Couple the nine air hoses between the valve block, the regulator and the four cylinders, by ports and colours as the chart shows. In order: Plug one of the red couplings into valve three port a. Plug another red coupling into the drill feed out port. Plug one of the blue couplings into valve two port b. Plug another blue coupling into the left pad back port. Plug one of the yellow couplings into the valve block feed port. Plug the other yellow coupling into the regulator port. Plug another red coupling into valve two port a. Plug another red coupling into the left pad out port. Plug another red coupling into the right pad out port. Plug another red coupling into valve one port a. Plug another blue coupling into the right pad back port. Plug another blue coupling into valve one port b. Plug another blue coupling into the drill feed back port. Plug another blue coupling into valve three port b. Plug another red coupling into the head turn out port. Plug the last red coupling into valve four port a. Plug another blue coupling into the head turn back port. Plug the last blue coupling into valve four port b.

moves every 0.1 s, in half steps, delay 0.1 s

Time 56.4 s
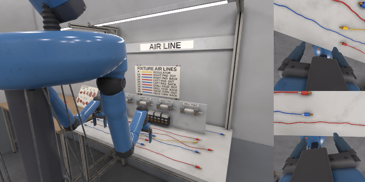C514 R505651490500600500593500464094e479616419 L415651552500600500593500464094e387608479

hold
R500498500 L500498498
R502498500502502500500 L500498498500498500500
R506494497506506497500 L501494494502494498500
R514488495512510495500 L505488486506490497500
R522480494516516495500 L506480477508484497500
R527476490518522494500 L508474471510478495500
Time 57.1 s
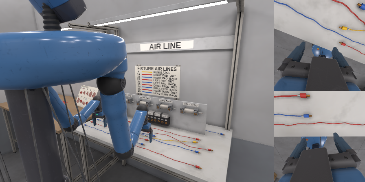C514 R507649490502600505592500460094e479617416 L415650551501600502595500468094e387609477

R531472487515526493500 L507472465512474495500
R535470485513530493500 L507470463514472495500
R537470485511530493500 L509472465516470495500
R539476485507530493500 L507476465514470497500
R539482483506532495500 L507480463512470499500
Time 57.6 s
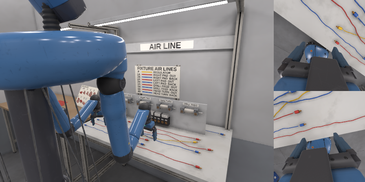C514 R517641486512598517577502436094e478617411 L417641541504599516600497496094e384614463

R538486481504532496500 L507486463512468499500
R536488481503530494500 L507490461512468499500
R537490483503530494500 L507492461512470501500
R538494481503532492500 L507494461514470503500
R538496481503532490500 L505496461514470503500
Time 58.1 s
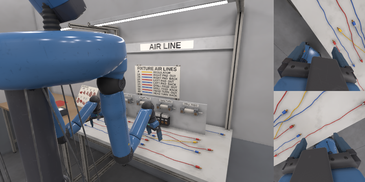C514 R527638481522596516554501416094e478618410 L419638530497596529597496525094e381617452

R533498483501528492500 L503498466512472501500
R529498487501524494500 L504500472508476501500
R521500492501516494500 L502500480506484503500
R510500495502508496500 L501500490502492502500
R502500498
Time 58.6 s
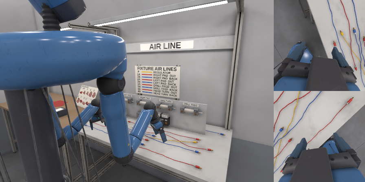C514 R535638477532594512534500406094e478618409 L420637522488592536589494545094e379618447

L500500500500500500500
R500500500
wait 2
R500494500 L500494500
R500480500e500482502 L500480500e500482500
R500468500e500466500 L500468500e500466498
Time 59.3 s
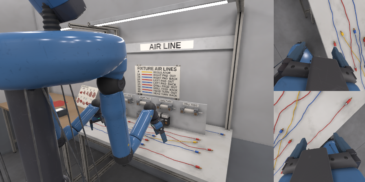C514 R535637477532594512534500406094e478618409 L420637522488593536589494545094e379618447

R500468500e500464498 L500468500e498464498
R498480498e500478500 L498480498e498478498
hold
R500500500 L500500500
hold
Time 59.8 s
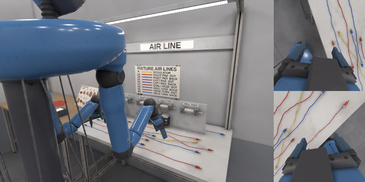C514 R535631477532594512534500406094e478611409 L420631522488592536589494545094e379611447

hold
hold
B501500500
B504501498
B508502496
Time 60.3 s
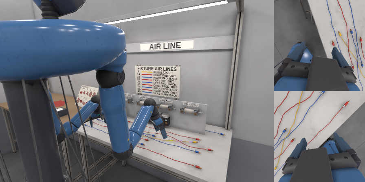C514 R535631477532594512534500406094e478611409 L420631522488592536589494545094e379611447

B513504495
B517505493
B521506491
B525506489
B528507488
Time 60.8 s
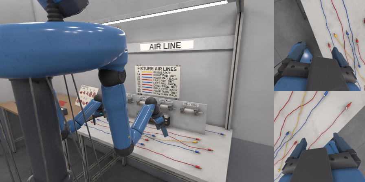C514 R538631483533594511531500405094e479611416 L424631531489592536590494543094e381611456

B530508487
B533509485
B536509484
B537510484
B537510484
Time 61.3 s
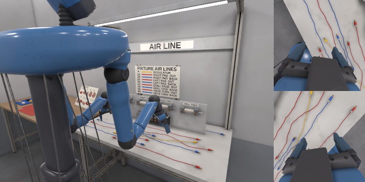C514 R545631495533594509526500403094e482611430 L434631549491592537592494538094e387611476

B538510484
B538510484
B537510484
B535509484
B534508485
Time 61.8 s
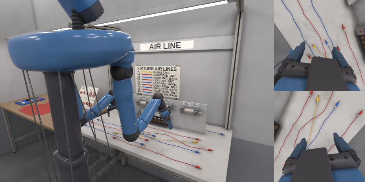C514 R553631508534594507520500402094e487611448 L446631570493593537595494532094e394611499

B531508486
B528508488
L500498498 B525507489
B522506490
B518505492
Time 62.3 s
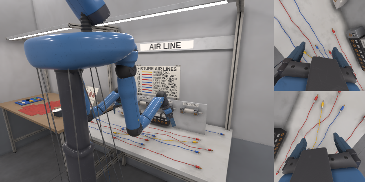C514 R561631518534594505515500401094e491611461 L456631585495593538596494527094e401611517

B513503495
B509502496
hold
hold
hold
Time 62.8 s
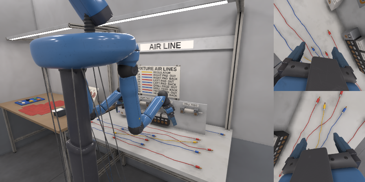C514 R563631521534594505513500401094e493611466 L460631589495593538597494526094e404611524

hold
hold
hold
hold
hold
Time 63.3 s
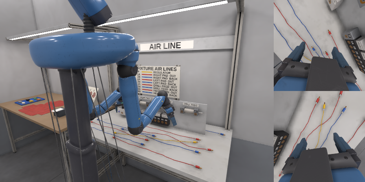C514 R563631521534594505513500401094e493611466 L460631589496593538596494526094e404611524

hold
R500498498500500500460 L500498498500500500460
R504500500500502500460 L500500502500498500460
R512500501500504500460 L503500506500496500460
R532502503502512500500 L510502517502488498500
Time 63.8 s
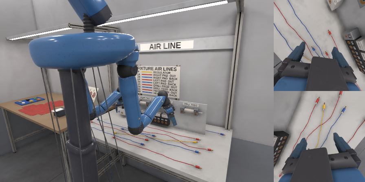C514 R564631520534594504512500401094e494611466 L460631589495593538596494527094e405611524

R553506505502522500460 L517506529502478498500
R569522506502528500460 L521522534500472498460
R577540507502530500466 L523540538498468500460
R577558505504530500500 L521558536496468500500
R575566504504530500500 L521566534496470500500
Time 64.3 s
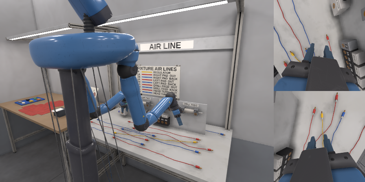C514 R583640522534594498486503401024e504608474 L466640599486593534585494552024e414609532

R580560499504530498500 L519560534496468500500
R588548496504530498500 L521548536498466500500
R590546500504532498500 L523546538498466500500
R585548505502532498500 L523548538498468498500
R565552510502528498500 L521552534498470498500
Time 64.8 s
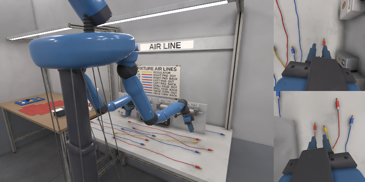C514 R604653522533594491460505409024e517603481 L471654608476593526567497574024e423605540

R543550514504524498500 L517550529500476498500
R523532510502516498500 L510534517500486498500
R508512505 L505514506500494498500
R502502502502502498500 L500502500
hold
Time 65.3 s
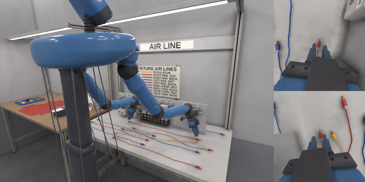C514 R613663524532594487446507416024e529596487 L475663613473594521554497584024e431599548

L500500498500500500500
hold
R500502500
hold
hold
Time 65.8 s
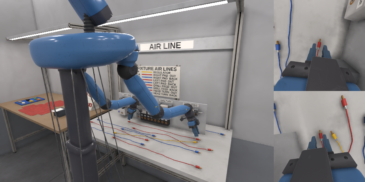C514 R613663524533594487446507416024e528596487 L475663613473594521554497584024e431599548

R498504500 L500504500
R498512500 L500512500
R498522500500502502500 L502522502
R498532498 L502532502500498500500
R500532498 L502532502
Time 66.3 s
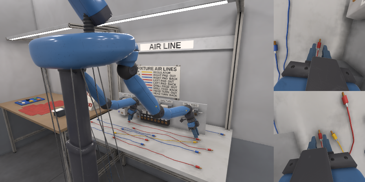C514 R613667524532594487445507417024e529595488 L475667614473594521554497584024e431598549

R500526500 L502524500
R500514500 L500514498
R498506500
hold
L500500500
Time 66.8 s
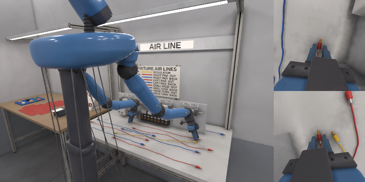C514 R613672524532594487445507417024e531594489 L475672613473594521553497584024e433597550

hold
hold
hold
R500500500500500500476 L500500500500500500476
hold
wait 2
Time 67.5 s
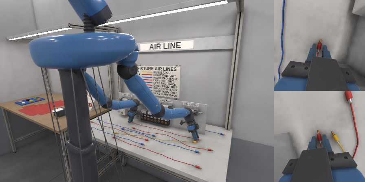C514 R613672524532594487445507417025e531594489 L475672614473594521553497584023e433597550

hold
hold
L500498500
R498496498 L500496500
R498492498 L500492498
R494478499 L499478492500502500500
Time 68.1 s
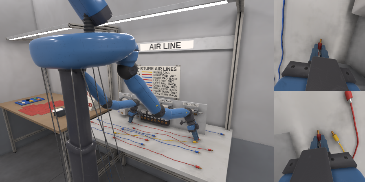C514 R612671524532594487445507417013e530595488 L475671614473594521553497584013e433598550

R490460497500496500500 L505462486500504500500
R482444498498488500500 L516444477500510500500
R474434500498482500500 L525434468500518500500
R468430505498476500500 L537430461500526502500
R469434509498470500500 L545432458498530502500
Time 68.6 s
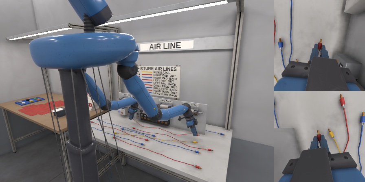C514 R609660524533594489452506412013e524599485 L479660609475594523560496580013e431600545

R471446513496468500500 L545444464498532502500
R475460514496466502500 L544460470500534502500
R477472514498466502500 L542472474500534500500
R479478516498466500500 L540478476500534500500
R479482516498464500500 L538482479500534500500
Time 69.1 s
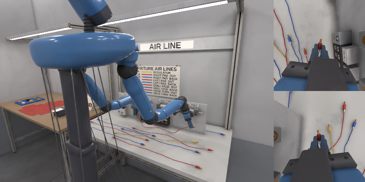C514 R601646527534594498481504402013e517603482 L491646599482594530582497557013e433601540

R481482516500464500500 L538484479498536500500
R481478516500466500500 L538488479498536500500
R479474516498466500500 L538490479500534500500
R479468516498466500500 L538494479500534500500
R481462516498466500500 L540498480500536500500
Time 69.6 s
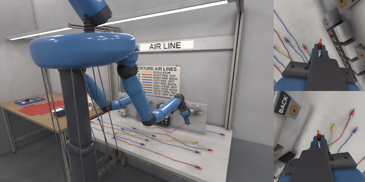C514 R595640532534594508515503401013e514605480 L501642593493594534596498526013e435600538

R481460518498464500500 L540500480500536500500
R481462518500464500500 L538500479500534500500
R481466518500466500500 L540502478500534500500
R484470519498466500500 L541506482500536500500
R484478523498466500500 L543510486500536500500
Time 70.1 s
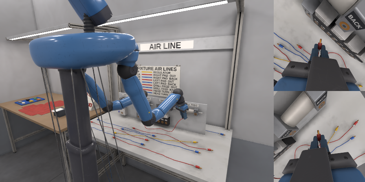C514 R590630537530594518547502412013e514604480 L513642587504594534600499492013e438599536

R484486525500466500500 L545514486500534500500
R486490525500466500500 L545518488500534500500
R488492525498466500500 L545522490500534500500
R488494525498468500500 L541532492500530500500
R492496523500474498500 L536546493500526500500
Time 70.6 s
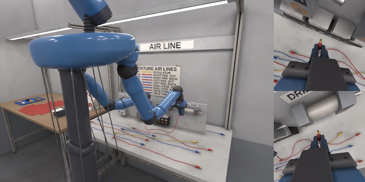C514 R586626544523594525574500432013e516603483 L525647583514594531591500460013e442597536

R496498518500482500500 L528552498502520500500
R499500512500490500500 L518552500502512500500
R501500508500494500500 L510534501500506498500
L502516500
hold
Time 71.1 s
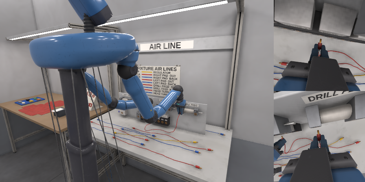C514 R585626548519594528584500445013e518602485 L532660583519594529584500445013e447594537

L498500500
hold
hold
hold
R500500504 L502500504
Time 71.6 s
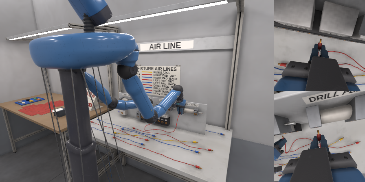C514 R585626548519594528584500445013e518602485 L532660583519594529584500445013e447594537

R503498508502500500500 L505500510500500502500
R505498512 L507500515
R509498515 L510498519
R512498519 L512498519
R512500521502500498500 L516496525502500498500
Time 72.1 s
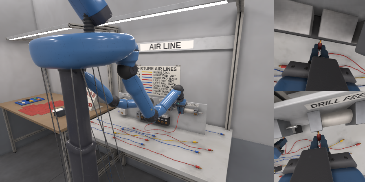C514 R587625551518594528584500445013e520600487 L534660586518594528584501445013e451590540

R516500525504500496500 L519496529504500496500
R518498527506500495500 L519496530506500495500
R519498529 L521494532508500495500
R518498527 L521494530
R511502515 L512500519
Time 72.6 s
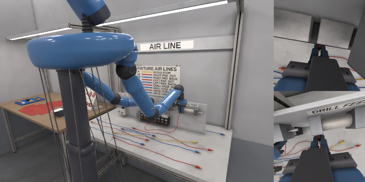C514 R588625553519594530584500445013e521599488 L535660588518594529584501445013e453587542

R505502508502500498500 L507500511502500496500
R502502502498500500500 L505502506500500498500
R498502498 L500502502500500500500
L500502502
hold
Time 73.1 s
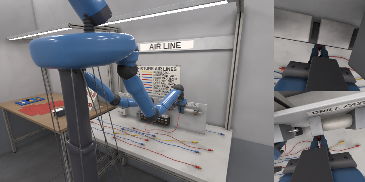C514 R588625553520594529584500445013e520600488 L535660588519594529584500445013e452589541

hold
R498502500498500502511 L500502504500500500511
hold
hold
hold
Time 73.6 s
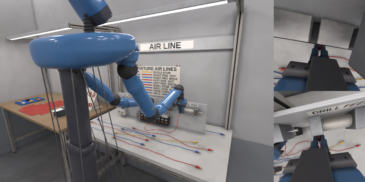C514 R588625553519594529583500445017e520600488 L535660588519594529583500445013e452589541

hold
hold
R500496500 L500498498
R500494498 L498494496
R497484494 L495484492
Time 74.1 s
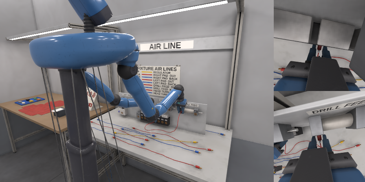C514 R588625553519594528583500445024e520600488 L535660588519594529584500445024e452589541

R493468489 L493468489
R486458479502502500500 L489458485500496500500
R483456467502508498500 L480458480500492500500
R480464454502516498500 L474464476500484500500
R475480440502524498500 L468480475500474500500
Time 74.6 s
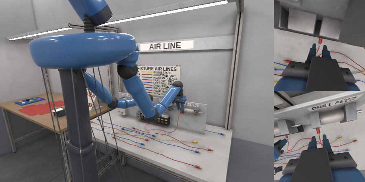C514 R585616547521593529581500441024e520601486 L531651584518594530586500449024e447593538

R474494432504528498500 L464492477500468502500
R476502428504532498500 L462498479500466502500
R484514431502534498500 L456502482500466500500
R494528436500534500500 L451506488500466500500
R503538440498534502500 L448508497500464500500
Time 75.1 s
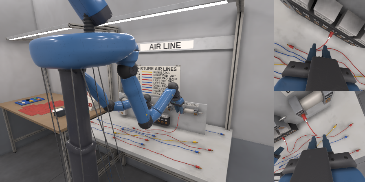C514 R579617527532592523558500418024e507608474 L519649578507594534598500481024e440599533

R509546443498534502500 L444508503500464500500
R513552443498534502500 L442508505500466500500
R513552445496534504500 L442508503500466502500
R515550446498534504500 L440508501500464502500
R518550450498534502500 L440506501500464500500
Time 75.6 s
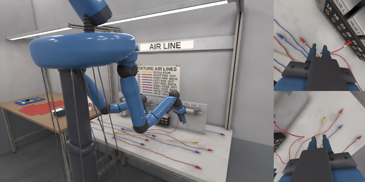C514 R582630513534593511531500405024e501610468 L505651579496594534599500512024e433603531

R522548458498534502500 L438504501500466500500
R529544465500534500500 L436502502500466500500
R534542471500532500500 L436500502500464500500
R534542473500532500500 L436500500500464502500
R534542475500534500500 L438502497500466502500
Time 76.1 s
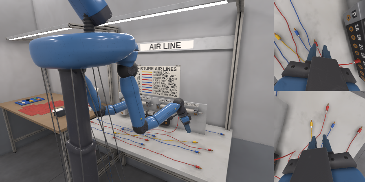C514 R590644501534594499496500400024e502610467 L485652579484594531588500547024e422607529

R532542473500534500500 L438502497500466500500
R527540470500534498500 L440508497500464500500
R519540466500534498500 L443518493500464500500
R511540461500532500500 L449526490500466500500
R504540457500532500500 L453532488500466502500
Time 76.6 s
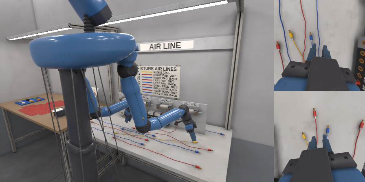C514 R597656492532594488464500407024e505609467 L469656578475594523567499574024e414610527

R503536462500530500500 L459534488498468502500
R501530468500526500500 L467530489500474500500
R500520478500518500500 L477522492500482500500
R499510488500508500500 L488512495500490500500
R500502496500504500500
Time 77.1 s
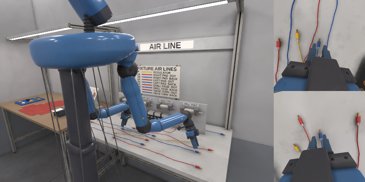C514 R597663484529594482446500416024e506609466 L461663576470594517550500587024e410610526

hold
L500500500500500500500
hold
hold
L500498500
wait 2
R500504498 L500506500
R500512498 L500514500
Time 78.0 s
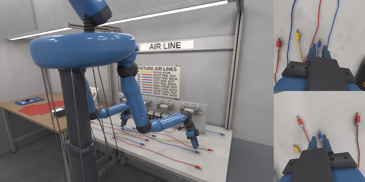C514 R597663484528594482445500416024e506609466 L461663576470594517549500587024e409610526

R498522498 L498524502
R498530498500500498500 L498532502
R500530500 L500530500500498498500
R500524500 L500524500
R500514500 L498516500
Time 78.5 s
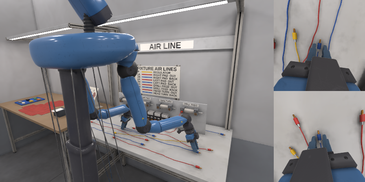C514 R597670484529594481445500416024e505609466 L461670576470594517549500587024e409610526

R500506500 L500506500
R500502500
hold
L500500500
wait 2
R500498500500500500476 L500500500500500500476
hold
R500500500
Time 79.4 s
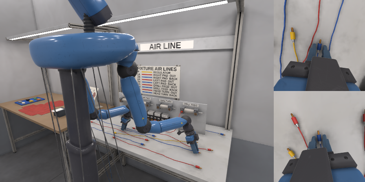C514 R597672484529594481445501416024e506609466 L461672576470594517549500587024e410610526

hold
hold
hold
hold
R500496500 L500496498
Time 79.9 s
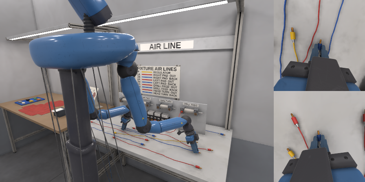C514 R597672484529594481445501416013e506609466 L461672576470594517549500587012e410610526

R498490500 L500490500
R494476503 L500476502500502500500
R489460509500496500500 L502460504500506500500
R480444524498490500500 L505444512502512500500
R467432539498484502500 L506432524506518497500
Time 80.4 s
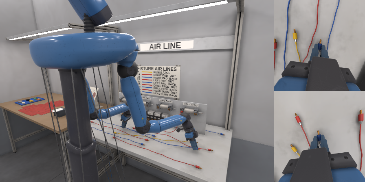C514 R595665486530594482447501415013e504610466 L461665577471594518552499586012e409610526

R458426550500478502500 L507426534508526497500
R453426556500474502500 L507424538508530497500
R451424558500474500500 L507424540508530495500
R451426560500472500500 L507426540506532495500
R447432563500470502500 L508432541506534497500
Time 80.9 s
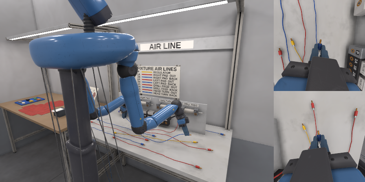C514 R582642502533594490470500405013e498611467 L464642587483593531574491566012e410610527

R442440567500468500500 L508438541506534499500
R436448572500466500500 L505448540504534502500
R432456574502464500500 L503456540502534504500
R432458574504464498500 L503458540503536506500
R430462574504464498500 L503460540503536506500
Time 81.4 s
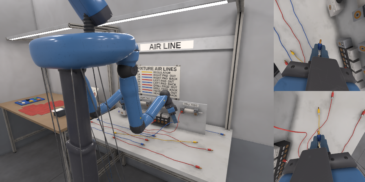C514 R566629520536593500499501400013e496611468 L466629598492592538591491541012e412609531

R430466574504462496500 L503464540500534504500
R432468574504462496500 L503470538500534504500
R432470574506462495500 L503470538500534504500
R432472576506462495500 L501472536501534506500
R430474576506464495500 L501474534500536504500
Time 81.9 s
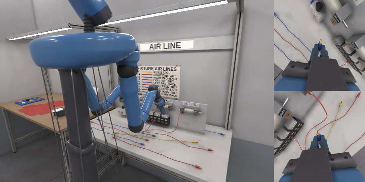C514 R547620541537591517534503406013e494610472 L467620609501592539600495508012e416607537

R428474576506464497500 L501476534500536504500
R428476574504462500500 L499476532500536504500
R428478576502462500500 L499478530500536502500
R434486576500466500500 L498480528500536502500
R444498577498468500500 L498486524498534502500
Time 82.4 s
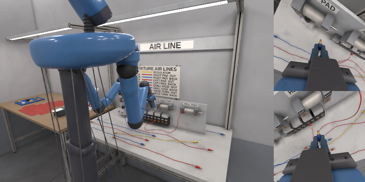C514 R527613564530590532567505426013e492608483 L467613618513592536595498470012e418605546

R463520578492470503500 L498496520498532502500
R483542578488472503500 L495506516496528504500
R498562570488478505500 L497516512496522504500
R507576560490484503500 L499520510496518502500
R510588541494490503500 L501524508498512502500
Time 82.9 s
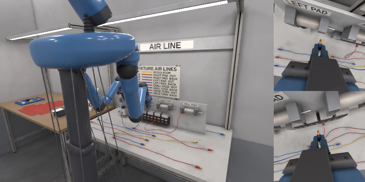C514 R522624583520593529581501442013e494604494 L466615623518594530586500448012e417603549

R508598523 L503528506500506502500
R507604509500498500500 L503530506500502500500
R506604503 L505528506
R504592504 L504526504
R504574504 L502522504
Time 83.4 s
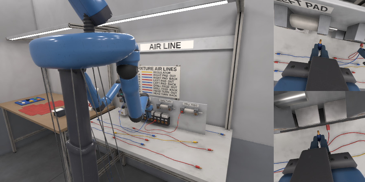C514 R523651588519594528584500445013e494604494 L467623625519594528583500445013e416604549

R504548502 L500514504
R504522500 L500506502
hold
R500500498
hold
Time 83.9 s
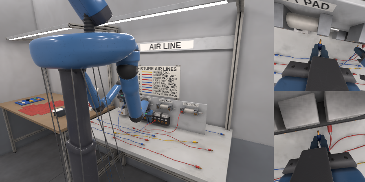C514 R524660589519594528583500445013e494604494 L467626625519594528583500445013e416604548

hold
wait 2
R502500502 L504498504
R505498506 L507498509
R507498513 L509498515
R510498517502500500500 L512498519
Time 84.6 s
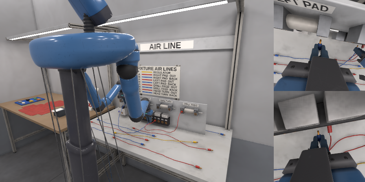C514 R525660589519594528583500445013e495603496 L468626627519594528583500445012e417603550

R512498519 L512500519
R512498519 L514500519
R516496525504500498500 L516498525504498498500
R519496529506500495500 L518498527506500497500
R519494529508500495500 L519498529508500495500
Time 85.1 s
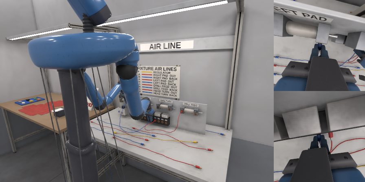C514 R526660593519594528584500445013e496601500 L470626630518594528584500445012e419601553

R519494529
R514496523506500497500 L509500515504500498500
R509496513504500500500 L505500508502500500500
R505498508502500500500 L502500502500500500500
R502500504 L500500498500500500500
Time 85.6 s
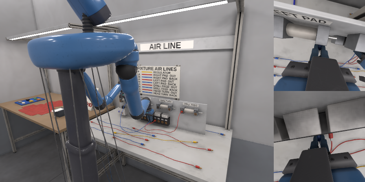C514 R527660593518594528584500445013e496601500 L471626631519594529584500445012e419601553

R502500504 L500500498500500500500
hold
hold
R507498507 L502500502
R509498513 L505498506500500500500
R514496521506500497500 L509498513504500498500
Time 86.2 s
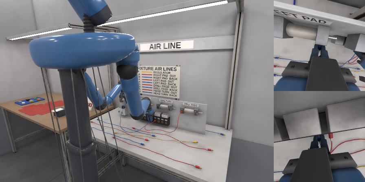C514 R527660593518594528584500445013e496601500 L471626631519594529584500445012e419601553

R518496527508500495500 L514498521
R519494530 L516498523506500497500
R519494530508502495500 L514498523
R510498517506502497500 L509498515502500498500
R505500506502500500500 L505498508500500498500
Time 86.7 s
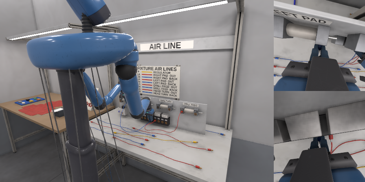C514 R527660594519594529584500445013e497600501 L471626631519594530584501445012e420601553

R500502500 L500498502
R498502496500500500500 L498500498500500500500
L500500498
hold
hold
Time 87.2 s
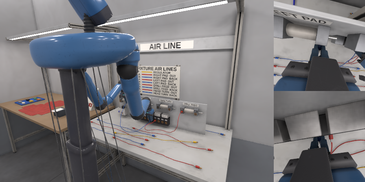C514 R527660594519594529583500445013e496602499 L471626631518594528584500445012e419602553

R500502498498500502511 L500500498500500500512
hold
hold
hold
hold
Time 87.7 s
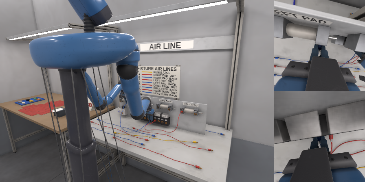C514 R527660594519594529583500445017e496602499 L471626631519594529584500445018e419602552

hold
R500498500 L500496500
R498494498 L498494500
R495484494 L495484494
R493468489 L493468489
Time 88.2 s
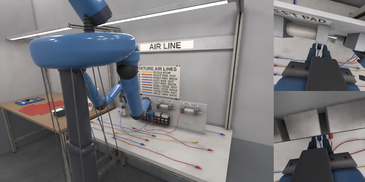C514 R527659593518594529583500445024e496602498 L471625630518594528584500445024e419602552

R490452477500502500500 L488458479500498500500
R487444465500506500500 L481456470502492498500
R486444451500510500500 L476464458504484496500
R485446437500516500500 L469478448506476495500
R486450427500520500500 L467492443505470494500
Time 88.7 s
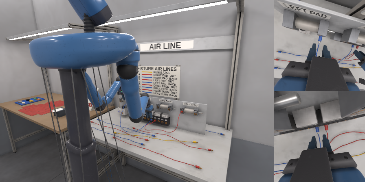C514 R524646584520594528580501440024e493606489 L466615622518593532588499453024e416605547

R489454421498522500500 L467500441507466493500
R501462420498524500500 L469508442506464495500
R517472422500524500500 L475520448502466498500
R535484421498524500500 L484532455498466500500
R549494421498524500500 L490540459496464502500
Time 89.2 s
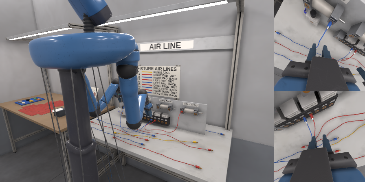C514 R524635562526594523566501424024e490610475 L457617607510591541599497484024e408610532

R558500423498524500500 L493544460494464503500
R558502423500522500500 L493548460492464501500
R558500423500522498500 L493546460494466501500
R560500423498522498500 L493544460494466501500
R564506428498522500500 L493544460494466501500
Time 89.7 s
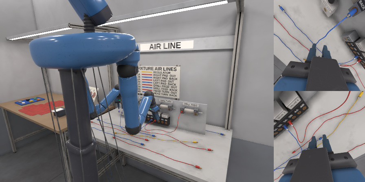C514 R539635540530594517548501412024e489612464 L455630596495593537598498518024e405611525

R571516438500522500500 L493540462496468498500
R580524447500522498500 L495536464498470498500
R586530452498520498500 L495534464498470498500
R588532454500518498500 L495534466500472498500
R591532456500518498500 L495534466500472498500
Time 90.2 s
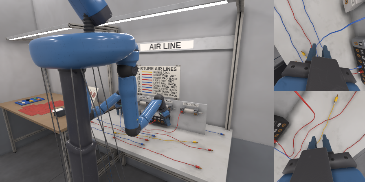C514 R558640525532594511531500405024e489612463 L453639586486594532589498545024e401611522

R591532456500520500500 L495532464500472498500
R591532456500520500500 L497532464500472498500
R587534458498520498500 L495532464500472498500
R583534465498520498500 L493534462500470498500
R574532477500520498500 L491534461498468498500
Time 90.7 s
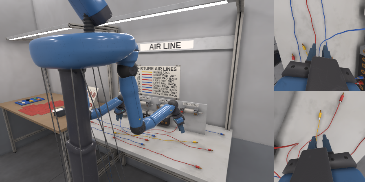C514 R585650512533594504511500401024e500610467 L451650575479594527572496570024e397612518

R562532495500520498500 L488534459498468500500
R549534508500520498500 L484534457498466502500
R542536516500522500500 L482534455496466502500
R536532519500520500500 L484532459496468502500
R529526516500516498500 L487526465496472502500
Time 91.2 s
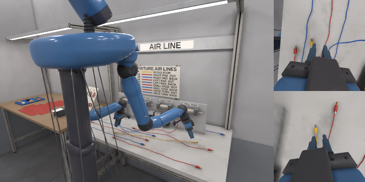C514 R599660512533594497491500400024e512607474 L447659564470594517546498589024e394612517

R521518510500512498500 L492518475496482500500
R510508505 L495510486498490500500
R502502504502502500500 L497504494
R500500500
R500498500500500500500
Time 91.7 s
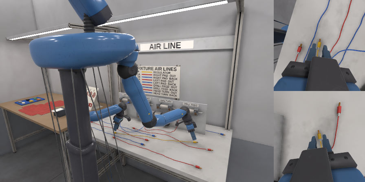C514 R603663514534594495484500401024e515605476 L446663559467594512534500594024e393612517

hold
hold
hold
R500506500 L500504500
R500512500 L500512500
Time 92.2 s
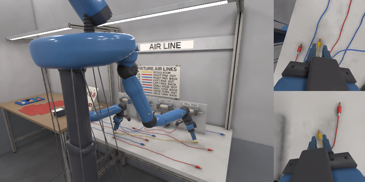C514 R604663514534594495484500401024e515605476 L446663559468594512535500594024e393612517

R500522500 L498524502
R500532500 L498532502
R500532500 L498532502
R500524502 L500526500
R500514500 L500514500
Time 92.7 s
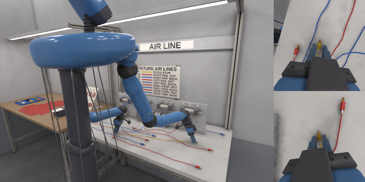C514 R604671514534594494484500401024e516605476 L446671560467594511534501594024e393612517

R500504500 L500506500
hold
R500500500
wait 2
R500500500500500500476 L500500500500500500476
hold
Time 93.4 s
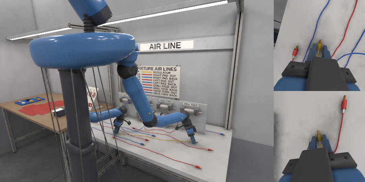C514 R604672514534594495484500401024e516605477 L446672560468594512535500594024e393612517

hold
hold
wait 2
L500498500
R500496500 L500496500
R498492500 L500492500
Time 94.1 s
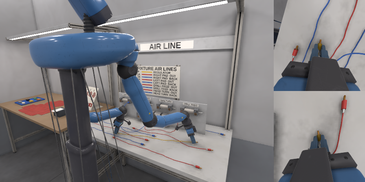C514 R604672514534594494484500401012e516605477 L446672560468594512535500594013e393612517

R494478503 L502478502
R484464505500498500500 L505464508502502500500
R465454513500494500500 L506454528502508498500
R444450521500492500500 L508450547502514498500
R426452528498490500500 L512452565504518500500
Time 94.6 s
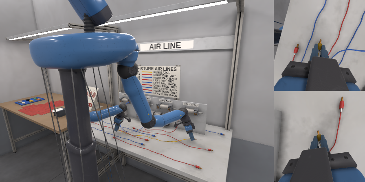C514 R598663516534594496487500401012e510607475 L447663564469594514539499592013e396612518

R415454534498488500500 L513452577504522500500
R411456534500486502500 L513454581504524498500
R411458534500484502500 L513456579504524498500
R413462540500484500500 L508460572504526500500
R416468545500482500500 L504466566502528500500
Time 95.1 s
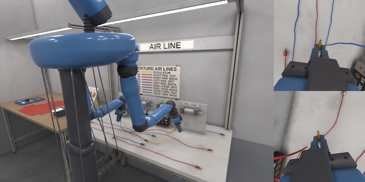C514 R577652525534594499498500400012e499610471 L451652583474594521556496583013e403611523

R418474553500480502500 L499474556500532500500
R423480561500478502500 L496478549500534502500
R425484565500476502500 L494482543500536504500
R427486565500474502500 L494484543498536504500
R427486565500474500500 L491486539498536504500
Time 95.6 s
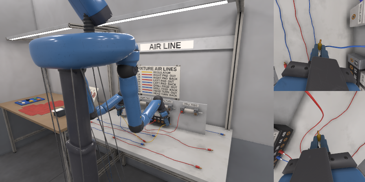C514 R553644542534594507520500402012e494610472 L450644599482594529581498559013e406610529

R430486568500476500500 L489486535498536502500
R434490574500476502500 L486490529500536502500
R436496578500476502500 L482494524502538502500
R439498580502476500500 L480498520500538500500
R441498579502476500500 L479500518500536500500
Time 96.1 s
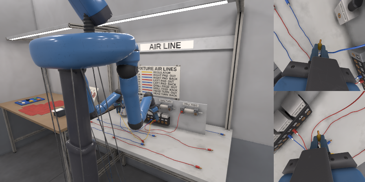C514 R536642560531594513540499408012e493609480 L447642607490594533595500530013e405611529

R441500581500476502500 L479500516502536500500
R441500581500476502500 L479500518500536500500
R438502576502476500500 L486504527500536502500
R436508570502476500500 L495506539502536502500
R433512564500476502500 L503510552500536500500
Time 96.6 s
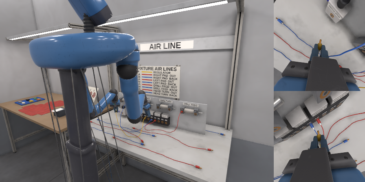C514 R518643584527594521562499422013e490604496 L442642615503594535600500492013e402611529

R429514562500476502500 L507514562500536500500
R427518561500476500500 L512516567500536500500
R429520556500476500500 L512520565500536500500
R436530552502480502500 L511530559502534500500
R446544547502482502500 L508542549502528500500
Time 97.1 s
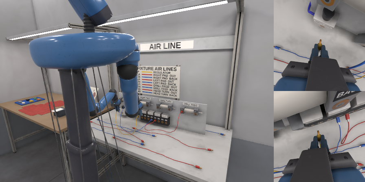C514 R498648602522594526578499438013e485598507 L445648632514594531591500458013e406608542

R463552535502486500500 L505552534500520500500
R480552524502492500500 L504552520500512500500
R491536513500496502500 L503536508502506500500
R496516504 L500516502
R500504500 L500504498500502500500
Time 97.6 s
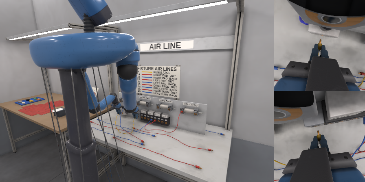C514 R491660609519594528583500445013e483593513 L446659639519594529584500446013e407606547

L500500498
hold
R500500500
hold
hold
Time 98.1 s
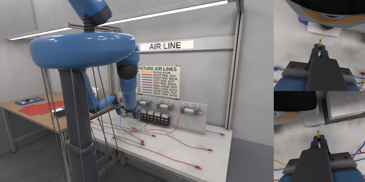C514 R491660609518594528583500445013e484593514 L446660639519594529584500445013e407606547

R502498504 L502500504
R505496510502498498500 L507500507
R509498515 L511500513
R512500517 L512500519
R514498519 L512498521
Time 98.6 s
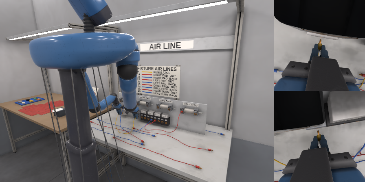C514 R492660611519594529584500446013e484592516 L447660641519594529584500445013e408605549

R514498519 L512498519
R514496523504500498500 L514496525504500498500
R516496527506500497500 L516496527
R517494529506500497500 L516494527506500497500
L516494527508500495500
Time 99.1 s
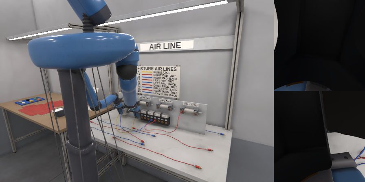C514 R494660614519594529584499446012e485587521 L449660644519594528584500445012e410603554

R510496519 L512496521506500495500
R503498510504500500500 L505498510504500498500
R498498502502500500500 L500498502502498500500
R498500496500500502500 L498500498500500502500
R498500496 L498500498
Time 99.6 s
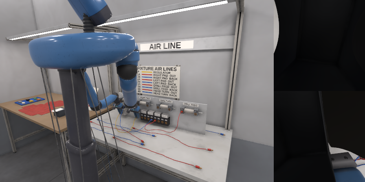C514 R495660615520594529584499445012e485588520 L450660644519594529584500445012e410603553

L500500498500500500500
hold
hold
hold
R498500496498500500512 L500500498500500500512
hold
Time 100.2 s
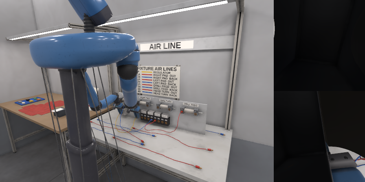C514 R495660615519594530584500445012e485588519 L450660644519594529584500445012e410604553

hold
hold
hold
R500496498 L498496498
R500490498 L498490498
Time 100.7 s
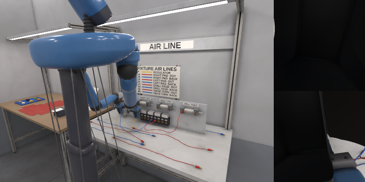C514 R494660614519594529584500446024e485588519 L450660644519594529584500445024e409604553

R495476492 L495474492
R490460483500502500500 L490458483500498500500
R489446467500506500500 L485446469500494500500
R492440449500510500500 L480440458500488500500
R496440430500518500500 L477440442500480500500
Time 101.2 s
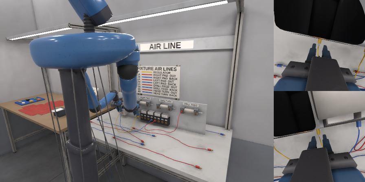C514 R492650609520594528582500443024e484593514 L447650639518594529585500448024e408605549

R501444416500524500500 L476444430500472500500
R508452407500526500500 L477450426498468500500
R518458406498528498500 L482458429498468500500
R534470411498526498500 L493470438500472500500
R553484417498524500500 L505484445500474500500
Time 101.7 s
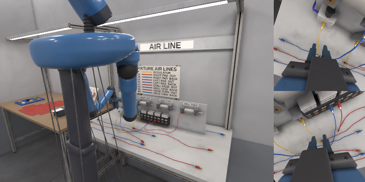C514 R494636585526594524567500426024e483603497 L441636621510594533596500472024e404610535

R567494418498522500500 L516494450498476500500
R575500421500520500500 L522498454498478500500
R579502421500520500500 L522500456500478500500
R579500419498520500500 L522500456500478500500
R577500419498520498500 L520500456498478500500
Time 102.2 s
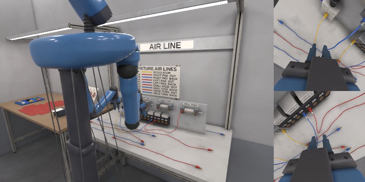C514 R516635561529594518550501413024e488610477 L446635606501594534600500497024e402611526

R575500421500520498500 L520500456500478500500
R576500423500520498500 L520502456500478500500
R578502423498520500500 L522502458498478500500
R582506429498518500500 L527506462498478500500
R587512434500518498500 L533512467500478500500
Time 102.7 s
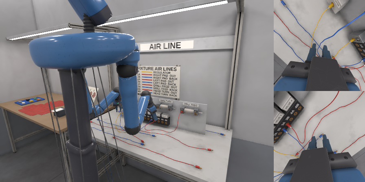C514 R537635539532594512533501406024e489611465 L452635594493594534598500519024e402611524

R589518442500518498500 L540518474500480500500
R592524448498518498500 L542522478500480500500
R596526450500518498500 L544526480500480498500
R596526452500518500500 L546526480498480498500
R596526452500518500500 L546526480498480500500
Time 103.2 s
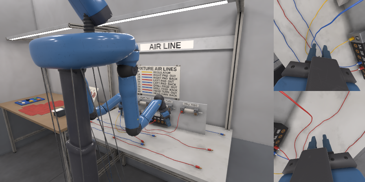C514 R559641525533594507519501402024e490612463 L462641588488594532593500536024e407611526

R596526452500518498500 L546526480500480500500
R594526450498518498500 L546524480500480498500
R596526450500518498500 L544524480500480498500
R594526452500518498500 L544526480500480500500
R594528452500520498500 L544528480500480500500
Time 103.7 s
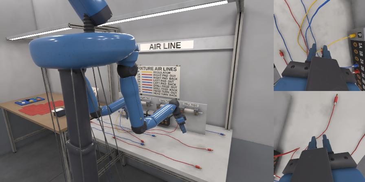C514 R585648511534594501502501400024e499610467 L475648582481594529584500554024e416609529

R594530450500522500500 L539530485500478498500
R592532448500524500500 L533532487500474498500
R590536448500526498500 L527536488498470500500
R586538450498528498500 L523538490498468500500
R574534455498526498500 L517534492500472498500
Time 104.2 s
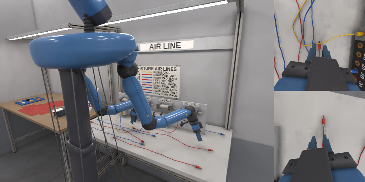C514 R610658496533594493479501402024e514606470 L485658578474594523568501574024e426605532

R559526465500520498500 L514526495500476498500
R536516477500512500500 L508516497500486500500
R517506490500506500500 L502506500500494500500
R506500497 L500502500
hold
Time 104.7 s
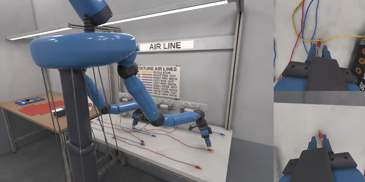C514 R621663490532594488466500406024e526601472 L488663577471594519555500583024e432603534

hold
hold
hold
R498506498 L500504498
R498514498 L498512498
R498524496 L496522500
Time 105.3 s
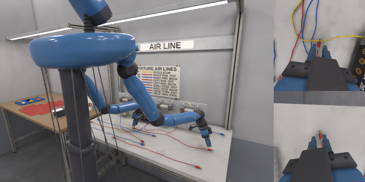C514 R621663490532594488466500406024e527601472 L488664577471594519556500583024e432603534

R498532496 L496530500502502498500
R498532498 L498530500
R498526498 L500526500500500500500
R500514500 L502516500
R500506500 L500506500
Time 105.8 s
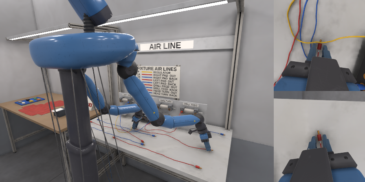C514 R621671489532594488466500406024e527601472 L487671577472594519556500583024e431603534

hold
hold
hold
R500500500500500500476 L500500500500500500476
hold
hold
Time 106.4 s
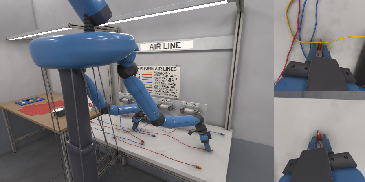C514 R621672489532594488466500406025e527601472 L487672577472594519556500583024e432603534

hold
hold
hold
hold
R500496500 L500496498
R498492500 L500492498
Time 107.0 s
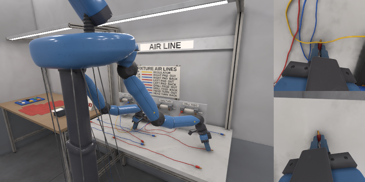C514 R621672489532594488466500406012e527601472 L487672577472594519556500583013e432603534

R494478497 L500478496
R489460493 L497462488502502498500
R478448480500498500500 L492450473503506494500
R465440465500496500500 L482442455503508492500
R454438454500494500500 L475440444505510490500
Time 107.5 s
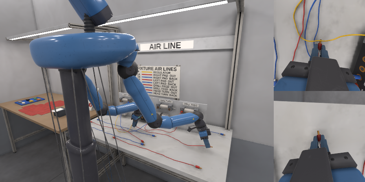C514 R616661485533594489468500405012e520605468 L486661572477595522559496580013e424606529

R446444457500492500500 L471444446505512490500
R445458489498490500500 L474456474503514494500
R448470529498488500500 L477470508500514500500
R451482564498488500500 L479484540497514506500
R453492586500486502500 L483492562497514508500
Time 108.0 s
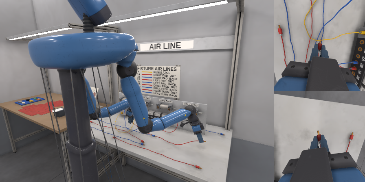C514 R603650484534594492476500403012e509609465 L479650567484595526568491573013e415610524

R450494595500484502500 L484492570497514510500
R448492591500484500500 L482490568499516510500
R443490585500482500500 L477488560501518508500
R437488580502478500500 L471488555501522506500
R428486574502474502500 L466484547500528504500
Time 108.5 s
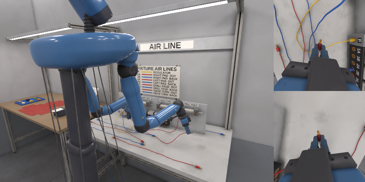C514 R589648509535594497492499400012e503610469 L474648585480594527579499561013e417608530

R422484569500472502500 L461482541500532502500
R420484567500470500500 L459482540500534500500
R418484567500468500500 L457482538500536500500
R420486567500468502500 L457478536502536500500
R422488569502470502500 L457472534502536502500
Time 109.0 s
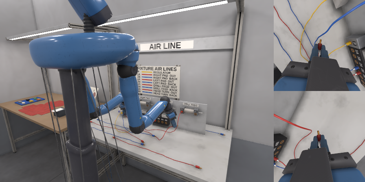C514 R564643531534594507523499403012e495611469 L462642598491594532596499530012e409610529

R424494575502470502500 L457466532500536502500
R429498578500470502500 L458462530500534500500
R431500580500470500500 L456460530500534500500
R429500580500470500500 L457460534500534502500
R431502582500470502500 L461464539502534502500
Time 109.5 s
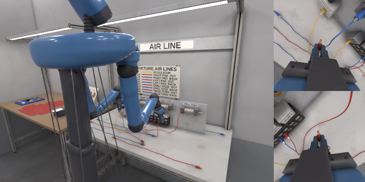C514 R546642550531594516547499412012e493610472 L451633606501594534600500499012e405611529

R433506584500470502500 L470470549502534500500
R435512584502470500500 L479478562500534500500
R437516586502470500500 L488484575500534502500
R441518585500470502500 L495490583500532502500
R443522583500472502500 L497492583500532500500
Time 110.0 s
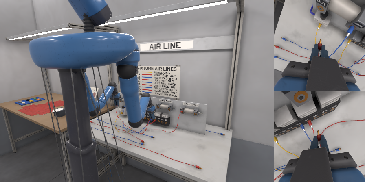C514 R528645574525594524570499429012e493608483 L445626623511594532594500467012e406609539

R448534577502476500500 L496494573502528500500
R458544566502480500500 L495494561502524500500
R470550545500484502500 L495496541500518500500
R482550528500490502500 L496498522500510500500
R493536515502496500500 L499498510
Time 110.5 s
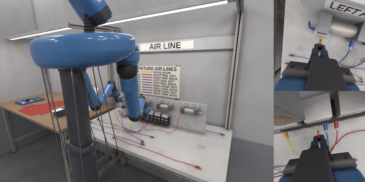C514 R516657592519594527583499444012e492603496 L444626640518594528584500446012e409603554

R498516504502498500500 L498498502502502500500
R500506500
hold
L500500500
hold
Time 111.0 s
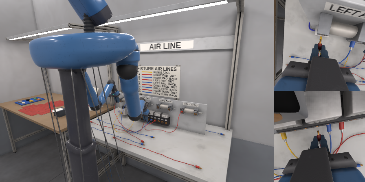C514 R516661593519594529584500445012e492603498 L444626640519594529583500445012e408603554

hold
hold
R504498504 L502498504
R507496507 L507498509498500500500
R509496513 L511498515
R512496519 L512500517
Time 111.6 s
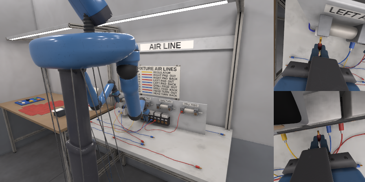C514 R517660594519594528584500445012e492602498 L444625641519594528584500445012e409602556

R512498521 L512498519
R512498521502500500500 L512498519502500500500
R516496525504500498500 L514498525504500498500
R516496527506500497500 L516498527506500495500
R519494529508500495500 L517498529
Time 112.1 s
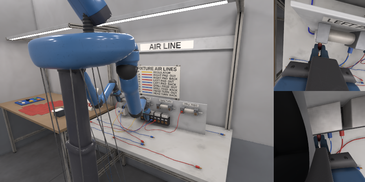C514 R519660598519594528584500445012e494599504 L447625645519594527583499445012e411600560

R519494529 L517498529
R512496519504500498500 L510500517
R505498508502500500500 L505500508504498500500
R502498502502500500500 L500500502502500500500
R500500498500500500500 L498500498500500500500
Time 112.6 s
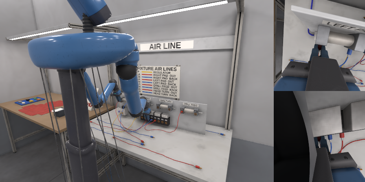C514 R520660599519594529584500445012e494599504 L448625646519594529584499445012e411600560

R500500498 L498500498
hold
hold
hold
R500500498500500500512 L500500498498500502512
hold
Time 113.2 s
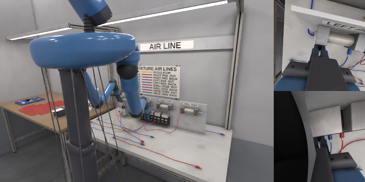C514 R520660599519594529584500445012e494600503 L448625646520594529583499445012e411600560

hold
L500500498500500500500
hold
hold
hold
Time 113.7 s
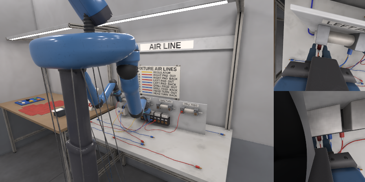C514 R520660598519594529584500445024e494600503 L447626646519594528584500445024e411600560

R500496500 L498496498
R498490498 L498492496
R495476490 L495476492
R490462483500502500500 L489460485500498500500
R486456475500506500500 L482454475502494500500
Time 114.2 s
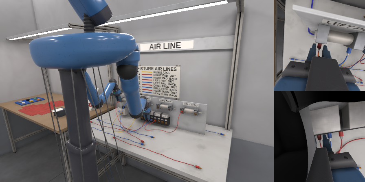C514 R519657598519594529584500445024e494601502 L447623645519594528583500445024e411600560

R483458469500512500500 L475458468502490500500
R483472461500522500500 L464472461502484498500
R482488457500530502500 L456488456504478498500
R480498454500534502500 L454498454504474498500
R480500452500536502500 L452502454504472498500
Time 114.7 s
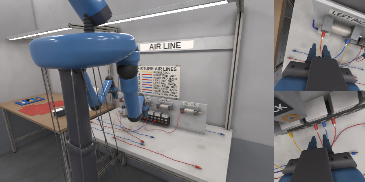C514 R514649587523594526571501430024e490605493 L437614635516593534591500458024e406605550

R486500453500538500500 L450510460504470500500
R490504455500538500500 L451520468502470500500
R494506454500536502500 L452530478498472500500
R496506458500536502500 L451538488496472500500
R498508458500536500500 L451544492496472500500
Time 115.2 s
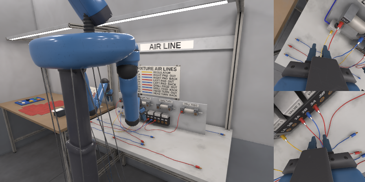C514 R511649575529594518545502411024e488607486 L425618626507592538598499482024e402609540

R500508458500536500500 L449544492496470502500
R500508458502536500500 L449542490496470500500
R498506458502536500500 L451542490496472500500
R498506454500536500500 L453542492496472500500
R498504456502536500500 L453540496498472500500
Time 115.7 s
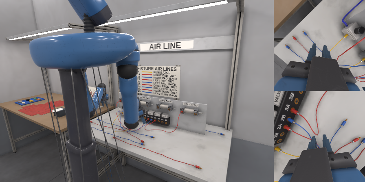C514 R510652562534594506508504400024e487609479 L409632624496594535599500513024e398611532

R498502454504536502500 L454540500498470500500
R498500452504536502500 L454538504500470500500
R496502450504536502500 L454538506500470500500
R496500450504536502500 L456538506500470500500
R496500450504536500500 L456536506500472502500
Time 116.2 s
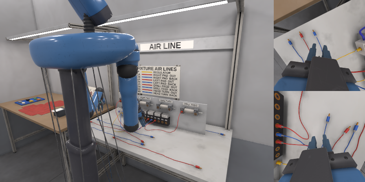C514 R509652550534594499477507403024e486611472 L398642624488594531592500538024e397611530

R496502450504536500500 L456536504500472502500
R494504452504536500500 L458536502500470500500
R494510452502536500500 L460536497500470500500
R492518455498536500500 L461534491500472500500
R490526457496536500500 L463532487500474500500
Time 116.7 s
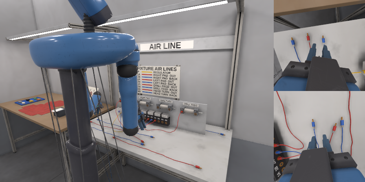C514 R508653537532594491445511417024e486612463 L386652625479594526578500563024e396611531

R486530457496536500500 L464532483500474502500
R486530459496534500500 L466530481500474502500
R489526465496530500500 L470526482500478500500
R491522471496524502500 L475522486500482500500
R494512482498514502500 L485514491500488500500
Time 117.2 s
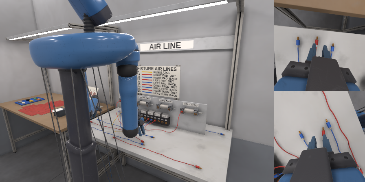C514 R504661526527594478421508439024e486612459 L376661621473594520560500580024e395611530

R497506492498506500500 L494504497
L498500500
hold
hold
hold
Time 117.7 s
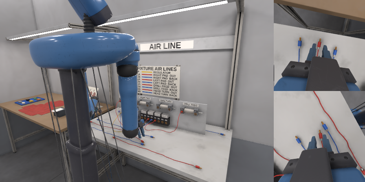C514 R503663523525594475417507445024e486612458 L374663620472594519556500583024e395611529

R500504500 L500504500
R500512500 L500512500
R498522498 L500524502502500500500
R498530500 L500532502
R500530500 L500530500
R500524500 L500524500
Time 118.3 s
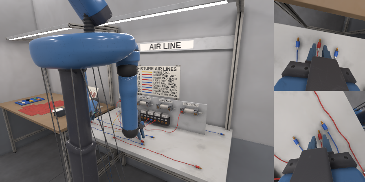C514 R503668523525594475417507445024e486612458 L374668620472594519556500583024e395611529

R500516500 L500516500
L500506500
R500500500
hold
hold
R500500500502500500476 L500500500500500500476
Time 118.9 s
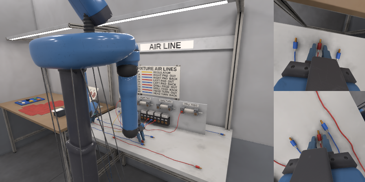C514 R503672523525594475417507445024e486612458 L374672621472594519556500583024e395611529

hold
hold
hold
hold
hold
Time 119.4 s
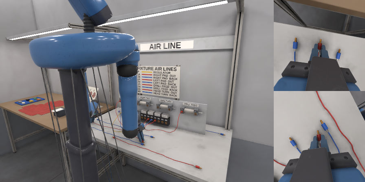C514 R503672523525594476417508445013e486612458 L374672621472594519556500583013e395611529

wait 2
R500498500 L500498500
R500496500 L500494500
R498484500 L502484498
R496470500502498502500 L503468494
R490454499508494501500 L503452490500502502500
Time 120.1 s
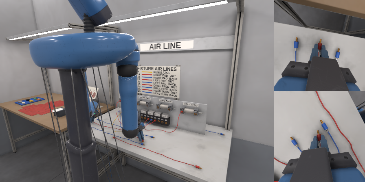C514 R503669523524594476417508445013e486612458 L374669620472594519556500583013e395611529

R486442497514490501500 L501440484500504502500
R482434496520484502500 L502432480500506500500
R482432500522480502500 L508432475498510500500
R487434509520476498500 L518434478498514500500
R496438522515470493500 L533438483500516500500
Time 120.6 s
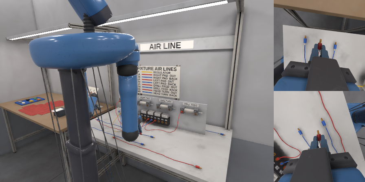C514 R498650524526597498427518434013e486611447 L377650615473594522563500578013e396612524

R503440532511468489500 L545442488502520500500
R507440540511468487500 L553442491502522500500
R508440543511468485500 L557442491500522500500
R508440541511468485500 L557444489500524500500
R510442543509468485500 L559444491502524500500
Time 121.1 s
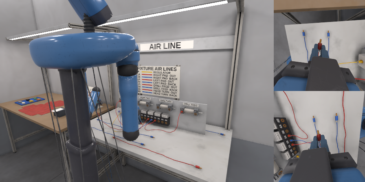C514 R500633534535592518454534418013e487611451 L391634611478593528578499563013e396612522

R512446547507468487500 L564448492504524498500
R517452553503468488500 L570454498508528495500
R521458560497468488500 L576458501509530493500
R526462566493470489500 L583462503509532491500
R528464568493470487500 L585466505509534489500
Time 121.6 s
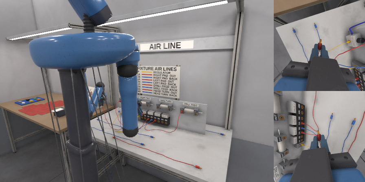C514 R506620550538588529485537408013e486612465 L411621610491592539592492539013e397612523

R528468568493468489500 L585468503509534489500
R528470568491466493500 L586470501507532487500
R528472568492466497500 L588474500505532488500
R526476568492466501500 L586476501503534488500
R526478566490464503500 L584478499501534488500
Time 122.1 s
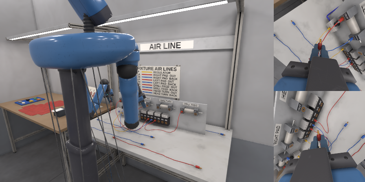C514 R513613567534588534515530406013e487609481 L433614610512589544598481511013e400611527

R523480562492464503500 L584480499499532490500
R515484553496464502500 L580484493499532490500
R507486540500464502500 L573488488497532490500
R503488530504464504500 L569490482495530490500
R498490524506464505500 L565490480495528492500
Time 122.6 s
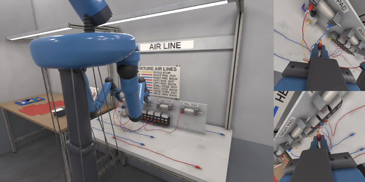C514 R517609583517590540549527417013e494603496 L457609607534587534594471479013e406610535

R494496523506464505500 L565494484495530492500
R490508525505464506500 L569498488495530494500
R480528528502466504500 L572506502494528499500
R473554530502466502500 L578518517494528501500
R465574533502470502500 L574526526494524503500
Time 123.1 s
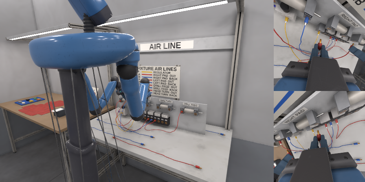C514 R514613589501589546570532437013e496603497 L474609606544588520585467458013e411607541

R465586531502478502500 L562530525496518502500
R466594527500486500500 L546532516498512502500
R468598525 L529532508
R472598525502498500500 L516534503500502500500
R474598524 L512534501
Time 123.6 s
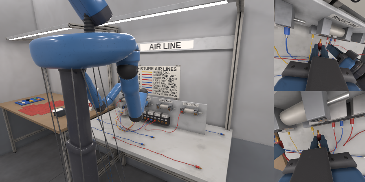C514 R505638598493589545579533448013e494604495 L488619610544589512579468449013e419604548

R476592522 L512532499
R482578520 L510526499
R487554513 L508518501
R493528507 L504510500
R496510502
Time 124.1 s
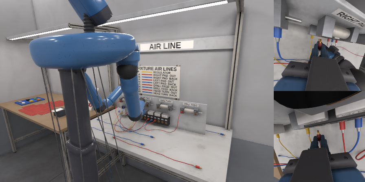C514 R500659603493588546579533449013e492603497 L491626610544589512579468448013e419604546

hold
L500498500
R500500498
hold
hold
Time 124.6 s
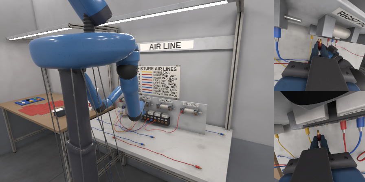C514 R500659603493588546579533449013e492603497 L491626610544589512579468448013e419604546

hold
R502500504 L500498502
R507500509498500500500 L503498506
R511500515 L507498511
R514500519 L509498515
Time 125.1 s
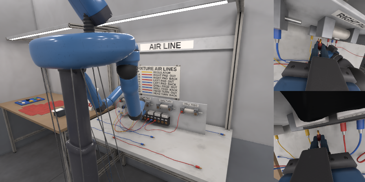C514 R501660605493589545579533448013e493601500 L492626611544589512579468448013e420604547

R514502519500502498500 L512498519
R512500519 L514498521502498498500
R514498525502502498500 L516498527506498497500
R516496527504502498500 L517498529506498497500
R519496529508502497500 L519498530506496495500
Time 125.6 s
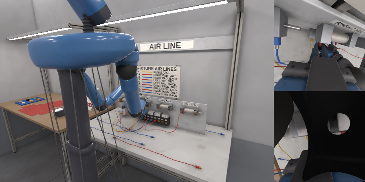C514 R503660608493589544579532448013e494599504 L494626614544589511579468448013e422602550

R519496529 L517498529
R512498519504502498500 L510500517
R505500510502500498500 L505500512504500498500
R502500502500500500500 L502500504502500500500
R498502498 L500500500500500500500
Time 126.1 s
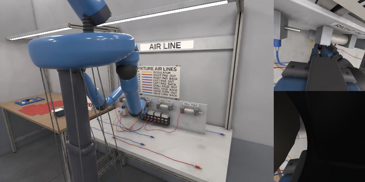C514 R504660609494589545579532448013e494599504 L494625615544589512579468448013e422602550

R498502498500500500500 L500502500
hold
hold
R500502498498500500511 L500500500500500500511
hold
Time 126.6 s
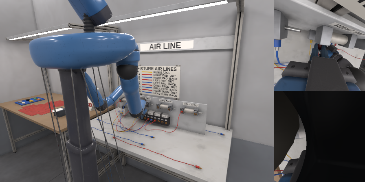C514 R504660609494589546579532448013e494599504 L494625615545589512579467448013e421602550

R500502498 L500500500
hold
hold
hold
R500498500
R500494498 L498496498
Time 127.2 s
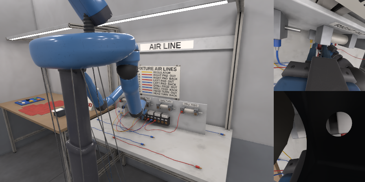C514 R504660609494589545579532448024e494599504 L494625615544589512579467448024e421602549

R499484492 L492486497
R500470482 L483470493
R500456472500504500500 L475460488500498502500
R497446460500508500500 L464458481500492502500
R492442449498514496500 L451466472502484504500
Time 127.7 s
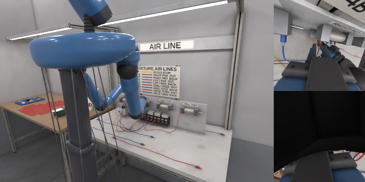C514 R504654605494589545578532447024e493602500 L491620614544589513580468449024e421602549

R483444437495524494500 L440482461503476506500
R478446430494530495500 L434494456503470506500
R477450426494532495500 L430502456503468508500
R486460429494534495500 L425514466501466508500
R498474434494536495500 L420526483501466508500
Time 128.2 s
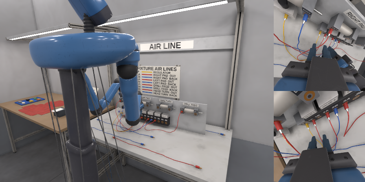C514 R499638588508591542566527429024e488607487 L474615604535590524591473468024e412608538

R509486439494536495500 L414538499501466508500
R515496442494534497500 L411546510501466508500
R519502442494534497500 L407548514501466506500
R519502442494536497500 L407546514501466506500
R521504444494536499500 L407546516501466508500
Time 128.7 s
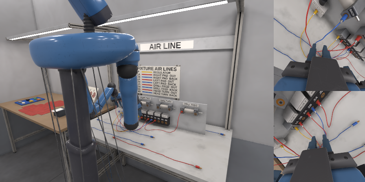C514 R501634570524592531539520410024e486610477 L450626604520592534598479499024e401611525

R526510450492534499500 L412548522499466508500
R530518457492534499500 L417546535499466506500
R537532467492534499500 L422546549499466506500
R544540474492534499500 L427544557499466508500
R546542478492536499500 L429544560497466508500
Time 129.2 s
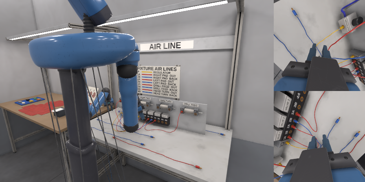C514 R510640556533593514504513401024e487611473 L424640614501593536593486535024e397612523

R544542478494534501500 L429542560497466506500
R542542476494534501500 L429542558497466506500
R536542473492534501500 L432542550497466508500
R525542468492534501500 L435540538497466506500
R517540462494534501500 L440540525497466506500
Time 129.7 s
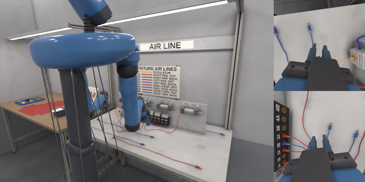C514 R521651550535594497474507404024e488610474 L406651628485594531579493561024e399610533

R508538459494534503500 L443538515497466506500
R503536460494532503500 L448534506496468504500
R503530466494526503500 L456528504496474502500
R502520476496518502500 L472520502496482502500
R499510488 L486510501
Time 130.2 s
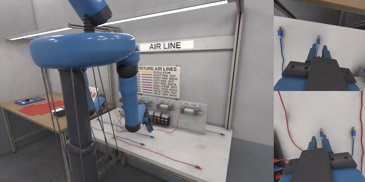C514 R523661540529594482446501416024e489611473 L391662632473594520557499582024e398609540

R500504496500504500500 L494504501500498502500
hold
hold
hold
R500506500 L500506500
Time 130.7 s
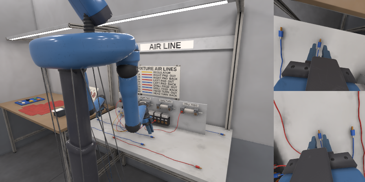C514 R523663538528594480442500418024e489611472 L389663632471594519554500584024e398609542

R500512500 L500512500500498498500
R500524500500502500500 L500522502
R498532500500504500500 L500530502
R498532500 L500532502
R500526500 L500526500
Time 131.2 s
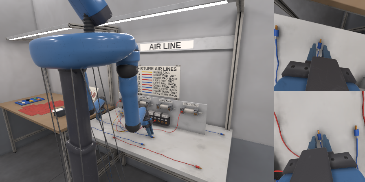C514 R523669538528594479441500419024e489611473 L389669633471594518553500585024e398608542

R500516498 L500514500
L500506500
hold
R500500500
hold
hold
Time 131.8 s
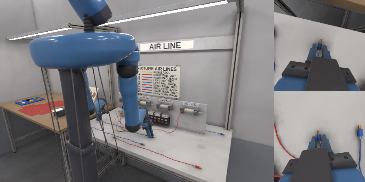C514 R523672538528594479441500419024e489611473 L389672633472594518553500585024e398608543

hold
R500498500500500500476 L500498500500500500476
hold
hold
hold
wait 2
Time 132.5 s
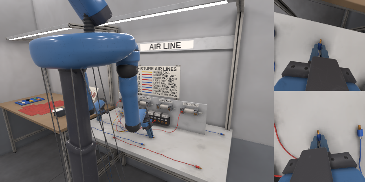C514 R523672538528594479441500419013e489611473 L389672633472594518553500585013e398608543

hold
R500496500 L500496498
R498486498 L500484496
R494470495502500500500 L499470492
R485458485504498500500 L494458478
R471450468506496499500 L482450457498502500500
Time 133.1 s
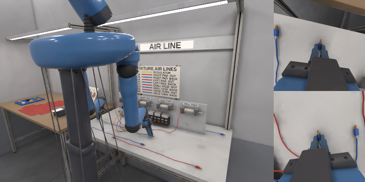C514 R522667538528594481441501419013e489611472 L389667632472594519553499585013e398609541

R458448451508492499500 L473446438498504502500
R448448438510490497500 L466448427500506502500
R451448440512488497500 L469448424500508502500
R462448453512484497500 L482448429500510502500
R480448478510480495500 L511446445498516500500
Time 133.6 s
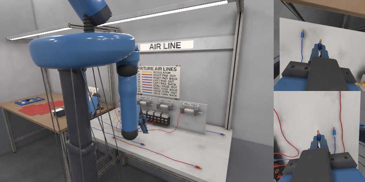C514 R510653524531595493449510415013e485612452 L381652614472594520558500581013e396611525

R501446506507474491500 L545444464498522500500
R516442527505470490500 L570444478500526502500
R523440536507468489500 L581444483500528500500
R526440540507468489500 L587442482500530500500
R528444542505468492500 L589444484502532500500
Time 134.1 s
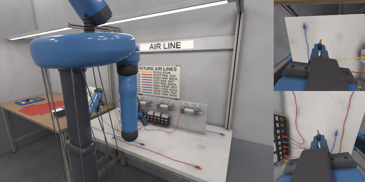C514 R512637528539592510475520405013e485611447 L397637605477594526575500566013e396612516

R530450546501470492500 L591450488506534497500
R534456549497472492500 L594458492508534497500
R537462553495472492500 L596464496510534497500
R539466555495472492500 L600466499512534497500
R539468555493472493500 L602468499512534495500
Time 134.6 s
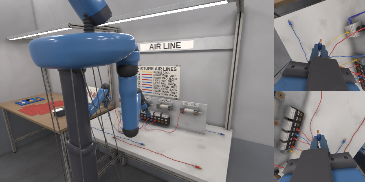C514 R522624542541589520505520402013e486612460 L422624601488591539592496539013e396612518

R539468555494470495500 L602468495510536495500
R539470555492470497500 L604470493508536497500
R539472557492470497500 L608472493506534497500
R537474553492470497500 L608474493504534498500
R534476549492470497500 L608476491502536498500
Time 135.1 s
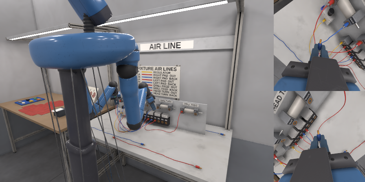C514 R533616557538589524533512406012e491609478 L450616599504588547599491507013e402611524

R523478532494468497500 L605478487502536500500
R507480507497468494500 L603480479502534500500
R491480485501468492500 L598482471500534500500
R479482468505466492500 L594482468498534502500
R477486462503466494500 L590492472496532504500
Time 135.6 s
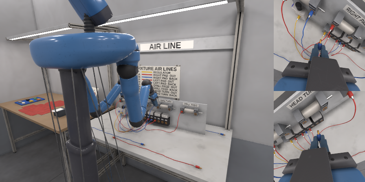C514 R535610561534588533561506421012e495608484 L479611594519588544596492474013e415609531

R479494466502468496500 L587506484497530506500
R484504475498472498500 L581528503493528509500
R488514483494476501500 L572550520489524511500
R493522489492482503500 L561568529491518511500
R495526494490486503500 L547578528493514509500
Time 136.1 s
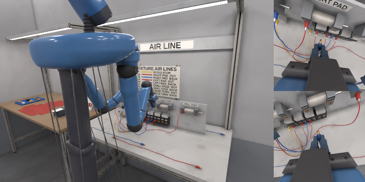C514 R531612553525588540581503441012e492611472 L502620594520593532586499449013e430603538

R496530496490490503500 L530588523495510506500
R498532498490496503500 L515596515
R502534502490500503500 L507600507
R502532504492500505500 L503602508
R502530504492500505500 L501596508
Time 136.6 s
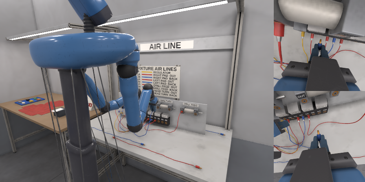C514 R531620553521592533583501445012e492611472 L508644597518594528584500445012e430602539

R502526504492500503500 L501582506500500500500
R502518504 L500556504
R502510502498500502500 L498528502
L498510500
hold
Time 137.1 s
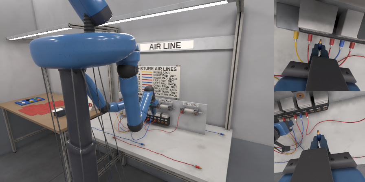C514 R531626554518594529583501445012e492610473 L508660599518594528584500445012e430602539

hold
hold
hold
L503500506
L505500510
L509498513
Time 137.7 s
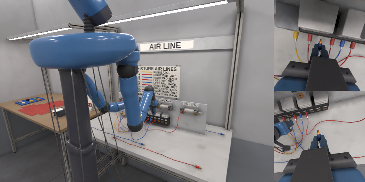C514 R531626554518594529583501445012e492610473 L508660600518594528584500445012e431602540

L512498517
L512498519502502498500
L512498521
L516496525504500498500
L516494527506500495500
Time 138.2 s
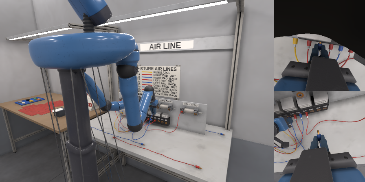C514 R531625553518594529583501445012e492610473 L510660602519594528583500445013e433600542

L519494529508500495500
L516494527
L509498515
L503500506502500498500
L500502502
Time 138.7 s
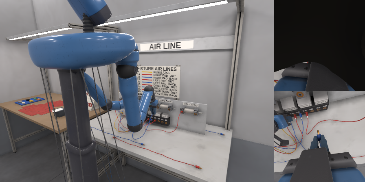C514 R531625553518594529583501445012e492610473 L511660604519594529583500445012e434599543

L498502498500500500500
hold
hold
hold
L498502498500500500512
hold
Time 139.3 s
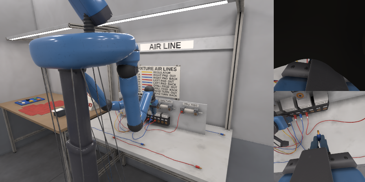C514 R531626554518594529583501445012e492610473 L511660604519594529583500445012e434600543

L498502498
hold
hold
hold
hold
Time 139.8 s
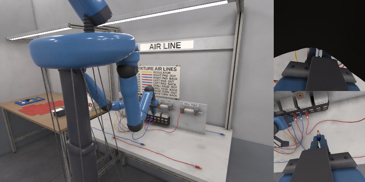C514 R531626554518594529583501445012e492610473 L511660604519594529583500445024e433600543

L500494498
L497482494
L491468489
R496500500 L482452481500496500500
R492500505 L470442473500490500500
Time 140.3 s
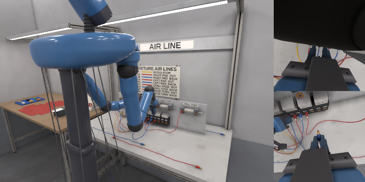C514 R531626554518594529583501445012e492610473 L509653601519594529584500446024e431602541

R487498509 L455440464500482500500
R479498516 L438442459500474500500
R476500524 L426446458500468500500
R475500530 L418452463498466500500
R473500540 L410464478498466502500
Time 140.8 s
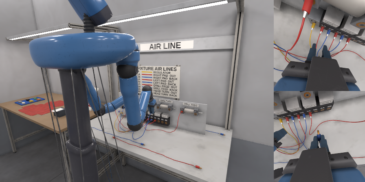C514 R527626558518594529583501445012e492610476 L494639592513594532594499465024e422606534

R475500556 L403480496500466502500
R474500569 L397492511500468502500
R474498574 L393498521498468500500
R475498578500500498500 L392500523498468500500
R475500578 L392502523500468502500
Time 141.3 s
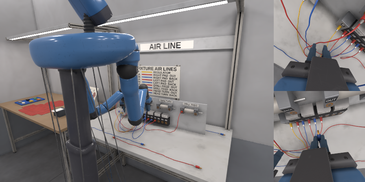C514 R520626576519594528583500445012e493607488 L466635593503594534600499495024e409610528

R476500572 L392504523500468502500
R479498562 L393506521500468502500
R484498548 L393512519500470502500
R492498527 L395520517502472502500
R495498510 L395528515502472502500
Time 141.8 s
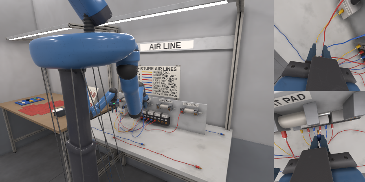C514 R514626593519594528583500445012e492600502 L437637599493594533597500523024e398612521

L395532513500472500500
R500498500 L397534513500474500500
L397534513500474502500
L397534513500474502500
L397536511500472502500
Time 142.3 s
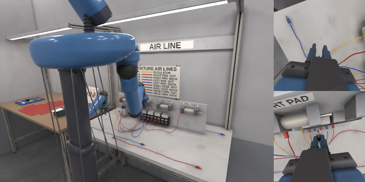C514 R514626594519594529583500445012e492600503 L405647604484594529587500549024e394612512

L396536509502472502500
L398536505502470502500
L400538499500468502500
L401542493500466502500
L409540490500466502500
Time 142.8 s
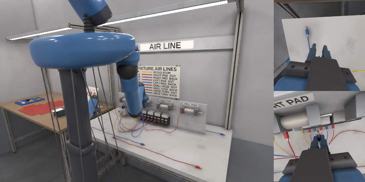C514 R514626594519594529583500445012e492600503 L380656605477594524572500570024e396612511

L423534489500470502500
L445524493500478502500
L470514497500488500500
L488506497
hold
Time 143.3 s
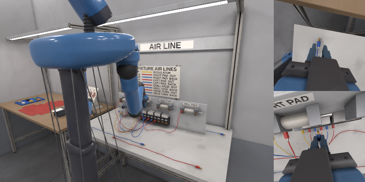C514 R514626594519594529583500445012e492600503 L365663603472594519556500583024e397612513

hold
hold
R502500504
R507498509
R509498515
R512498517
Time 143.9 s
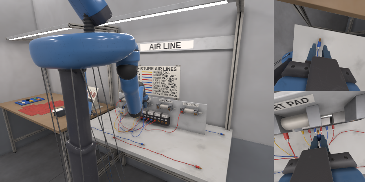C514 R515626595519594529583500445012e493599504 L365663602472594519556500583024e397612513

R512498517
R512498519
R516498523504500500500
R516498525506500497500
R518498527
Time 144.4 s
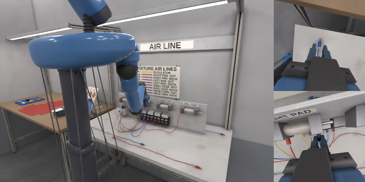C514 R517625599518594528584500445012e494596508 L365663602472594519556500583024e397612513

R516498523506500495500 L503502506
R511498515506500497500
R507500509504500498500
R502500504502500500500
R500500500500500500500
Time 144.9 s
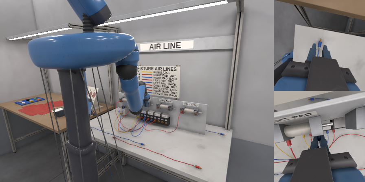C514 R518625600519594528584500445012e494596509 L365663602472594519556500583024e397612513

R500500498
hold
hold
R500500500500500500512
hold
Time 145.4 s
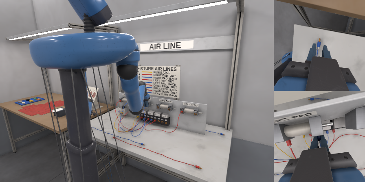C514 R518625600519594528584500445012e494596509 L365663603472594519556500583024e397612513

hold
hold
hold
hold
R500498498
R500496498
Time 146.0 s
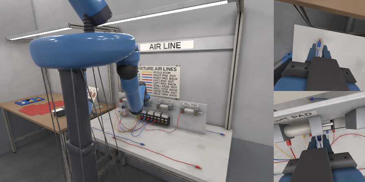C514 R518625600519594528584500445024e494596508 L365663603472594519556500583024e397612513

R497484494
R493466489
R486458477502504500500
R481456464504510500500
R475466448506516501500
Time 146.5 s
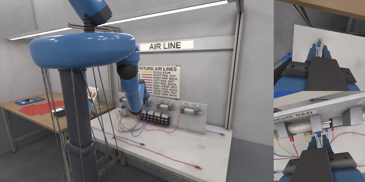C514 R516619597519594529583500444024e493597508 L365663603472594519556500583024e397612513

R468482435508524501500
R468496427510532499500
R472508426508534499500
R482522429504536500500
R494538434500536500500
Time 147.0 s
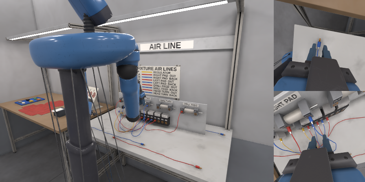C514 R508615577528591531565506424024e487606491 L365663603472594519556500583024e397612513

R501550440498536502500
R505554443496536504500
R505554443494536505500
R505554441496538504500
R503552440496538502500
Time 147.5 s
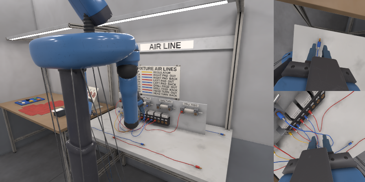C514 R508628562533592519537505407024e486609480 L365663603472594519556500583024e397612513

R500550436496536502500
R498548432498536502500
R498548430498536502500
R498548428496536502500
R498546428496536502500
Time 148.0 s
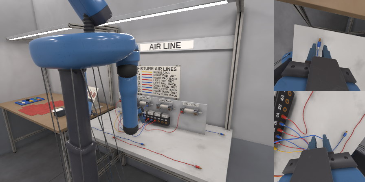C514 R508644542535594503499503400024e486612463 L365663603472594519556500583024e397612513

R496544428498536502500
R492544430498538502500
R488544433498538500500
R486544435498536500500
R485540441498532502500
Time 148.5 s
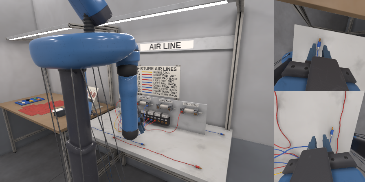C514 R506655524533594490467501406024e486611451 L365663603472594519556500583024e397612513

R486534451498528502500
R491524465498520500500
R496512480500510500500
R497504492500504500500
hold
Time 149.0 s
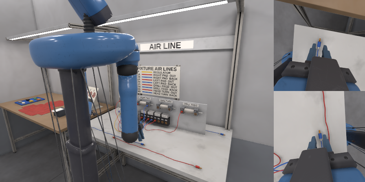C514 R503663512529594482446500416024e486610443 L365663603472594519556500583024e397612513

hold
hold
R500506500 L500504500
R500512500 L500512500502498502500
R498524500500502500500 L498522500
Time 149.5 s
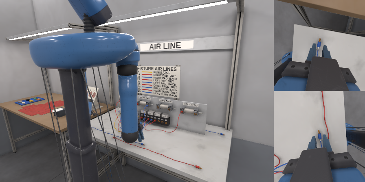C514 R502664512529594481446500416024e486611443 L365664603472594519556500583024e397612513

R498532502 L498530500
R498530502 L498530502
R498524500 L500524500
R500516500 L500514500
L500506500
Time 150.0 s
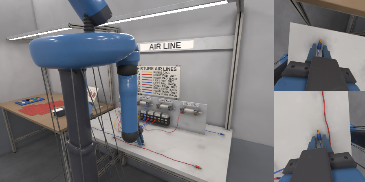C514 R502672513529594481445500416024e486611444 L365671603471594519555500583024e397612513

hold
R500500498
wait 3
R500500500500500500476 L500500500500500500476
hold
hold
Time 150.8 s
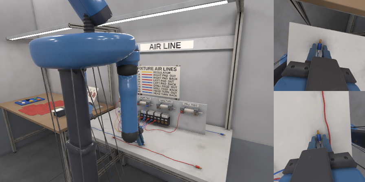C514 R502672513529594481445500416024e486611444 L365672603471594519555500583024e397612513

hold
hold
hold
R500498500 L500498500
R500494500 L500494498
R500484502 L504484498
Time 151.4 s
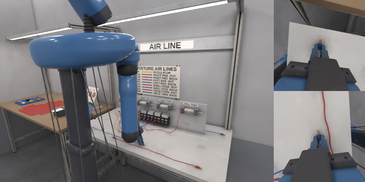C514 R502672513529594481445500416013e486611444 L365672603471594519555500583013e397612513

R502470502500498500500 L510470497500502500500
R510456505500494500500 L524456498500506500500
R525446508502490498500 L546448496500510500500
R541442512502484498500 L564442494500514500500
R551442514502480498500 L578442493500520500500
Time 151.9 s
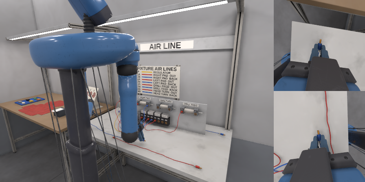C514 R505662514530594483449501414013e485611444 L370662602472594521559500581013e397611511

R556442515504478496500 L588442494498522498500
R558442515504476496500 L590442494498522498500
R558442517504476496500 L590444494500522498500
R556444517504478496500 L590446494500522498500
R558448515502478498500 L592448494500522498500
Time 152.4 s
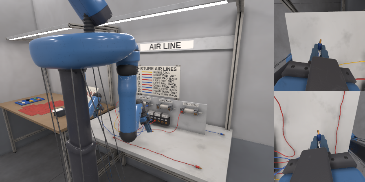C514 R522645518535594495471505404013e483611447 L396645600477594526575500566013e394611509

R559454513500476498500 L596454492502524498500
R559460511498474498500 L599460489504526498500
R561466509498474498500 L603466487504528496500
R561470507496476498500 L605470485503528494500
R561472507496476500500 L605472483503528494500
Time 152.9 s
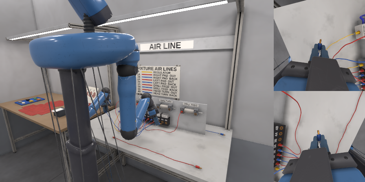C514 R537634521536593502492505400013e484612454 L421634597485593533587497548013e394612514

R561472507496476500500 L605470485503528494500
R563472507496474498500 L605472485503528494500
R563474507498474498500 L607476483503528494500
R563478509498474500500 L609476483501530494500
R561478509498474500500 L607478483499530494500
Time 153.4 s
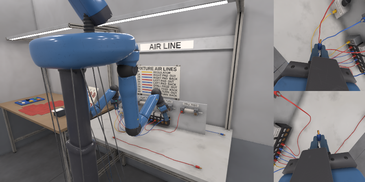C514 R554626523535593508516502401013e490611464 L449626592499592539597491524013e399612521

R561478507498472500500 L607478483499528494500
R563480507498472500500 L607480481500528496500
R563480505500474500500 L607480479500528496500
R560480501500472498500 L606480473498528496500
R556480495500472498500 L604480467498530496500
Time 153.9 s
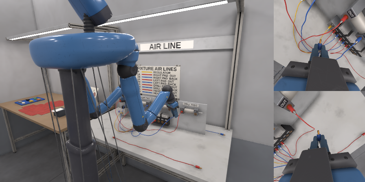C514 R572621525531594515541501409013e502609472 L479621586512592537599488497013e414609529

R555482491500472498500 L601480461498530496500
R555482489500472498500 L601482459498530496500
R553482491502472498500 L597486461498530498500
R554486495502472498500 L596492468496530498500
R559494505500472500500 L593508484496528498500
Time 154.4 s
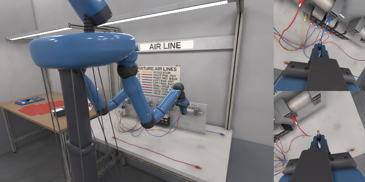C514 R589616522527593524567500426013e517605475 L509616574524593529593486467013e433602532

R560502521498474502500 L587530505498524498500
R559508531498478502500 L578550519500522498500
R553514534498480500500 L569564526500520498500
R541518529498484500500 L554576523500516498500
R526520520500492500500 L537588515500510498500
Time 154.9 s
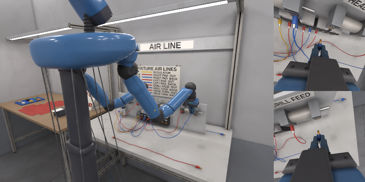C514 R604617528520594528581500442013e528598480 L530626576529593522585485450013e442597536

R513522513 L525596506
R505524508 L518600502
R503522506 L516594501
R503520506 L512580501
R503514506 L508556501
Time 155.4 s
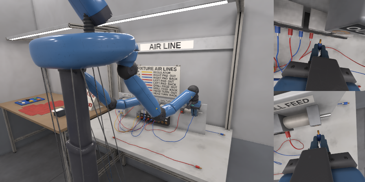C514 R608624532518594529583500445013e530597481 L538652577531593520583484446013e445595537

R502508504 L502530502
R500502500 L500512500
hold
hold
hold
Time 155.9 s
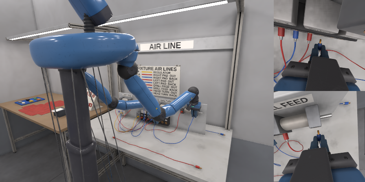C514 R609626533519594529583500445013e530597481 L539660577531593520583484446013e447593537

hold
hold
R502498504 L503500506
R503496510500498500500 L505500512502500500500
R507496515 L507498515
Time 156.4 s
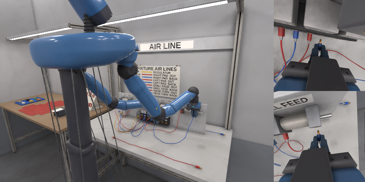C514 R609626533519594529583500445013e530597481 L539660578531593520583484446013e448593538

R510498517 L510498517
R512498519 L512498519
R514500521500500498500 L512498521
R516500525504500496500 L516498527504500498500
R518500527506500495500 L519496529506500495500
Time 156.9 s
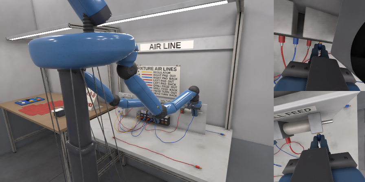C514 R611626537518594528584500445013e533594484 L542660582531593520582485445013e452589541

R519498529 L519496529506498495500
R518498527506500495500 L519494529506498495500
R511498515504500498500 L512498517504500498500
R507500507502500498500 L507498507502500498500
R502500504500500498500 L502500504500500498500
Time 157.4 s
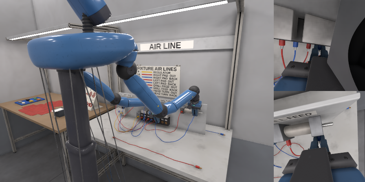C514 R612626538518594529584501445013e534593485 L543660583531593522582485445013e453587542

R500500500 L500500500498500500500
R500500500500500500500 L498502500
hold
hold
R500500502500500500511 L498502502500500500511
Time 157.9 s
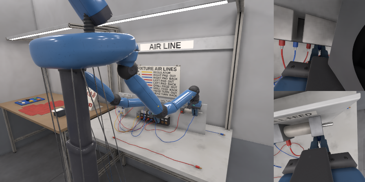C514 R612626538519594528584500445013e534594485 L543660583531593521582485445013e452588541

hold
hold
hold
hold
hold
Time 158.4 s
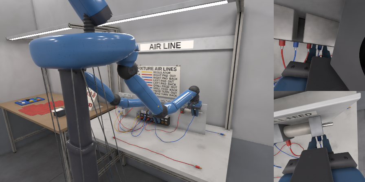C514 R612626538518594528584500445024e534594485 L542660583531593521582485445024e452589541

R498498498 L500496498
R498494498 L498494496
R495484494 L495484494
R493466489 L489466491
R486458477500504500500 L478450482500496500500
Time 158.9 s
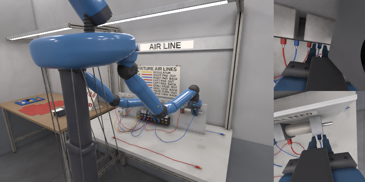C514 R611622537519594528584500445024e534594484 L541656582531593521582485445024e449591540

R479456464500510500500 L468442473500490502500
R471466448500518500500 L455438462500482502500
R468480435500526500500 L445438449502472502500
R467496425500534500500 L439444443502466504500
R469508422500536500500 L435452445500462504500
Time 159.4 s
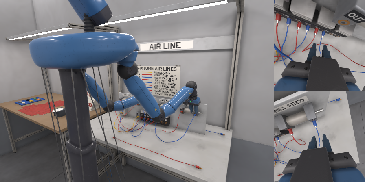C514 R603615521525594524571500429024e527600478 L528640571525593528592486463024e439600531

R474522426500536500500 L430466454500462504500
R482538431500538500500 L427482468500462502500
R488548437498538502500 L426492476500460502500
R493552438498538502500 L424498480500462504500
R492554436500538500500 L422502481500462502500
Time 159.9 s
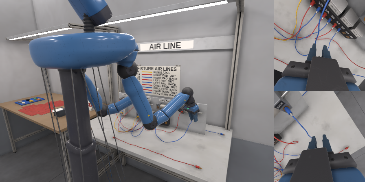C514 R598623504530594515545500410024e516606471 L510635562514593534599488494024e430605526

R490556435500538498500 L422506481498462502500
R490554433500538498500 L420514477498462502500
R490550431500536500500 L418526475500462502500
R488548429500536500500 L415538473498462500500
R486548427498538500500 L413544473498464500500
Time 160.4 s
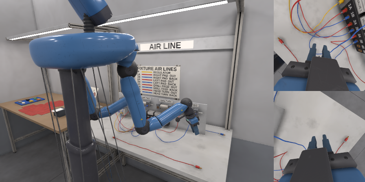C514 R595640483534594503506500400024e502610463 L485640556499593535594489533024e412610521

R484548427498538500500 L413546471498464500500
R486546427500536500500 L415548471498464500500
R484544427500536500500 L419548469498464500500
R482544429498536500500 L425544466498464502500
R480542433498536500500 L431542464497464506500
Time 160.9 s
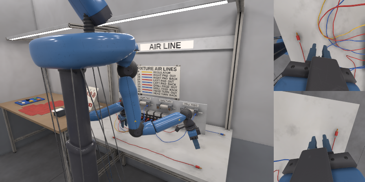C514 R591652465533594491474500403024e495611460 L464652549488594532579489561024e395612518

R478542436500536500500 L434542462495464506500
R479538444500532500500 L443538465495466506500
R482530451498526498500 L453532470497472506500
R487522465498518498500 L466522477496480504500
R492512483500510500500 L481512488498488502500
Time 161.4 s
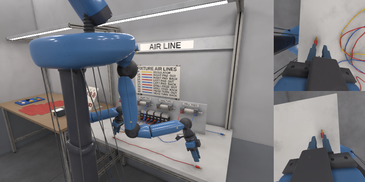C514 R585663449529594481446500416024e488612459 L448663539474594523556496583024e384611516

R497504492 L494504495
hold
hold
hold
R500504500 L500504500
R498512500 L500512500
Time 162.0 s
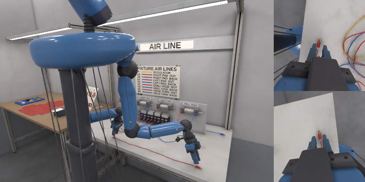C514 R585663448529594481445500417024e488612459 L447663538473594522554496584024e383611516

R496522500500502500500 L500522498498500500500
R496532500 L500530498
R498532500 L500530498
R500524500 L500526500
R500514500 L500516500
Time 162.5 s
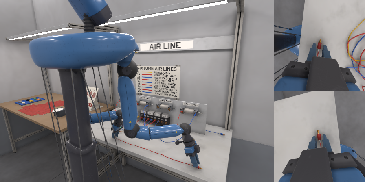C514 R584670448528594481444500417024e488612458 L447670538473594521554497584024e383611516

R500506500
hold
L500500500
hold
hold
R500500500500500500476 L500500500500500500476
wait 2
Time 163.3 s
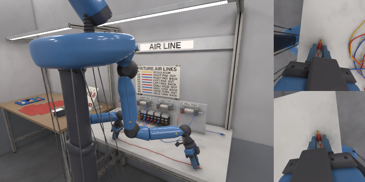C514 R584672448528594481444500417024e488612459 L447672538473594521554497584024e383611516

hold
hold
hold
hold
R500496500 L500496500
R498490502 L500490500
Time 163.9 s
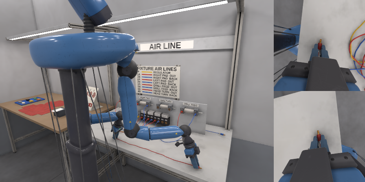C514 R584672448528594481444500417013e488612458 L447672538473594521554497584013e383611516

R496476504 L504476500
R497462510500498500500 L508460503502504498500
R496446524500492500500 L521446510505512494500
R493434541500486502500 L534434519509518491500
R493428555500482502500 L544426526511522489500
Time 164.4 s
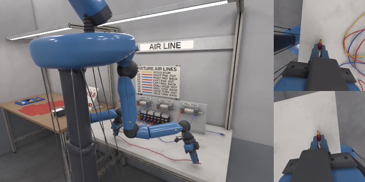C514 R584663451529594481446500416013e487612459 L449663539476594524558494582013e384611516

R493424563500478500500 L551424532513528487500
R492424565500478500500 L553424534513530485500
R492426567502478502500 L553424534511530483500
R494426569502476502500 L555426533511530483500
R494428569502476500500 L555428531511530485500
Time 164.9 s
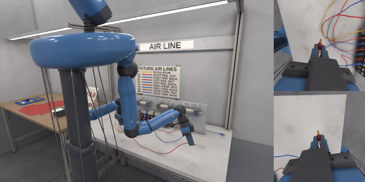C514 R582643468532594487464500407013e488612459 L463642547497593537575477563013e389612517

R490436573504474498500 L555434531509528491500
R489442577508470497500 L557442533510528495500
R489448579510468497500 L557448533510528499500
R487454583512468495500 L557454533510528503500
R485458584514466495500 L557458533508528503500
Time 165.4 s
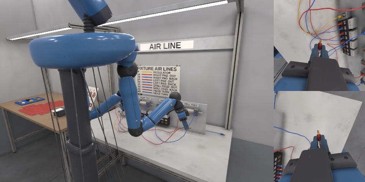C514 R579624491536593503493506400013e495611463 L481624557516589544588467535013e405611519

R485458584514466497500 L557460531506528503500
R485464584514466497500 L557464531504528504500
R483470584512464499500 L557468531500528504500
R483472584512466499500 L555472531499528506500
R483474584514466501500 L555476529497528506500
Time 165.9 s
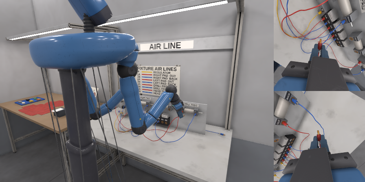C514 R575615512535591523523516404013e500610466 L495614565524588542594469511013e418609524

R479476578514466501500 L552480524496528502500
R472480573512466501500 L550482518498530500500
R465484563512464503500 L545484510498532498500
R461486558512464505500 L542486502496534496500
R461492556510466505500 L542490500495534494500
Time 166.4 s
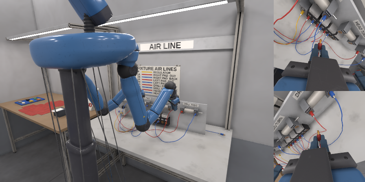C514 R568609533523587544552527419013e504609472 L510609571532589531595472484013e430604530

R463502555506468505500 L543496504495532494500
R467518563503470506500 L547504512498528496500
R476536568497472508500 L550510522498526496500
R480554572493474507500 L553516528498522498500
R482564572492478505500 L553520532500518500500
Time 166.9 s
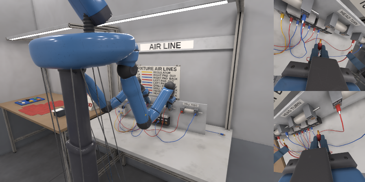C514 R559612550503586551572534439013e507607477 L523609573542589517585468458013e436600536

R481574562492484505500 L544524524502514500500
R480582548494490503500 L533526515502510498500
R479588536498494500500 L523530506500506498500
R476594526 L514530503
R476596522 L512530501
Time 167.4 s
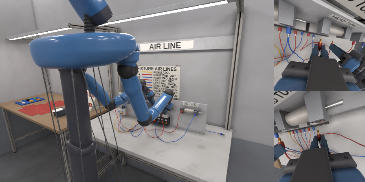C514 R554634566492589545579533448013e507606483 L534617579544589512579467448013e442596540

R476594522 L514532499
R481582518 L512528499
R485566513 L508522501
R491540509 L504512500
R496518502 L502504498
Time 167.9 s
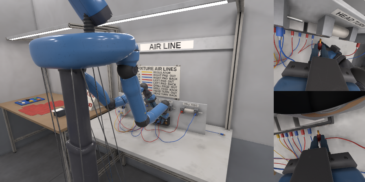C514 R548657572493589545579533448013e504607482 L537625579544589512579467448013e442596540

L500500498
hold
R500498500
hold
hold
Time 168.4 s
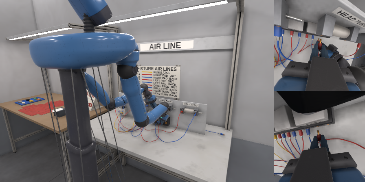C514 R547660573493589545579533448013e503607482 L538625579545589512579467448013e442596539

hold
hold
hold
R500500504 L504500504
R505502510 L509502509
R507502515 L509502515
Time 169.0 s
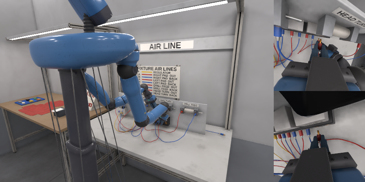C514 R548660573493589545579533448013e504606483 L538625579545589512579467448013e443595540

R510500517 L512502517
R512500519 L512498519
R514498519502502498500 L512498521502498500500
R516498525 L516498527504498498500
R519496529506502497500 L519498529506498495500
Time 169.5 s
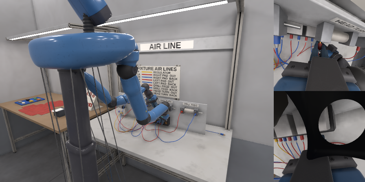C514 R550660577493589545579533448013e506605486 L541626582544589511579468448013e445593542

R519496529506502495500 L519498530
R519494529506502495500 L519498530
R514496521 L514498523
R505500508504500500500 L505500510502498498500
R502500502502500500500 L502500504
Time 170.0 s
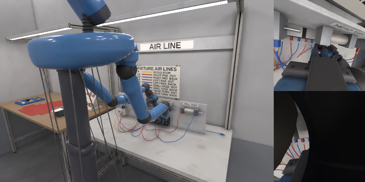C514 R551660578494589546579532448013e507604488 L541626584544589512579468448013e446592543

R500502498498500500500 L500500500500500500500
R498502498 L500500500
hold
hold
R498502500500500502511 L500500500500500500511
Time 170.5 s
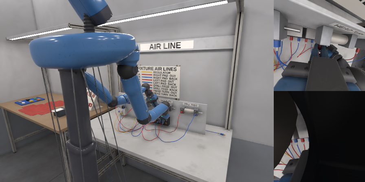C514 R551660578494589546579532448013e507605487 L541626584544589512579468448013e446593543

hold
hold
hold
hold
L498500500
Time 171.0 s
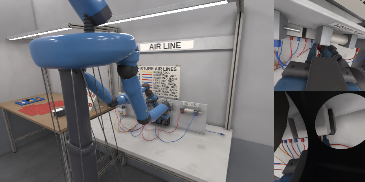C514 R550660578493589546579533448024e507605487 L541626584544589512579468448024e446593543

R500496498 L498498500
R502494498 L498496498
R501484492 L492486497
R500468482 L483470493
R497456470500502498500 L473458488502496500500
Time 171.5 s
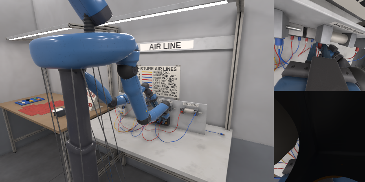C514 R551657577493589546579533448024e507605486 L540624583544589512579468448024e445593542

R490444459498506498500 L460458479502492502500
R481438447498514498500 L447468468502488504500
R471440438498522496500 L436482459503480506500
R464444433495526494500 L426494456503474508500
R462450433494528495500 L420504459503472510500
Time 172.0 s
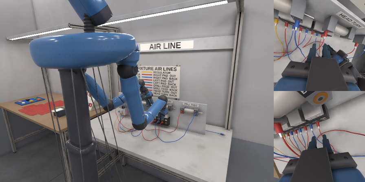C514 R546642563502590544572530437024e499609476 L526615576539590519586471458024e439598537

R467462441496530496500 L413512473503472510500
R474478452496530496500 L407522494503472508500
R480492460496528498500 L402530508501472508500
R483498463496528498500 L399534517501472508500
R483500465496528498500 L397534521501472508500
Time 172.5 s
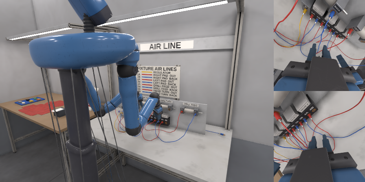C514 R538635548516591538553525419024e490612464 L501620573526592530596478482024e424607529

R483500465496528498500 L397532521501474506500
R483504461494528499500 L398530525501474506500
R478508458494528499500 L400528529501472508500
R476514454496528498500 L403526537501472508500
R476518450496528498500 L405522544499472508500
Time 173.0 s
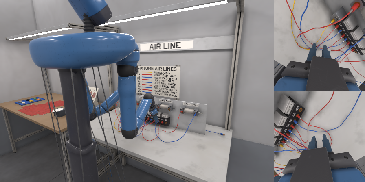C514 R532636536528592527526520406024e483612453 L470629581511593535598485510024e404611523

R473520448494528499500 L408520550499472508500
R473520448494528499500 L408520552499472508500
R471520448494528499500 L406520546499472510500
R471516446494530501500 L407520540499472510500
R469510442494532501500 L408522530497470508500
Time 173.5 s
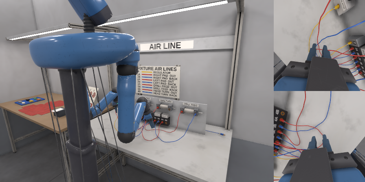C514 R524642522535593513499514401024e480610441 L444635595494594534593493536024e398612520

R467502439492534501500 L409524516497468508500
R467496443492530501500 L418520505497470508500
R472496450494526503500 L432518502497474508500
R481496466496520502500 L452514500499480506500
R490498483498510500500 L474506500
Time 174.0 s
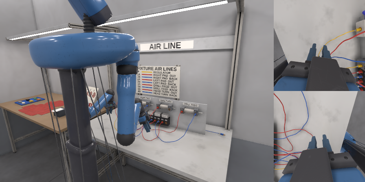C514 R516641508536593500474509404024e481608434 L425640597481594528582499557024e395612517

R495500494498504500500 L490502499500496502500
hold
hold
hold
hold
B500497503
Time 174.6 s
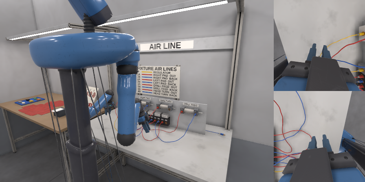C514 R515641507535593497471508405024e481608433 L423641597479594528580500560024e395612516

B500489511
B500477523
L506498497500500500500 B501466534
B501458541
B501454545
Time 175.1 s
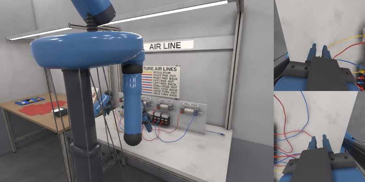C514 R521641508536593500479508403024e492608431 L421641590478594525575500566024e400612509

R506500497 B502453546
B502456544
L496502504 B501463538
B501473529
B501483518
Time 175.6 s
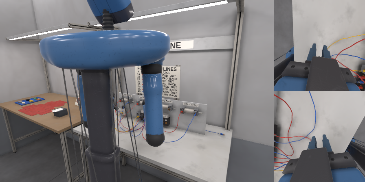C514 R536641510535594506495508400024e519608430 L425641575473594522563500578024e415612492

hold
B499499501
B499500501
B500498502
B500496503
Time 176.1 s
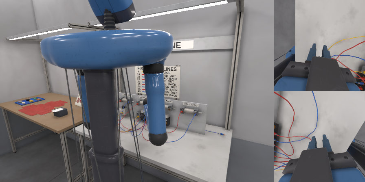C514 R536641512535593507498508400024e524608431 L423641574473594521561500579024e418612489

B500495504
B500495505
B500494506
B500493507
B500493507
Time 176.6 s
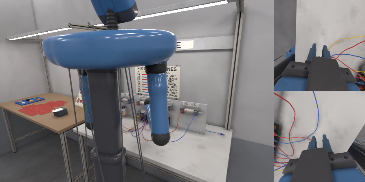C514 R539641512535594508500508400024e528608431 L425641572472594520560500580024e421612487

B500493508
B500492508
B500491509
B500490509
B500490510
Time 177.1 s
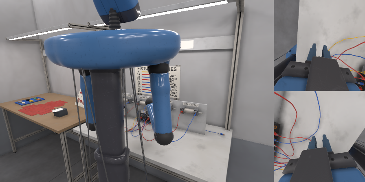C514 R542641513534594509503508400024e533608432 L425641569472594520557500582024e424612484

B500490510
B500490510
B500489511
B500489511
B500489510
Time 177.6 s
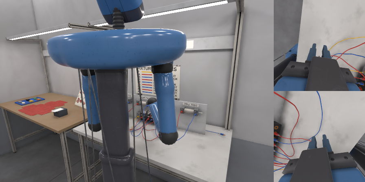C514 R544641514534593510507508401024e538608433 L426641566471594518554500584024e428612481

B500490510
B500490510
B500490510
B500490510
B500491510
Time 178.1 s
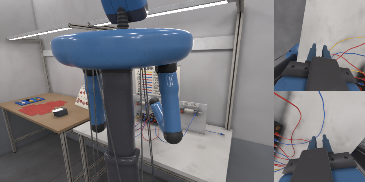C514 R547641516534593511511508401024e544608434 L427641563470594517550500586024e432612478

B500492509
B500492508
B500492507
B500493507
B500494506
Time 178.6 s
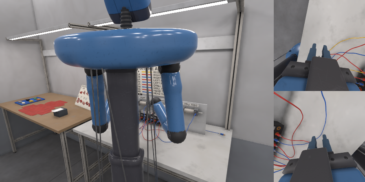C514 R550641517533594512514508401024e550608435 L428641560470594516547500588024e437612475

B500495505
B500496504
B500496504
hold
B500498502
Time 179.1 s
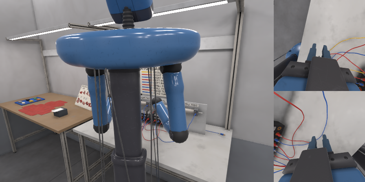C514 R551641518533593513516508402024e552608436 L428641559469594516546500589024e438612474

hold
hold
hold
hold
hold
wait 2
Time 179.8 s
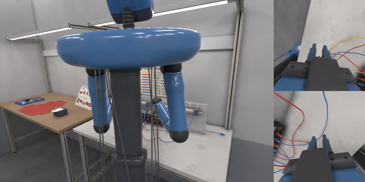C514 R551641518533593513516508402024e553608436 L429641558469594516546500589024e439612474

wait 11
R500500500500500500510
R504498500500502500500
R514496497500504500500
R535492491500510498500
R559488483498518496500
R580482477495524494500
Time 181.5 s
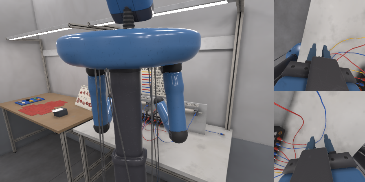C514 R557640516534593511510508401034e551608435 L429641558469594516546500589024e439612474

R596480474495528492500
R602478473495530492500
R600478475495530492500
R603478479497530494500
R603480481499528494500
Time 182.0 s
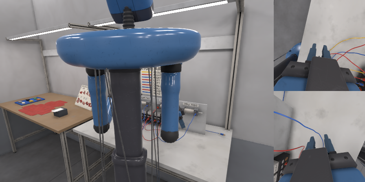C514 R586634509540592496480504402034e539609441 L428641558469594516546500589024e439612474

R603482485501526494500
R604484491504524496500
R606486493504522498500
R606486495506522497500
R604484499506522497500
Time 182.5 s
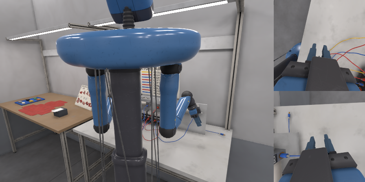C514 R612630505540591490461507408034e541611455 L429641558469594516546500589024e439612474

R603484505506518499500
R602486515510516503500
R600486521513514507500
R597486528513510509500
R595488532513510509500
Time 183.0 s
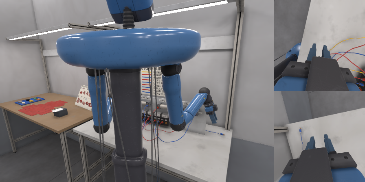C514 R640627508535593492446513417034e559610471 L429641558470594516546500589024e439612474

R588490545513510513500
R579494557513508515500
R568500568512508517500
R557510575510506519500
R542532569507504515500
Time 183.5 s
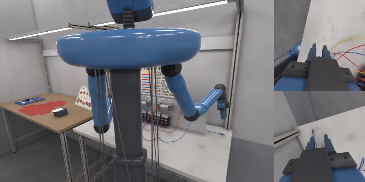C514 R662626522520598500437513424034e584600484 L429641558469594516546500589024e439612474

R527556556505502510500
R514578543505500506500
R507592536
R505598532
R505596532500498500500
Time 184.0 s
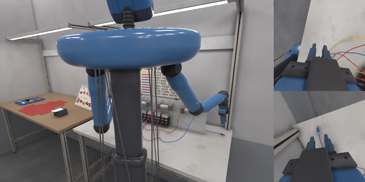C514 R668645535513599503435510425034e593593491 L429641558469594516546500589024e439612474

R502584528
R502566524
R501542514502498500500
R499518506
R498504502
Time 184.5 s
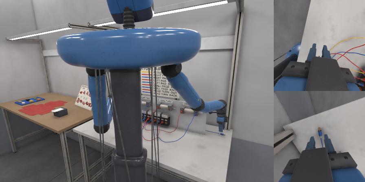C514 R670664540512599503436510424034e597588495 L429641559469594516546500589024e439612474

hold
hold
hold
R500504500500496500500
R502510500500492500500
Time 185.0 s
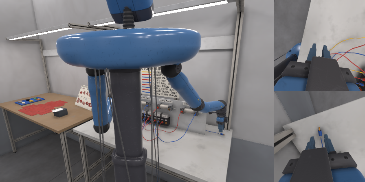C514 R669664541512599504436510424034e597587496 L429641558469594516546500589024e439612474

R504520496500484500500
R503528494500478500500
R502530496500484500500
R502526500
R500518500
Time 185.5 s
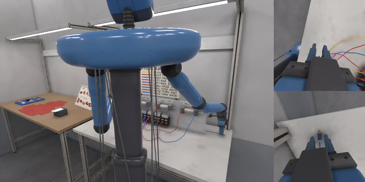C514 R670670540511599505447510416034e600585496 L429641558469594516546500589024e439612474

R500510498
R500502500
hold
hold
R500500500500498500466
hold
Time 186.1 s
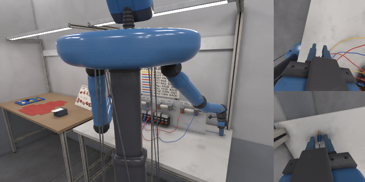C514 R670672540511599505447510416034e601583497 L429641558469594516546500589024e439612474

hold
hold
hold
hold
hold
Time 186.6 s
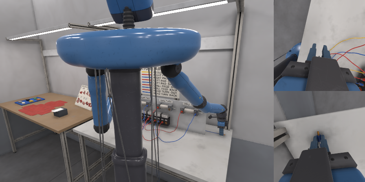C514 R670672540511599505448510415013e601584497 L429641558469594516546500589024e439612474

R500492500
R500484500
R500470500
R500460498
R500466498
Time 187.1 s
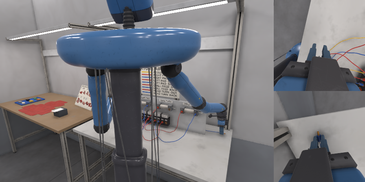C514 R670669540511599505448510415013e599586496 L429641558469594516546500589024e439612474

R500480498
R500490500
hold
hold
R500496500
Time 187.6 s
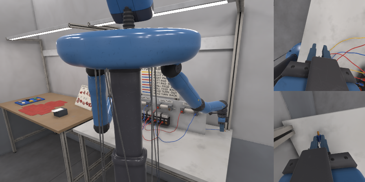C514 R670664540511599505448510415013e598588495 L429641558469594516546500589024e439612474

R502490500498502498500
R504472496495502494500
R506452495491500491500
R507430493485500487500
R509410493482502481500
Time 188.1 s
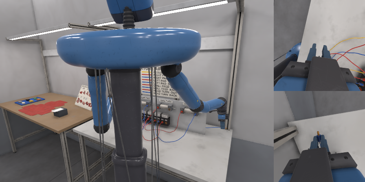C514 R671656539517599500448509415013e596589495 L429641558469594516546500589024e439612474

R509398491480502480500
R509394491478502480500
R509392493480500480500
R507392493480500480500
R505390494482500477500
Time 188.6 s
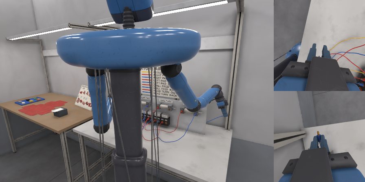C514 R674627537535592482448503415013e592590498 L429641558469594516546500589024e439612474

R504390496484500477500
R503390494484500477500
R501390494484498477500
R499390494484500477500
R497390494486500479500
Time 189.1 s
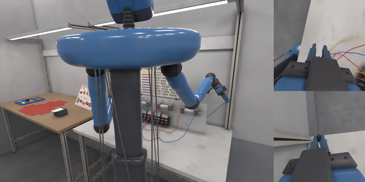C514 R674593535556577469449501414013e591586505 L429641558469594516546500589024e439612474

R495392492486500479500
R493390493486500477500
R489392491486500477500
R487392489486500477500
R483392485486502475500
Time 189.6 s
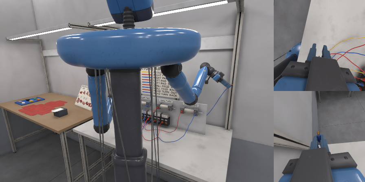C514 R672563533570559460450501413013e591581512 L429641558469594516546500589024e439612474

R481392486486502475500
R479392484486502475500
R477392484486504475500
R476392482484504475500
R476394482484502473500
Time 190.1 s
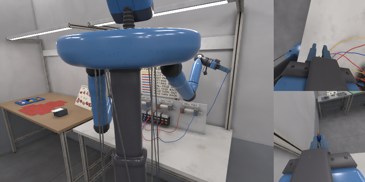C514 R666536529579538452448501414013e590577517 L429641558469594516546500589024e439612474

R476396480484502473500
R476402482484502473500
R481420486486502479500
R485442489491502485500
R492466495495500490500
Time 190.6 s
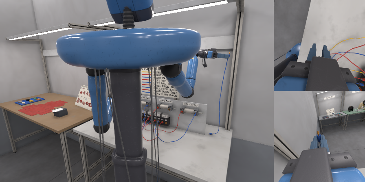C514 R660510525584513447447500415013e588573523 L429641558469594516546500589024e439612474

R498486498497500494500
R500496498
hold
hold
hold
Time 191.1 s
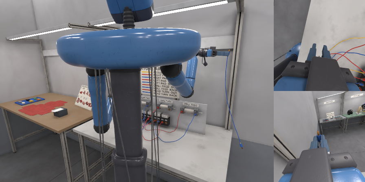C514 R659507524584509447447500415013e588572523 L429641558469594516546500589024e439612474

hold
hold
B499502496
B496507484
B492513468
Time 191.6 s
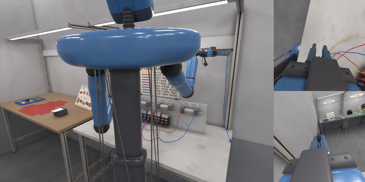C514 R660508522584509446446500416013e588572523 L429641559470594516547500588024e438612474

B488520455
B486525444
B484528436
B484529432
B484529433
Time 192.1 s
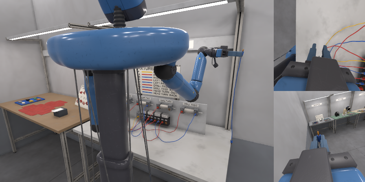C514 R657507480571509430430501429013e588572499 L439641564473594522564500577024e432612479

B485528437
B487524444
B490519456
B492513470
B496506485
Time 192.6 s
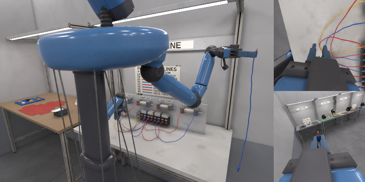C514 R645507441555509417417501444013e581572471 L449641567479594527578500562024e425612486

hold
hold
hold
hold
hold
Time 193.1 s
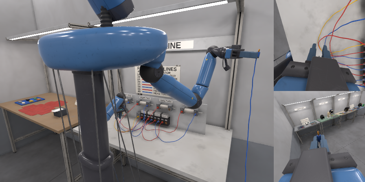C514 R646508438554509416416500446013e580572468 L451641568479594527579500561024e424612487

hold
hold
hold
hold
hold
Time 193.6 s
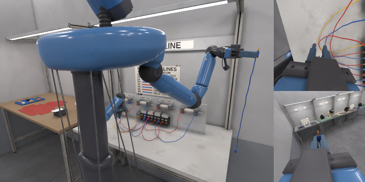C514 R645507438554509416416500446013e580572468 L451641567479594527579500561024e424612487

hold
hold
hold
hold
hold
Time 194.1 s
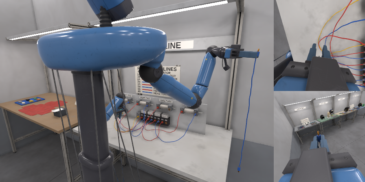C514 R645507438554509416416500446013e580572468 L451641567479594527579500561024e424612487

hold
hold
hold
hold
hold
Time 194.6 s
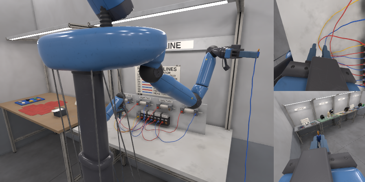C514 R645507438554509416416500446013e580572468 L451641567479594527579500561024e424612487

hold
hold
hold
hold
hold
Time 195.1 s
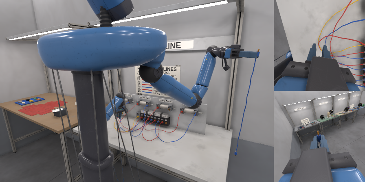C514 R645507438554509416416500446013e580572468 L451641567479594527579500561024e424612487

hold
hold
hold
hold
hold
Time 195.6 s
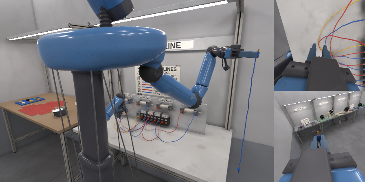C514 R645507438554509416416500446013e580572468 L451641567479594527579500561024e424612487

hold
hold
hold
hold
hold
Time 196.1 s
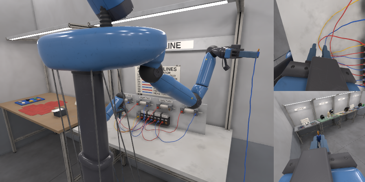C514 R645507438554509416416500446013e580572468 L451641567479594527579500561024e424612487

hold
hold
hold
hold
hold
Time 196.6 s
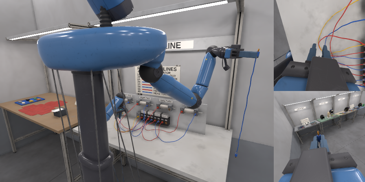C514 R645507438554509416416500446013e580572468 L451641567479594527579500561024e424612487

hold
hold
hold
hold
hold
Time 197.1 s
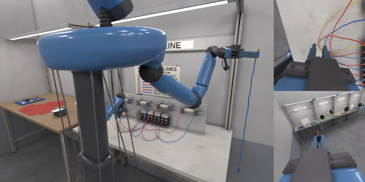C514 R645507438554509416416500446013e580572468 L451641567479594527579500561024e424612487

hold
hold
hold
hold
hold
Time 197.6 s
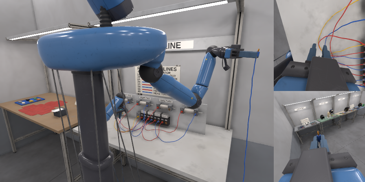C514 R645507438554509416416500446013e580572468 L451641567479594527579500561024e424612487

hold
hold
hold
hold
hold
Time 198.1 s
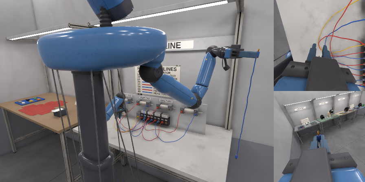C514 R645507438554509416416500446013e580572468 L451641567479594527579500561024e424612487

hold
hold
hold
hold
hold
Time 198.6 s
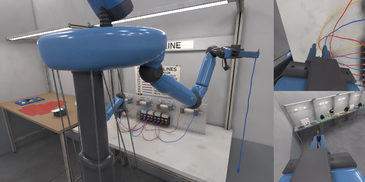C514 R645507438554509416416500446013e580572468 L451641567479594527579500561024e424612487

hold
hold
hold
hold
hold
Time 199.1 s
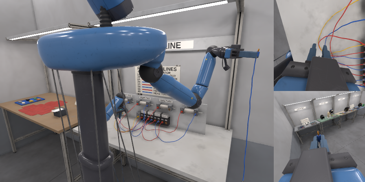C514 R645507438554509416416500446013e580572468 L451641567479594527579500561024e424612487

hold
hold
hold
R496498500
R490498505
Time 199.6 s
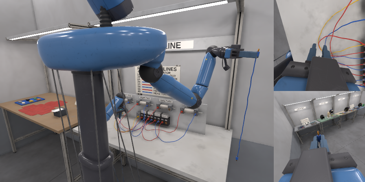C514 R645507438554509416416500446013e580572468 L451641567479594527579500561024e424612487

R477500514498498498500
R460498526496498496500
R437496538494498497500
R420498547492496495500
R412496554492496495500
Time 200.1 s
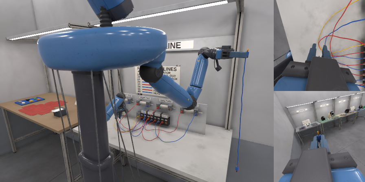C514 R634507445556504417417500444013e575576472 L451641567479594527579500561024e424612487

R408496554492496495500
R408498554491496493500
R408496554491496493500
R408496554492496495500
R410498554491496493500
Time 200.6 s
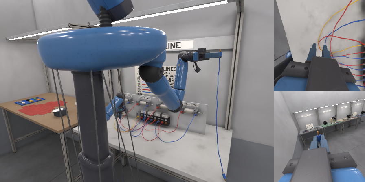C514 R609506461561494421421500439013e557583482 L451641567479594527579500561024e424612487

R410496554491496493500
R408496554491496493500
R409496556491496493500
R409496556491496493500
R409496556493496493500
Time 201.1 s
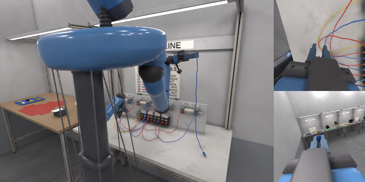C514 R584505477564484425424500435013e537587488 L451641567479594527579500561024e424612487

R409496556493496493500
R409496556491496493500
R409496556491496493500
R409496556491496493500
R411496556493496493500
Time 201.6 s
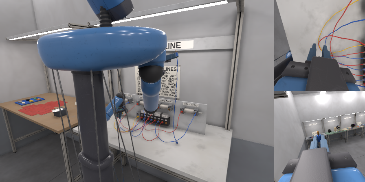C514 R556505494566473430427500431013e516587492 L451641567479594527579500561024e424612487

R411496556493496493500
R410498554493496493500 L500500500
R422502547493496493500
R441508537496496496500
R479520514500496500500
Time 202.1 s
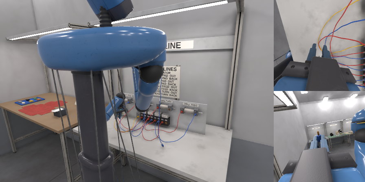C514 R535505507567466435430500428013e506585493 L451641567479594527579500561024e424612487

R517534488505496506500
R551546467509496509500
R572554456513496513500
R578558453513496513500
R576564453511496513500
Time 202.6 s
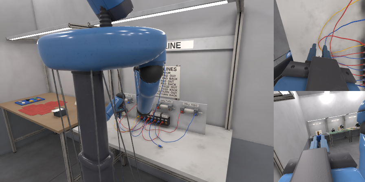C514 R547518499572477435433500426013e510592486 L451641567479594527579500561024e424612487

R572568456511494515500
R569572458511494515500
R567574458511496513500 L502500498
R569576460511494515500 L506500495
R569578460513494515500 L517500488502498500500
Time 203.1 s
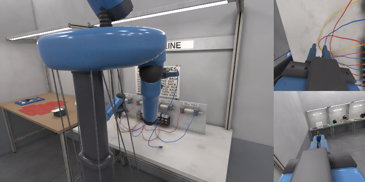C514 R565536488577491437436500423013e517600474 L451641567479594527579500561024e424612487

R565582460513494515500 L529500481502498498500
R561584463511494515500 L540500474502498496500
R559584465512494517500 L550500470502496496500
R559586467514494517500 L555502465504496496500
R555590467514494517500 L557502465504496496500
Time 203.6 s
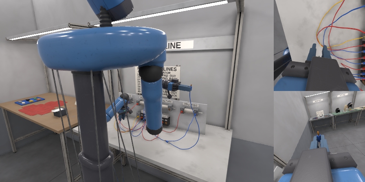C514 R582559478580510441441500420013e522607457 L461641561481594529578497563024e423612486

R552594469514496519500 L559504463501496494500
R546596472514496523500 L561504463501496492500
R540600474516498525500 L565504460501496492500
R536604475518498525500 L567506460501498492500
R532606477518498527500 L569506458501496490500
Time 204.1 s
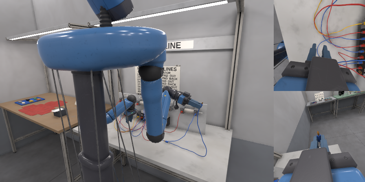C514 R596589469577536447443500418013e521611440 L480643549486594531575490566024e425612488

R530606479519498529500 L572508456499496490500
R527606482519498529500 L574508455499496492500
R523608482521500530500 L576510453497494492500
R521608484521500530500 L576512451495492492500
R521608486521500528500 L578514449494492495500
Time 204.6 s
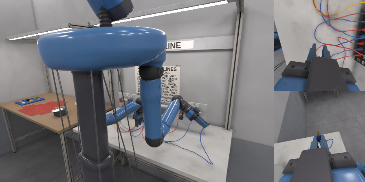C514 R604619463563564456443500418013e518612433 L501645535491595529570485570024e434611491

R519606486519498529500 L582514447492492497500
R519606486519498530500 L582514447492492497500
R519606486521498528500 L578516447492492499500
R517604486520496526500 L574516451492490503500
R515600489518496527500 L564514456492490505500
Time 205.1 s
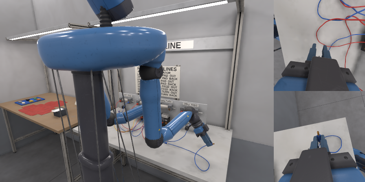C514 R609649459543586471444500417013e518612432 L523650521489597522563490577024e452607493

R513592491516496525500 L553512461492492505500
R509574493512498519500 L544510470495494506500
R506554495507498511500 L536508475497494506500
R502534498505498506500 L530506479497494506500
R500520500 L525506482497496506500
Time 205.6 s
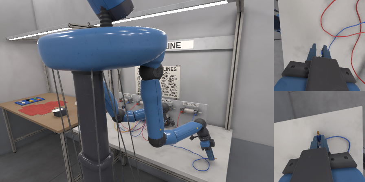C514 R611668457529594481446500416013e522611433 L535653512480597517558498581024e467601493

R500514500 L523506484497496506500
R500512500500500500500 L521506484499496506500
R500510500 L517504486498498504500
R500508500 L513502491498498502500
L508500495498498502500
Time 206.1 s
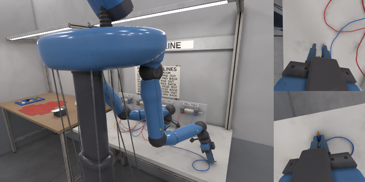C514 R612671457529594481446500416013e523611433 L540654508475596514555502583024e475597493

L502500498
R500500500
hold
hold
hold
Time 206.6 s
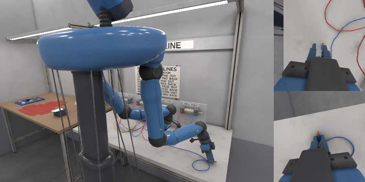C514 R612671458529594481446500416013e523611433 L540654508474596514555503583024e475596493

hold
hold
hold
hold
hold
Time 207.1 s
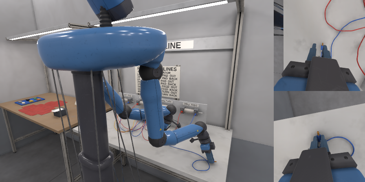C514 R612671458529594481446500416013e523611433 L540654508474596514555503583024e475596493

hold
hold
R500500500500500500511
hold
hold
hold
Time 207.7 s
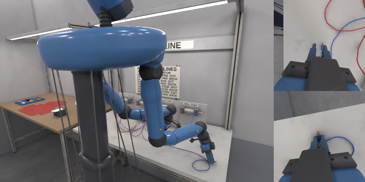C514 R612671458529594482446500416013e523611433 L540654508474596514555503583024e475596493

hold
R500500500
hold
R500498500 L502500500
R498492500 L504500500502500500500
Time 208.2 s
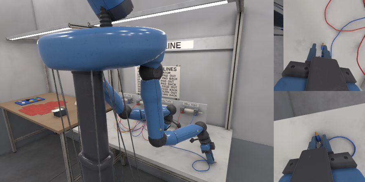C514 R612672458529594481446500416024e523611433 L540655508474596514555503583024e476596493

R498482500 L508502501504498500500
R498476498 L514508503504496502500
R498472500 L522524502506494501500
R498472502 L526534504510494501500
R498480502 L522534504508494501500
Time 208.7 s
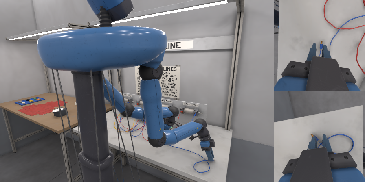C514 R611666458529594482446500416024e522611433 L544658508473595517552500585024e480593492

R498488500 L518526502506496499500
R498494500 L510514501
L502504500
hold
R498498500
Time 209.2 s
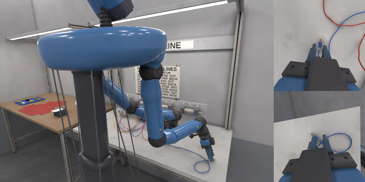C514 R611664458529594481446500416024e522611433 L547663509472594520550496586024e487587492

hold
hold
hold
hold
hold
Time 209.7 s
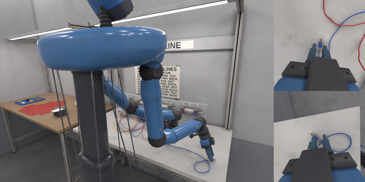C514 R611663458529594481446500416024e522611433 L547663509472594520550496586024e486588492

hold
hold
hold
hold
hold
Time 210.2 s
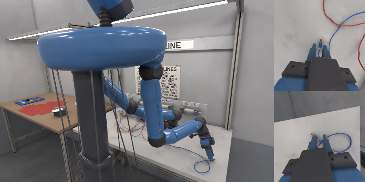C514 R611663458529594481446500416024e522611433 L547663509472594520550496586024e486588492

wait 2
R500500500500496500500
R502500502500486500500 L500500502502498500500
R502500504500478500500
R503498506500470500500 L502498502502498498500
R503498508500466500500 L502498502504498498500
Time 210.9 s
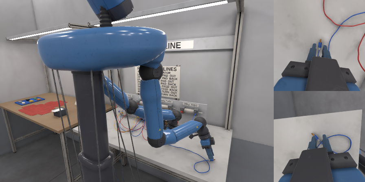C514 R611663458531594484454500411024e521612433 L547663509472594521550496587024e487587492

R503500508500464500500 L500498504504498498500
R503500508500462500500 L500498504504498498500
R503498508500462500500 L500500502504498500500
R503498508500464500500 L500500502504498500500
R501500506500468500500
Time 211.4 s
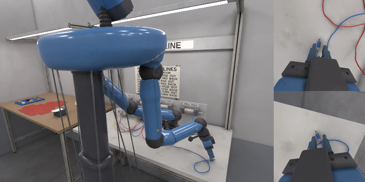C514 R612663461534594496488500401024e519612431 L548663510473594523548492587024e486588492

R501500506502474500500 L500498502502498498500
R500500504500484500500
R500498500500492500500
hold
R500500500 L500500500
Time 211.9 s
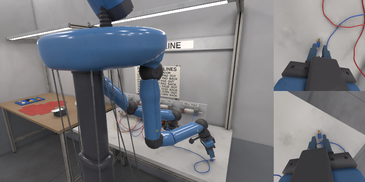C514 R612663462534594503509500400024e518612431 L548663510474593524546490588024e486588492

hold
hold
L500500500
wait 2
R498504500 L500504500
R498512500 L500512500
R498522500 L500524500
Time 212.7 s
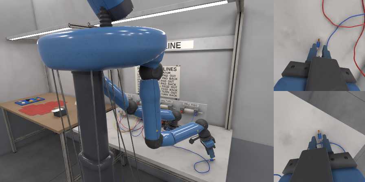C514 R612664462534594503509500400024e518612431 L548664510474593524547490588024e486588492

R500530500 L500532500502502500500
R500532500 L500530500
R500524500 L500524500
R498514500 L502514500
R498506500 L500506500
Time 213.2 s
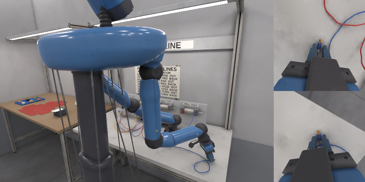C514 R612671462534594503509500400024e518612431 L548671511474593526547489587024e490584491

hold
L500500500
hold
hold
R500500500500500500476 L500500500500500500476
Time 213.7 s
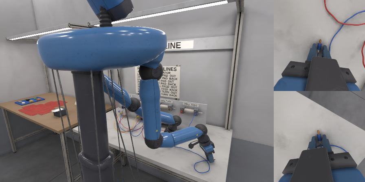C514 R612672462534594503509500400024e518612431 L548672511474593526547489587024e491583492

hold
hold
hold
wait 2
R500498500 L500498500
R500496500 L500496500
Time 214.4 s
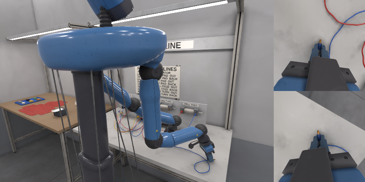C514 R612672462534594503509500400013e518612431 L548672511474593526547489587013e491583492

R500490500 L500492500
R498476502 L502476500
R495458506 L502458502500502498500
R493436515500496498500 L503438508503510494500
R494420521500492496500 L501422514507516491500
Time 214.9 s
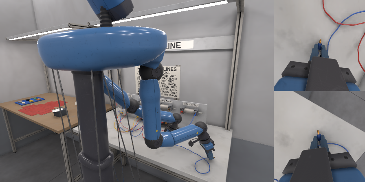C514 R612667463534594503509500400013e517612430 L549666511475594525548489587013e487587491

R494410529501490494500 L502410520509522489500
R495404533503490494500 L504404524509524487500
R495402535503490494500 L504402526509526487500
R495402535503490494500 L504402526509528485500
R495404537503488494500 L506402526507528485500
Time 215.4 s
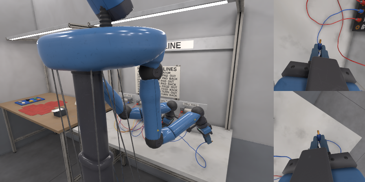C514 R610639472540591509519501402013e520612432 L550639517496593536564475572013e473598491

R495404537503488494500 L506402526507526485500
R493408537501488494500 L504406524507528485500
R491416537501488494500 L502416524505528490500
R488440543502486496500 L500440528506528497500
R484464548502484498500 L501462530506528505500
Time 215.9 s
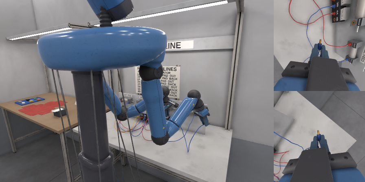C514 R608614482544588516531502405013e529610439 L551614523517591539577463552013e471599493

R482482552502482500500 L497482534507528513500
R481492554500480500500 L495492535510530517500
R479496554500480500500 L493496535510530517500
R477496554500480500500 L493494535510530517500
R475496556498480502500 L493494535507530515500
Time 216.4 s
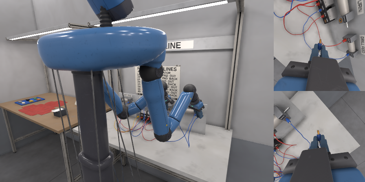C514 R603610495541588523545502411013e531609443 L551610532517590541591470528013e473598496

R475496556498480502500 L493496535503530516500
R477496556500478500500 L493498535503532516500
R474496552500478500500 L495496535503532516500
R470494545500480500500 L495496533501532514500
R465496537500480500500 L493496531501534512500
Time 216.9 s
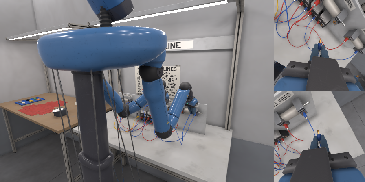C514 R597609511535589529562501422013e533608449 L549609542515590540599485497013e473597501

R461496532500478498500 L491496531501534510500
R458496528502480498500 L493498531499534510500
R458500524500482500500 L499508536499532510500
R461506517498482502500 L506524542499528508500
R465514511496484502500 L514544551499526508500
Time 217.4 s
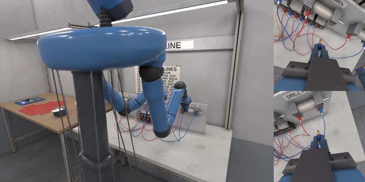C514 R586609520530588536576500435013e531608450 L548610551518592535594495466013e473596506

R468522507496486502500 L521562556499524506500
R474526504494488505500 L521574552498518504500
R482528502494492505500 L518582541498514502500
R490530503494496505500 L512592525
R496532504492498505500 L507598513500504500500
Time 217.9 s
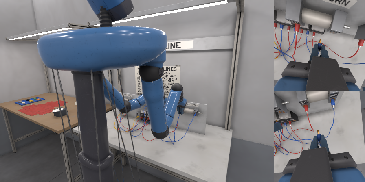C514 R578615522523591535583500445013e528609448 L553628565518594529585500447013e473594513

R503532506492498505500 L505600508
R505532506494500505500 L505598506
R502530504496500502500 L504586504
R502522502496500502500 L502568504
R502512500 L500540502
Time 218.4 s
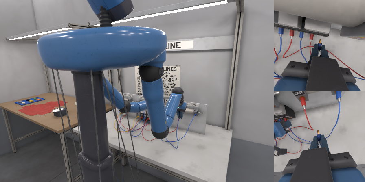C514 R578624523519594530584500446013e528609449 L555654568518594528584500446013e473593514

R500504500 L500516500
L500504498
hold
hold
L500500500
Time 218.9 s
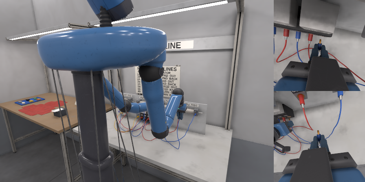C514 R579626524518594529584500446013e529609449 L555660568519594529584500446013e474593514

R500500500
hold
hold
L502500504
L507500507
L511500513
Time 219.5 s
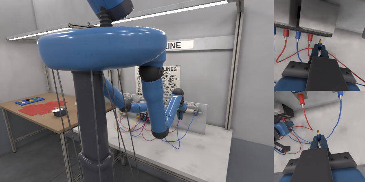C514 R579626524518594529584500446013e528609449 L555660568519594529584500446013e475592515

L512500517
L512498519
L512498521502500500500
L514496527504500498500
L517494529506500495500
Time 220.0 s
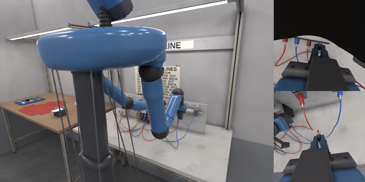C514 R578625523518594529584500446013e528609449 L558660571518594528584500446013e479588518

L519494532
L519494530507498493500
L514496521506498495500
L505500508
L500500502502500498500
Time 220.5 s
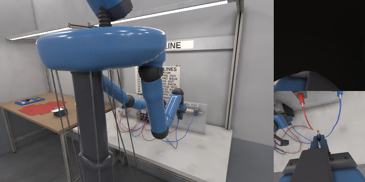C514 R578625523518594529584500446013e528609449 L559660573518594528584500446013e480586519

L498502500500500500500
L498502498
hold
hold
L498502498500500500511
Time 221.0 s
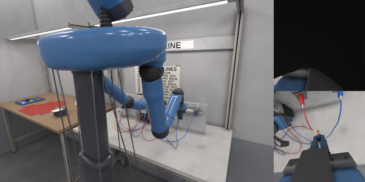C514 R579626524518594529584500446013e529609449 L559660573519594529584500446013e479587518

hold
L498502498
hold
hold
hold
L500496500
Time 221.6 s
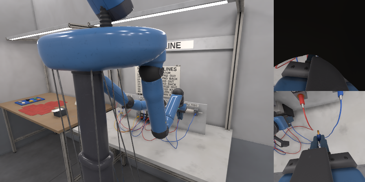C514 R579626524518594529584500446013e528609449 L558660573519594529584500446024e479587518

L500494498
L497484494
L493468489
L484452479
R496498500 L475442468500498500500
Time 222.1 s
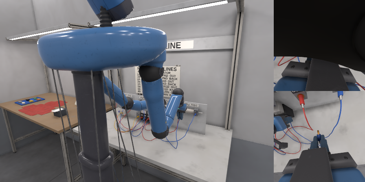C514 R579626524518594529584500446013e528609449 L558656572519594529584500446024e477589517

R494498503 L462440457500494500500
R492498505 L451440446500492502500
R489500509 L441446443500490502500
R485500515 L433452444500488500500
R475500530 L422464455500486500500
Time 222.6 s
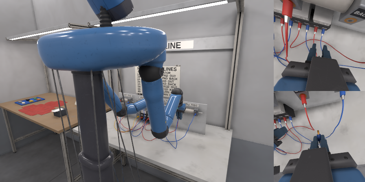C514 R577626525518594529584500446013e528609449 L546640559517594530587500450024e465600508

R464498547 L411480468498484502500
R457498564 L402492482498484502500
R456500576 L402500499500484502500
R461498584 L407504518500482502500
R468498591 L417504541500480500500
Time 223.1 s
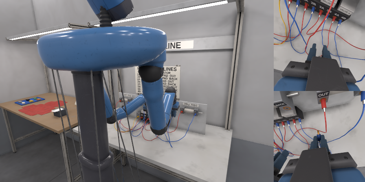C514 R567626542518594528584500446013e528605461 L519635553512594532594500465024e445609499

R476500590 L424502551500480500500
R483500580 L426498547500482502500
R489498557 L428492530500482502500
R493498531 L433486510500482500500
R497498510 L449486496500488500500
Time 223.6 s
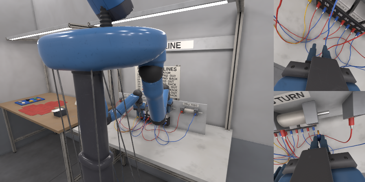C514 R562626562518594528584500446013e529599474 L500634564507594533598500480024e438610498

L471490494500494502500
R500498498500500498500 L490496495500496502500
hold
R500500500500500500500 L500500502
R500500500 L500500502
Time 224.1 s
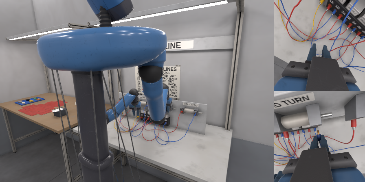C514 R561626563519594529584499446013e529599475 L493632563505594534599500487024e435611496

hold
hold
hold
hold
R504500504
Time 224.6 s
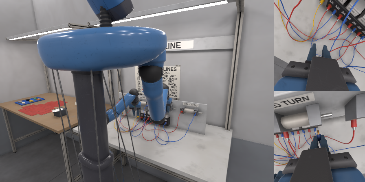C514 R561626563519594529584500446013e529599475 L493632563505594534599500487024e435611496

R507498509
R509498515
R512498517
R512498519
R512498519
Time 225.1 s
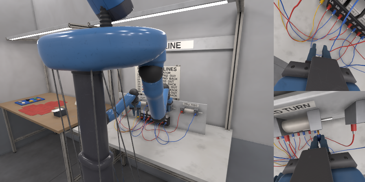C514 R563625566519594528584500446013e530597477 L493632563505594534599500487024e435611496

R516498523504500498500
R516498525506500497500
R516498525508502497500
R516498523
R509498513504500498500
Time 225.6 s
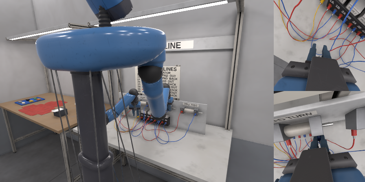C514 R565625569518594529584500446013e531595480 L493632562505594534599500487024e435611496

R506498505
R502498502502500498500
R500498498500500500500
R500498498
R500500498
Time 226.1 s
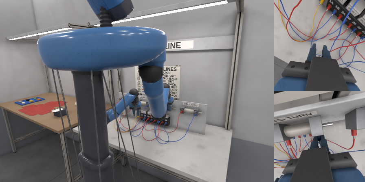C514 R565625569518594529584500446013e531596479 L493632563505594534599500487024e435611497

hold
hold
hold
hold
R500498498498500500511
hold
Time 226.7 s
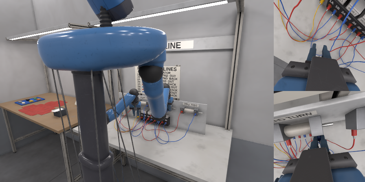C514 R565625569519594529584500446013e531596479 L493632563505594534599500487024e435611497

R500500496500500500500
hold
R498492498
R496482496
R493470491
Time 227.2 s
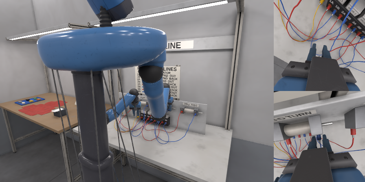C514 R564624568519594529584500446024e531596479 L493632563505594534599500487024e435611496

R491458485
R491458485
R491466489
R495478492
hold
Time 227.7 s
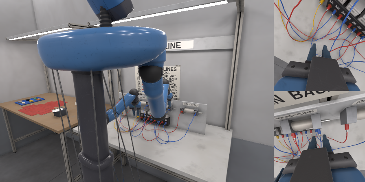C514 R562615565519594529584500446024e531596479 L493632563505594534599500487024e435611496

hold
R500500500
hold
R498500496500500500540 L498498500500500500540
R495500494500500500540 L498498500500500500540
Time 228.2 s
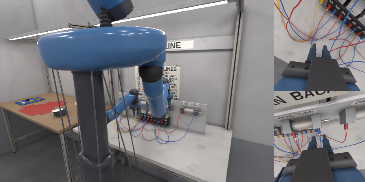C514 R562614564519594529584500446024e531595480 L493632563505594534599500487024e435611496

R490498479502500500540 L496498500500500500540
R482498455504500498540 L490498501500500500540
R474498432506500497540 L486496501500500500540
R466498415508500497535 L482492502500500500536
R462498405510498497500 L480492502
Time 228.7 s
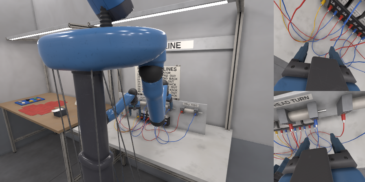C514 R557614553520593532584501446080e528601471 L491632564505594534599500487080e434611496

R461500401510498497500 L478494504
R464500411508500497500 L480494504
R470500426506500497500 L484494503
R479500448 L490496503
R490500473502500500500 L496498502
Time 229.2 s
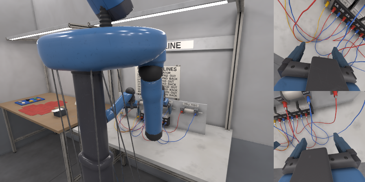C514 R547614529522589540585503447094e520610446 L486630565505594534599500487094e432611495

R495502490 L498500502
hold
R500500500
hold
hold
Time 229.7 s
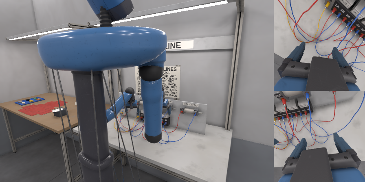C514 R546614527522589540585503447094e518611442 L485630565505594534599500487094e432611495

hold
hold
hold
hold
hold
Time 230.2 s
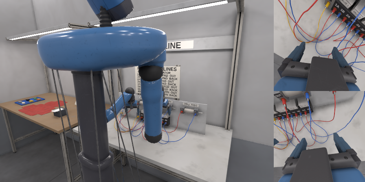C514 R546614527522589540585503447094e519611442 L485630565505594534599500487094e432611495

hold
hold
hold
hold
hold
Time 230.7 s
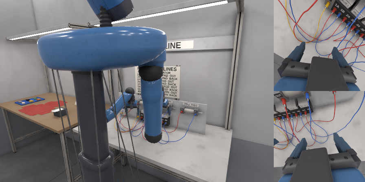C514 R546614527522589540585503447094e519611442 L485630565505594534599500487094e432611495

done
